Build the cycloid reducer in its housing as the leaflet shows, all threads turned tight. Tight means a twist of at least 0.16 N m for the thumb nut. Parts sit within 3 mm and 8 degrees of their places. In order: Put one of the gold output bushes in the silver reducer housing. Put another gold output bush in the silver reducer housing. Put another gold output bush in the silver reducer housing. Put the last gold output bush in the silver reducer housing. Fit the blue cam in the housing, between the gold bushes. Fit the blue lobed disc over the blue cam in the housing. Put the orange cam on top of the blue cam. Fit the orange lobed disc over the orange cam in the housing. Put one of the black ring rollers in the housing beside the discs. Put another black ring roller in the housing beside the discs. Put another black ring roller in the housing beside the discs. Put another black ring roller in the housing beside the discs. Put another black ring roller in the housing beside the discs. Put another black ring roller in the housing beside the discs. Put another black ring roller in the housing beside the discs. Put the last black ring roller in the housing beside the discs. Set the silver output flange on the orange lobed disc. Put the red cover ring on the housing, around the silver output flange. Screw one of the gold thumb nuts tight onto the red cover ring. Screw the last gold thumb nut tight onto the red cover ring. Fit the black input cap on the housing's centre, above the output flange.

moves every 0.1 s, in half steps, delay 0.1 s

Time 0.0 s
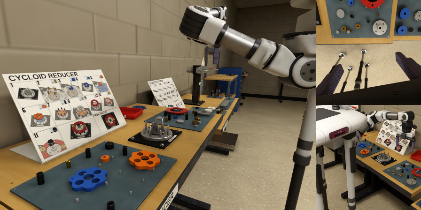C513 R573504498500600500525499597110e532470420

hold
B501502498
B503508494
B507515489
B510523484
B513529479
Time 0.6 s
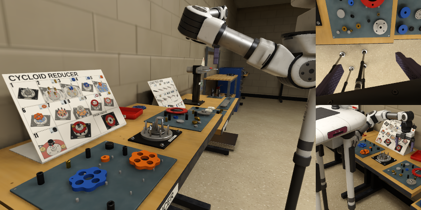C513 R573504496500600500527500596110e530470420

B516534475
B518537473
B518539471
B518539471
B517537472
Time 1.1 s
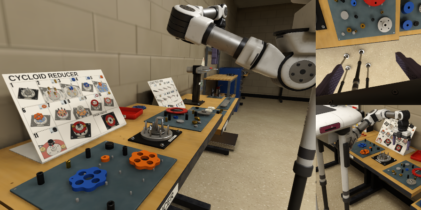C513 R570504489500600500536500593110e521470418

B516534474
B514530477
B511524482
B508517487
B505510493
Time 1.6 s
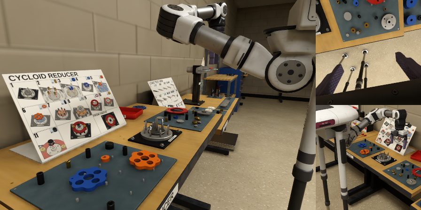C513 R567504484501600500544499590110e512470417

hold
hold
hold
hold
hold
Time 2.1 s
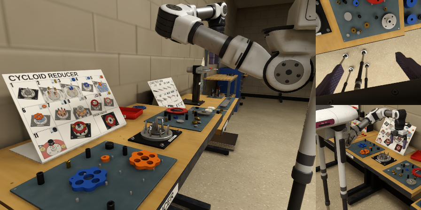C513 R567504483500600500545499589110e511470416

R492508499500496500460
R480522500500492500460
R458544501500484500460
R437562500500474500500
R425576501500468500460
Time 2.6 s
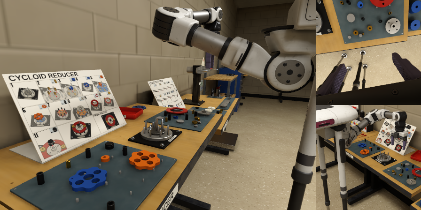C513 R561511483500600500537500593089e508472414

R419584502500466500460
R417586502500466500460
R415586500500466500473
R415586500502466500500
R417586502502464500500
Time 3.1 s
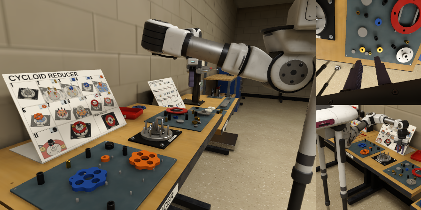C513 R539534483501600500506500600026e500483403

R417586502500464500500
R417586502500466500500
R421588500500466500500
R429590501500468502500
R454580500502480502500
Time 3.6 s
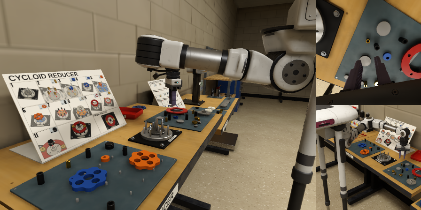C513 R517557483501600500474500596026e496495395

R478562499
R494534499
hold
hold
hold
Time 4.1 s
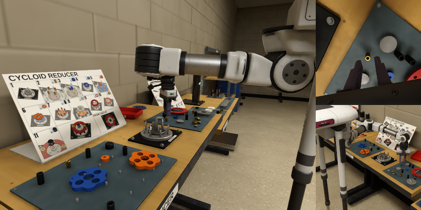C513 R512569483500600501468499595026e495501394

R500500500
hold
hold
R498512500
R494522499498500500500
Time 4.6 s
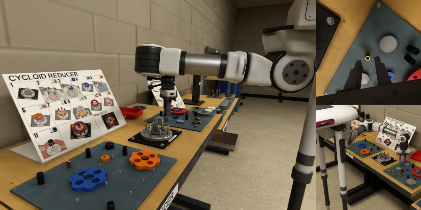C513 R512569483500600501468499595026e495501394

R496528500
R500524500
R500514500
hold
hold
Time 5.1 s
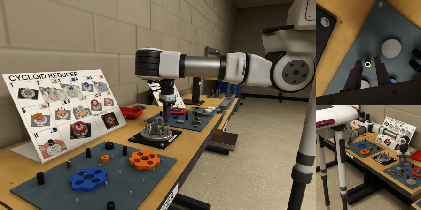C513 R512574483500600500468500595026e495504395

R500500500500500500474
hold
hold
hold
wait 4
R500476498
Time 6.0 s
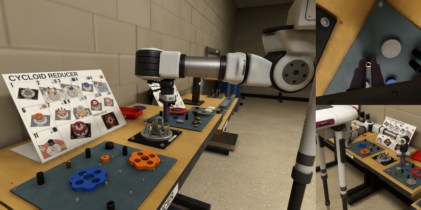C513 R512574483500600500468500595011e495504395

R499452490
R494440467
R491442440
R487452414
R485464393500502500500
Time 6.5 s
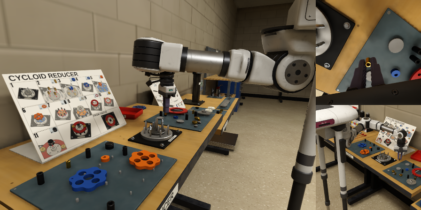C513 R510561474500600501468499595011e495497387

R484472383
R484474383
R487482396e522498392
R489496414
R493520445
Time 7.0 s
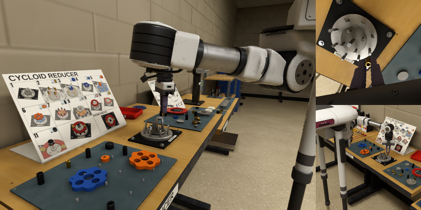C513 R507555448499600501469499595011e498493357

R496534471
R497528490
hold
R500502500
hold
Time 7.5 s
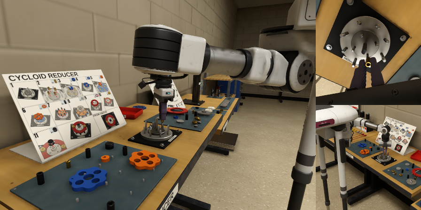C513 R505560440500600501469499595011e500496349

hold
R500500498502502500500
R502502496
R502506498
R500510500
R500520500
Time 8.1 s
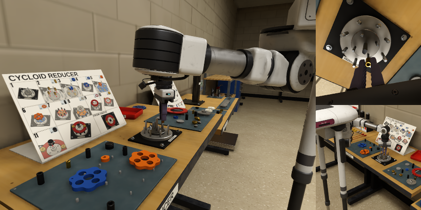C513 R506561439500600501470499595011e500497348

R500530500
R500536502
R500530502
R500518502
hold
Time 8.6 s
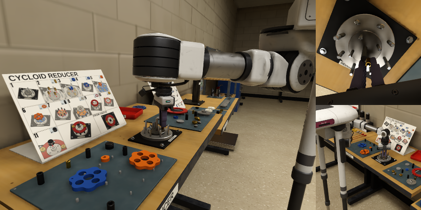C513 R506568439500600501470499595011e500500348

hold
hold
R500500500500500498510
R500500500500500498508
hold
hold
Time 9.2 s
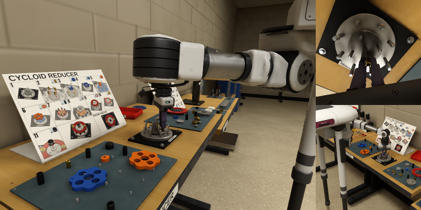C513 R506569439501600501470499595011e500501349

hold
hold
R500488500
R500470500
R496446498
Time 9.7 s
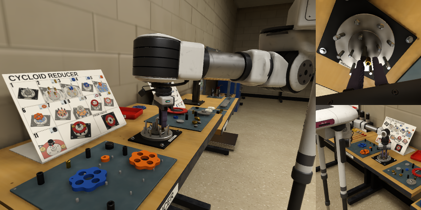C513 R506567439501600501470499595019e500500349

R493426491
R478426479500500500507
R457448460
R437472442
R424488428
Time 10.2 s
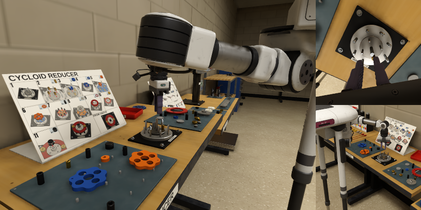C513 R499551433500600501470499595026e503492343

R419496423
R417500423
R415500423
R415498421
R415498421
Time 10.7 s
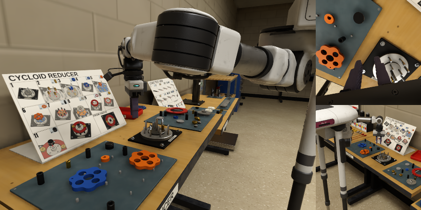C513 R477550412501600501470499595026e511494329

R415498421
R417498423
R417498423
R415498423
R415498423
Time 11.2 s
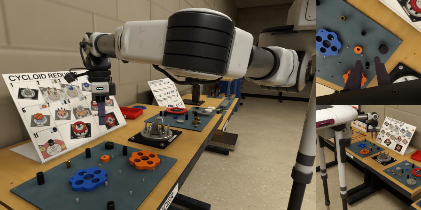C513 R455549391501600501470499595026e515496323

R420504428
R431512437
R449524455
R471538476
R487538490
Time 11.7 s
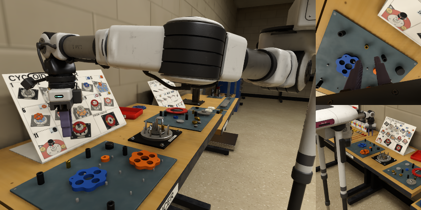C513 R437553375501600501470499595026e513498325

hold
R498504500500500502500
hold
hold
R502502500
R502508500
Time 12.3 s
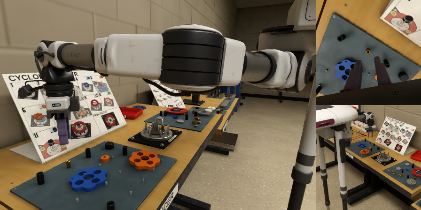C513 R436557374500600501470499595026e513500325

R500532500
R500552500
R502554500
R502540500
R500520500
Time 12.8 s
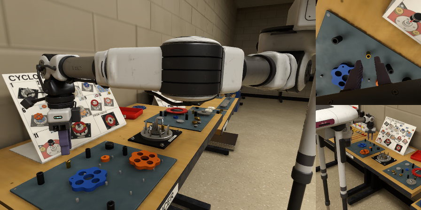C513 R436566374500600501470499595026e513504325

R500506500
hold
R500500500
R500502500
R500512500
R500522500498498502500
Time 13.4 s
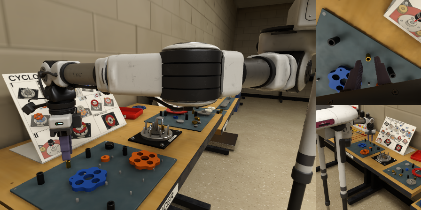C513 R436569374500600501470499595026e513506325

R500526500
R500524502500500500500
R500516500
hold
hold
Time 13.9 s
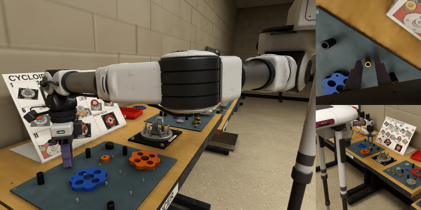C513 R436574374500600500469500595026e513508325

R500498500500500500474
hold
hold
hold
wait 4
R500476502
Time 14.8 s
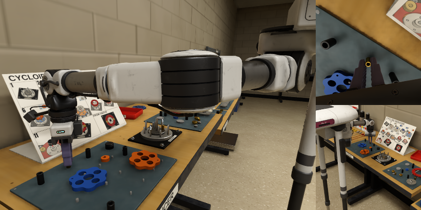C513 R436574374500600500469500595011e513508325

R505454507
R521444523e505480495
R539448541
R559462564
R575476580
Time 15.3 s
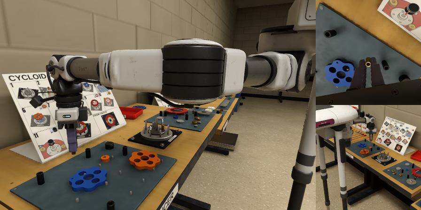C513 R441564379499600500469500595011e513504324

R582484587
R582484589
R581484591
R582486589
R582486589
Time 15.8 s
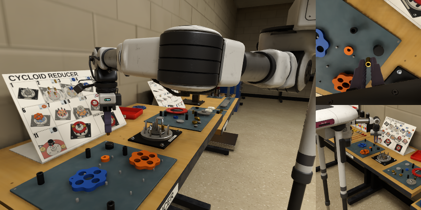C513 R461558402499600500469500595011e512500326

R582484589
R580484589
R578486586
R573494578e474498549
R561504564e476506547
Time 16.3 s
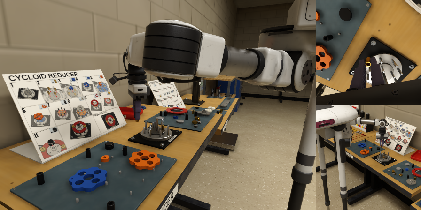C513 R483554425499600500469500595011e505496337

R539524543
R521536523
R509528509
R502510502
R500502500
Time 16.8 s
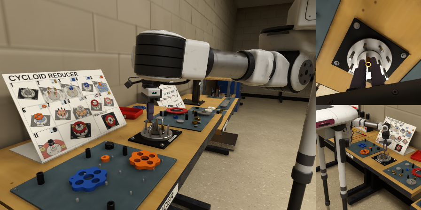C513 R493560436500600500469500595011e501499345

hold
hold
R500504496
R503506494
R503508494
R500510498
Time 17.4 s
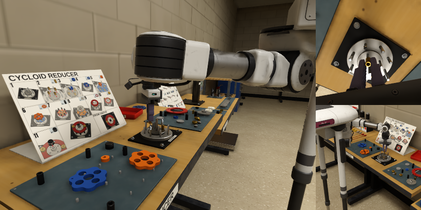C513 R493561435500600501469499595011e501500345

R500520500
R500530500
R500534500
R500530502
R500518500
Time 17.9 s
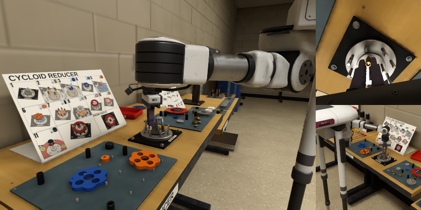C513 R493567435500600501469499595011e501503344

hold
R498502500
hold
R500502500500500500510
R500502500500500500508
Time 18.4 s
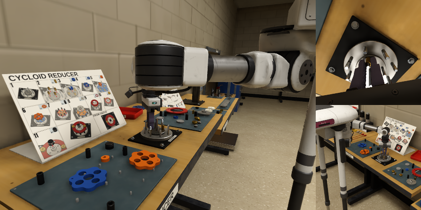C513 R493569435500600500469499595011e501503345

hold
hold
R500496500
R500476500
R500452500
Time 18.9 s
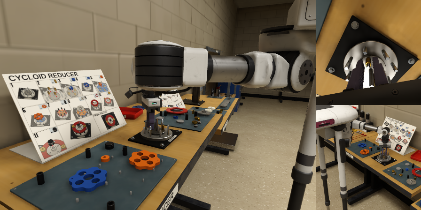C513 R493569435500600500469500595019e501503345

R505432509
R515424522500502500507
R533444546500508500500
R550474571500514500500
R562498588500518500500
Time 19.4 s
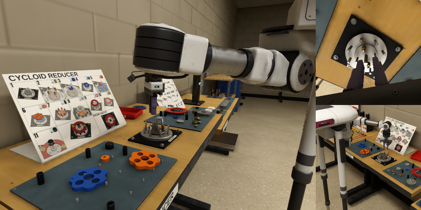C513 R496553440500600501472499596019e500495349

R567508597500518500500
R570512601500518500500
R570512601500518498500
R570512601500518498500e496512614
R570512601502516500500e505514620
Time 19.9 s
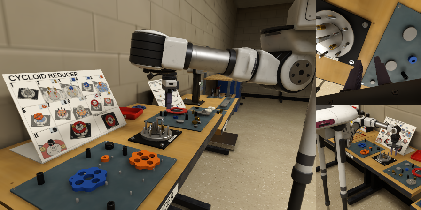C513 R514554466500600500488500599026e495495377

R572512602502518500500
R570512601502518500500
R570512601500518500500
R570510601500518500500
R572510602502518500500
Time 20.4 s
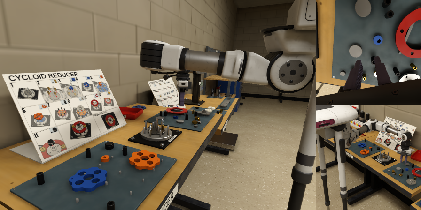C513 R533558493500600500504500600026e499497409

R570512601502516500500
R563518594502516500500
R554526581502516500500
R536538553502510500500
R517546526
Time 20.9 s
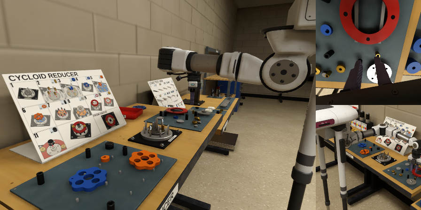C513 R551562518500600500520500598026e514500436

R505532511
hold
hold
R498500498
R498502498
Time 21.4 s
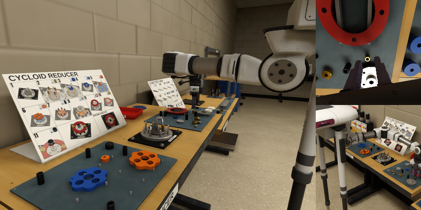C513 R553568522500600500521500598026e516503439

R498512498
R500522498
R500526498
R500524500
R500514500
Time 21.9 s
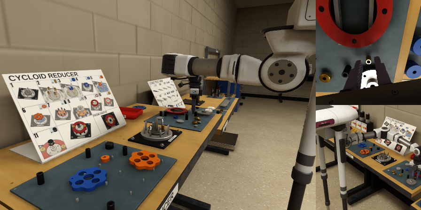C513 R553572521500600501521500598026e516505439

R500506500
hold
R500500500500500500474
hold
hold
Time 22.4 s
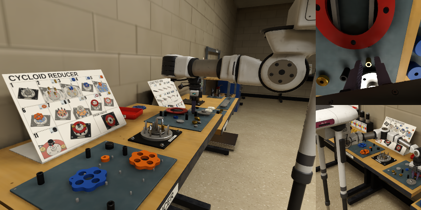C513 R553574521500600501521499598026e516506439

hold
hold
hold
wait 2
R498476498
R495454493500502500500
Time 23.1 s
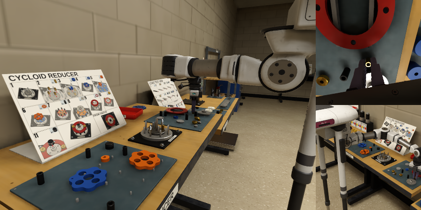C513 R553574521500600501521499598011e516506439

R481444475500504500500
R467448454500508500500
R448462429500514500500
R436478413498518500500
R431486405498518500500e446498401
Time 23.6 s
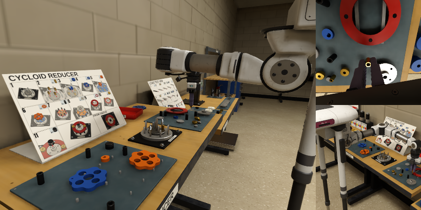C513 R546562512500600501527499596011e509499429

R430488403498518500500
R430488403498520500500
R430488403498520500500
R431488403500518498500
R430488403500518498500
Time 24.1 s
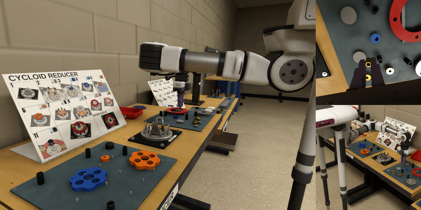C513 R528558486500600501544499590011e497498401

R430488403498520500500
R429486405498520502500
R431486405500518500500
R431488405500518500500
R438496414498518500500
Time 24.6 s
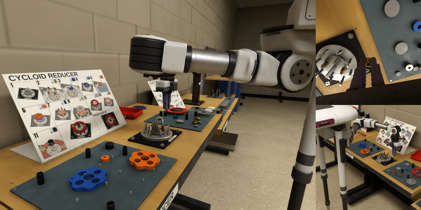C513 R509555461500600501559499581011e495497370

R448506429498516500500
R467524454
R483538476
R493528491
R498512500
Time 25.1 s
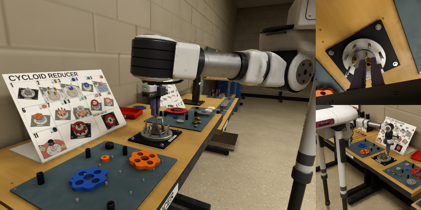C513 R497558444501600501567499574011e498500353

hold
R500500500
hold
hold
R500502496500502502500
R501506494
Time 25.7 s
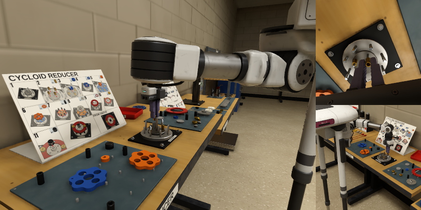C513 R497560444500600501567499574011e498501353

R500508496
R500510498
R500520500
R500530500
R500534500
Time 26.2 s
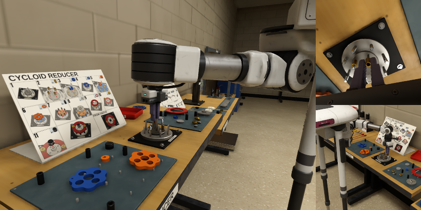C513 R497564443500600501568500574011e498502352

R500530500
R500518500e500514504
Re500510502
hold
hold
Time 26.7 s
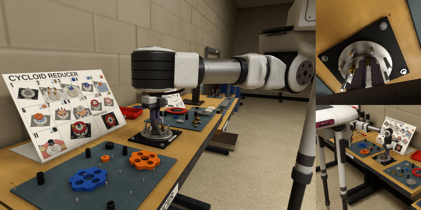C513 R497569443500600501568500574011e498506352

R500500500500500500510
R500500500500500500508
hold
hold
hold
hold
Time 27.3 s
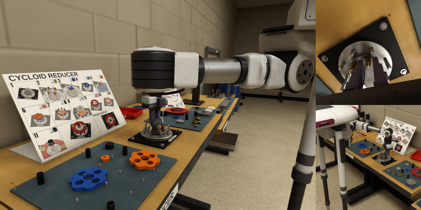C513 R497569443500600501568500574019e498506352

R500496500
R500480500
R500456500
R502428500
R507412505500500500503
R522424515
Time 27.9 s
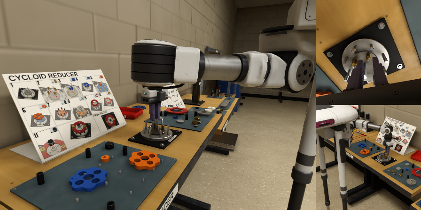C513 R497560443500600501568500574019e499501352

R541452529
R565486544
R584510557
R593524564
R597526564
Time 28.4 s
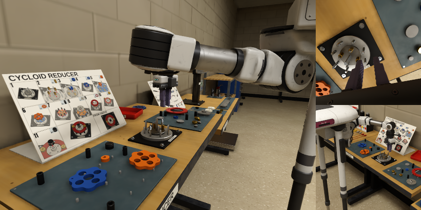C513 R508549451499600501568500574022e497494363

R597524564500500498500
R597524564
R597524566e503516605
R595526564
R585530559
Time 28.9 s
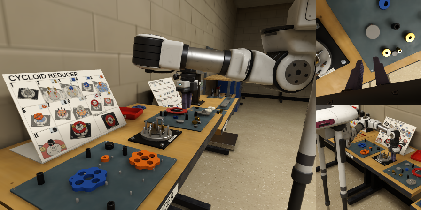C513 R534556468500600500568500574022e495496390

R574536550
R548544532
R524548517
R507532507
hold
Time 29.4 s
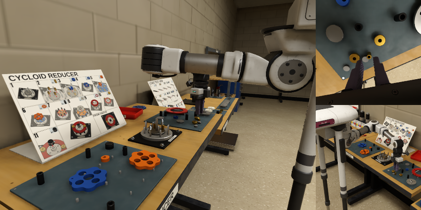C513 R553566481500600500568500574022e499501409

hold
hold
R500512498
R500524498
R500528498
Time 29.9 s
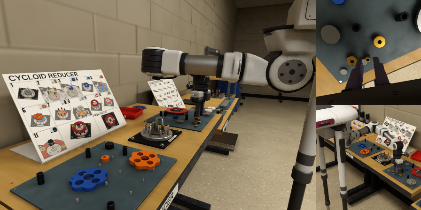C513 R553570481500600500568499574022e499502409

R498524500
hold
R500504500
hold
R500500500500498500478
hold
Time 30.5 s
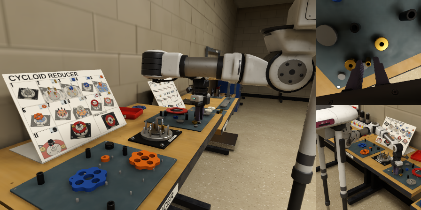C513 R553574481500600500568500574022e499504409

hold
hold
hold
hold
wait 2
R500478500
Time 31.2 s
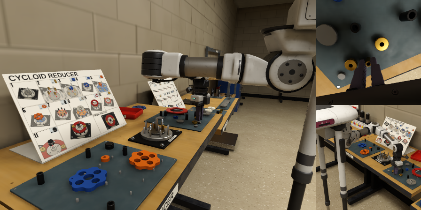C513 R553574481500600500567500574011e499504409

R495456495
R480444481
R464444465
R442456444
R426470428
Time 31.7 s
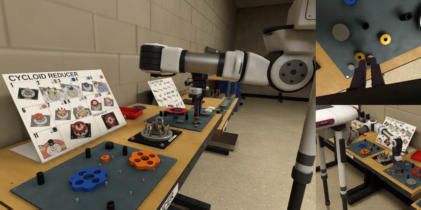C513 R549563477500600501567499574011e497498403

R419478421
R419478423
R419480423
R419480421e510502388
R419480421
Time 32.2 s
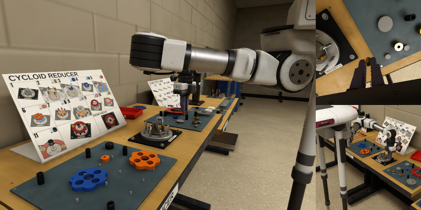C513 R528556457500600501567499574011e495495372

R419480423
R421480424
R424486428
R440508444
R458530463
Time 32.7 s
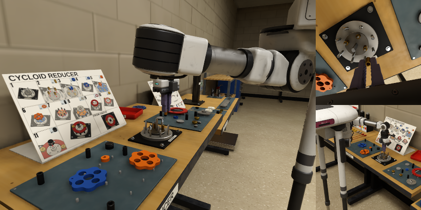C513 R509551438500600501567499574011e501496346

R478540481
R493538493
R500524500
R500510500
hold
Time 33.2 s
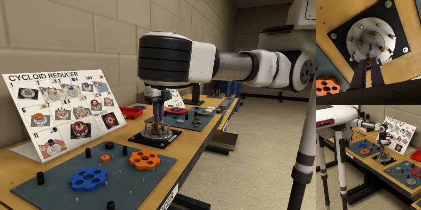C513 R501559431500600500567500574011e503500340

hold
hold
R502504498500502500500
R503506494
R503508494
R500510498
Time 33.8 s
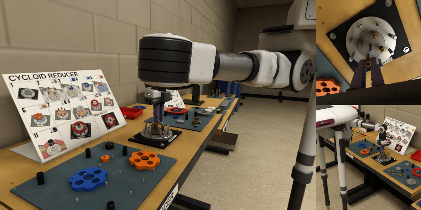C513 R501560431500600500568500574011e504501340

R500520500
R500530500
R500534500
R500530500
R500518502
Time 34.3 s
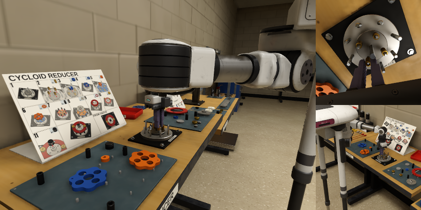C513 R501566430500600500568500574011e503504340

hold
R500502500
hold
R500502500500500500510
R500502500500500500508
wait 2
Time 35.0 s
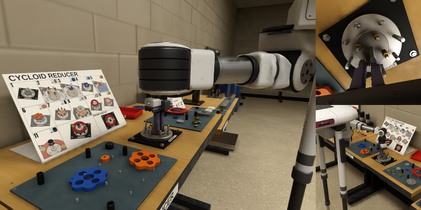C513 R502568430500600500568500574011e503505340

hold
hold
R500496500
R500478500
R500454500
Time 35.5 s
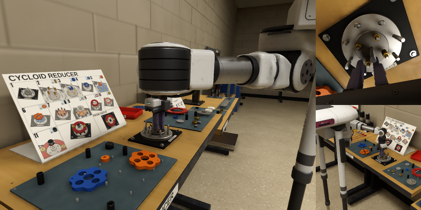C513 R502568430500600500568500574019e503505340

R502424502
R503408508500502500519
R510426532500506500500
R519456555500510500500
R528490582498514500500
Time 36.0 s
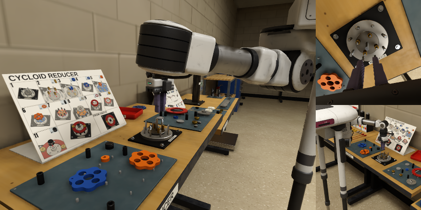C513 R503550433500600501569499572019e503495342

R536512603500518498500
R538524614500520500500e469516621
R540524614500520500500
R540524614502520500500
R540524616502520500500
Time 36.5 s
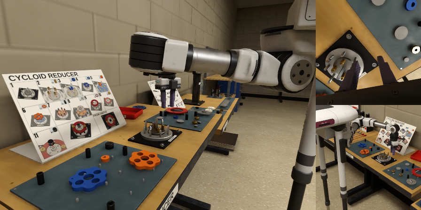C513 R513553463501600500581500559038e495496371

R540524616502520500500
R540526614502518500500
R537530605502518500500
R531536591500518500500
R521546561502512500500
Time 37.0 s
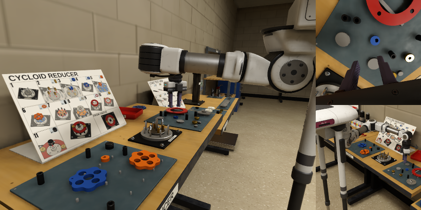C513 R523560492501600500590500544038e497499403

R510550532
R501534510
hold
hold
R500500500
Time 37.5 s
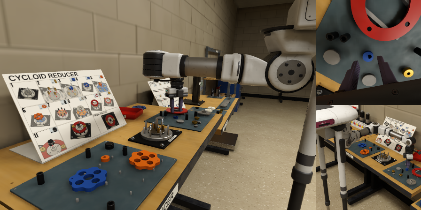C513 R525568498500600501591499541038e500504411

R500502500
R500512502
R498520502
R500526500
R500528500
R500526500500500502500
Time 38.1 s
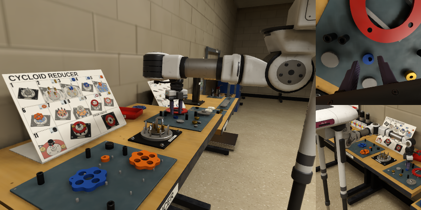C513 R525572499500600501591499541038e500506411

R500522500
R500514500
hold
hold
R500500500500500500462
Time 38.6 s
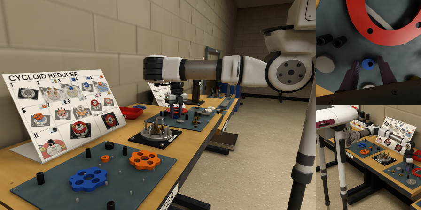C513 R525577499499600501591500541038e500508412

hold
hold
hold
hold
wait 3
R500474498
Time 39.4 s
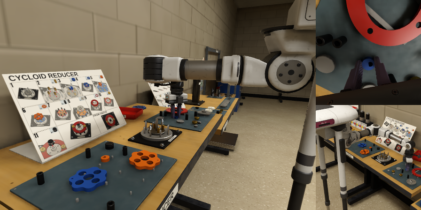C513 R525577499499600501591500541025e500508412

R497450494500496500500
R491442479500484500500
R486450468500464500500
R484466464498436498500
R484480464498412498500e490490465
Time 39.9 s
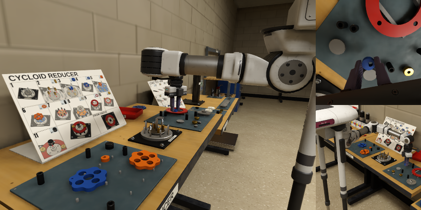C513 R523565494499600501582500558025e498502407

R481486455498400500500e489496458
R478486449500398500500e489488446
R477484445500396500500e489484440
R475486442498396500500
R477484443498398500500
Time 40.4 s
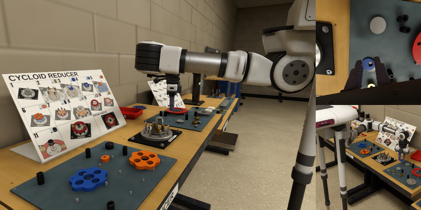C513 R518561481500600500503500600025e496499394

R477486443500398500500
R477486445500398500500
R477486445500398500500
R477486445500398500500
R475484444500396500500
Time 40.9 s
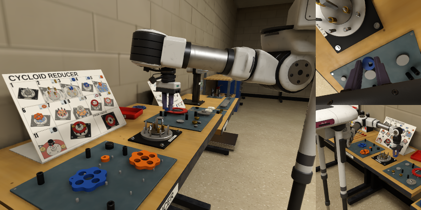C513 R511557466500600500421500561025e495494378

R475484444500396498500
R477484445500398500500e511482441
R477486445498398500500
R477486445498398500500
R478488449500398500500
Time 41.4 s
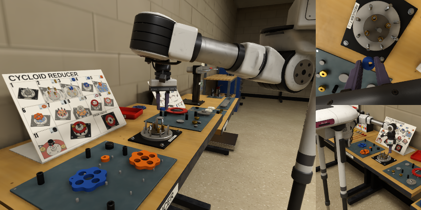C513 R505553451500600500404500470025e498488362

R482490453500400500500
R483496460500412500500
R486506468498432500500
R491524477498462500500
R492536483
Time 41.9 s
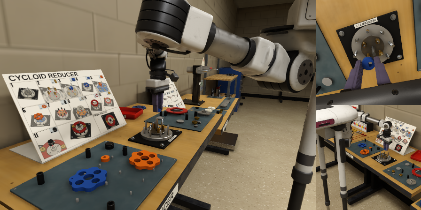C513 R500552440500600500452500412025e503482350

R495528491
hold
R500502500
hold
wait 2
R502500498502496500500
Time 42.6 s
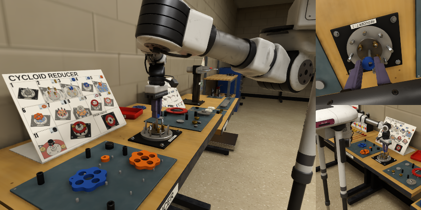C513 R499557438500600500454500411025e503484349

R504502497502494500500
R504504497
R502506498
R500506500
R500506500
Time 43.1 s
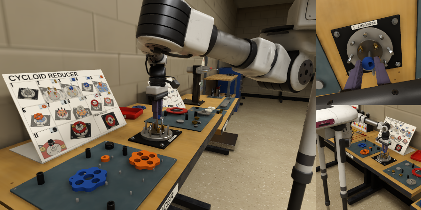C513 R500558438500600501456501410025e503484348

R500508500
R500510500
R500508500
hold
R500500500
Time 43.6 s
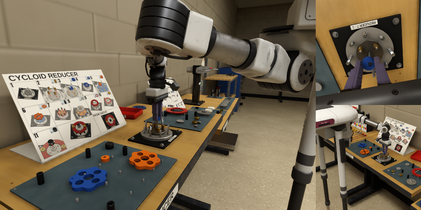C513 R500560438500600501456501410025e503485348

hold
R500502500
R500514500
R500528500
R500538500
R500540500
R500536500
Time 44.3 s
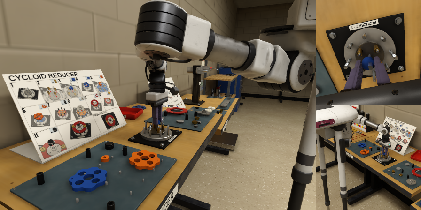C513 R500565438500600501456501410025e502487349

R500526502500500500510
R500514502500500500508
hold
hold
hold
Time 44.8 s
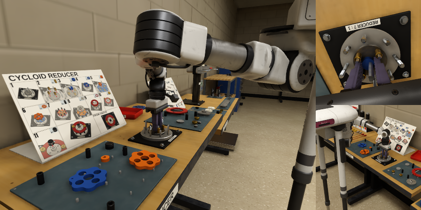C513 R500571438500600501456501410025e501490349

hold
R500496498
R500480498
R500458500
R498428500e511468493
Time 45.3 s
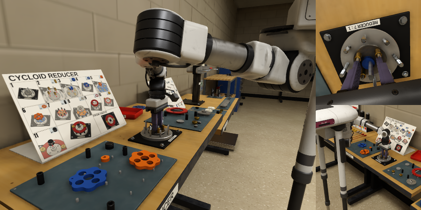C513 R500569438500600501456501410033e501489349

R497410496500500500540e516462488
R490418481500502500540e519466476
R480440463500504500540e523476463
R465472437498510500540e527498443
R454498416498516500540e535510428
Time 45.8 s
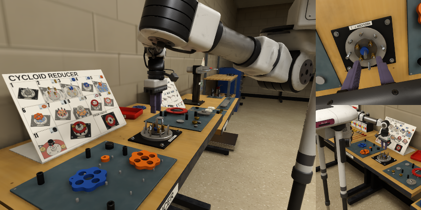C513 R498550434500600501455501411036e506481343

R447512405500518500540e540520422
R444516400500518500539
R444518398498518500500
R444520398498518500500
R444518398500516500500
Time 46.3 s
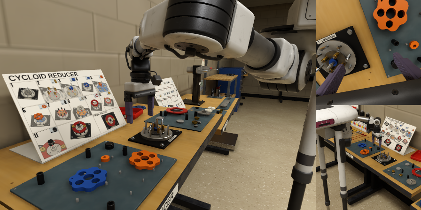C513 R484552409500600500441500419104e516486324

R444518400500516500500
R444518400498518502500
R446518401498518502500
R446518399500516500500
R444518400500516500500
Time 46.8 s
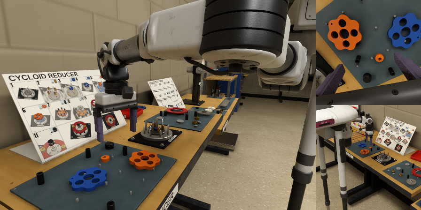C513 R469557381500600500429500430104e527491312

R449524409500516502500
R457532424500516502500
R472540452
R487544476
R497530492
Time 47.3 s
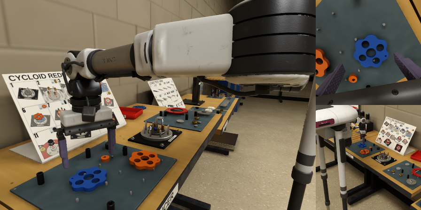C513 R457564360500600500420500440104e531497307

R498512498
R500502500
hold
hold
R500508504
R499520506
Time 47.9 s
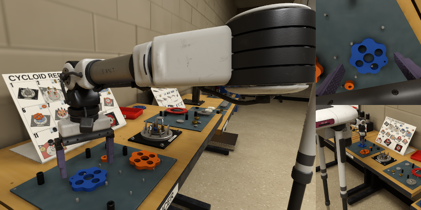C513 R457569359499600500420499440104e531499307

R500528504
R498528502500502500500
R500524500
R500520500
R500512500
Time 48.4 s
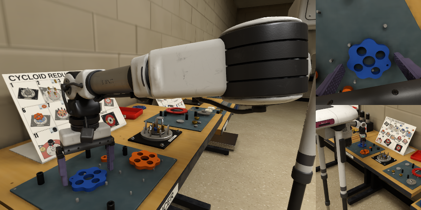C513 R457575359499600500420499440104e530502308

hold
hold
R500500500500500500460
R500500500500500500460
R500500500500500500460
R500500500500500500460
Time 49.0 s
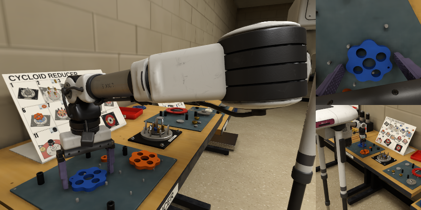C513 R457576359499600500420499440101e530503308

R500500500500500500490
R500500500500500500490
R500500500500500500490
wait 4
R502476502
R505452507500498500500
R515442526498492500500
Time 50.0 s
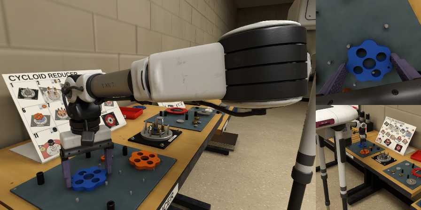C513 R457575360499600500420499440090e530502308

R526446550500484500500e493472509
R541458578500474500500e486478514
R553472595500468498500e479480520
R558480602500466498500e470482529
R558480604500466498500e466482534
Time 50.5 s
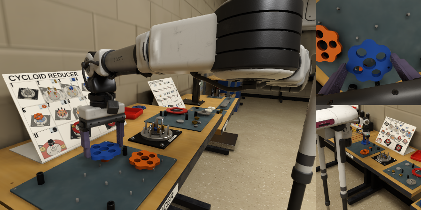C513 R465562375499600499432499427090e528494310

R558480604500466500500
R556480604500466500500
R558480604502466500500
R558480604502466500500
R556480604502464500500
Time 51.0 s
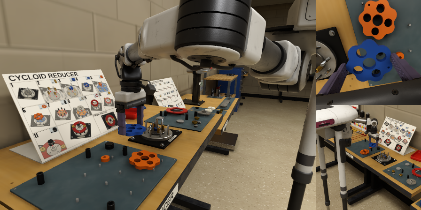C513 R480557403500600499458499409090e518489322

R556480604500464498500
R556482602500464500500
R554486597500464500500e460486580
R543506578502474500500
R530528554502484500500
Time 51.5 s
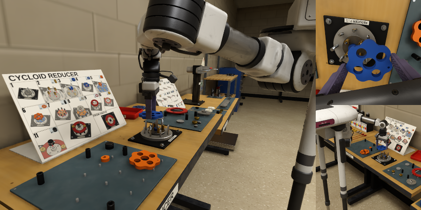C513 R495552431500600499490499401090e506483342

R515542528
R506540513
R502526502
R500510500
hold
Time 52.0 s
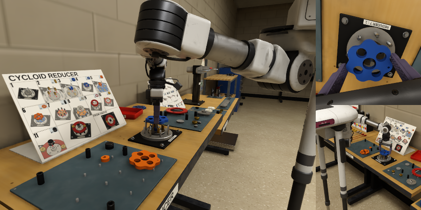C513 R500561439500600500497500400090e502486349

hold
R498502498
R499504494
R500510496
R500516498
R502520500498500500500
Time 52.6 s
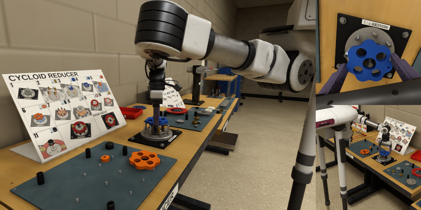C513 R499562438500600500497500400090e502487349

R502520500
R502520500
R500520498
R500514498
R500506500
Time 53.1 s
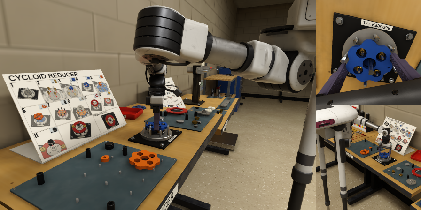C513 R500568438500600499497499400090e501489350

R501502504
R503502506
R500502502
R497502496
R498502500
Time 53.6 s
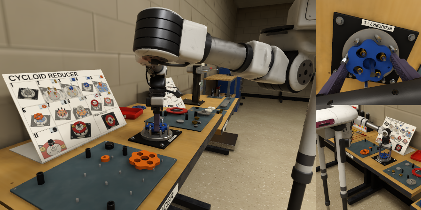C513 R500569438500600499497499400090e501489350

R500500504
R498500502
R496500498
R498500500
R500500504
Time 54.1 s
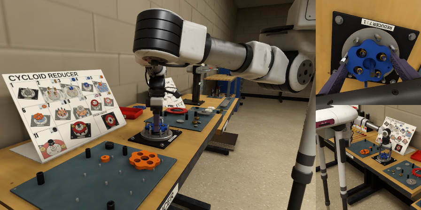C513 R499569438500600499497499400090e501490350

R502500502
R502500498
R500502498
hold
R500502500
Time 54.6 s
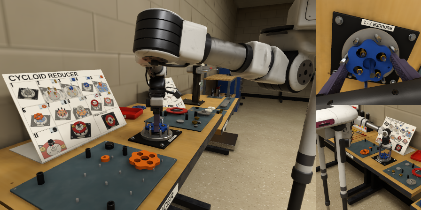C513 R500569438500600499497499400090e501490350

hold
hold
hold
R498502498
R499504496502500498500
R500506498
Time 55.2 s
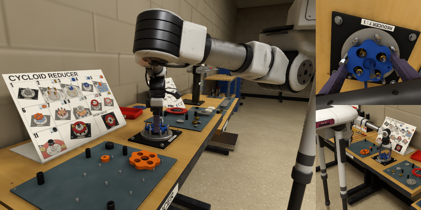C513 R500570438500600500497500400090e501490350

R502508500500500500510
R502506500498500500509
hold
hold
hold
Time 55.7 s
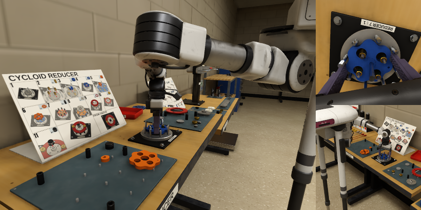C513 R500571438501600500497500400095e501491350

hold
R500498502
R500480500
R500458500
R498430498
R493414491500500500460
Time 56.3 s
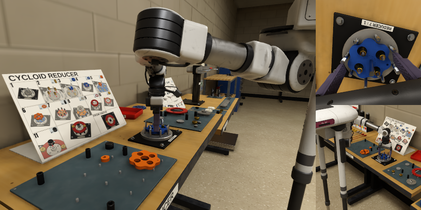C513 R500568438501600500497500400099e501489350

R481424475500502500460
R465448455500504500460
R448472433500508500500
R438490418500510500500
R432498411500510500460e532520435
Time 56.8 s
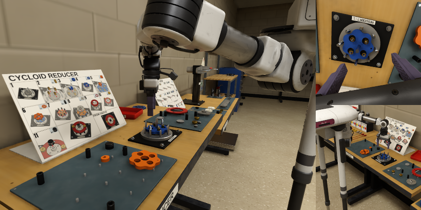C513 R493550429500600500494500400087e507481340

R429500410500510500461
R429500408500510500500
R431500409498510502500
R431500411498510502500
R432500413500510500500
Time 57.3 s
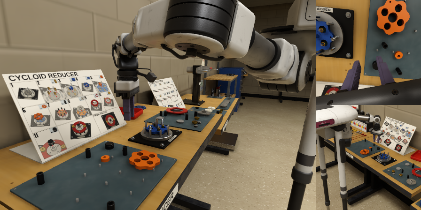C513 R476550407500600500485501401033e516486324

R439508420500508500500
R450518433500508502500
R467532460
R482540480
R493530493
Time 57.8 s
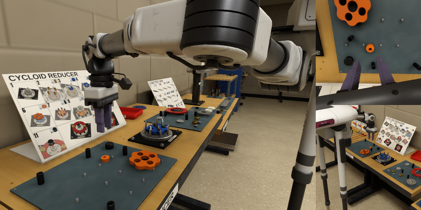C513 R460553386500600500477500403033e520490318

hold
hold
hold
hold
R500494500500492500505
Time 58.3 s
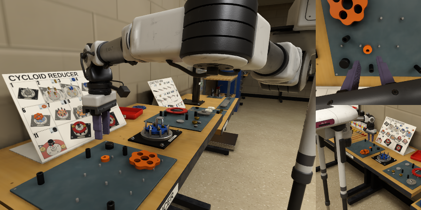C513 R459557385500600500477500403033e520492318

R500492500500478500500
R502500500500456500500
R502512500500434500500
R502522500500420498500
R504524500500414498500e498508500
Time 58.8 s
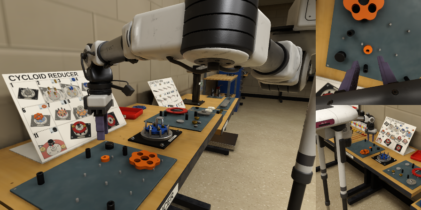C513 R459558385500600500515500401038e520490318

R504526500500412500500
R502526498500412500500
R502524498500414500500
R502522500500420500500
R502522500498444500500
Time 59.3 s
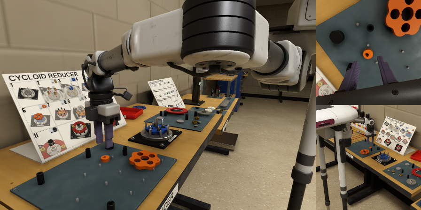C513 R460564385500600500577500436038e520491318

R502524500500470500500
R500516500500488500500
hold
hold
hold
R500510500
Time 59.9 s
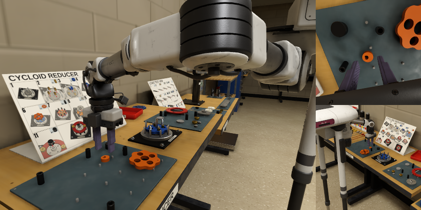C513 R460568385500600500592500460038e519492319

R498522502
R498528502
R498526502500500502500
R500524500
R502522500
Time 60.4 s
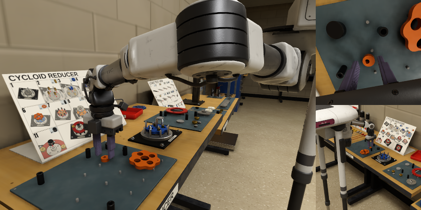C513 R460574385500600500592500460038e519494319

R500512500
hold
R500500500
R500500500500500500462
hold
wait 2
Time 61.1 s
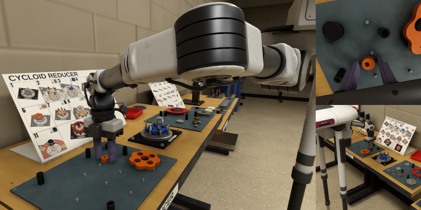C513 R460577385500600500592500460038e518496319

hold
hold
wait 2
R502476502
R503452506500502500500
R514442520500514500500
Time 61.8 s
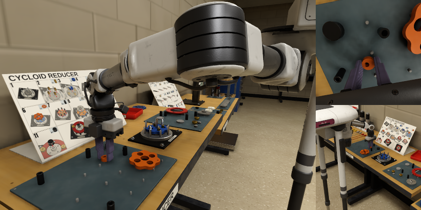C513 R460575385500600500592500460025e519495319

R530446536500530500500
R547454560500556500500
R561464580500578498500
R567470591500586498500e474496533
R571472593500588498500e471498537
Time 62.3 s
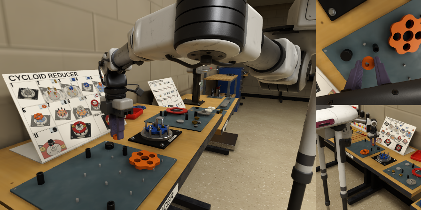C513 R469561397499600500570500428025e517488322

R573472594500588500500e468496544
R571470593500586500500
R571470593500586498500
R567474591500584498500
R555484575500572500500
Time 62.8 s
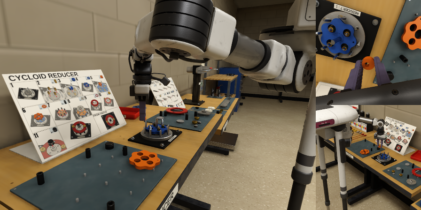C513 R488553423500600500496500400025e509486335

R542498554502558500500
R526520533502534498500
R514536520
R505528509500500500500
R502510502
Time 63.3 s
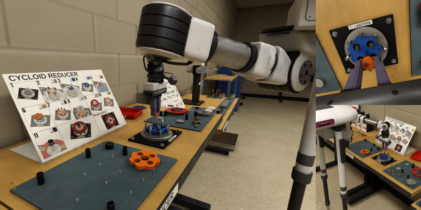C513 R498555436500600500454500411025e503489346

hold
hold
hold
R500502498500502500500
R502504496
R502506498
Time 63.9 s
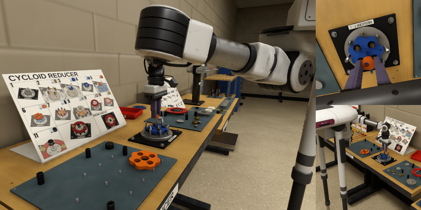C513 R499557436500600500454500411025e502489346

R502506500
R500506500
R500506500
R500508500
R500510500
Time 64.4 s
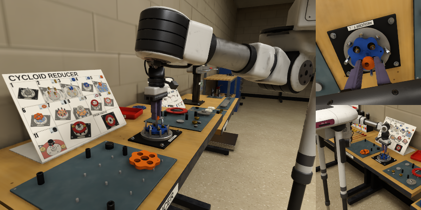C513 R499558436500600500453500412025e502490346

R500508500
hold
hold
hold
R500518500
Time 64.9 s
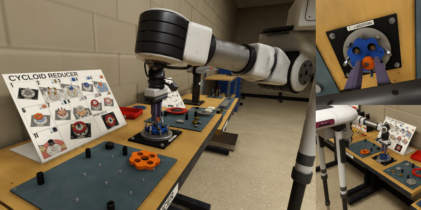C513 R499560436500600500453500412025e502490346

R500536500
R500542500
R500534500500500500510
R500520500500500500509
hold
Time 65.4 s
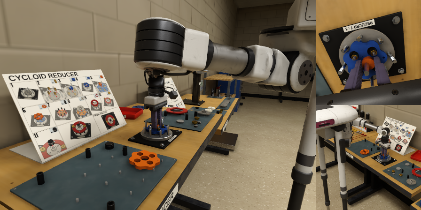C513 R499568436500600500453500412025e501494347

hold
hold
hold
R500496500
R500480500
R500460500
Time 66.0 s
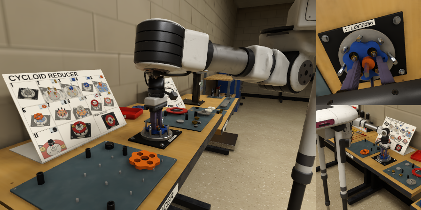C513 R499568436500600500453500412034e501494347

R500432498e507474493
R499414494500502500540
R496426481500508500540
R494452465498520500540
R493480445496548501540
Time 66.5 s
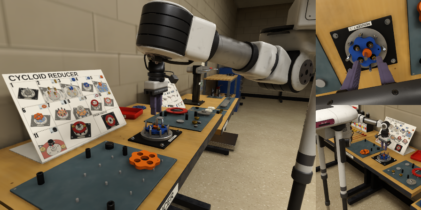C513 R499551434500600500451500413034e504487344

R489504426496574503540
R485518409496588503540
R484526399496592503532
R483528395498594504500
R483530395500596504500
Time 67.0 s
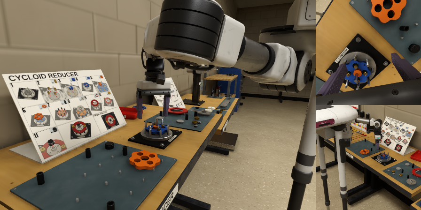C513 R495552414496600498408495460101e514491326

R485530395499596506500
R486528402499592506500
R488530420500578504500
R491534444500560504500
R494542467500534502500
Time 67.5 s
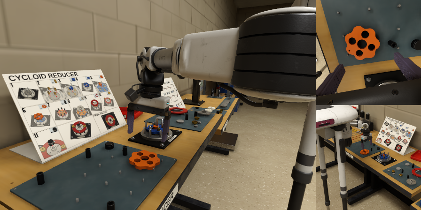C513 R492559389491600503407491535104e536500304

R498546482
R499532492
hold
hold
hold
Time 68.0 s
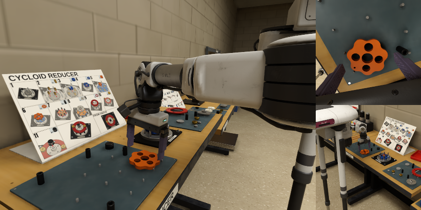C513 R491568382491599505416490554104e540505301

R498514500
R498526500
R498530502
R498528502
R498518502e498516502
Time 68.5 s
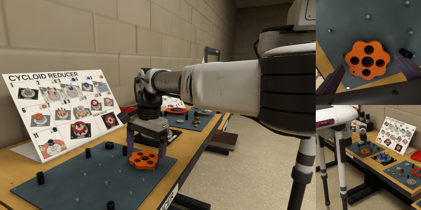C513 R490573383491599505416490554104e540507301

hold
hold
R500498500500502502460
R500500500500502500460
R500500500500500500460
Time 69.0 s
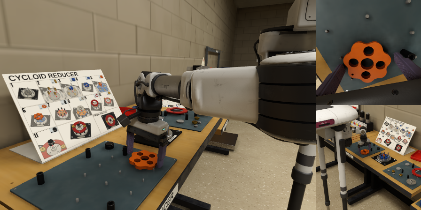C513 R490575383490599505417489554104e540509301

hold
R500500500500500500460
R500500498500500500490
R500500500500500500490
R500500500500500500490
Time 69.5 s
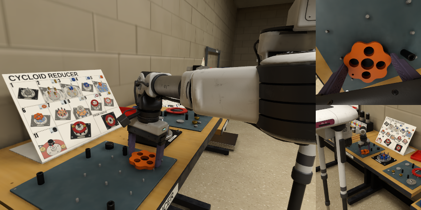C513 R490575383491599505417490554090e540509301

hold
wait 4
R500478502
R501456506500498500500
R503444521500490500500
R507444541498480498500
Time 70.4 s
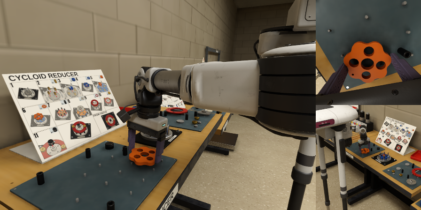C513 R490570383490599505416489554090e540507301

R510452568499456496500
R513464590499434494500
R515472603499428494500
R515474607501428494500e412482590
R517472607501428494500e419486597
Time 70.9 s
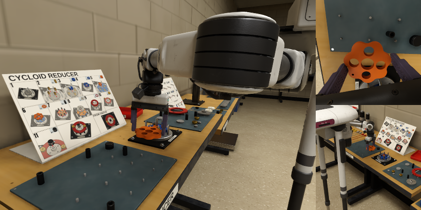C513 R493559402494600500401494513090e522498315

R517472607503428494500e432482596
R516476601502426496500
R513486590504428497500
R510506568504452497500
R506528545502478498500
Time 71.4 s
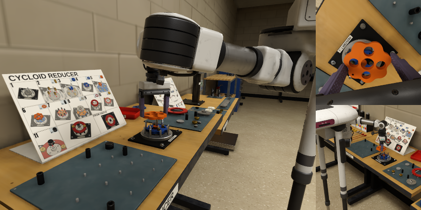C513 R497553428499600499411498454090e504493340

R503538525502492500500
R501538510
R500524502
hold
hold
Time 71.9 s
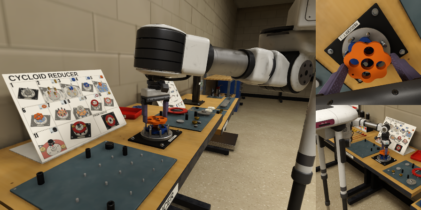C513 R498561436500600500420500440090e501497346

hold
R502502498498500500500
R504506499498502500500
R504512499
R502516500
R502518500
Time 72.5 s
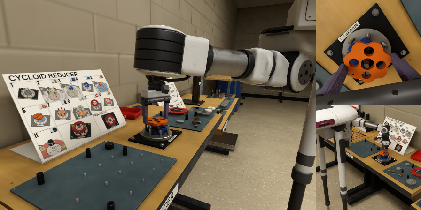C513 R499562436500600499420500440090e501497346

R504518500
R502512498
R500506498
R499502496
R497504496
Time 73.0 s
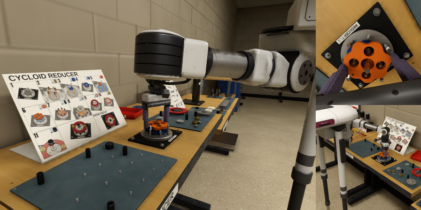C513 R499566436500600500420500440090e501499346

R498504500
R500504504
R498504502
R496504498
R498504500
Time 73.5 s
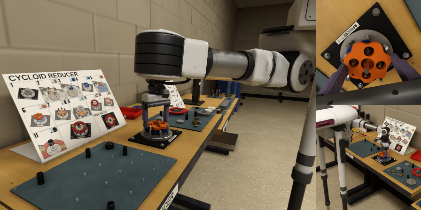C513 R499566436500600499420499440090e501499346

R500504504
R498504502
R496504498
R498502498
R502500500
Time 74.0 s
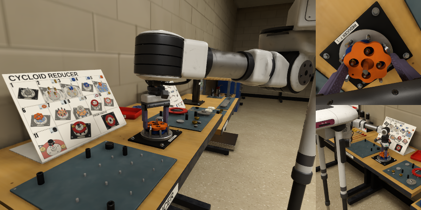C513 R498566436500600499420500440090e501499346

R502502500
hold
hold
R500500500
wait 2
R498502498
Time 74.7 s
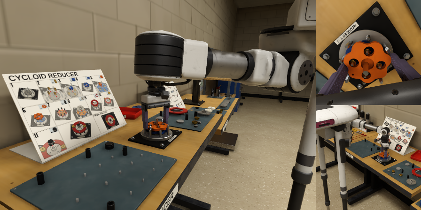C513 R499567436500600499420500440090e501499346

R498504498500498500500
R500506500
R502508502500500500510
R502506502500500500509
hold
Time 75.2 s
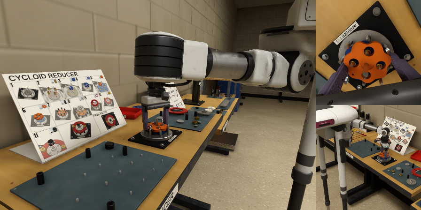C513 R499568436500600500420500440090e501500346

hold
hold
hold
R500496500
R500478500
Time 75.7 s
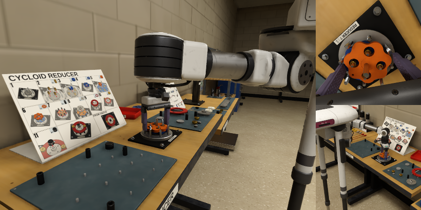C513 R499568436500600500420500440099e501500346

R498458498
R494442487
R483438472500502500460e516474472
R470458446500504500460e524492453
R457486424500508500460e535502432
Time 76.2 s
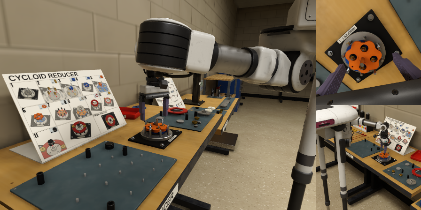C513 R496556432500600500420500441099e503495343

R449506409500508500500e541512427
R446512403500508500500e545514429
R444514400500508500460
R444516400500508500460
R449522411500508500469
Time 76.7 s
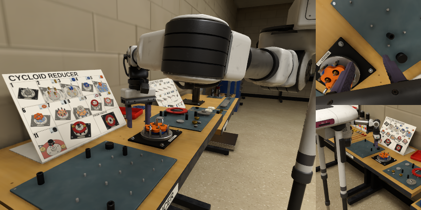C513 R482557406500600500415500447059e514497324

R457528426500508500500
R472538452
R487544474
R495532491
hold
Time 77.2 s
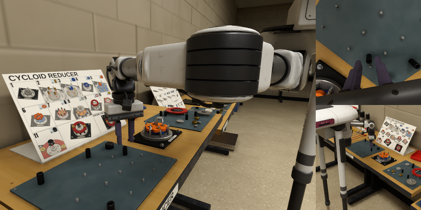C513 R474567392500600500413501451028e522502315

R500500500
hold
R500502500
R502510502498500502500
R502518502
R502522502
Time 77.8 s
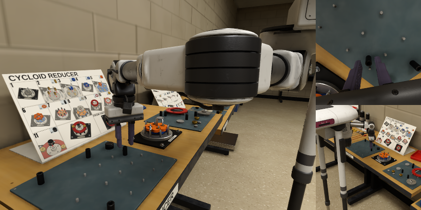C513 R475568392499600499413499451028e521503315

R500522500
R500514500
hold
hold
R500500500500500500472
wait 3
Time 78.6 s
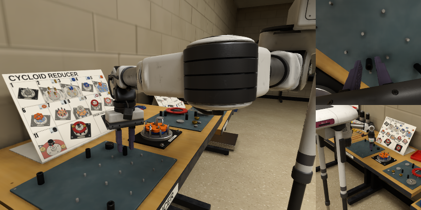C513 R475572392499600499413499451028e521505315

hold
hold
hold
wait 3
R502476502
R505454507
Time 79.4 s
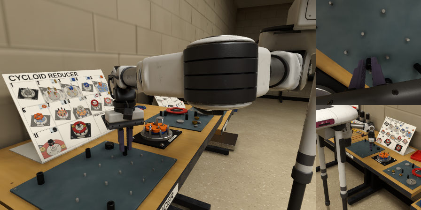C513 R475572392499600499413499451014e521505315

R520442521500502500500
R535444539500504500500
R557456560500506500500
R571470575500508498500e472486531
R578478584500508498500e462494544
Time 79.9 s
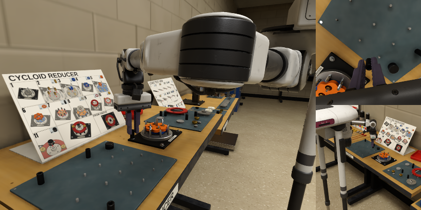C513 R482559401499600500412499453014e519498318

R576482582500508498500
R569490573500508498500
R557500560502506500500
R537520539502504500500
R520534521
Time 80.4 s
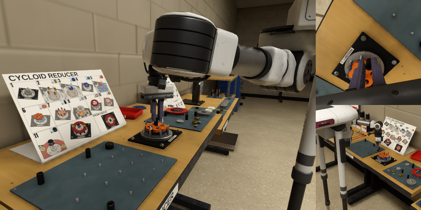C513 R501555421499600500409499459014e509495331

R507528509
hold
hold
R500500500
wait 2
R502502496
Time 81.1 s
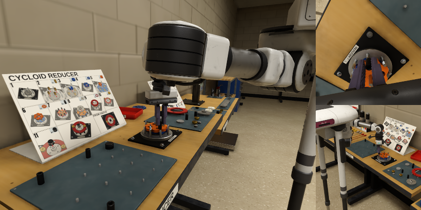C513 R503560424500600500408500460014e508497333

R505504495
R505508495
R502512498
R500520500
R500528500
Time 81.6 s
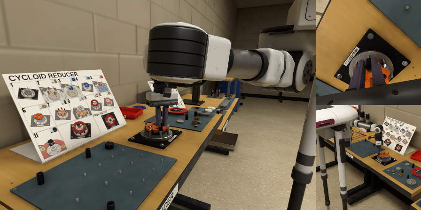C513 R504562423499600500409500460014e508498332

R500532500
R500528500
R500518500
hold
hold
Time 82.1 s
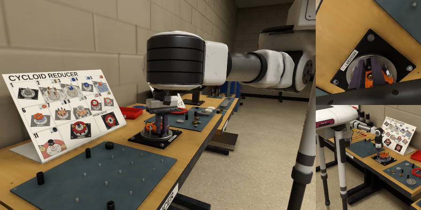C513 R504569423499600500408500460014e508501333

R500502498498502500510
R500502498498502500507
R500502500500500500500
hold
hold
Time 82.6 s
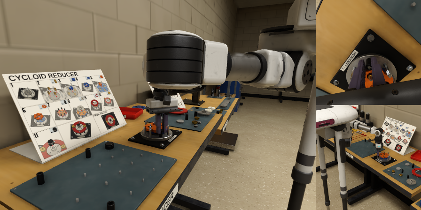C513 R504569423499600500408500460017e507501333

hold
R500488500
R502468500
R506452513500500500507
R514446530
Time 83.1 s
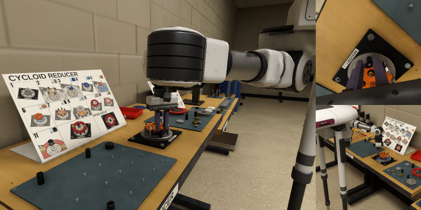C513 R504564423499600500408500460021e508500333

R527458556498502500500
R538480579500504500500
R546496596500506498500e457502603
R550504601500506498500e461506616
R552504603500506500500e469502621
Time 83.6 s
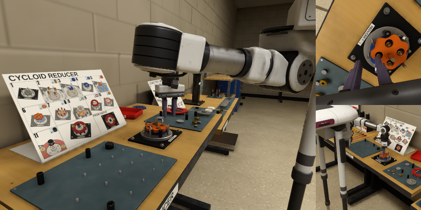C513 R514557442500600500407500463028e500495350

R552504603502506500500
R552504603502506500500
R552504601500506500500
R552502603500506500500
R552502603502506500500
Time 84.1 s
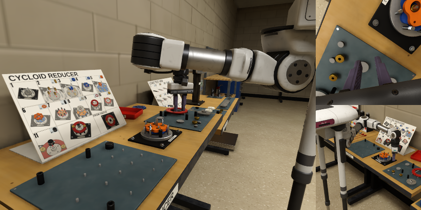C513 R528559470500600499405500468028e495495383

R546508596
R542516584502504500500
R531526562
R518538534
R506538515
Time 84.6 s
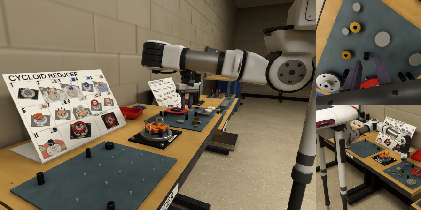C513 R538563492500600500404500472028e499497409

hold
R500504500
hold
hold
R500512500500502500500e500514502
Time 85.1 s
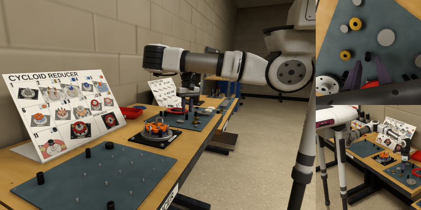C513 R539567492500600500404500472028e500499411

R500522502
R500526502
R500522500
hold
R500504500
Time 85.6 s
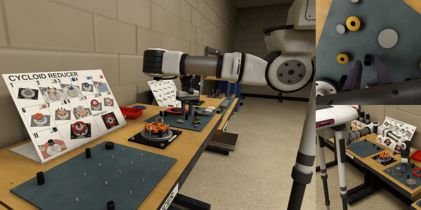C513 R539572493500600500404500472028e500503411

hold
R500500500500500500472
hold
hold
hold
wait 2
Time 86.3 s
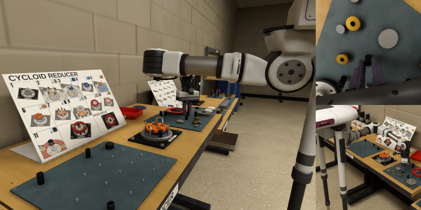C513 R539572493500600500404500472015e500503411

hold
hold
R498476498
R493452493
R475442477500504500500
R455448456500508500500
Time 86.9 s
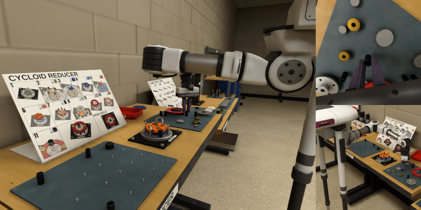C513 R538565492500600500404500473014e500500410

R432462435500510500500
R417476419498512500500
R412482414498514500500
R410484414500514500500
R410484414500514500500
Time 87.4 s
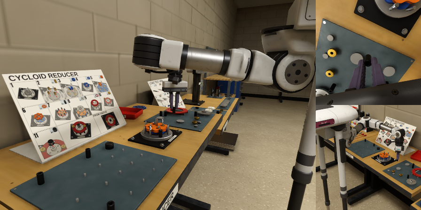C513 R518557472500600500401500484014e495495387

R412486416498514500500e504504402
R419492423498512500500
R432502435500510500500
R455522456500508500500
R477538477
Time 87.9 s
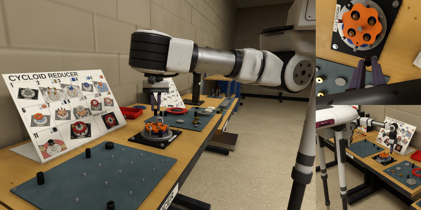C513 R497555452500600501400500495014e496496363

R491530493
hold
R500500500
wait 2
R502502498
R504504497500498502500
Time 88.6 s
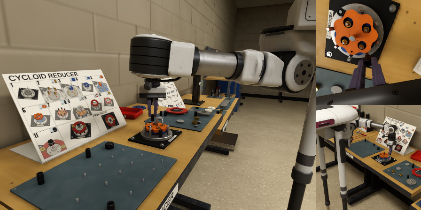C513 R495560450500600500400500496014e497499360

R504506497
R502510498
R500520500
R500530500
R500532500
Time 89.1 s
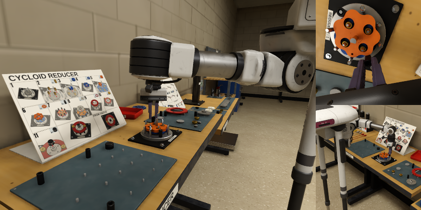C513 R495564450499600500400499495014e497500359

R500528500
R500518500
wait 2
R500502500500500500510
R500502500500500500507
hold
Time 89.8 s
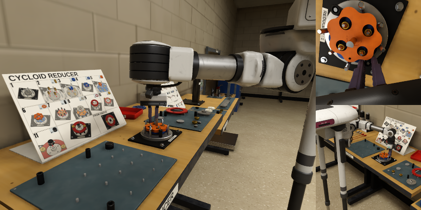C513 R495568450499600500400499495014e496502359

hold
hold
hold
R498486500
R498466498
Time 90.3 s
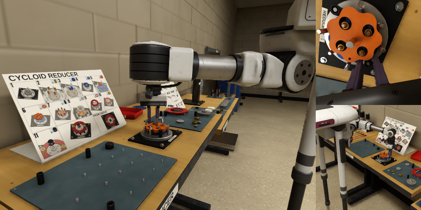C513 R495569450499600500400499495021e496502359

R490450487500502500507
R476448469
R458460448500506500500
R442482428500510498500
R430496415500512498500
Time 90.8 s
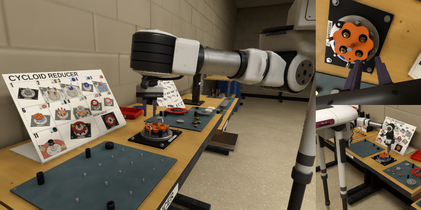C513 R490558444499600500400499497028e499497353

R427504410500510500500e527516433
R425504410500510500500e528514437
R425504410500510500500
R425504408498512500500
R427506408498512502500
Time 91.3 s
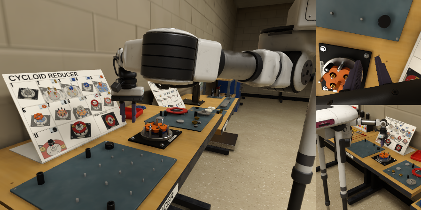C513 R473558422500600501400500506028e506499336

R427504408500510502500
R427504408500510500500
R430508415500510500500
R437516426500510500500
R453526444498508502500
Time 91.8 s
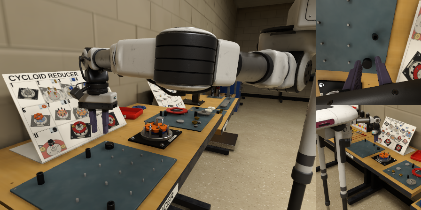C513 R451560395500600501402500517028e511501327

R474540469
R490538487
R497520496
hold
hold
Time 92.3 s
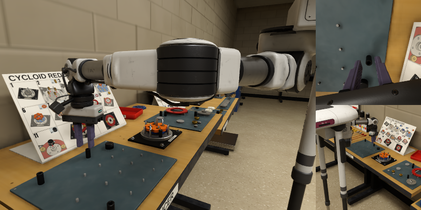C513 R445567387500600500402500521028e512504326

R500500502
R500506502
R502516502
R502522502
R500524502
R500518502
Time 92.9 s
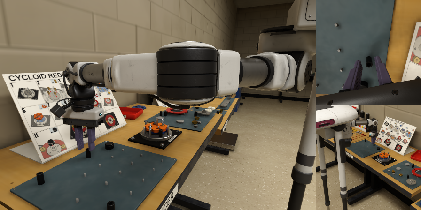C513 R445570387499600500402500521028e512506326

hold
hold
R500500500500498500472
hold
hold
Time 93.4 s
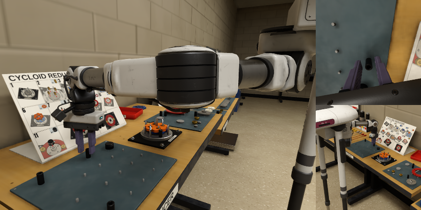C513 R445572387499600500402499520028e512507326

hold
hold
hold
hold
hold
R502474500
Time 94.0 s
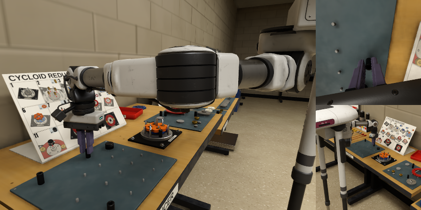C513 R445572387499600500402500520014e511507326

R507450505500502500500
R528438520500506500500
R550444538500508498500
R573456558500512498500e502484498
R590470570500514500500
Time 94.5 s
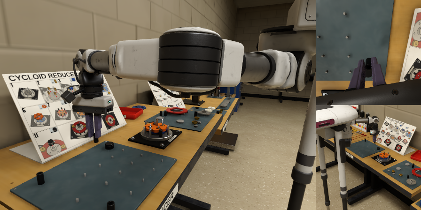C513 R452560393499600500403500524014e512501325

R596476574500516500500
R598476575500516498500
R597476577502516498500
R596478574502516498500
R586484567500516498500
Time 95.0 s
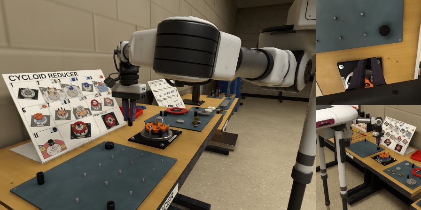C513 R478553413499600500408499538014e511497328

R573496558500514500500
R550520538500508500500
R526536519
R509528509
R502510502
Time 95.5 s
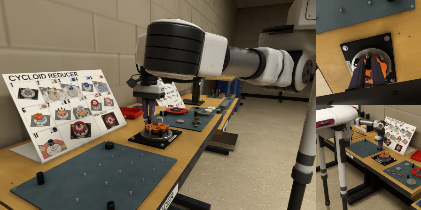C513 R492556424499600500411499546014e507497335

R500502500
hold
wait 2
R502502498
R504504497
R504508497
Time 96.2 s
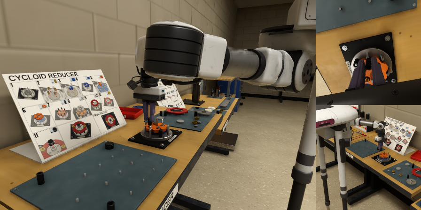C513 R492557424499600500411499546014e507497335

R502510498
R500520500
R500530500
R500536500
R498534500
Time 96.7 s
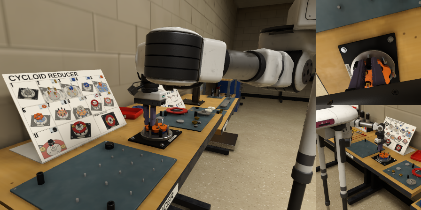C513 R493562424500600500411500546014e507499334

R500532500
R500526500
R500516500
hold
hold
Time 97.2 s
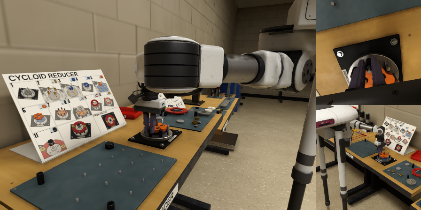C513 R493569424500600500411499546014e506503334

R500502500500502500510
R500502500500502500507
R500502500500500500500
hold
hold
hold
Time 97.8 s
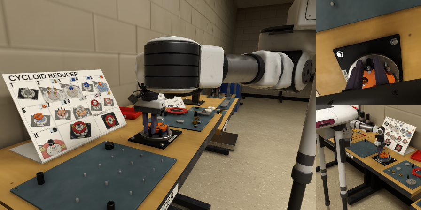C513 R493569424500600500411499546021e506503334

R500488500
R500466500e502488496
R503446506e500478502
R514434518e494470513
R529444540500500500507e483472536
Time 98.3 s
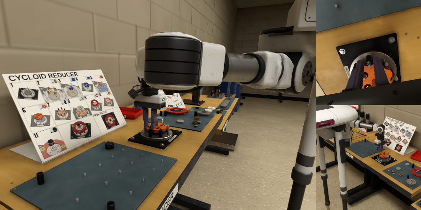C513 R493563424499600501411499546021e507501334

R548470566
R560492584
R567502593
R571506595
R571506595
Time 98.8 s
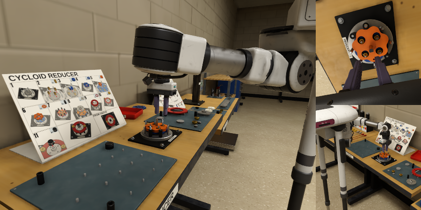C513 R506555442499600500411499546028e499495352

R571506595
R571506595
R570506597e495506618
R569506597
R569506595
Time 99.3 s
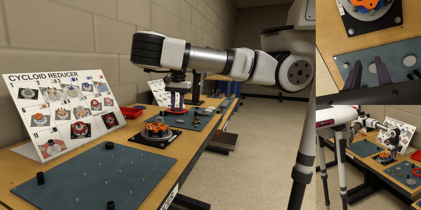C513 R525557468499600500411499546028e495495383

R571506595
R571506595
R570506597
R567510591
R560516582
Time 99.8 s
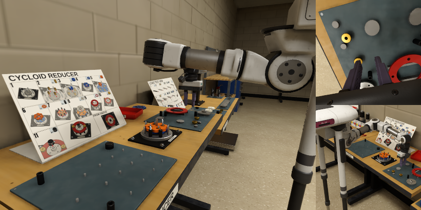C513 R544558494499600500411500546028e502495414

R545528562
R526542535
R510538515
R501520504
hold
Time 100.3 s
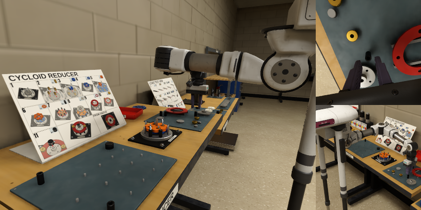C513 R554566508499600500411499546028e509500430

hold
hold
R500510500500498498500
R500520500
R500526502
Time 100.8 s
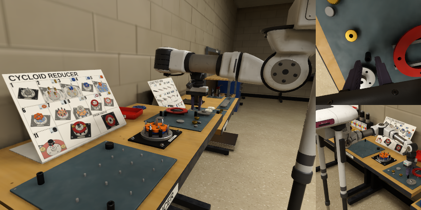C513 R554568508500600500411500545028e509500429

R500522502
R500514500
hold
hold
R500500500500500500472
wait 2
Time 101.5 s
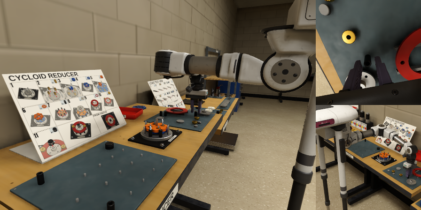C513 R554572508500600500411500545028e509503430

hold
hold
hold
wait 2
R500478498
R497456496
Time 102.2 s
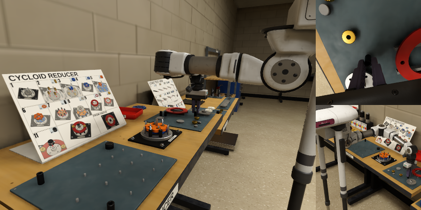C513 R554572508500600500411500545014e509503430

R484444480e487478476
R468446462
R449458439
R435474423
R430482417
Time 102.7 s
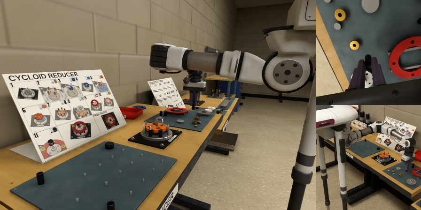C513 R547560500500600501411500545014e504497420

R428484414
R428482412
R428482414
R428482414
R428484414
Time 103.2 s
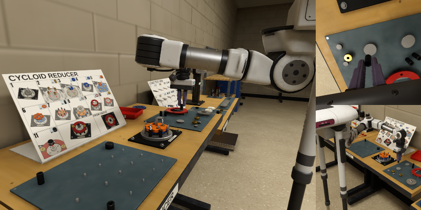C513 R528555478500600501411500545014e496494392

R428482414
R430484415e506500402
R439494426500502502500e509508414
R449508441
R466524462
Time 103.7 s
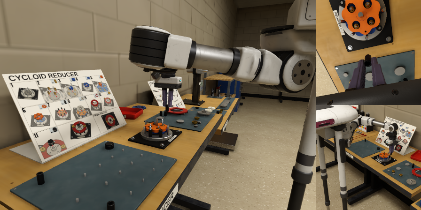C513 R510551455500600501411500546014e496494365

R484534480
R495526493
R498512500
hold
hold
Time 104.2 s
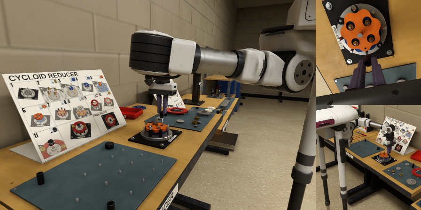C513 R505557450500600501411499546014e497497359

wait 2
R502502498
R505504495498498500500
R502506496
R500510498
R500520500
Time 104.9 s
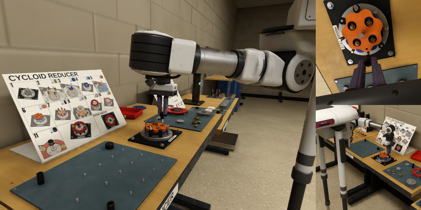C513 R506557449500600500411500545014e497497359

R500530500
R500536500
R500536500
R500532500
R500526500
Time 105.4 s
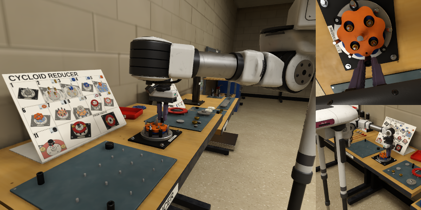C513 R506565449500600500411500545014e497501359

R500516500
hold
hold
R500500500500500500510
R500500500500500500507
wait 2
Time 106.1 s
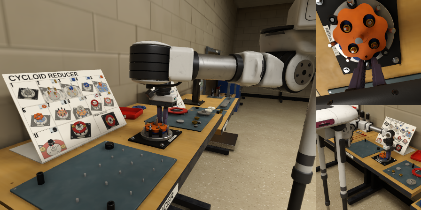C513 R506569449500600500411500545014e497502359

hold
hold
R500488502
R500464502
R502446514500504500507
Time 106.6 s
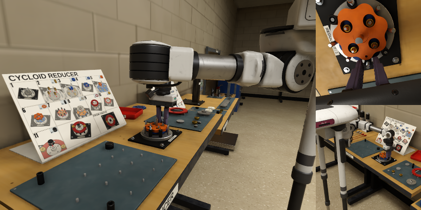C513 R506568449500600500411500545021e497502359

R504442535500508500500
R506456567500516500500
R510480598500524500500
R514500617500532500500
R513508625500534500500
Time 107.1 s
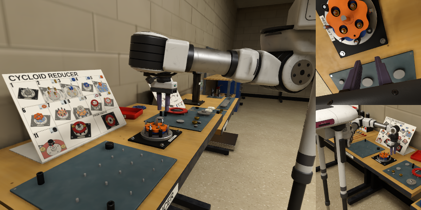C513 R507556463500600500417500555028e495496373

R512510627502532500500
R512510627502532500500
R513512621502532500500
R510518610502530500500
R507530586502522500500
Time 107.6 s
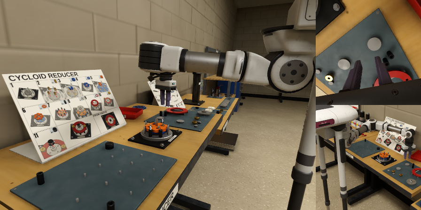C513 R511558496500600500437500578028e498499406

R504546551502512502500
R501542522
R499524506
hold
hold
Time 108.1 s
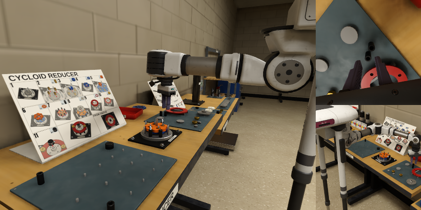C513 R512567508500600500446500584028e503503418

hold
R500510500
R500522500
R500526500
R500522500
R500514500
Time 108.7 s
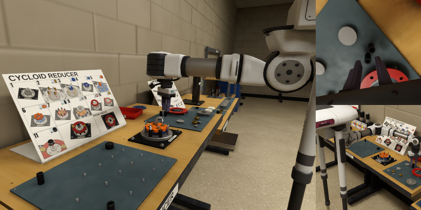C513 R512570508499600501446499584028e503505418

hold
hold
R500500500500498500472
hold
hold
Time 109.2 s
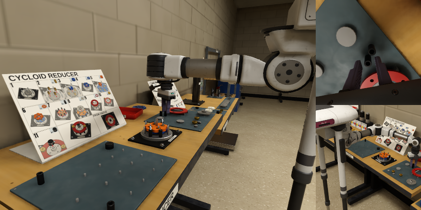C513 R512572508499600501445499584028e503506418

hold
hold
hold
hold
hold
R500476498e499494496
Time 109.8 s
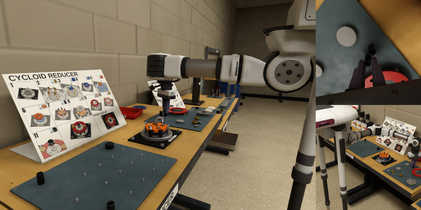C513 R512572508499600501445499583014e503506418

R501454494e497484492
R499444474
R500448448
R498462417
R499478397
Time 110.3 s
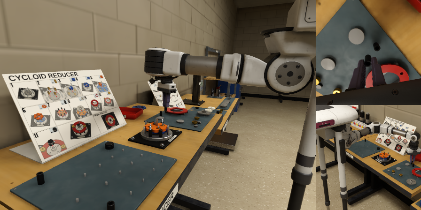C513 R512562503499600501445499583014e500501412

R500484387498502498500
R500486383
R500486383
R500488383
R500488383e504496388
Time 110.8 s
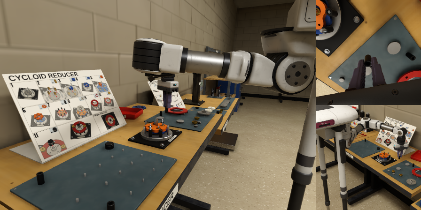C513 R512557477500600501446499584014e495497384

R500488385e510504384
R500496399e515504395
R500508417
R501526446
R499538472
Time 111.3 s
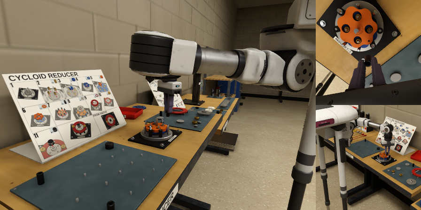C513 R512555446500600501446499584014e498497356

R499528490
hold
hold
hold
R502504498500502502500
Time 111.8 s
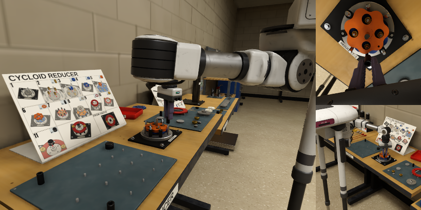C513 R512560442500600500446500584014e499500352

R504506497
R502508496
R500510498
R500520500
R500530500502500500500
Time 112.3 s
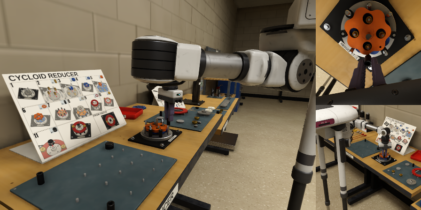C513 R512562441499600500446499584014e499501352

R500532500
R500528500
R500516502
hold
hold
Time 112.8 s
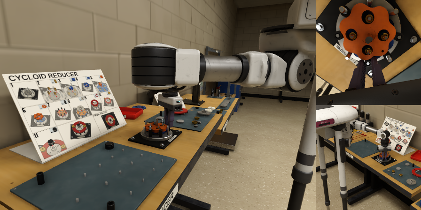C513 R512569441499600501446499584014e499504351

R500502500500500500510
R500502500500500500507
hold
hold
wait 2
R500486500
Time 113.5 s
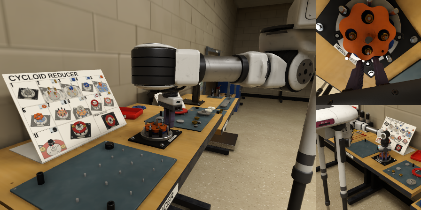C513 R512569441499600501446499584021e499504352

R500466500
R499446508
R497436524
R494446552500502500507
R488472581500506500500
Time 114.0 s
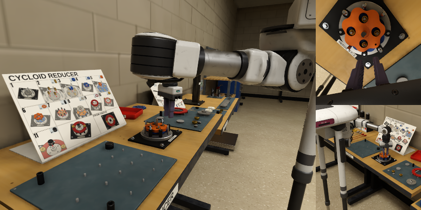C513 R512557445499600501446499584021e498499354

R485496605498508500500
R484506615500506500500
R485510619500506500500e494512616
R485510619500506500500e502516617
R483510621502508500500
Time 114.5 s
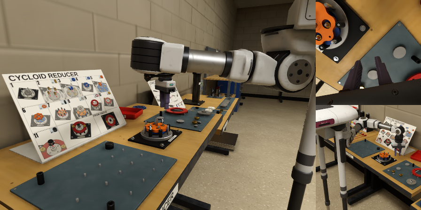C513 R508556474500600500452500588028e494498381

R483510621502508500500
R484514613502506500500
R485522603502506500500
R488532579
R492546545
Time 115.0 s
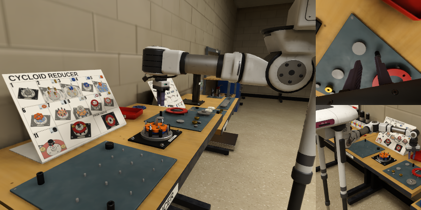C513 R504560503501600500457500590028e499501410

R496542520
R497522506
hold
R500500498500500502500
R500500500
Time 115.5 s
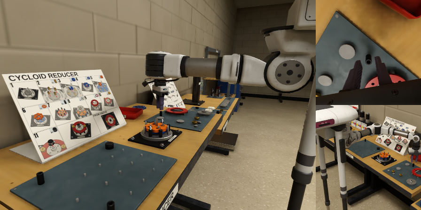C513 R503567507500600501457499590028e502505416

hold
R500506500
R500516498
R500524498
R500526500
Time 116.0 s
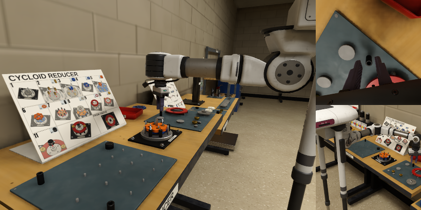C513 R504568507499600500457499590028e502505416

R500518500
R500508500
hold
R500500500500500500472
hold
hold
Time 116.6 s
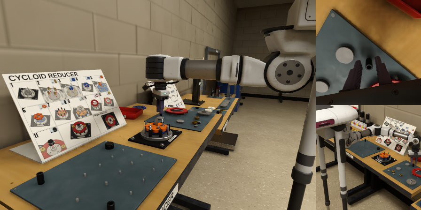C513 R503572507499600500457499590028e502507416

hold
hold
hold
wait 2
R500480498
R499458494
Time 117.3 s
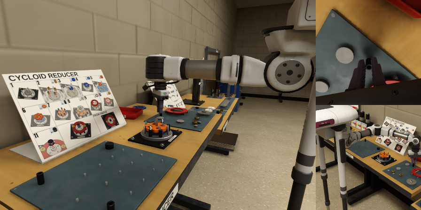C513 R503572507499600500457499590014e502507416

R493446477500502500500
R488448454500504500500
R481462425498508500500
R476476404498510500500
R473486394500510498500
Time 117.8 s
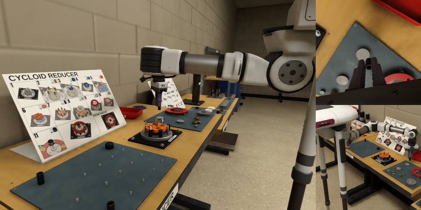C513 R500560495499600500461499592014e498501406

R473488392500510498500
R473488390498510500500
R473488390498510500500e497500395
R471488392498510498500
R471490392500510498500
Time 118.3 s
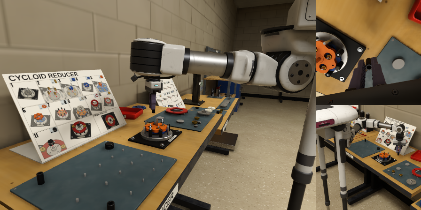C513 R493556466499600501470499595014e494499377

R473488392500510500500
R473490392498510500500
R475498406498510500500
R481510425500508500500
R488526452
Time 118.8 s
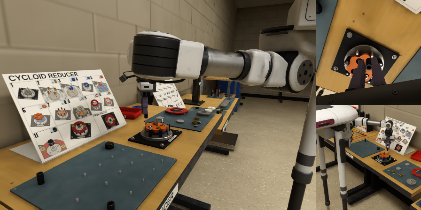C513 R487554440500600501478499598014e499499350

R493536475
R497528492
hold
R500502500
hold
hold
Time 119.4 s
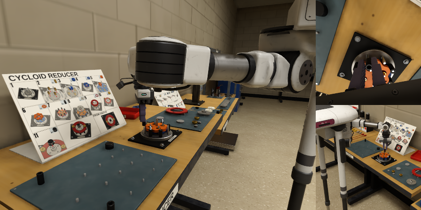C513 R485560433500600501480499598014e502502344

hold
R500502496
R503504494
R503508494498500498500
R500510498
R500520500
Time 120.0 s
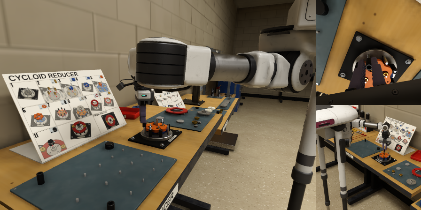C513 R485562432501600500480500598014e502502343

R500528500
R500532500
R500530500
R500518500
hold
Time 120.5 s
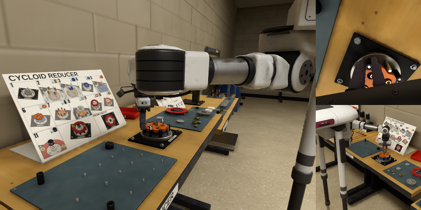C513 R485569433501600500480500598014e502505344

hold
R500502500500500500510
R500502500500500500507
hold
hold
R498488500
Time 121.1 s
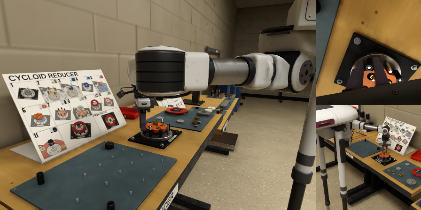C513 R485569433501600500480500598021e502506343

R500466500
R499448490
R498440471
R497452445500502500507
R496476415500504500500e542494425
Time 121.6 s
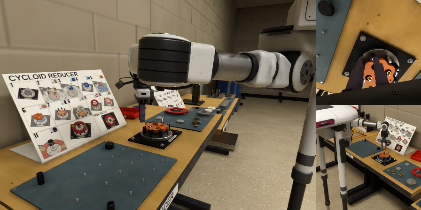C513 R485558428500600500480500598021e503501341

R493494396500504500500e553510412
R492502388500504500500
R492504386500506500500
R492504384
R492504384498504500500
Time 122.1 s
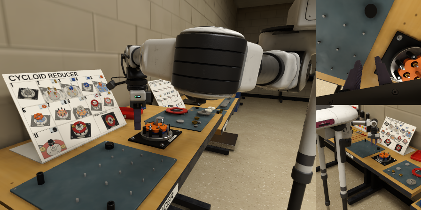C513 R483557403500600501484499599028e518502319

R492506384498504500500
R494506384500504500500
R492504384500504500500
R492504384498504500500
R492506386498504500500
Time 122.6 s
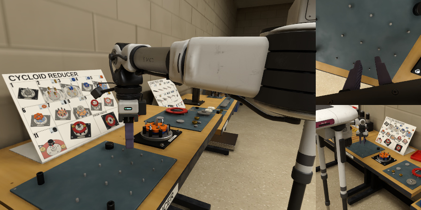C513 R481558369500600501488499599028e539503302

R492506386500504500500
R492504384500504500500
R493508392500504500500
R494516404498504500500
R495528429
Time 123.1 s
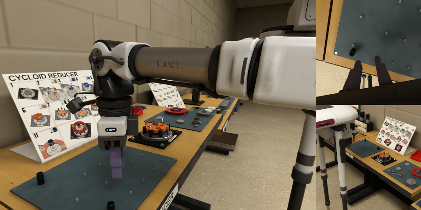C513 R479560339500600501492499600028e557505294

R497540459
R498536482e506528499
R499520496e504516499
hold
hold
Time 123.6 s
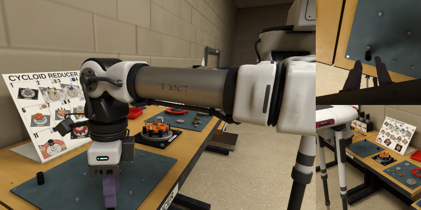C513 R479567331500600500492500600028e561509292

hold
R500500500
R500506500
R500516500502500500500
R500522502
R500524500
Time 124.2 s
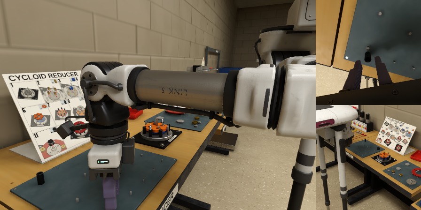C513 R479569331500600501492499600028e561510292

R500518500
hold
hold
R500500500500500502472
hold
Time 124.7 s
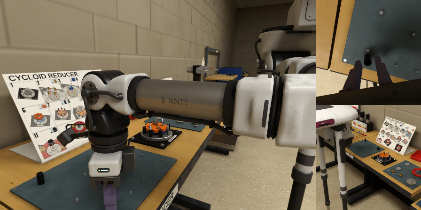C513 R479572331500600501492499600028e561512293

hold
hold
hold
hold
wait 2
R500476502
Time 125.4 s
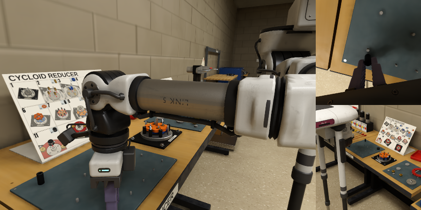C513 R479572331499600501492499600014e561512292

R503454508
R509444527500502500500
R518450551500506498500
R527464578500508498500
R534480599500510500500e473492509
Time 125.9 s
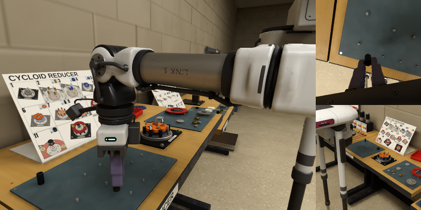C513 R481561339499600501495499600014e560506293

R537488609500512500500e460500513
R537488611500512498500
R537488611500510498500
R537492611500510500500
R537488611502512500500
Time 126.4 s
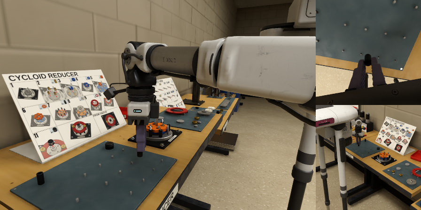C513 R491557368500600500505500600014e549504297

R537488609502512500500
R537488609500510498500
R537488611500510498500
R537488611502512500500
R537488611502512500500
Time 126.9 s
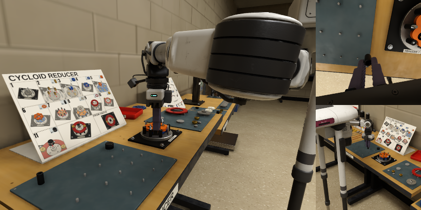C513 R501554398500600500515500599014e528500309

R537488609500510500500
R535490607500510500500
R532498597502510500500
R526508582502510498500
R517524555
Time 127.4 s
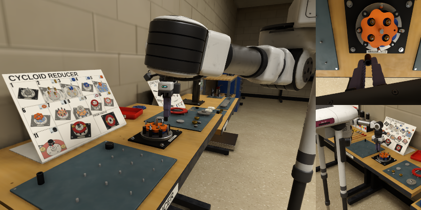C513 R509552424500600500524500597014e508496333

R509536527
R503528508
hold
R500502500
hold
hold
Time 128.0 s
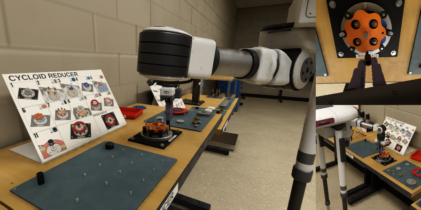C513 R512558432501600501526499596014e503498341

hold
R500502498500500502500
R503504494
R503506494
R500510498
R500518500
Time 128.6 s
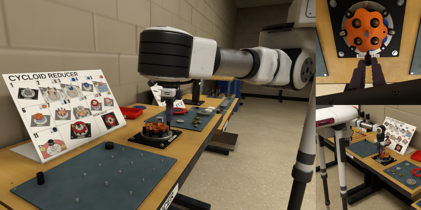C513 R512559431500600501526499596014e504498340

R500526500
R500532500
R500532500
R500528502
R500522502
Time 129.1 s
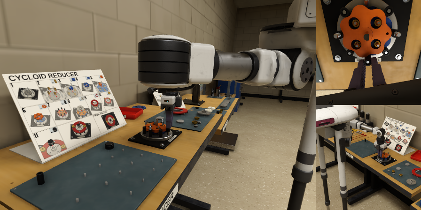C513 R512566431500600501526499596014e503502340

R500514500
hold
hold
R500500500500500500510
R500500500500500500507
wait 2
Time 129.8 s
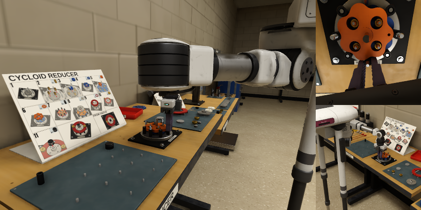C513 R512569431500600501526499596014e503503341

hold
hold
R500498500
R500480500
R496458498
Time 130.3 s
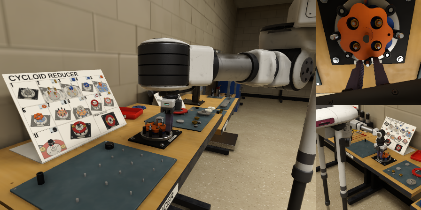C513 R512568431500600501526499596021e503503340

R486444486
R471442474500500500507
R449462455500494500500
R429484439500488500500
R418498427500486500500
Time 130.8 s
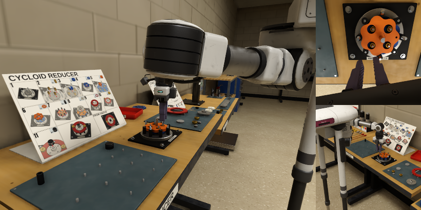C513 R504556424499600501524499597021e507497334

R415504425500488500500
R413506423498488500500
R413504423498488500500e529514463
R413504425500488500500e526510469
R413504425500488500500e521504476
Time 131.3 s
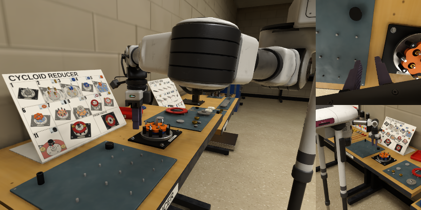C513 R481557403500600501512499599028e516499321

R413504425500488502500e514502486
R413504425500488502500e509508489
R413504425500490500500
R413504425500488500500
R413504425498488502500
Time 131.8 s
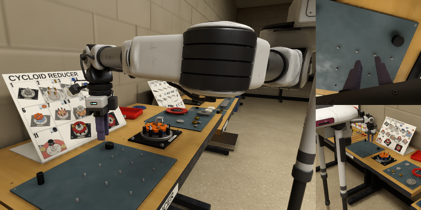C513 R457558382501600501502499600028e520501317

R413504425498488502500
R413504425500490502500
R412506427500488502500
R422512434500488502500
R434520447500490502500
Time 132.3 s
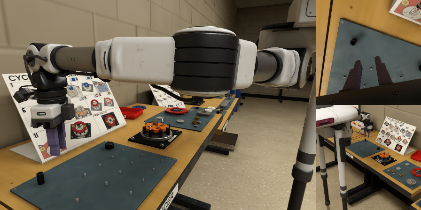C513 R434560362500600501491499600028e516501321

R456534466
R478542485
R493530495
R496510500
hold
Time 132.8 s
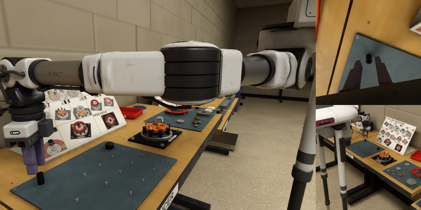C513 R427567355500600500487499599028e512505325

hold
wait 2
R502510502
R502522502
R502526500
R500522500
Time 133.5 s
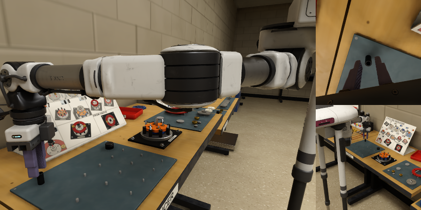C513 R427570355500600500488500599028e512506325

hold
R500504500
hold
R500500500498500500472
hold
hold
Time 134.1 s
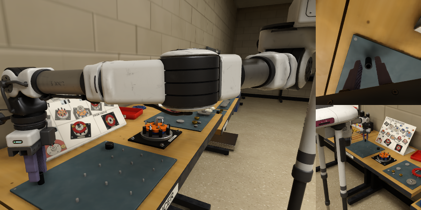C513 R427572355500600500487500599028e512508325

hold
hold
hold
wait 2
R500478502
R505454507
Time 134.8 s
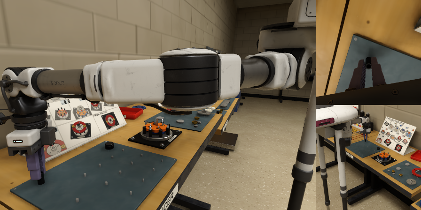C513 R427572355500600499487500599014e512508326

R517444522500504500500
R533450544500512498500
R548464570500520498500
R560478588500524498500
R567488597502526500500
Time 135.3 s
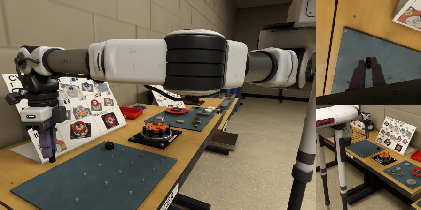C513 R433560365500600500495500600014e514501324

R566488599502526500500e498498504
R567488597500526498500e493502509
R568488599500526498500
R568488599500526498500
R569490597500526498500
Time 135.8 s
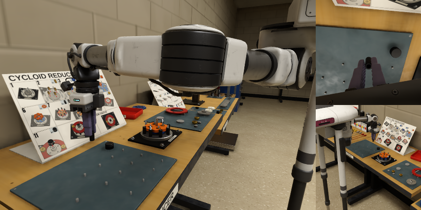C513 R450557391500600500519500598014e513500325

R566488599502526500500
R566488599502526500500
R567488597500526498500
R567488597500526498500
R567490597500526500500
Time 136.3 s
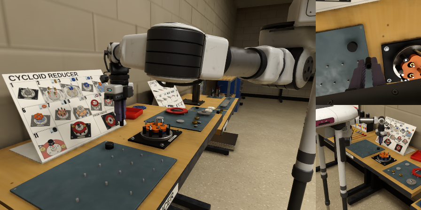C513 R469554417500600500542500591014e506498335

R565490595500526500500
R558496586502524500500
R547508572502522498500
R532526548
R517538524500504500500
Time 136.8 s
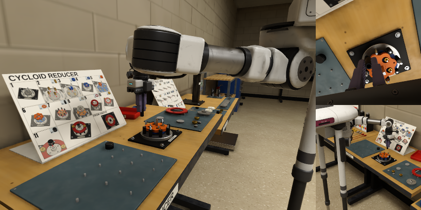C513 R485552441500600501562500579014e499496351

R505528509
R502510502
hold
hold
hold
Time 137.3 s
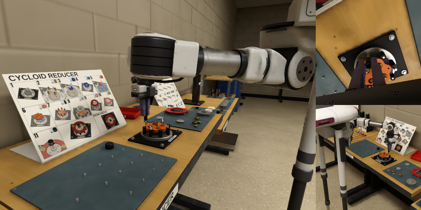C513 R487558444500600501563500577014e498499354

R500504496
R501506494
R500508496
R500510498
R500518500
R500526500
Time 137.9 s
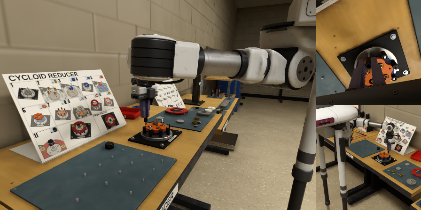C513 R487560443500600500563500577014e498500353

R500530500
R500532500
R500528500
R500524500
R500514500
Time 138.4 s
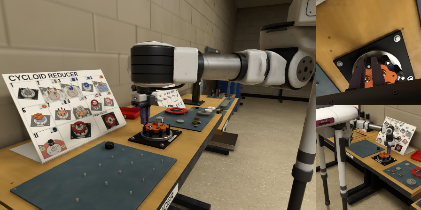C513 R487567443500600500563500577014e498503353

hold
hold
R500502500500500500510
R500502500500500500507
hold
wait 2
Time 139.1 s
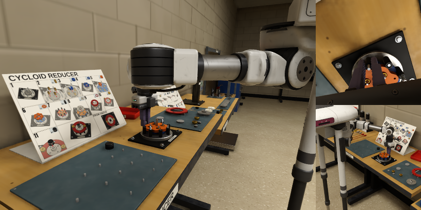C513 R487569443500600500563500577014e498504353

hold
R500486502
R500464502
R509446509500500500521e499478506
R526440521e496480520
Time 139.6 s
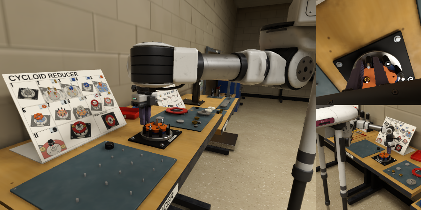C513 R487567444500600500563500577021e498502354

R547454542500498500500e491478539
R569478563500494500500e487484559
R583498575500492500500
R589502580500492500500
R591504582500494500500
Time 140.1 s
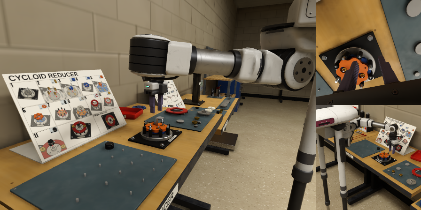C513 R501556457500600501560500580042e495498366

R591504582500494500500
R589506582500494498500
R591506582500494498500
R591506582500494500500
R590504584502492500500
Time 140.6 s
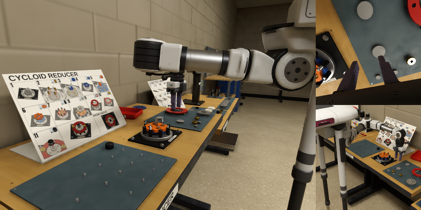C513 R525558478500600500556500583042e495497393

R590504584502492500500
R591504582502494500500
R591506582500494500500e546510602
R591506582500494498500
R587508577502494498500
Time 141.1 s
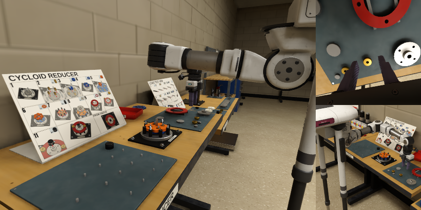C513 R547559499500600500551500586042e505498422

R578514570502494500500
R558526554
R534540530502498500500
R514540514
hold
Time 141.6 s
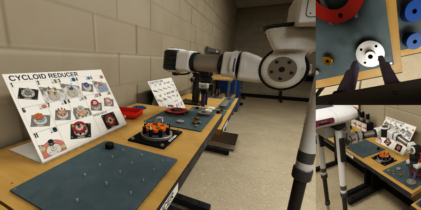C513 R568565517500600500546500589042e518501441

hold
R498500500500500500500
hold
hold
R500510498
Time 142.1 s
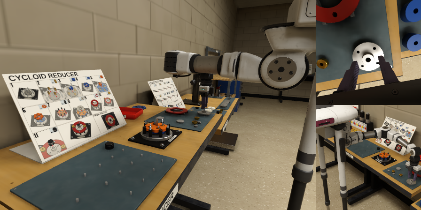C513 R568567517500600501546499589042e518502441

R500522498
R500526500
R500522500
R500512500
R500504500
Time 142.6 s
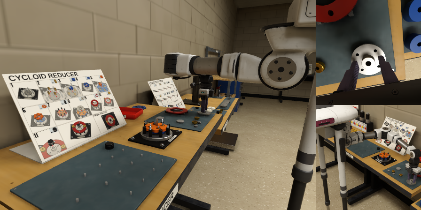C513 R568572517500600501546499589042e518505441

hold
R500500500500500500460
R500500500500500500460
R500500500500500500460
hold
R500500500500500500466
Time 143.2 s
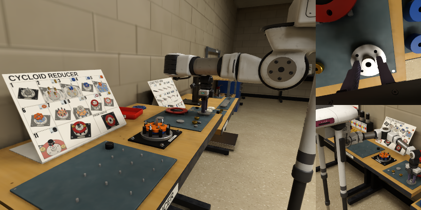C513 R568573517500600501546499589028e518505441

hold
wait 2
R498478498
R495454493
R480442479
R465446459
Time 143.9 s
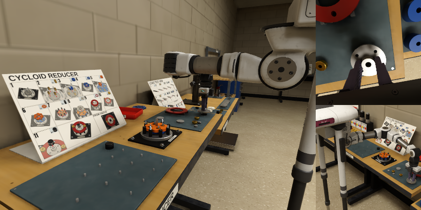C513 R567568517500600501546499589027e518503441

R445460437
R431476421
R424484414
R424486412e448498399
R424486412
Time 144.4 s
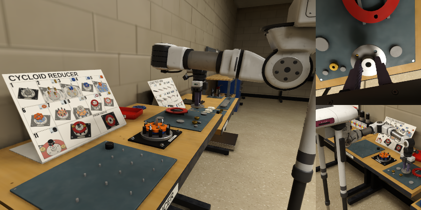C513 R553559500500600501546499589027e505497422

R422486412
R422484412
R424484412
R424484412
R424484412
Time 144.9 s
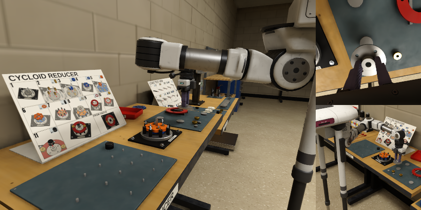C513 R534555478500600501546499589027e495496392

R422486412
R422486412
R424484412
R426486414
R433494423
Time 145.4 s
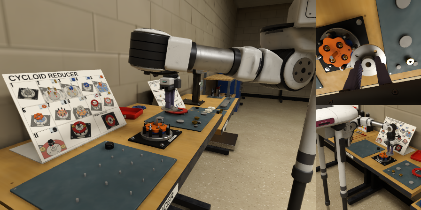C513 R512550452500600501546499589027e496495362

R445506437
R465524459
R482536480
R493526493
R498510498
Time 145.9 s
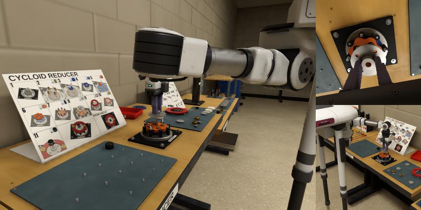C513 R499554438500600501546499589027e501498347

hold
R500500502
hold
hold
R500500496
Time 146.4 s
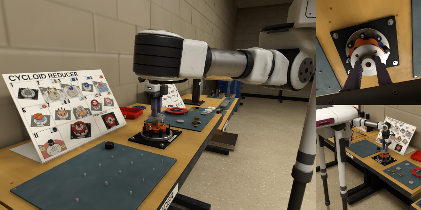C513 R499556438500600501546499589027e501498347

R503500494
R502504496502500500500
R500506500
R500506500500500500500
R500506500
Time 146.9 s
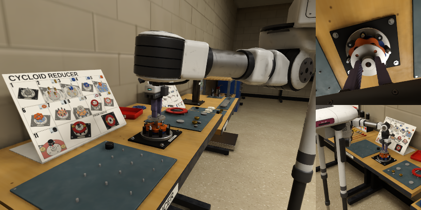C513 R499556437500600502546499589027e501499346

R502510500
R500514500
R500518500e500514502
R500514500e498516500
R500508500
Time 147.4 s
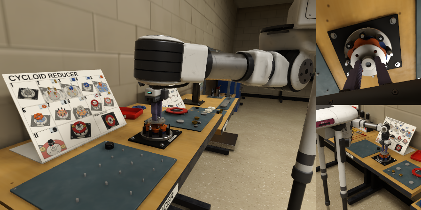C513 R499560437500600501546499589027e501501346

hold
hold
hold
R500502500
R500506500
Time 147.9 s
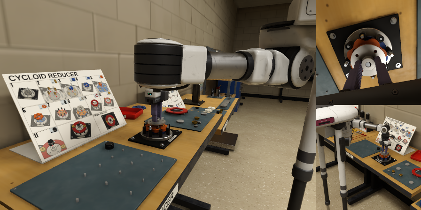C513 R499561437500600501546499589027e501502346

R500510500
R500510500
R500510500
R500512500
R500510500
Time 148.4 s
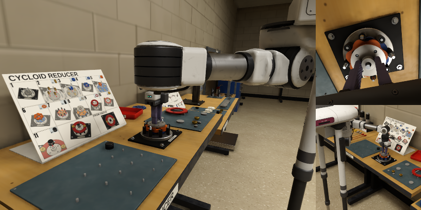C513 R499563437500600501546499589027e501503346

hold
hold
R500502500500500500510
R500502500500500500508
hold
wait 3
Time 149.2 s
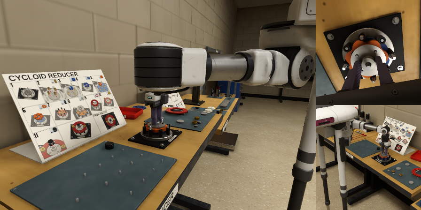C513 R499564437500600501546499589036e501504346

R502486502
R501464504
R506450515500500500507
R512450534
R521464561
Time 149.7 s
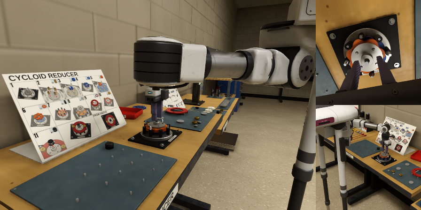C513 R500558438500600501546499589035e500501347

R529486588
R537502605
R538508612
R538508612
R540510612
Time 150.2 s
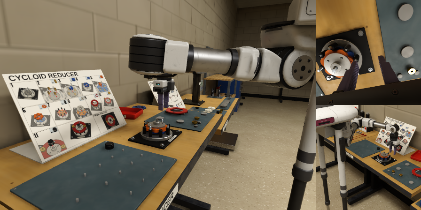C513 R508554462500600501546499589042e495497372

R540510612e507510620
R538508612
R539508610
R538510612
R538510612
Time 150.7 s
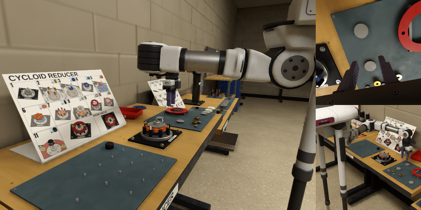C513 R519557492500600500546500589042e497499403

R538510612
R538510612
R538510612
R537512605
R533518595
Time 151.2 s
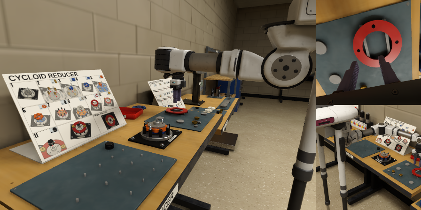C513 R529559521500600500546500589042e511500432

R523530571
R513544542
R502540518
R497520506
R500504500500500500500
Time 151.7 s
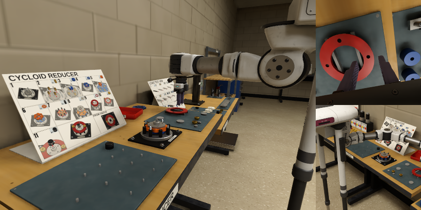C513 R535567537500600500546500589042e524505447

hold
hold
R498512500
R498524500
R500528500
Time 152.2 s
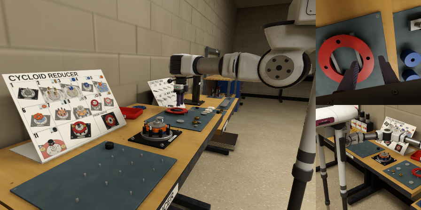C513 R535569537500600500546500589042e524505447

R502522500
R500512500
hold
hold
R500500498500500500460
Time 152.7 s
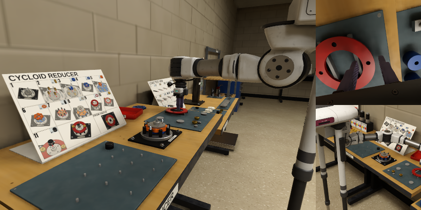C513 R535574537500600500546500589042e525508447

R500500500500500500460
R500500500500500500460
hold
hold
R500500500500500500470
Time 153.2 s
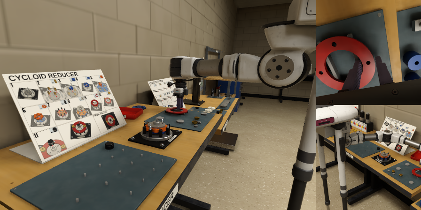C513 R535574537500600500546500589030e525508447

hold
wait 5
R498478498
R497456494
R491442473
R484446450
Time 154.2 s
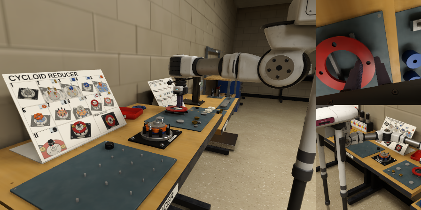C513 R535571537500600501546500589026e524505447

R471462422
R464478399
R462486388e430498401
R462488386
R462490386
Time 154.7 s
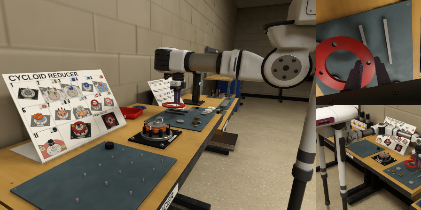C513 R527560516500600501546499589026e507501427

R462490386
R462488388
R462488388
R462488386
R462488386
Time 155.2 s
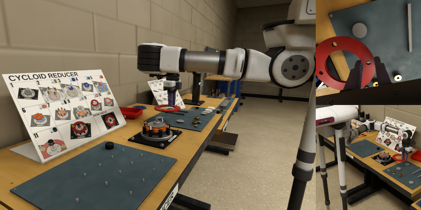C513 R517557486500600501546499589026e496499397

R462488386
R463490391
R466498401
R472508418
R483526445e509520443
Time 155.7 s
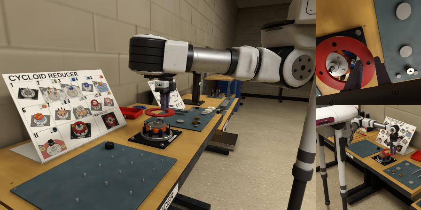C513 R509555459500600501546499589026e495497367

R491536473
R495528491
R498510498
hold
hold
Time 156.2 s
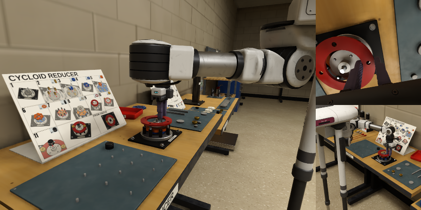C513 R505561449501600501546499589026e497501359

R500500496
R503502494
R503506494
R500506498
R500506500
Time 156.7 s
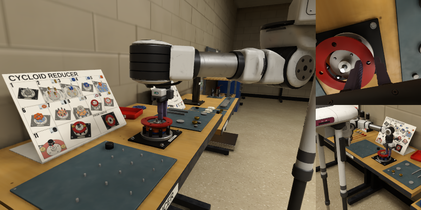C513 R505562448500600501546499589026e497502358

R500506500
R500506500
R500504500
R500504500
R500506500
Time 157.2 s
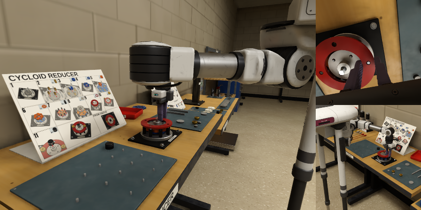C513 R505563448500600501546499589026e497502358

R500506500
R500506500
hold
hold
hold
R500500498500500500510
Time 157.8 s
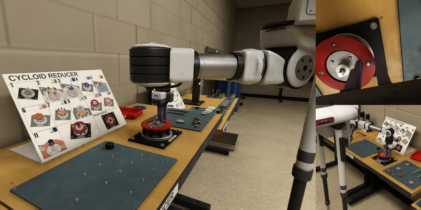C513 R505565449500600501546499589026e497503358

R500500498500500500508
R500500500
hold
hold
hold
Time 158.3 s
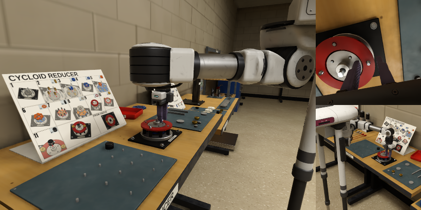C513 R505565448500600501546499589034e497503358

R502488502
R507464505
R515456512500490502506
R524466521500470500500
R538482535500444500500
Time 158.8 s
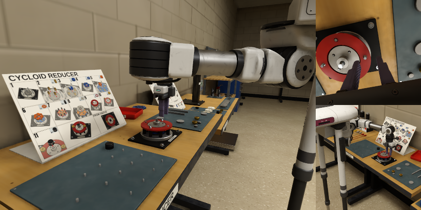C513 R508558450500600501541499591034e497500359

R550496549500418500500
R563504558500402500500
R569506563500396500500e493500586
R570508565500396500500e497498588
R570508567500396498500e503496591
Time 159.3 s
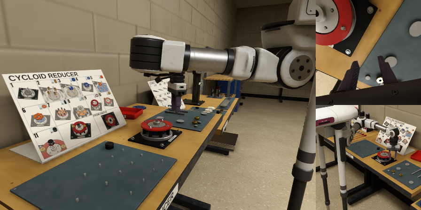C513 R521557463499600500471500596040e494497376

R570506567502396500500e507496590
R570506565502396500500
R572508565500396500500
R570508565500396500500
R563510558502404500500
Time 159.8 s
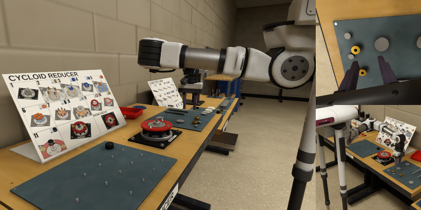C513 R542560482500600499402500522040e497496401

R549514544502416500500
R533526530502442500500
R522542521502472500500
R513540512
R503522504
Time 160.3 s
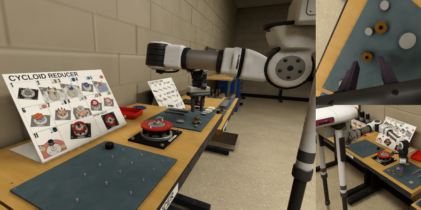C513 R552567492499600500405499469040e502497417

hold
hold
R502514502500502498500
R501528504
R502534502
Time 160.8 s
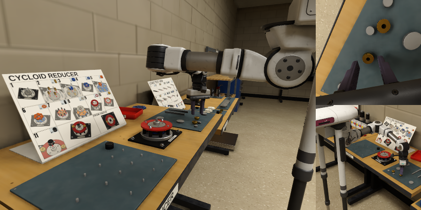C513 R553570493500600500405500470040e503499418

R502530500
R500520500
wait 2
R500498500500500500460
hold
R500500500
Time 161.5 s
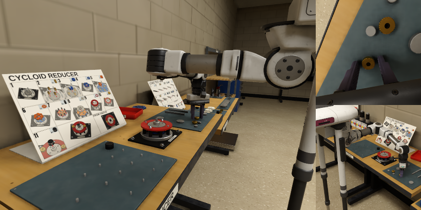C513 R553576493500600500405500470040e503502418

hold
hold
hold
hold
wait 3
R498476498e499492496
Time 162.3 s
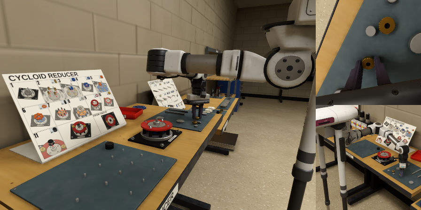C513 R553576493500600500405500470025e503502418

R495450493500498500500e497482492
R482442484500484500500
R469450472500466500500
R453466458498436500500
R442476448498410500500
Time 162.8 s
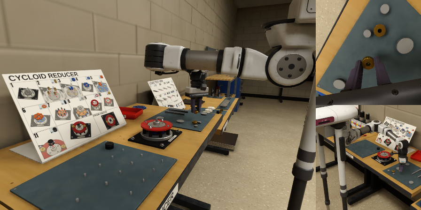C513 R550566490500600500407500462025e501498413

R435480439500400500500
R430480435500398500500
R426482432498398500500
R426482432498396500500
R426482432498396500500
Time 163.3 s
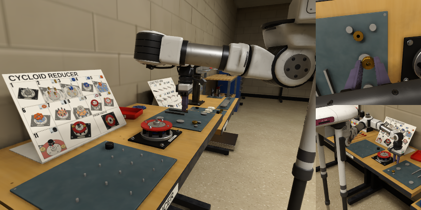C513 R531559473501600501475501403025e495492390

R428482433498398500500e503484408
R428482433498398500500e509484412
R430484435498400500500e512482417
R444492449500414502500
R462506465500432502500
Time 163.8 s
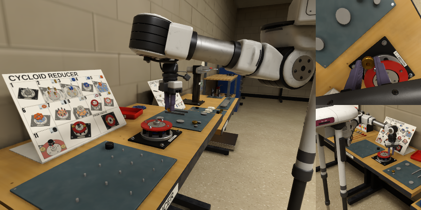C513 R512554455501600500565500424025e497487366

R474524479498462500500
R482536486498486500500
R491528491500498500500
R498510498
hold
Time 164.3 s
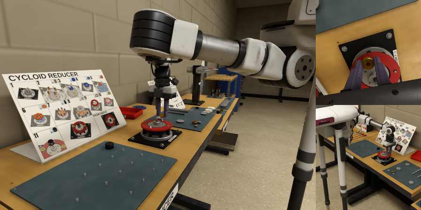C513 R505560449501600500586499449025e498488360

hold
hold
R500502498500488500500
R500506496500476502500
R500508496500482502500
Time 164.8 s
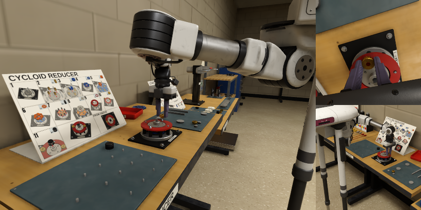C513 R505560449501600500587500451025e498488360

R500508498500494500500
R500506500
R500506500500508500500
R500506500500548500500
R500506500500594500500
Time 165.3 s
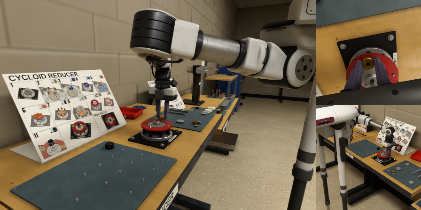C513 R505562448500600500590500457025e498488359

R500506502500618500500
R500506502500622500500e497524496
R500506502500622500500
R500506502500622500500
R500506500500622500500
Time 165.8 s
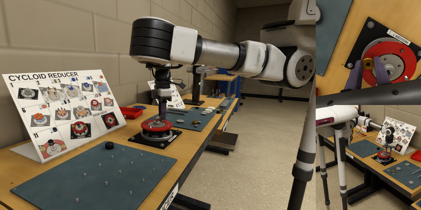C513 R505562449500600500513500401024e497491359

R500506500502622500500
R500506500500622500500
R500504500500622500500
R500504500500622498500
R500504500500622500500
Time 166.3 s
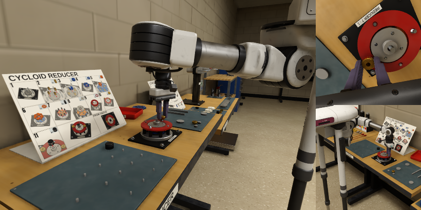C513 R505562449499600501424500435024e497493358

R500504500500624500500
R500504500500624500500e498520498
R500504500500622500500
R500504500500622500500
R500504500500622500500
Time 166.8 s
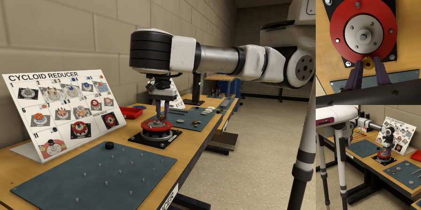C513 R505562449500600501413500550024e497497358

R500504500500622500500
R500504500500622500500
R500504500500622500500
R498504500500622500500
R498504500500622500500
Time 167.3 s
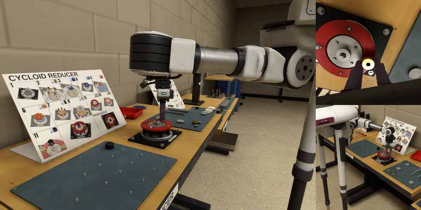C513 R506562449501600500507500600024e497498358

R498504500502622500500
R498504500502622500500
R498504500500622500500e500510502
R498502500500616500500
R500502500500574500500
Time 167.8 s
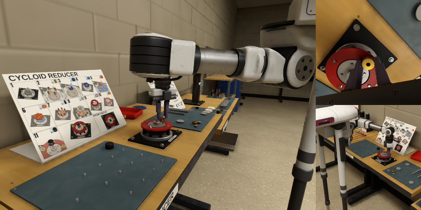C513 R505562448501600500592500538024e497499358

R500502500500528500500
hold
hold
R500502500500500500510
R500502500500500500508
hold
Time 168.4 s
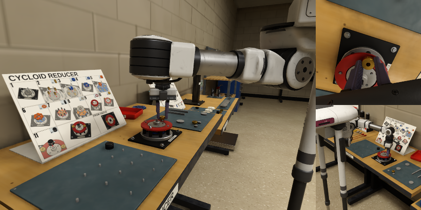C513 R505562448500600500600500506024e497500358

hold
R500500500500492500500
R500500502502450500500
R500500502502406500500
R500500500500384500500e500498500
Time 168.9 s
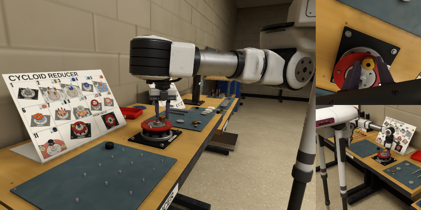C513 R505562449500600500598500521032e497499358

R500500500500380500500
R500500500500380500500
R500500500500380500500
R500500500500380500500e500500502
R500500500500378500500
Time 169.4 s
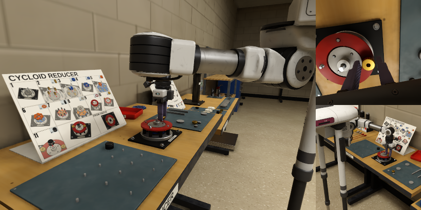C513 R505562449500600501526499596032e497498358

R500500500500378498500
R500500500500380498500
R500500500500380500500
R500500500500380500500e500498498
R500500500500380500500
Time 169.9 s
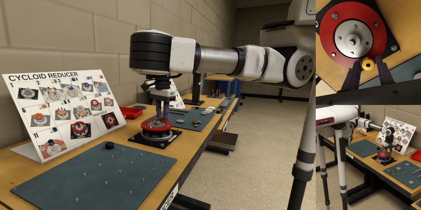C513 R505562449500600500425500566032e497497358

R500500500500380500500
R500500500500380500500
R500500500500378500500
R500500500500378500500
R500500500500380500500e500498498
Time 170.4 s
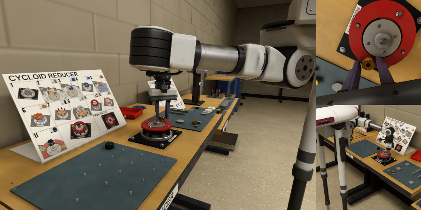C513 R505562449500600500408500462032e497495358

R500500500500380500500
R500500500500380500500
R500500500500380500500
R500500500500380500500
R500500500500380500500
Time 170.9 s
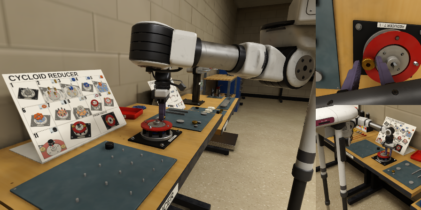C513 R505562449500600501482500402032e497493359

R500500500500378500500e500496498
R500500500500378498500
R500500500500388498468
R500500500500430500500
R502500500500474500500
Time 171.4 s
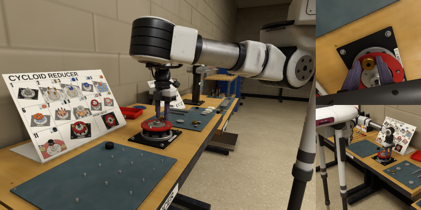C513 R505562449500600501586500449032e498490359

R500500500
hold
hold
R500500500500508500500
R500500500500550500500
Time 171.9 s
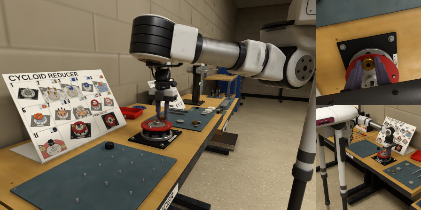C513 R505562449500600501591500459025e498490359

R500500500500594502500
R500500500500616502500
R500500500500620500500
R500500500500620500500
R500500500500620500500
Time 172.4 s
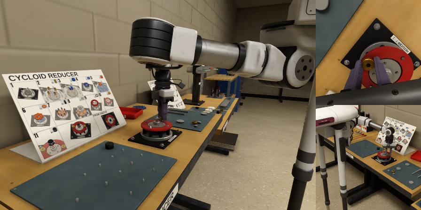C513 R505562449500600500534500406025e497492359

R500500500500620500500e498516498
R500500500502622500500
R500500500502622500500
R500500500500620500500
R500500500500620500500
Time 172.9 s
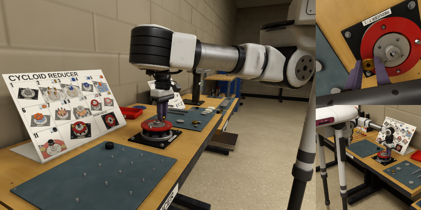C513 R505563449500600501431500428025e497495358

R500500500500620500500
R500500500500620500500
R500500500500622500500
R500500500500622500500
R500500500500620500500e499512496
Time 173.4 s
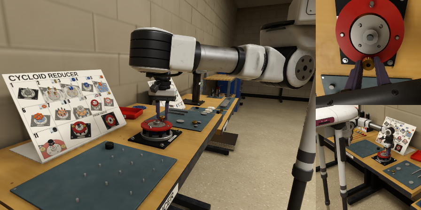C513 R505563449500600500405500530025e497496358

R500500500500620500500
R500500500502620500500
R500500500502620500500
R500500500500622502500
R500500500500622502500e500508502
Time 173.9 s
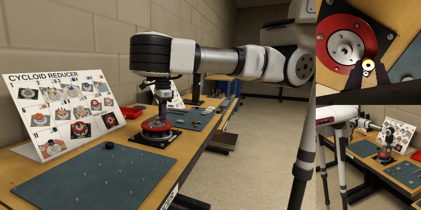C513 R505563449500600501474499597025e497498358

R500500500500620500500
R500500500500620500500
R500500500500620500500
R500500500500622500500
R500500500500614500500
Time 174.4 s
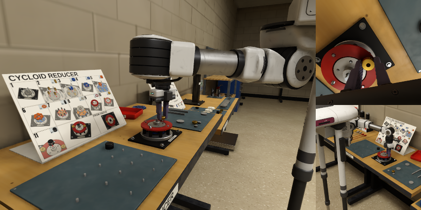C513 R505563449500600500582500557025e497499358

R500500500500572500500
hold
hold
hold
R500500500502500500510
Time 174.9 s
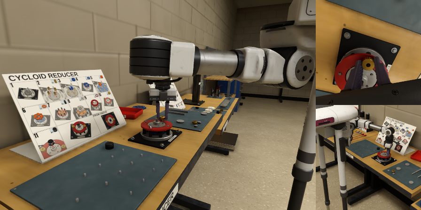C513 R505563449500600500600500507025e497500358

R500500500502500500508
R500500500500500500500
hold
hold
hold
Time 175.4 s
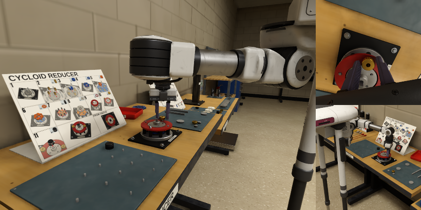C513 R505563449500600501600500506033e497500358

R500498500500474500500
R500498500500426500500
R500498500500392500500e500498500
R500500500500380500500
R500500500500380500500
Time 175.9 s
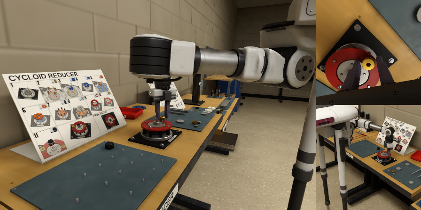C513 R505562448500600501580500560033e497499358

R500500500500380498500
R500500500500380498500e500498498
R500500500500378500500
R500500500500378500500
R500500500500380500500e500500500
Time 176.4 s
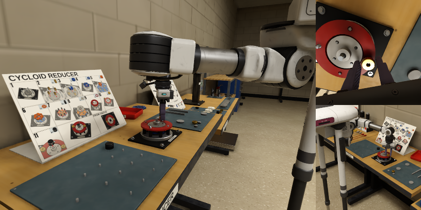C513 R505562449500600501482499598033e497498358

R500500500500380500500
R500500500500380498500
R500500500500380498500
R500500500500380500500
R500500500500380500500
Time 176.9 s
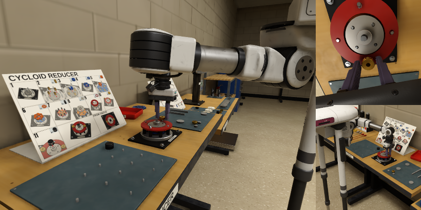C513 R505562449500600501404500527033e497496358

R500500500500380500500e500498500
R500500500500378500500
R500500500500378500500
R500500500500380500500
R500500500500380500500
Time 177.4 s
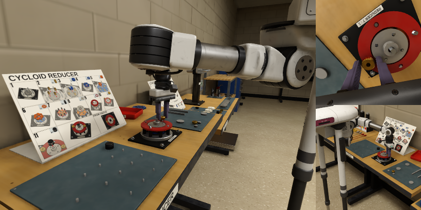C513 R505562449500600501426500433033e497494358

R500500500500380500500
R500500500500380500500e500496500
R500500500500380500500
R500500500500380498500
R500500500500378498500
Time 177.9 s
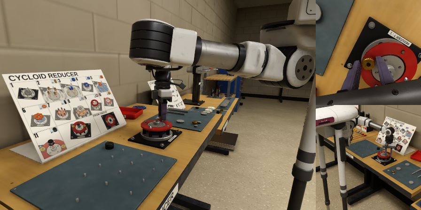C513 R505562449500600501537501407033e497492359

R500500500500378500500
R500500500500406500468
R500500500500454500500
hold
hold
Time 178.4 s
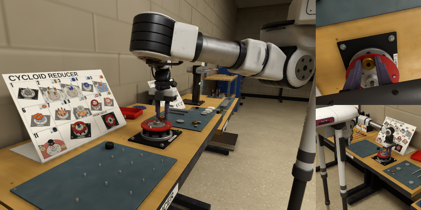C513 R505562448500600501591500459025e498489359

hold
hold
R500500500500526500500
R500500500500574500500e498516498
R500500500500608500500
R500500500500620500500
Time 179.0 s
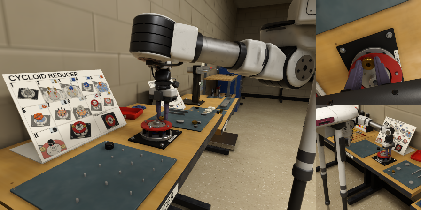C513 R505562448500600501578500438024e498490359

R500500500500620500500
R500500500500620500500
R500500500500620500500
R500500500502622500500
R500500500502622500500
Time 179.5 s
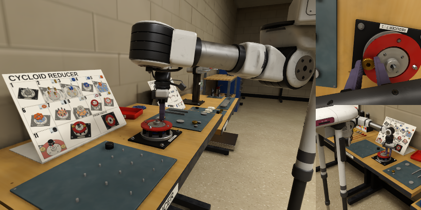C513 R505563449500600500480500402024e497493359

R500500500500620502500
R500500500500620500500
R500500500500620500500
R500500500500620500500e499516496
R500500500500622500500
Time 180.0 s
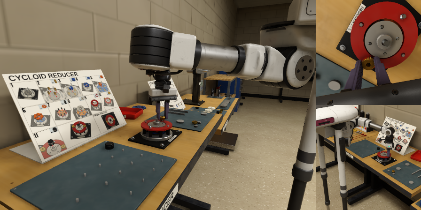C513 R505563449500600500403500475024e497495359

R500500500500622500500
R500500500500620500500
R500500500500620500500
R498500500502620500500
R498500500502622500500
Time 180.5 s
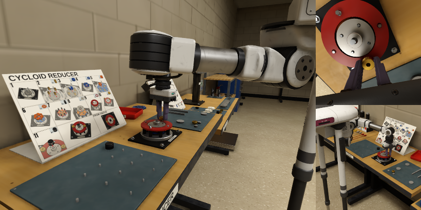C513 R505563449500600500427500568024e497497358

R498500500500622502500
R498500500500620502500
R498500500500620500500
R498500500500620500500
R498500500502620502500
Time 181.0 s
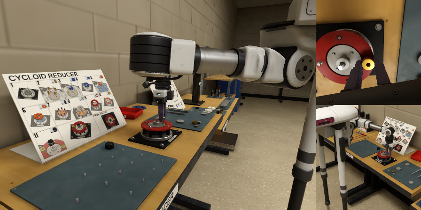C513 R505563449500600500540499592024e497498358

R498500500502620502500e500512498
R500500500500620500500
R500500500500594500500
R500500500500548500500
hold
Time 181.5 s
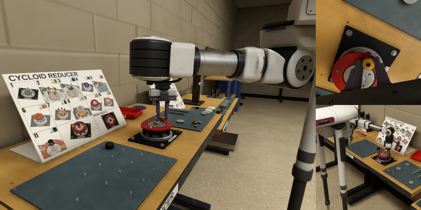C513 R505563448500600501599500512024e497500358

hold
hold
R500500500500500500510
R500500500500500500508
hold
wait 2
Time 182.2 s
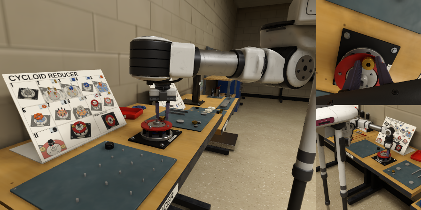C513 R505563448500600501600500506033e497500358

hold
R500500500500474500500
R500500500500426500500
R500500500500392500500
R500500500500380500500
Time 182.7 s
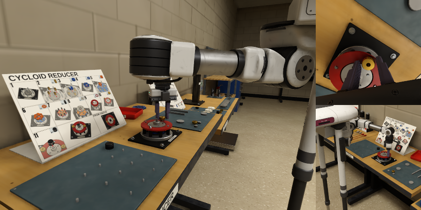C513 R505563448500600501595500531032e497500358

R500500500500380500500e500500500
R500500500500380500500
R500500500500380500500
R500500500500380498500
R500500500500378498500
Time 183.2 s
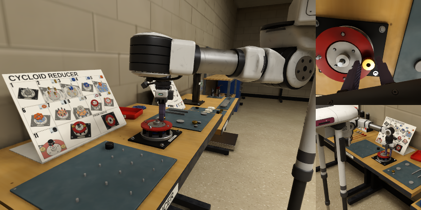C513 R505563449500600501504499600032e497498358

R500500500500378500500e500500502
R500500500500380500500
R500500500500380500500
R500500500500380500500
R500500500500380500500
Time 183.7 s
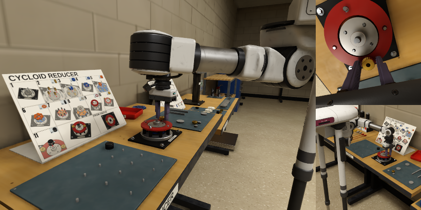C513 R505563448500600500418500557032e497497358

R500500500500380498500
R500500500500378498500e500498496
R500500500500378500500
R500500500500380500500
R500500500500380500500
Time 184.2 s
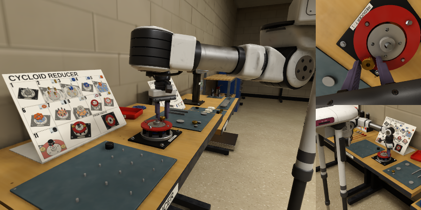C513 R505563449500600501419501442032e497495358

R500500500500380500500e500496498
R500500500500380500500
R500500500500380500500
R500500500500380500500
R502500500500380500500
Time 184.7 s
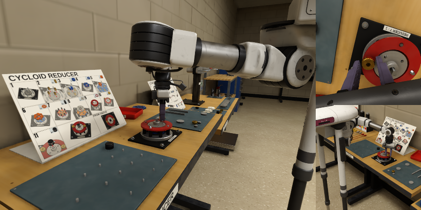C513 R505563449500600501516501401032e497493358

R500500500500378498500
R500500500500378498500e501494504
R500500500498406500468
R500500500500454500500
R500498500500488500500
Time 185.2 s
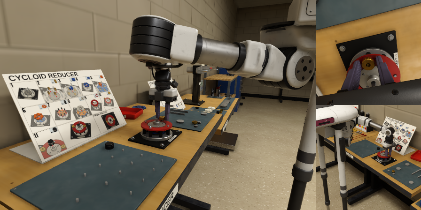C513 R505563449500600500590500457032e498490359

hold
hold
hold
R500500500500526500500
R500500500500574500500
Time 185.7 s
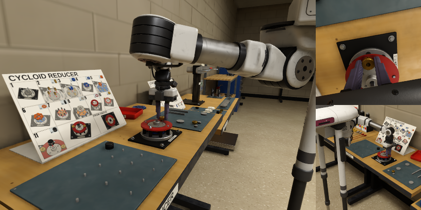C513 R505563449500600501590500457025e498490359

R500500500500608500500
R500500500500620500500
R500500500500620500500
R500500500500620500500
R500500500502620500500
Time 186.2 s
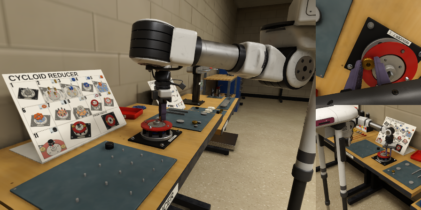C513 R505563449500600500513500401025e497492359

R500500500502622500500e499518494
R500500500500622500500
R500500500500620500500
R500500500500620500500
R500500500500620500500
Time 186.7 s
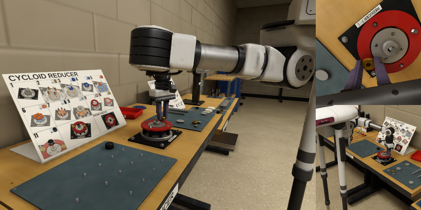C513 R505563449500600500417500445025e497495358

R500500500500620500500
R500500500502622500500
R500500500502622500500
R500500500500620500500
R500500500500620502500
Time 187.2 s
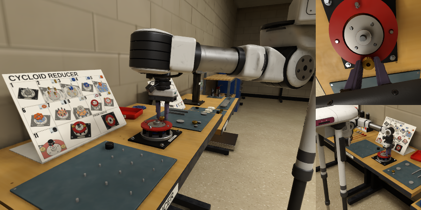C513 R505563449500600501409500541025e497497358

R500500500500620502500e500510502
R500500500500622500500
R500500500500622500500
R498500500500620500500
R498500500500620500500
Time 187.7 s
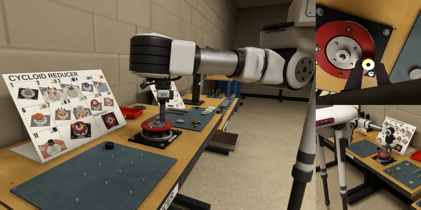C513 R505563449500600501508499600025e497498358

R500500500500620502500
R500500500500620502500
R500500500500622500500
R500500500500622500500
R500500500500594500500
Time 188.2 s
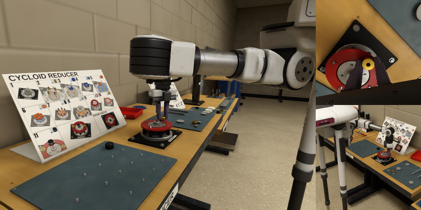C513 R505563449500600500593500537025e497499358

R500500500500546500500
hold
hold
R500500500500500500510
R500500500500500500508
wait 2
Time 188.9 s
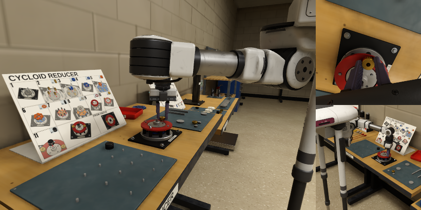C513 R505563449500600500600500507024e497500358

hold
hold
R500500500500492500500
R500500500500450500500
R500500500500406500500e500500502
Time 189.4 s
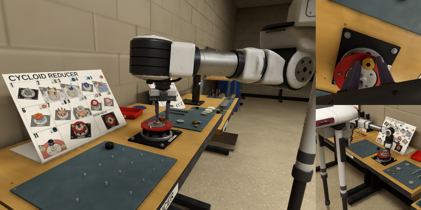C513 R505563449500600500600500509032e497500358

R500500500500384500500
R500500500500380500500
R500500500500380500500
R500500500500380500500e500504502
R500500500500380500500
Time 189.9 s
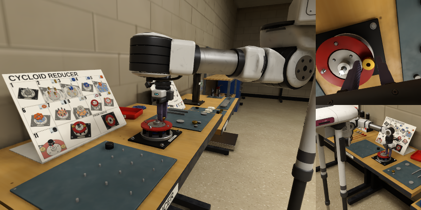C513 R505563449500600500547500588032e497498358

R500500500500380500500
R500500500500380500500
R500500500500378500500
R500500500502378500500
R500500500502380500500
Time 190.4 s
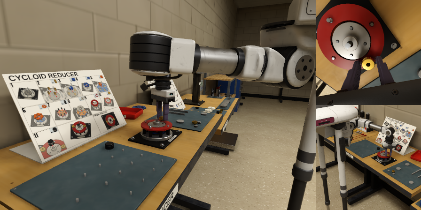C513 R505563449500600500432500574032e497498359

R500500500500380498500
R500500500500380498500e500502500
R500500500500380500500
R500500500500380500500
R500500500500378500500
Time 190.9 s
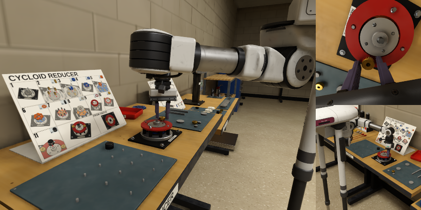C513 R505563449500600501404500472032e497497358

R500500500500378500500
R500500500500380500500
R500500500500380500500
R500500500500380500500e500498500
R500500500500380500500
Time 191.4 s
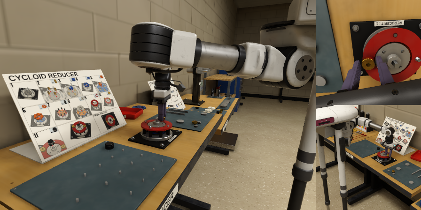C513 R505563449500600501483500401032e497493359

R500500500500380500500
R500500500500380500500
R500500500500380498500
R500500500500386498468
R500500500500428500500
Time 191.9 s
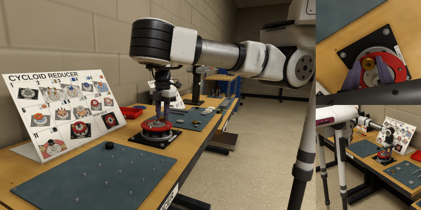C513 R505563449500600501580500440032e497491359

R500500500500474500500
hold
R500500500500508500500
R500500500500550500500e498514498
R500500500500594500500
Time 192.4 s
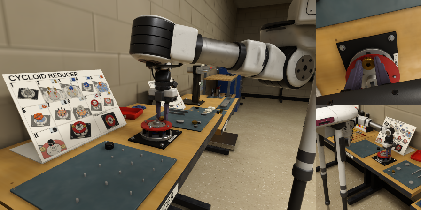C513 R505563449500600501588500453024e498490359

R500500500500616500500
R500500500500620502500
R500500500500620502500
R500500500500620500500
R500500500500622500500
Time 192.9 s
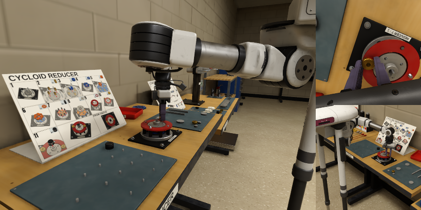C513 R505563449500600500502500400024e497493359

R500500500500622500500
R500500500500620500500
R500500500500620500500e499516496
R500500500500622500500
R500500500500622500500
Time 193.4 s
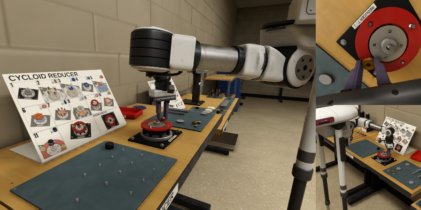C513 R505563449500600500411500454024e497496358

R500500500500620500500
R500500500500620500500
R500500500500620500500
R500500500500620500500
R500500500500620500500
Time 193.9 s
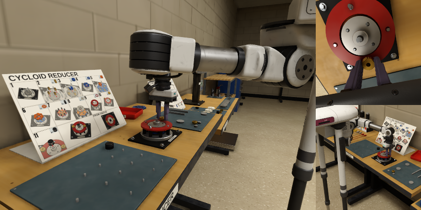C513 R505563449500600500420500560024e497497358

R500500500500622500500e500510500
R500500500500622500500
R498500500500620500500
R498500500500620500500
R498500500502620500500
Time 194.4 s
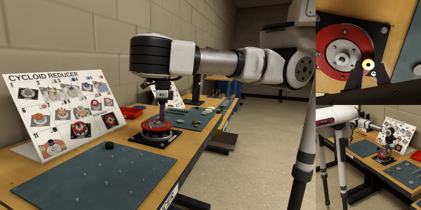C513 R505563449500600500518500598024e497499358

R500500500502620500500
R500500500500622500500
R500500500500622502500
R500500500500612502500
R500500500500570500500
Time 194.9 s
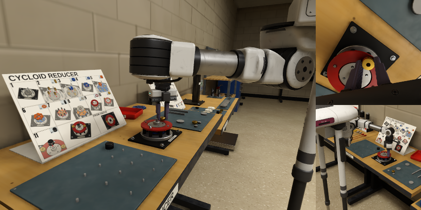C513 R505563449500600501596500527024e497499358

R500500500500526500500
hold
hold
R500500500500500500510
R500500500500500500508
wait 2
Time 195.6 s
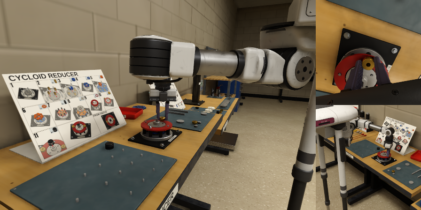C513 R505563449500600500600500507028e497500358

R500500500500492500500
R500500500500452500500
R500500500500406500500e500502502
R500500500500384500500
R500500500500380500500
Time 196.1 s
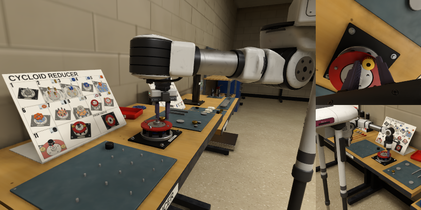C513 R505563448500600500591500541032e497500358

R500500500500380500500
R500500500500380500500
R500500500500380500500e500502502
R500500500500378498500
R500500500500378498500
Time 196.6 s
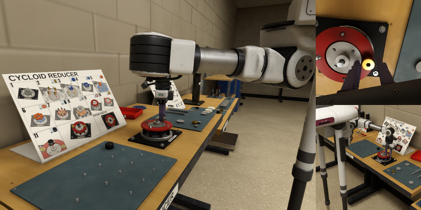C513 R505563449500600500505500600032e497498358

R498500500500380500500
R500500500500380500500
R500500500500380500500
R500500500500380500500e500500500
R500500500500380500500
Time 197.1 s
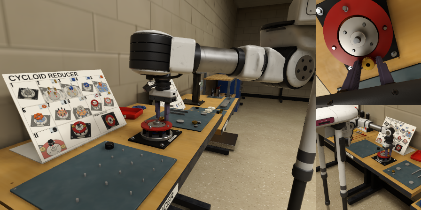C513 R505563449500600500412500548032e497497358

R500500500500378500500
R500500500500378500500
R502500500500380500500
R500500500500380500500e500498500
R500500500500380500500
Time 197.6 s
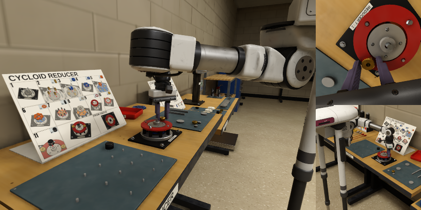C513 R505563449500600500418500442032e497495359

R500500500500380500500
R500500500500380500500
R500500500500380500500
R500500500500378500500e500496500
R500500500500378500500
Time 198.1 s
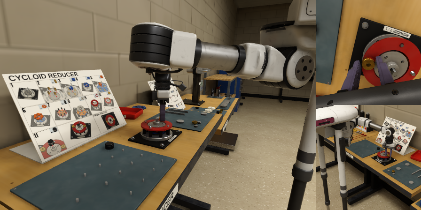C513 R505563449500600501516501401032e497493359

R500500500500380500500
R500500500500388500468
R500500500500428500500
hold
hold
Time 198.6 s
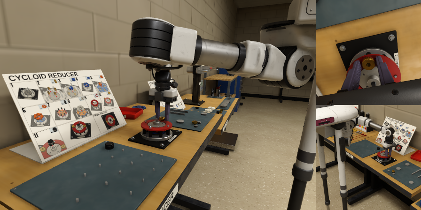C513 R505563449500600501589501455032e497491359

hold
hold
R500500500500508500500
R500500500500550500500
R500500500500594500500
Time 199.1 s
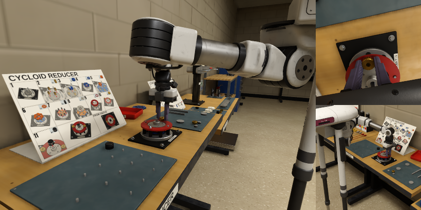C513 R505563448500600500588500453025e497491359

R500500500500616500500
R500500500500620500500e499518496
R500500500500620500500
R500500500500620500500
R500500500500620500500
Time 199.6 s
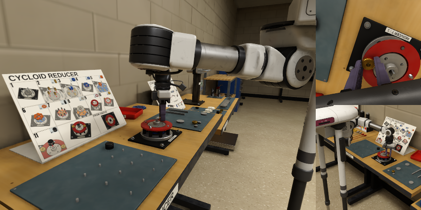C513 R505563449500600500502500400025e497494359

R500500500500620500500
R500500500500622500500
R500500500500622500500
R500500500500620500500
R500500500500620500500
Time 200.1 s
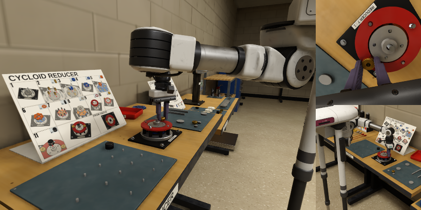C513 R505563449500600500411500454025e497496359

R500500500500622500500
R500500500500622500500
R500500500500622500500
R500500500500622500500e499512496
R498500500500622500500
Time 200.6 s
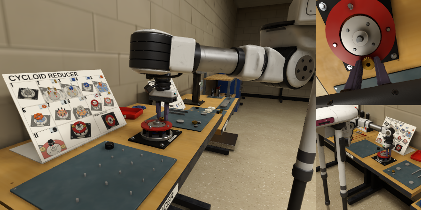C513 R505563449500600500419500559025e497497359

R500500500500622500500
R500500500502622502500
R500500500500622500500
R500500500500622500500e500510500
R500502500500622500500
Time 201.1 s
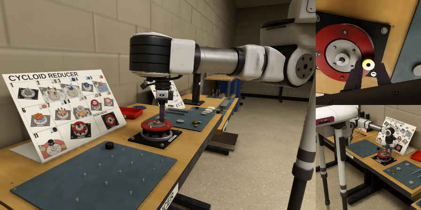C513 R505563449500600500518500598026e497498358

R500502500500622500500
R500500500500620500500
R500500500500622502500
R500500500500614502500
R500500500500574500500
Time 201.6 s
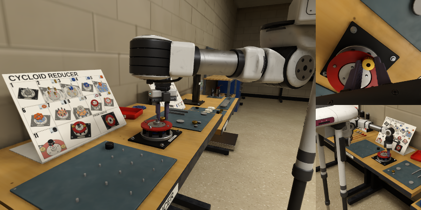C513 R505564449500600500596500528026e497500358

hold
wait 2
R500500500500500500510
R500500500500500500507
hold
hold
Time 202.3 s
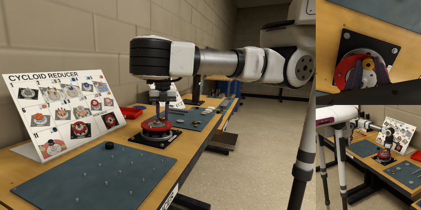C513 R505564449500600500600500507030e497500358

hold
hold
R500500500500476500500
R500500500500432500500
R500500500500398500500e500504500
R500500500500388500500
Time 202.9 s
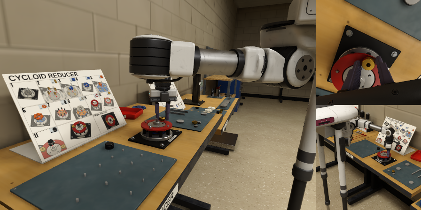C513 R505564449500600501596500529032e497499358

R500500500500386500500
R500500500500386500500
R500500500500388500500
R500500500500388498500
R500500500500386498500e500502498
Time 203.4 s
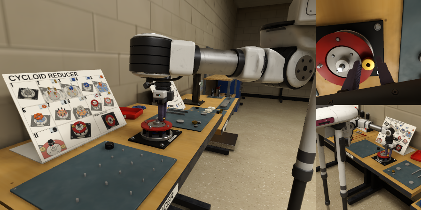C513 R505564449500600500523500597032e497498358

R500500500500386500500
R500500500500388500500
R500500500500388500500
R500500500500386500500e500498500
R500500500500386500500
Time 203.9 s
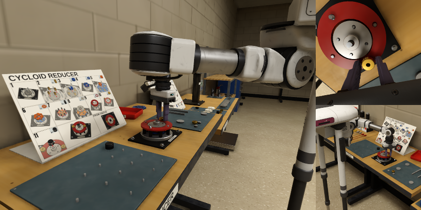C513 R505564449500600500428500569032e497497358

R500500500500388500500
R500500500500388500500
R500500500500386500500e500498500
R500500500500386500500
R500500500500388500500
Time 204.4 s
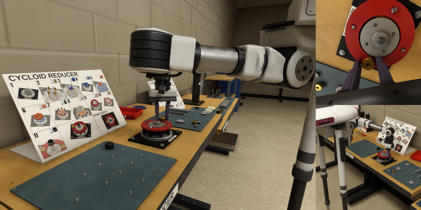C513 R505564449500600500404500472032e497496359

R500500500500388500500
R500500500500386500500
R500500500500386500500e500500498
R500500500500388500500
R500500500500388500500
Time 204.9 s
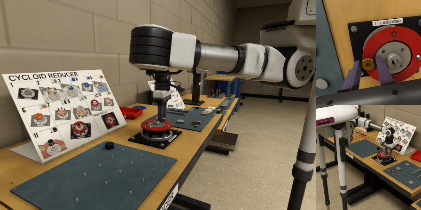C513 R505564449500600500476500403032e497495359

R500500500500412500468
R500500500500456500500
R500500500500488500500
hold
hold
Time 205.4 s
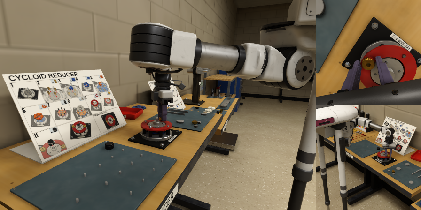C513 R505564449500600501537501407032e497494359

hold
hold
hold
R500500500500526500500
R500500500500570500500
R500500500500602500500
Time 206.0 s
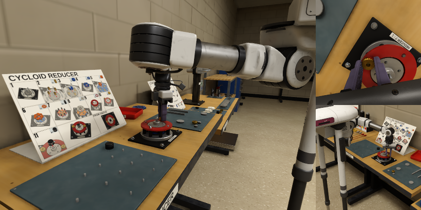C513 R505563449500600500530500405025e497494359

R500500500500612500500
R500500500500614500500
R500500500502614500500
R500500500502614500500
R500500500500614500500e499514496
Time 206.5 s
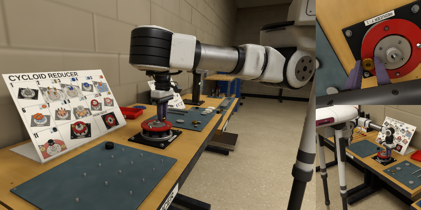C513 R505564449500600500445500416025e497495359

R500500500500614500500
R500500500500614500500
R500500500500616500500
R500500500500614500500
R500502500500614500500
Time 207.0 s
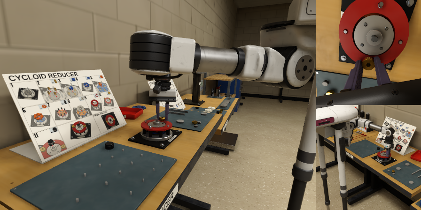C513 R505563449500600500401500516025e497497358

R500502500500614500500
R498500500500614500500
R500500500500616500500
R500500500500614500500
R500500500500614500500
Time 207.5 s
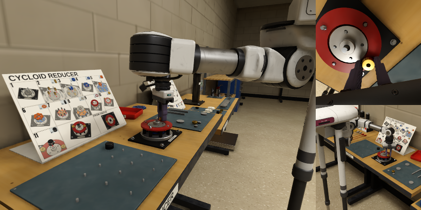C513 R505564448500600500464500593025e497498358

R500500500500614500500
R500500500500614500500e500510500
R500500500500616500500
R500500500502614500500
R500500500502614500500
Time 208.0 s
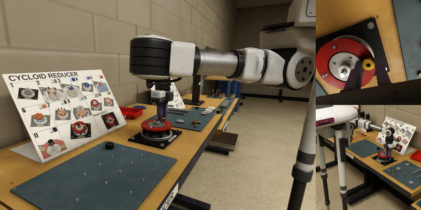C513 R505564449500600500563500578025e497500358

R500500500500614502500
R500500500500590502500
R500502500500546500500
hold
hold
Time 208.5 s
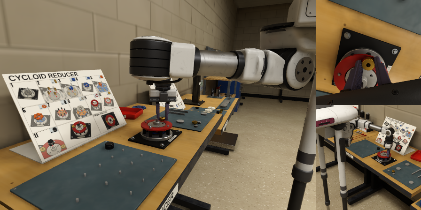C513 R505564449500600501600500507025e497500358

R500500500500500500510
R500500500500500500507
hold
hold
R500500500500492500500
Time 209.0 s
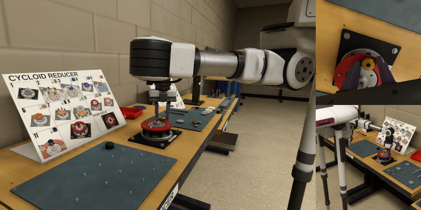C513 R505564449500600501600500506032e497500358

R500500500500452500500
R500500500500408500500
R500500500500386500500e500498502
R500500500500382500500
R500500500500382498500
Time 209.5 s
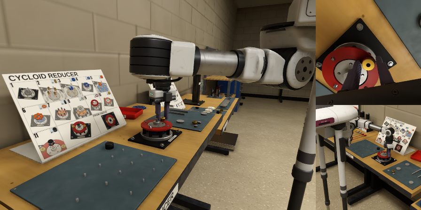C513 R505564449500600501574500567032e497499358

R500500500500382498500
R498500500500382500500e500502502
R500500500500382500500
R500500500500382500500
R500500498500382500500
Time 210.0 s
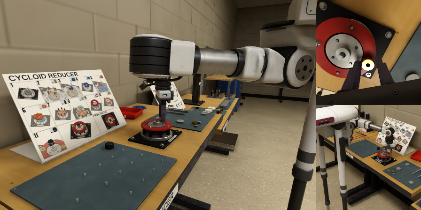C513 R505564449500600501475499597032e497499358

R500500500500382498500
R500500500500382498500
R500500500500382500500
R500500500500382500500e500500498
R500500500500382500500
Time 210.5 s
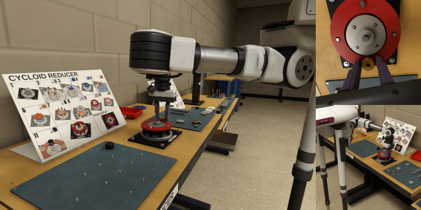C513 R505564449500600500403500522032e497497358

R500500500500382500500
R500498500500382500500
R502500500500390500468
R500500500500430500500
R500500500500474500500
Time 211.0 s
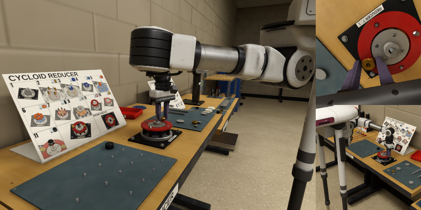C513 R505564449500600500431500428032e497495358

hold
hold
hold
R500500500500508500500
R500500500500548500500
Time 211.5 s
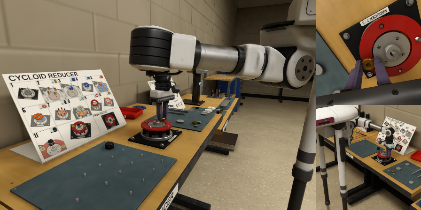C513 R505564449500600500434500425025e497495359

R500500500500594500500e499512496
R500500500500616500500
R500500500500618500500
R500500500500618500500
R500500500500618500500
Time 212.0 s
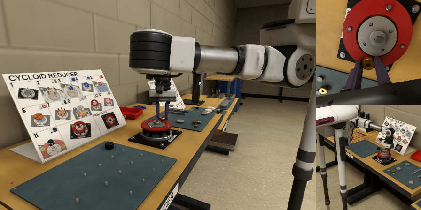C513 R505564449500600500400500503025e497497358

R500500500500620500500
R500500500500620500500e500508500
R500500500500620500500
R500500500500620500500
R498500500500618500500
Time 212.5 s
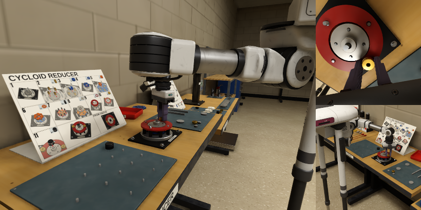C513 R505564449500600500457500590025e497498358

R500502500500620500500
R500502500500620500500
R500500500500620500500
R500500500500620500500
R500500500502618500500
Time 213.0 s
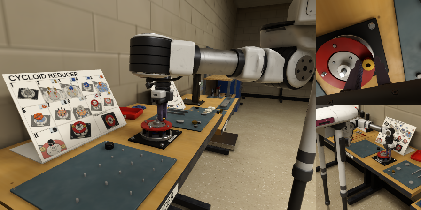C513 R505564449500600500560500580025e497499358

R500500500502618500500
R500500500500610502500
R500500500500572502500e500506504
R500500500500528500500
hold
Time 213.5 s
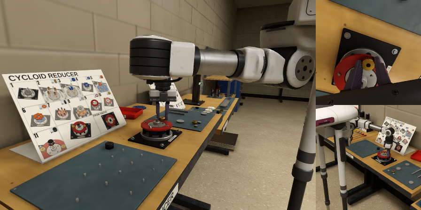C513 R505564449500600501600500507025e497500358

hold
R500500500500500500510
R500500500500500500507
hold
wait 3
R500496500
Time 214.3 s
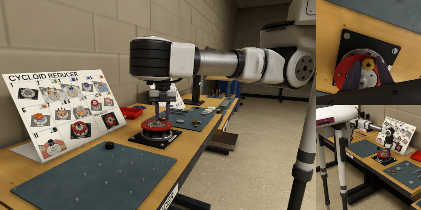C513 R505564449500600501600500507032e497500358

R500476500
R504454502500500500508
R515448508500494500500
R528454516500482500500
R535472523500450500500
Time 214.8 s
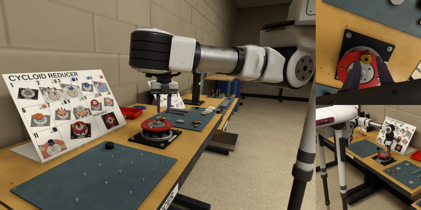C513 R507555450500600501599500510032e497496359

R539492525498420500500
R547508530498402500500
R560514538500398500500
R566516540500398500500
R566516540502396500500
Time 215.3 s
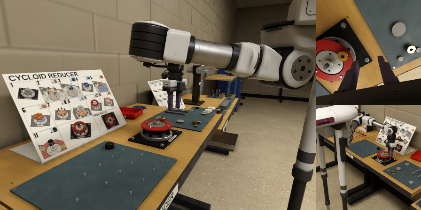C513 R521554458499600500564500577040e496490370

R566518540502396498500e498500562
R566516540500396498500
R564518540500396500500
R562516540502398500500
R552520533502408500500
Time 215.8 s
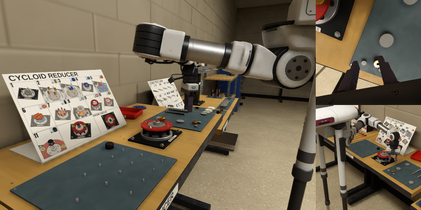C513 R536558468500600500483500599040e496488388

R539524525500424500500
R526538515500454500500
R519546510
R509534505
R502512502
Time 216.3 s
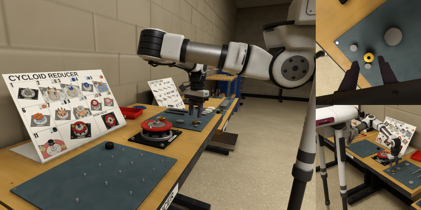C513 R547568474499600500434500575040e498490400

hold
hold
R500514502
R500528502502500498500
R502534502
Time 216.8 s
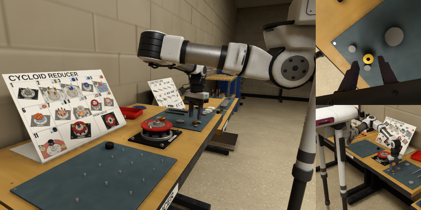C513 R546570475500600500434499575040e497491401

R500530500
R500518500
hold
hold
R502500500500500500460
hold
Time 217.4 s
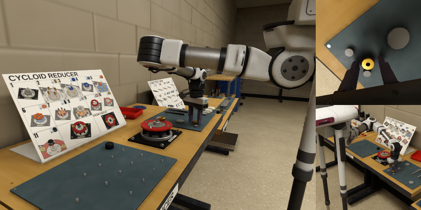C513 R546576475500600501434499575040e497495401

R500500500
hold
hold
hold
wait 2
R498476498
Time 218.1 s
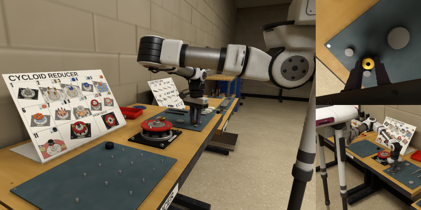C513 R547576475500600501434499575024e497495401

R495452495
R484444486500488500500
R473452476498470500500
R469468472498440500500e495482457
R469482470500414500500
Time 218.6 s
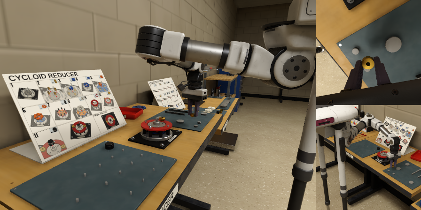C513 R542564471500600501423500564024e497489395

R462490465500402500500
R453490458498400500500
R449488453498400500500
R449488453500400502500
R451490456500400502500
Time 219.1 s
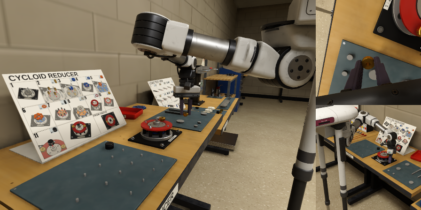C513 R531561461500600500402500479024e496484380

R451490454498400500500
R449488453498400500500
R449488455500400500500e516482439
R451490456500400500500e517482444
R451490454500400500500e519480444
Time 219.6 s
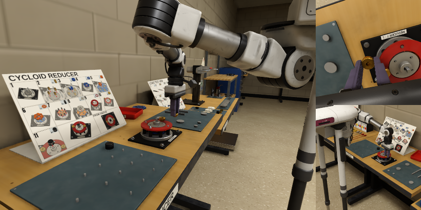C513 R518558448500600500459500409024e499478364

R449488453498400500500e513506441
R449488455498400502500e511518443
R449490455500400502500e518498450
R451490456500400500500
R455490458500400500500
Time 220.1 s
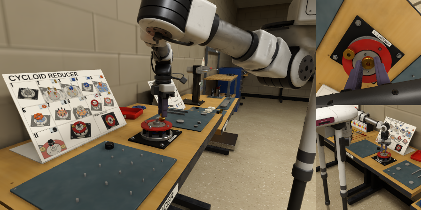C513 R504555436500600500549500413024e504477349

R458492463500404500500e518496466
R466498470498418500500e508520469
R473508474500436500500e505520476
R478526481500464502500
R486538486
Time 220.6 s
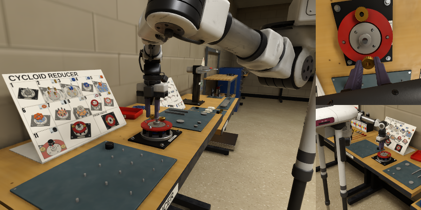C513 R494555427500600500595500468024e508477340

R493528495500498500500
R498510498
hold
R500500500
hold
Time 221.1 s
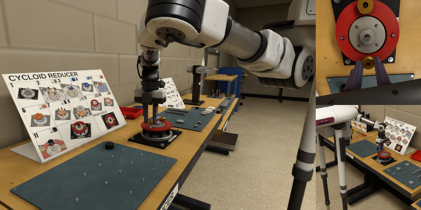C513 R493560426500600500596500470024e508479339

hold
R500502498500486500500
R501504494500474500500
R500506496500480500500
R500506498
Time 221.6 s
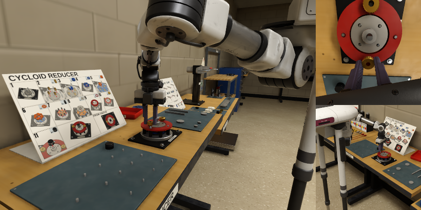C513 R493561425500600500598500481024e508479339

R500506500
R500506502502510500500
R500506502500550500500
R500506502500594500500
R500506502500616500500
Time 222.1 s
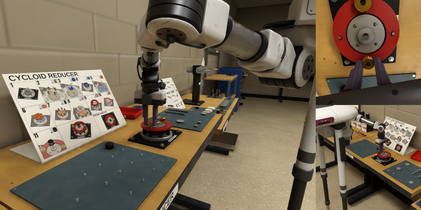C513 R493562425500600500591500459024e508480338

R500506502502622498500
R500506502502622498500
R500506502500622500500e495530495
R500506502500622500500
R500506502502622500500
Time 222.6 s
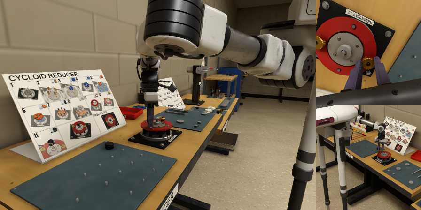C513 R493562425500600500516500401024e507485338

R500506500502622500500
R500506500500624500500
R500504500500624500500
R500504500500622500500
R500504500500622500500
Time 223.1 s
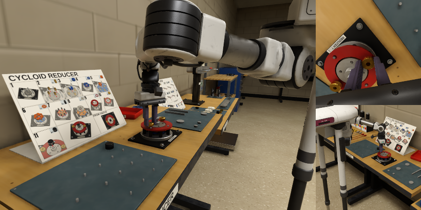C513 R493562426500600500412500452024e506489337

R500504500500622500500
R500504500500622500500
R500504500500622500500
R500504500500622500500
R498504500500622500500
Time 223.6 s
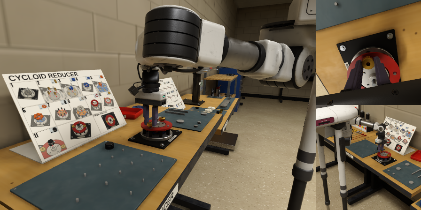C513 R493562426500600500418500557024e506492336

R498504500500622500500
R498504500500622500500e498518498
R498504500500622500500
R498504500502622500500
R498504500502622500500
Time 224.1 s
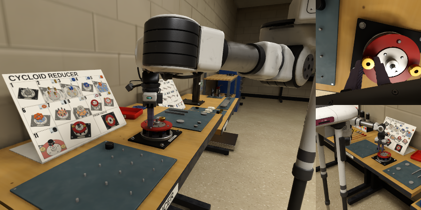C513 R494562425500600500515500599024e506495336

R498504500500622500500
R498504500500622500500
R498504500500614500500
R498504502500574500500
hold
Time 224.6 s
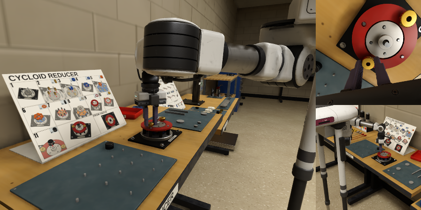C513 R493562425500600500593500536024e506496335

R498502502502506500500
hold
hold
R498504502500500500510
R498504502500500500508
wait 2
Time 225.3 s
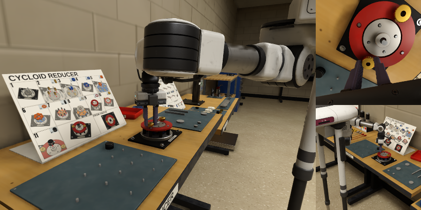C513 R493562425500600500595499531024e506496335

R500502500
hold
R500498500500492500500
R500500502500452500500e500502500
R500500504500406502500
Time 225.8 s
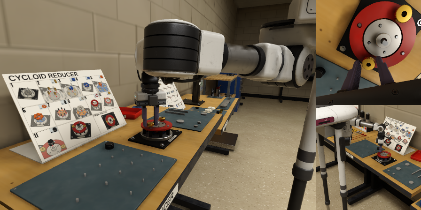C513 R493562425500600501594499533032e506497335

R500500502500384500500
R500500500500380500500
R500502500500380500500e500498498
R500500500500380500500
R500500500500378498500
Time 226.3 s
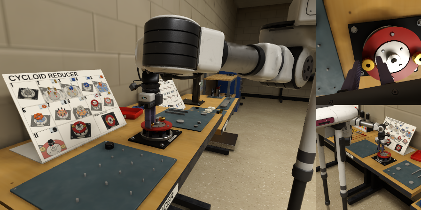C513 R493562426499600501524500597032e506495336

R500500500500378498500
R500500500500380500500
R500500500500380500500
R502500500500380500500e500498500
R500500500500380500500
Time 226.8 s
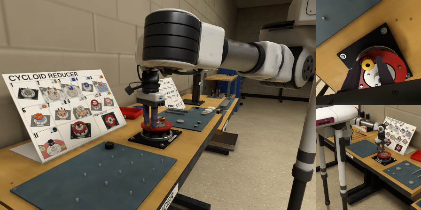C513 R493562426500600500423500564032e506493336

R500500500500380500500
R500500500500378500500
R500500500500378500500
R500500500502380500500
R500500500502380500500
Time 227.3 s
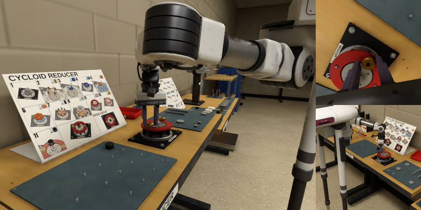C513 R493562426500600500409500459032e506490337

R500500500500380500500
R500500500500380500500e500494504
R500500500500380500500
R500500500500380498500
R500500500500378498500
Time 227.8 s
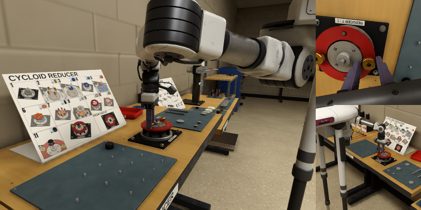C513 R493562426499600501496501400032e507487337

R500500500500378500500
R500500500500380500500
R500500500500380500500
R500500500500388500468
R502500500500428500500
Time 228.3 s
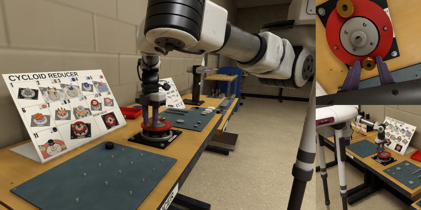C513 R493562426500600501582501443032e507482338

R500500500
hold
hold
hold
R500500500500508500500e498512500
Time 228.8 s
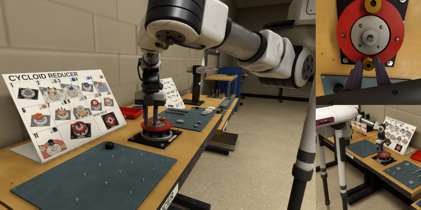C513 R493562426499600501598501482025e507480339

R500500500500550500500
R500500500500594500500
R498500500500616500500
R498500500500620500500
R498500500500620500500
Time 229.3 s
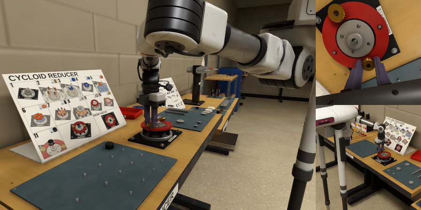C513 R493562426500600501573501432024e507484338

R498500500500620502500
R498500502500620502500
R498500502500620502500
R498500502500622500500
R498500502500622500500
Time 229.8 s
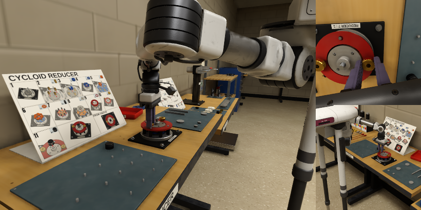C513 R494562425500600500461500408024e507487337

R498500504502620500500
R498500504502620500500e499520496
R498500504502622502500
R498500504502622500500
R500500504502620500500
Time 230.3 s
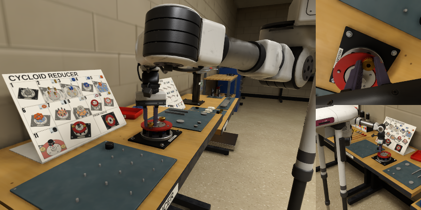C513 R493562425500600500400500495024e506491336

R500500504502620500500
R500500504502622500500
R500500504502622500500
R501500504500620500500
R501500504500620502500
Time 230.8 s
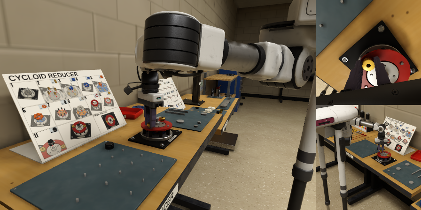C513 R493563425500600500451500587024e506494336

R502500502502622500500
R502500502500622500500
R502500502500620500500
R502500502500620500500
R502500500500622500500
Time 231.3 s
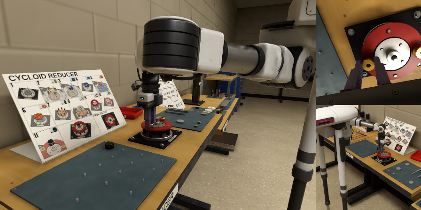C513 R493563425500600500557500582024e506495336

R500500500500614500500e500512496
R500500500500572500500
hold
R500500500500504500500
hold
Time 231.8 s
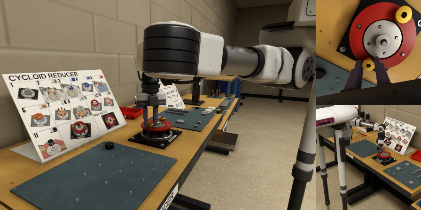C513 R493563426500600501595500530024e506497336

R500500500500500500510
R500500500500500500508
hold
hold
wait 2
R500500500500492500500
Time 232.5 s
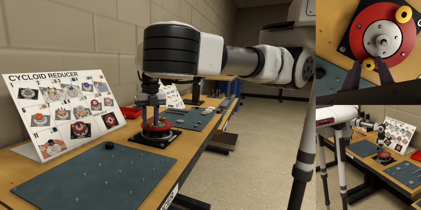C513 R493563426500600501595500530032e506497336

R500500500500450500500
R500500500500406500500
R500500500500384500500
R500500500500380500500e500496498
R500500500500380500500
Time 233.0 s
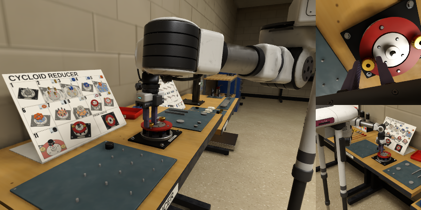C513 R493563426500600500554500584032e506496336

R500500500500380500500
R500500500500378498500
R500500500502378500500
R500500500500380500500e500498500
R500500500500380500500
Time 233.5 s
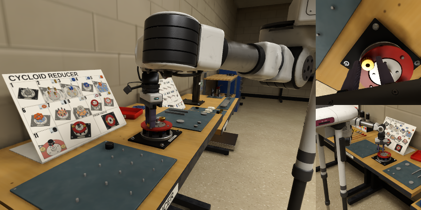C513 R493563426499600501448499586032e506494336

R500500500500380500500
R500500500502380500500
R500500500502380500500
R500500500500378498500
R500500500500378498500
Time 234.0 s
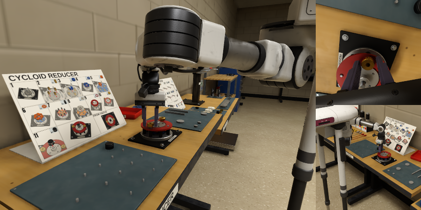C513 R493563425499600501400500492032e506492336

R500500500500380500500e500496504
R500500500500380500500
R500500500500380500500
R500500500500380500500
R500500500500380500500
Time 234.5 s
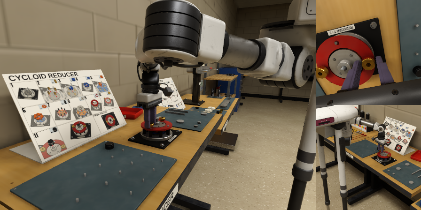C513 R493563425500600501463500407032e506489337

R500500500500380500500
R500500500500378500500
R502500500500378500500
R502500500500380498500e502490502
R500500500500380498500
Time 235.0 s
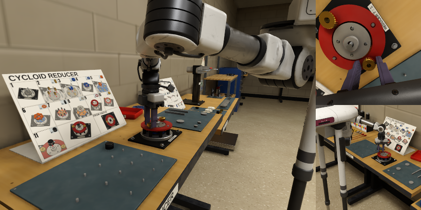C513 R493563426499600501559501419032e507485338

R498500500500388500468
R500498500500428500500
hold
R500500500500496500500
hold
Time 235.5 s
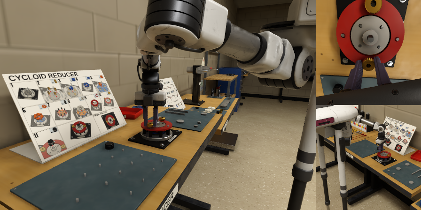C513 R493563426500600501598500482025e507482338

hold
R500500500500508500500
R500500500500550500500
R500502500500594500500
R498502500500616502500
R498500500500620502500
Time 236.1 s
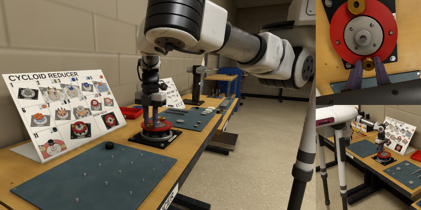C513 R493563426500600501586500449024e507483338

R498500500500620500500e497524496
R498500500502620500500
R498500502502622500500
R498500502502622502500
R498500502502620502500
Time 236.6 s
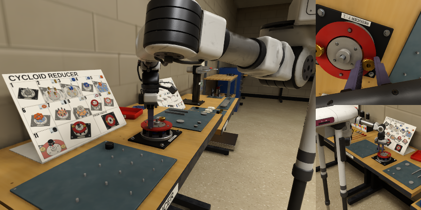C513 R494563425500600500493500400024e506488337

R498500502502620502500
R498500504500620500500
R498500504500622500500
R498500504502622500500
R498500504502620500500
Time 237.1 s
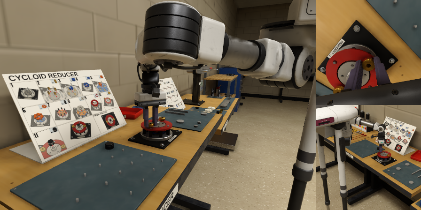C513 R493563425500600500412500452024e506491337

R500500504502620500500
R500500504502622500500
R500500504502622500500
R500500504502620500500
R501500504502620500500e498518502
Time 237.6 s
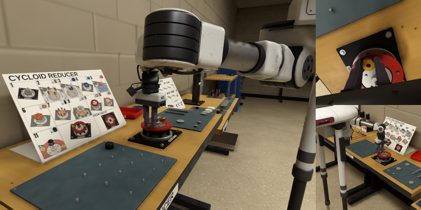C513 R493563425500600500419500558024e506493336

R501500504500622500500
R502500502500622500500
R502500502500620500500
R502500502500620500500
R502500502500622500500
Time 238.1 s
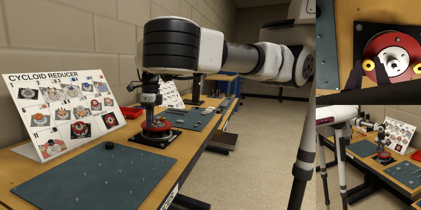C513 R493563425500600500527500596024e506495336

R502500500500622500500
R500500500500612500500e500512500
R500500500500570500500
R500500500500526500500
hold
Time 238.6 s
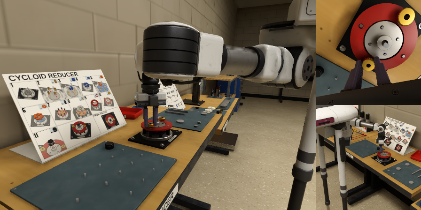C513 R493563426500600501595500533024e506498336

hold
R500500500500500500510
R500500500500500500508
hold
hold
R500500500500492500500
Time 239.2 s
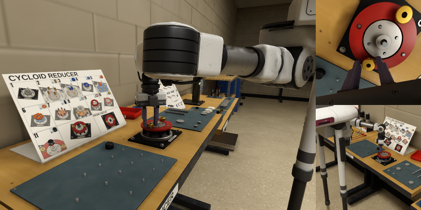C513 R493563426500600501595500531032e506498336

R500500500500450500500
R500500500500406500500
R500500500500384500500
R500500500500380500500
R500500500500380500500
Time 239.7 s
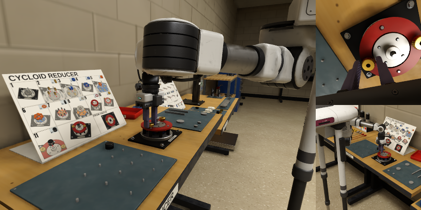C513 R493563426499600500563500578032e506496336

R500500500502380500500e502500496
R500500500502380500500
R500500500500380498500
R500500500500380498500
R500500500500378500500
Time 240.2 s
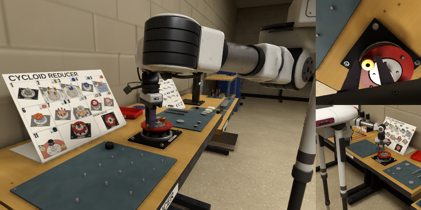C513 R493563426500600500449500586032e506495336

R500500500500378500500e500494498
R500500500500380500500
R500500500500380500500
R500500500500380500500
R500500500502380500500e502494496
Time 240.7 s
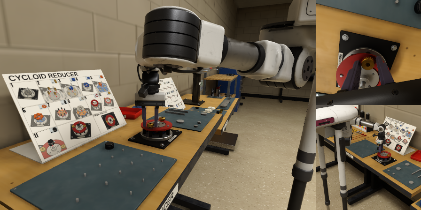C513 R493563426500600500400500492032e506492337

R500500500502380500500
R500500500500378500500
R500500500500378498500
R500500500500380500500
R500500500500380500500e500494504
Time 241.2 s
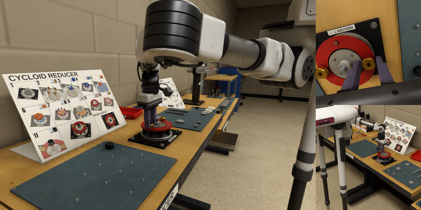C513 R493563426500600501464501407032e506489337

R502500500500380500500
R500500500500380500500
R500500500500380500500
R500500500500378500500
R500500500500378498500
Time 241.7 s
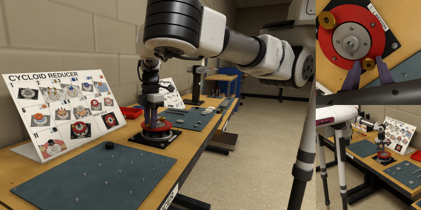C513 R493563426499600500567501426032e507486338

R500500500500388498468
R500500500500430500500
R500500500500474500500
hold
hold
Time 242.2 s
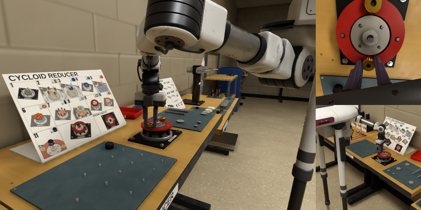C513 R493563426500600501598500483025e507482338

hold
R500500500500508500500
R500500500500550500500
R500500500500594500500e499518492
R498500500500616500500
R498500500500620500500
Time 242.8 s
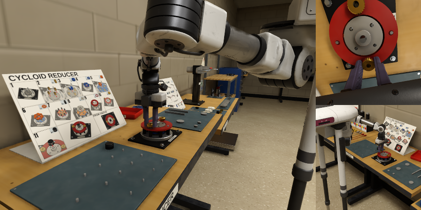C513 R493563426500600501586500449024e507484338

R498500500500620502500
R498500500502620502500
R498500502502622500500
R498500502500622500500
R498500502502620502500
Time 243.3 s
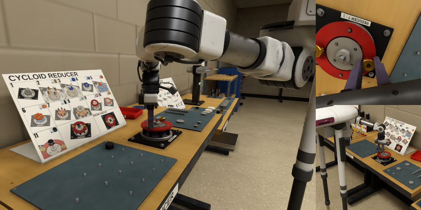C513 R494563425500600500504500400024e507488337

R498500502502620502500
R498500504500620500500e496520498
R498500504500622500500
R498500504502622500500
R498500504502620500500
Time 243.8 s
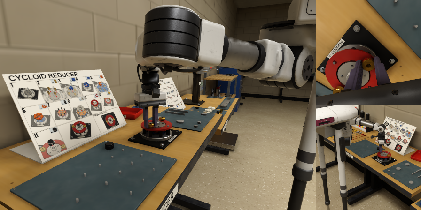C513 R493563425500600500407500462024e506492336

R500500504502620500500
R500500504502622500500
R500500504502622500500
R500500504502620500500
R501500504502620500500
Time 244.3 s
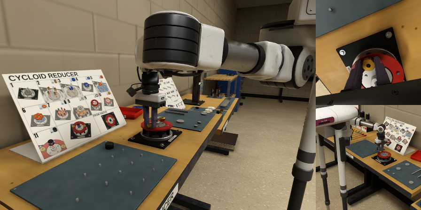C513 R493563425500600500419500558024e506494336

R501500504500622500500
R502500502500622500500
R502500502502620500500
R502500502500620500500e500512496
R502500502500622500500
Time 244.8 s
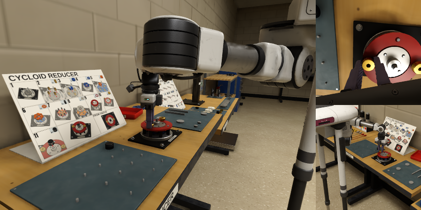C513 R493563425500600500527500596024e506495336

R502500500500622500500
R500500500500612500500
R500500500500570500500
R500500500500526500500
hold
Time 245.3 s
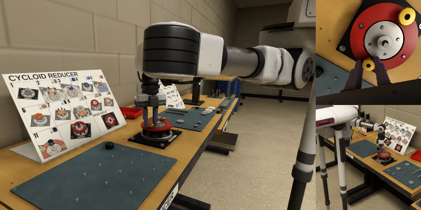C513 R493563426500600500594500533024e506497336

hold
R500500500500500500510
R500500500500500500508
hold
hold
R500500500500492500500
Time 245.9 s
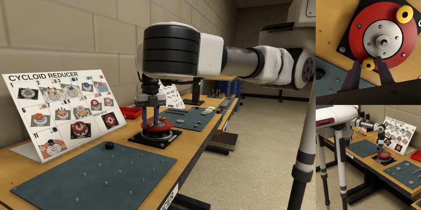C513 R493563426500600500595500531032e506497336

R500500500500452500500
R500500500500406500500
R500500500500384500500
R500500500500380500500e500496498
R500500500500380500500
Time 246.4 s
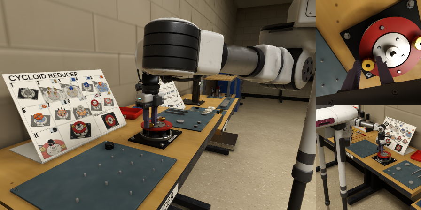C513 R493563426500600500554500584032e506496336

R500500500500380500500
R500500500500378500500
R500498500502378500500e500500500
R500498500502380500500
R500500500502380498500
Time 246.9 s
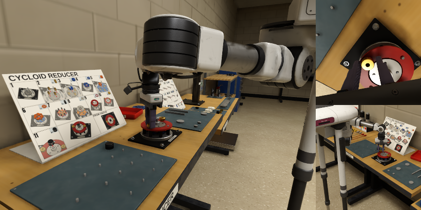C513 R493563426499600501448499586032e506495336

R500502500500380498500
R500500500500380500500
R500500500500380500500
R500500500500378500500
R500500500500378500500
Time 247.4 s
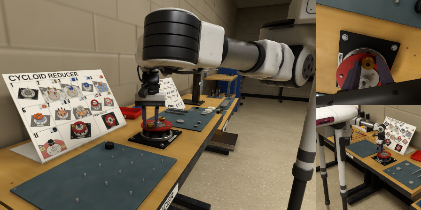C513 R493563426500600501400500492032e506493336

R500500500500380500500
R500500500500380500500
R500500500500380500500
R500500500500380500500e502494496
R500500500502380500500
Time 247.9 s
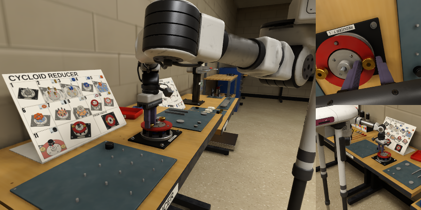C513 R493563426500600500453500412032e506489337

R500500500500378500500
R500498500500378498500
R500500500500380498500
R500500500500380500500e502488498
R500500500500380500500
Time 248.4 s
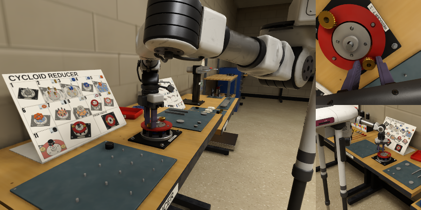C513 R493563426500600501568500426032e507486337

R500500500500388500468
R500500500500428500500
hold
hold
hold
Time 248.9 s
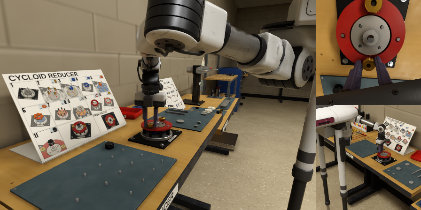C513 R493563426500600501598501482025e507483338

hold
R500500500500508500500
R500500500500548500500
R500500500500594500500
R498500500500616500500
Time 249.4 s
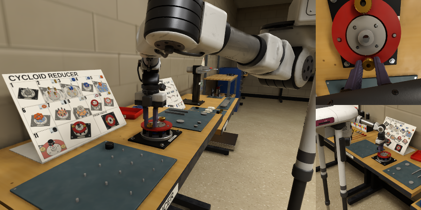C513 R493563426500600501591500459025e507484338

R498500500500620500500e496524498
R498500500500620502500
R498500500500620502500
R498500502500622500500
R498500502502622500500
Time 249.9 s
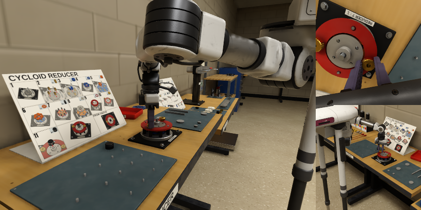C513 R494563425500600500504500400025e506488337

R498500502502620500500
R498500502502620502500
R498500504502622502500
R498500504502622500500
R498500504500620500500
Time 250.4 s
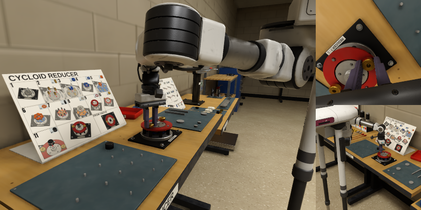C513 R493563425500600500412500453024e506491336

R498500504500620500500
R500500504502620500500
R500500504502622500500
R500500504502622500500
R500500504502620500500
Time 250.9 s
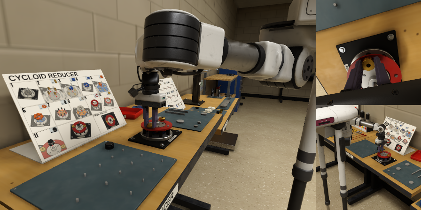C513 R493563425500600500419500558024e506493336

R500500504502620500500e498518500
R500500502500622500500
R500500502502622500500
R502500502502620500500
R502500502500620502500
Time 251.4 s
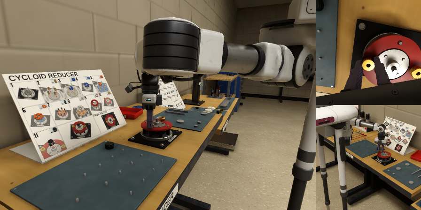C513 R493563425500600501516499599024e506496336

R500500502500622502500
R500500502500622500500
R500500500500612500500
R500500500500572500500
hold
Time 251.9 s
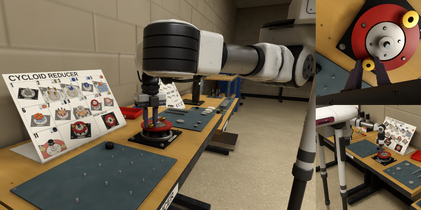C513 R493564426500600501594500535024e506497336

hold
hold
R500500500500500500510
R500500500500500500508
hold
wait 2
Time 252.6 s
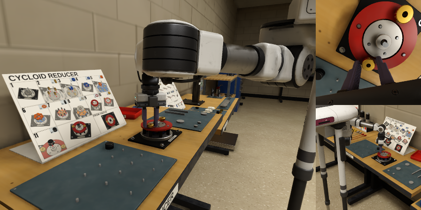C513 R493564426500600500595500531034e506497336

hold
R500500500500474500500e500508500
R500500500500426500500
R500500500500392500500
R500500500500382500500
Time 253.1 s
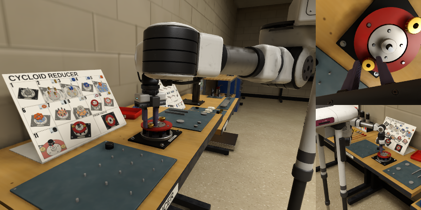C513 R493563426500600500579500562032e506498336

R500500500500380500500
R500500500500380500500
R500500500500380500500
R500500500502378500500e502500496
R500500500502378500500
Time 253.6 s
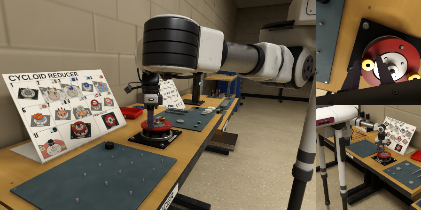C513 R493563426500600500480500598032e506495336

R500500500500380498500
R500498500500380498500
R500500500500380500500e500494498
R500500500500380500500
R500502500500380500500
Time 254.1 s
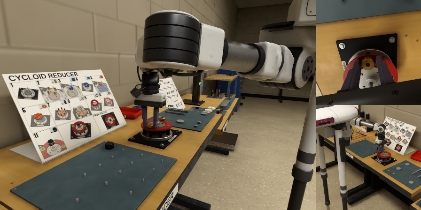C513 R493563425500600501403500525032e506494336

R500502500500380500500
R500500500500380500500
R500498500500380500500e500496500
R500500500500380500500
R500500500500378500500
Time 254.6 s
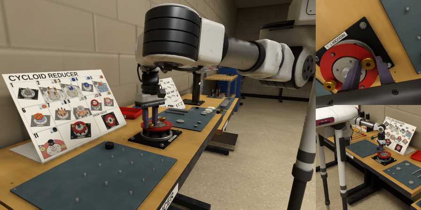C513 R493563425500600500426500432032e506491337

R500500500500378500500
R500500500500406500468
R500500500500454500500
hold
hold
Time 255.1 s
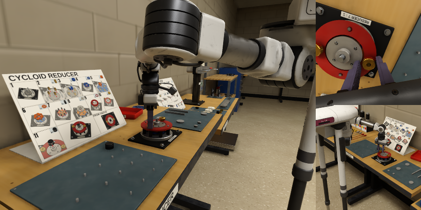C513 R493563426500600500505500400032e506489337

hold
hold
R500500502502526500500
R500500502502574500500
R500500502500608500500
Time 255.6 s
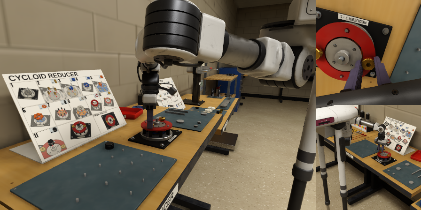C513 R493563425500600500491500400025e506489337

R500500502500620500500
R500500502502622500500
R500500502502620500500
R500500502500620500500e498518498
R500500502500622500500
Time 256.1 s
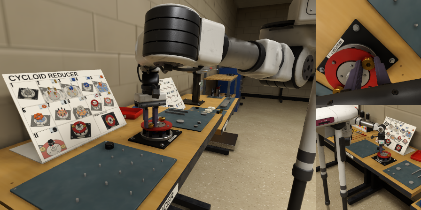C513 R493564425500600500407500462025e506491336

R500500502502622500500
R500500502502620500500
R500500502500620500500
R498500502500620500500
R498500500500622502500
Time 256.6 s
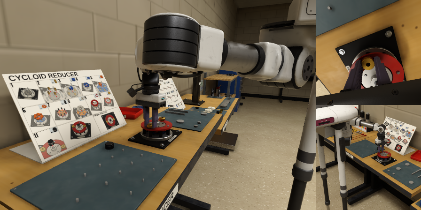C513 R494564426500600500425500567025e506494336

R496500500502622502500
R498500502500622500500
R498500502500622500500
R500500502500622502500
R500500502502622502500
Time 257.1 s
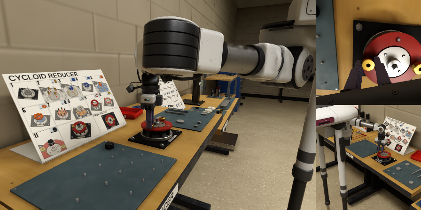C513 R493564425500600500526500596026e506496336

R500500502500622500500e500510496
R500500500500620500500
R502500500498594500500
R500500500500548500500
R500500500
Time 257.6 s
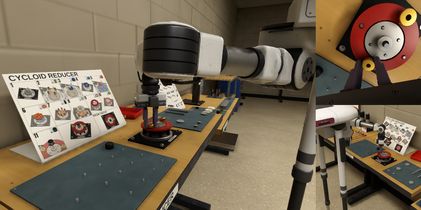C513 R493564426500600501593500537025e506497336

hold
hold
R500500500500500500510
R500500500500500500507
hold
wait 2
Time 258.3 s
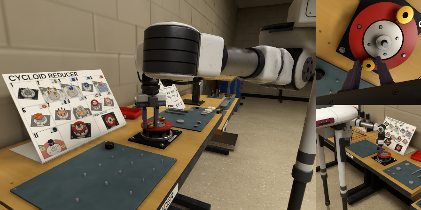C513 R493564426500600501595500531031e506498336

hold
R500488498
R498464498
R487452492500496500512
R472454484498488500500
R449474473498472500500
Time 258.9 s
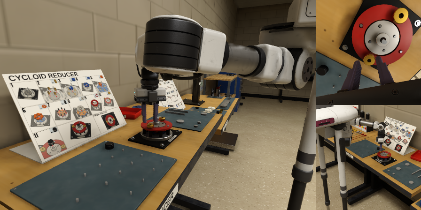C513 R492557425500600501595500532032e507494335

R424500460500450500500
R407518450500434500500
R400524445500432500500
R403528450500436500500
R417534455500442500500
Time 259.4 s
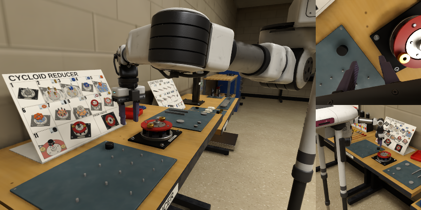C513 R472557414500600500571500571044e509494331

R439540468500456500500
R466548482
R485542492500496502500
R494522497
R498504500
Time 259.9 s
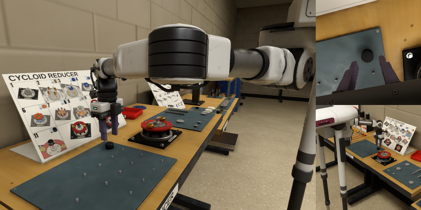C513 R458567406501600501546499589044e508499331

hold
hold
hold
R500514500
R500528500
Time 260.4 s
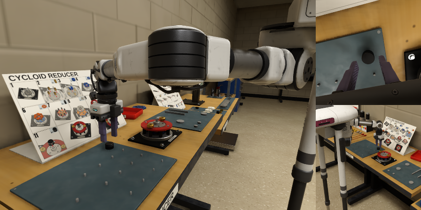C513 R458569406500600500546500589044e508500331

R500534500
R500530500
R500518500
hold
hold
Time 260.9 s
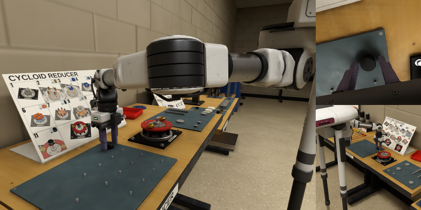C513 R458576406500600500546500589044e508503332

R500500500500498500460
R500500500500498500460
R500500500500500500460
hold
R500500500500500500466
hold
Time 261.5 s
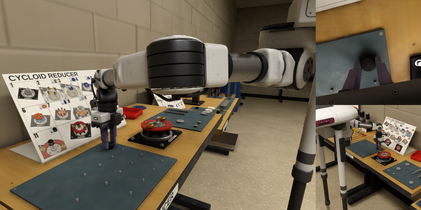C513 R458576406500600500545500589029e508503332

hold
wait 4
R500478502
R505454505
R522440515
R541438529e502474498
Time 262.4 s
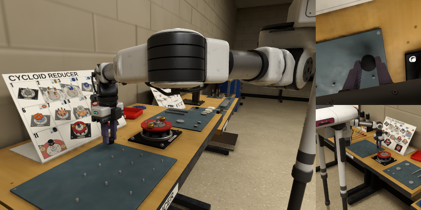C513 R459569407500600500545500589029e508501332

R563446548
R579458560
R589466565
R590466568500502498500
R588466567
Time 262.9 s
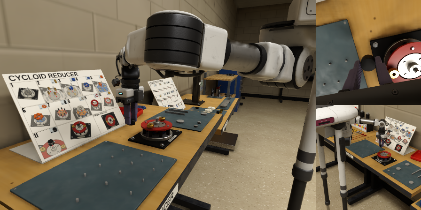C513 R478557422500600500545500589029e507494335

R587470565
R576480556
R561494546
R538516531
R520532517
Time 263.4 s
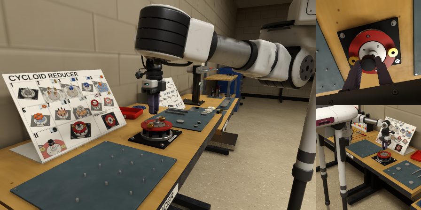C513 R497552437500600501546499589029e502489345

R507526505
R502510500
hold
hold
R500502496
R501504494500500502500
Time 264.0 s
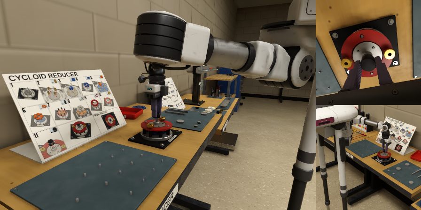C513 R499556438500600501546499589029e501491347

R500506496
R500508498
R502512500
R502512500
R500512500
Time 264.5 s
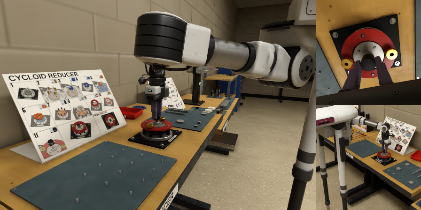C513 R499558437500600501546500589029e501492346

R500512500
R500510500
R500512500
R500514500
R500514500
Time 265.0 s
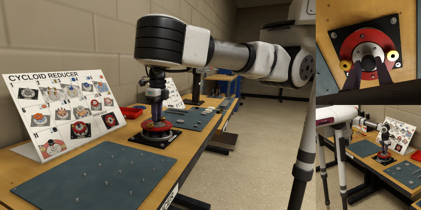C513 R499560437499600501546500589029e501493346

hold
hold
R500508500
R500502500
R500498500
R500494500
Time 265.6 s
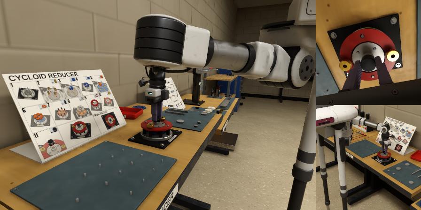C513 R499560437499600501546500589029e501493346

hold
hold
R500496500
R500500500500502500510
R500500500500502500509
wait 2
R500498500
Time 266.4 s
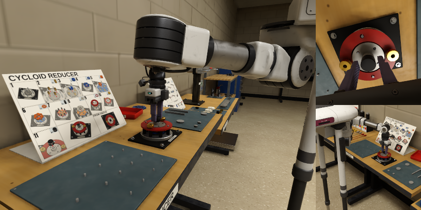C513 R499560437500600501546500589038e501492346

R500480500
R502458498
R507430495
R518412488
R533412476
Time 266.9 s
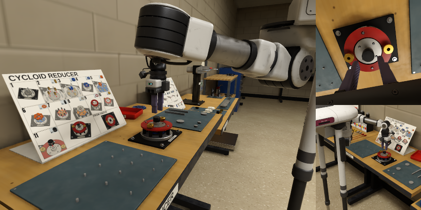C513 R500549436499600501547500589038e502488346

R544424469
R540444473
R529464479
R515484490
hold
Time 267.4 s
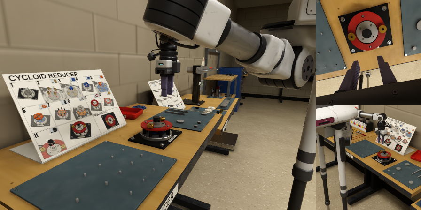C513 R509533430499600501546499589038e508479339

R500500500
hold
hold
hold
hold
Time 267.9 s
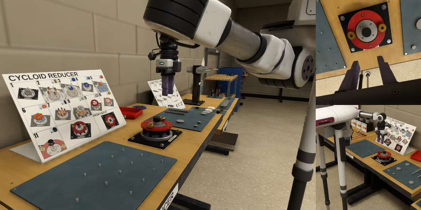C513 R510532430500600501546499589038e508479339

hold
hold
hold
hold
hold
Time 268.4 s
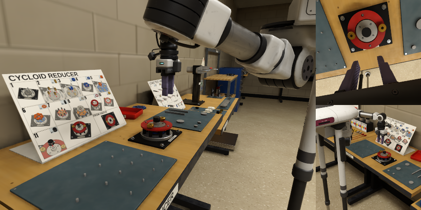C513 R510533430500600501546499589038e508479339

done
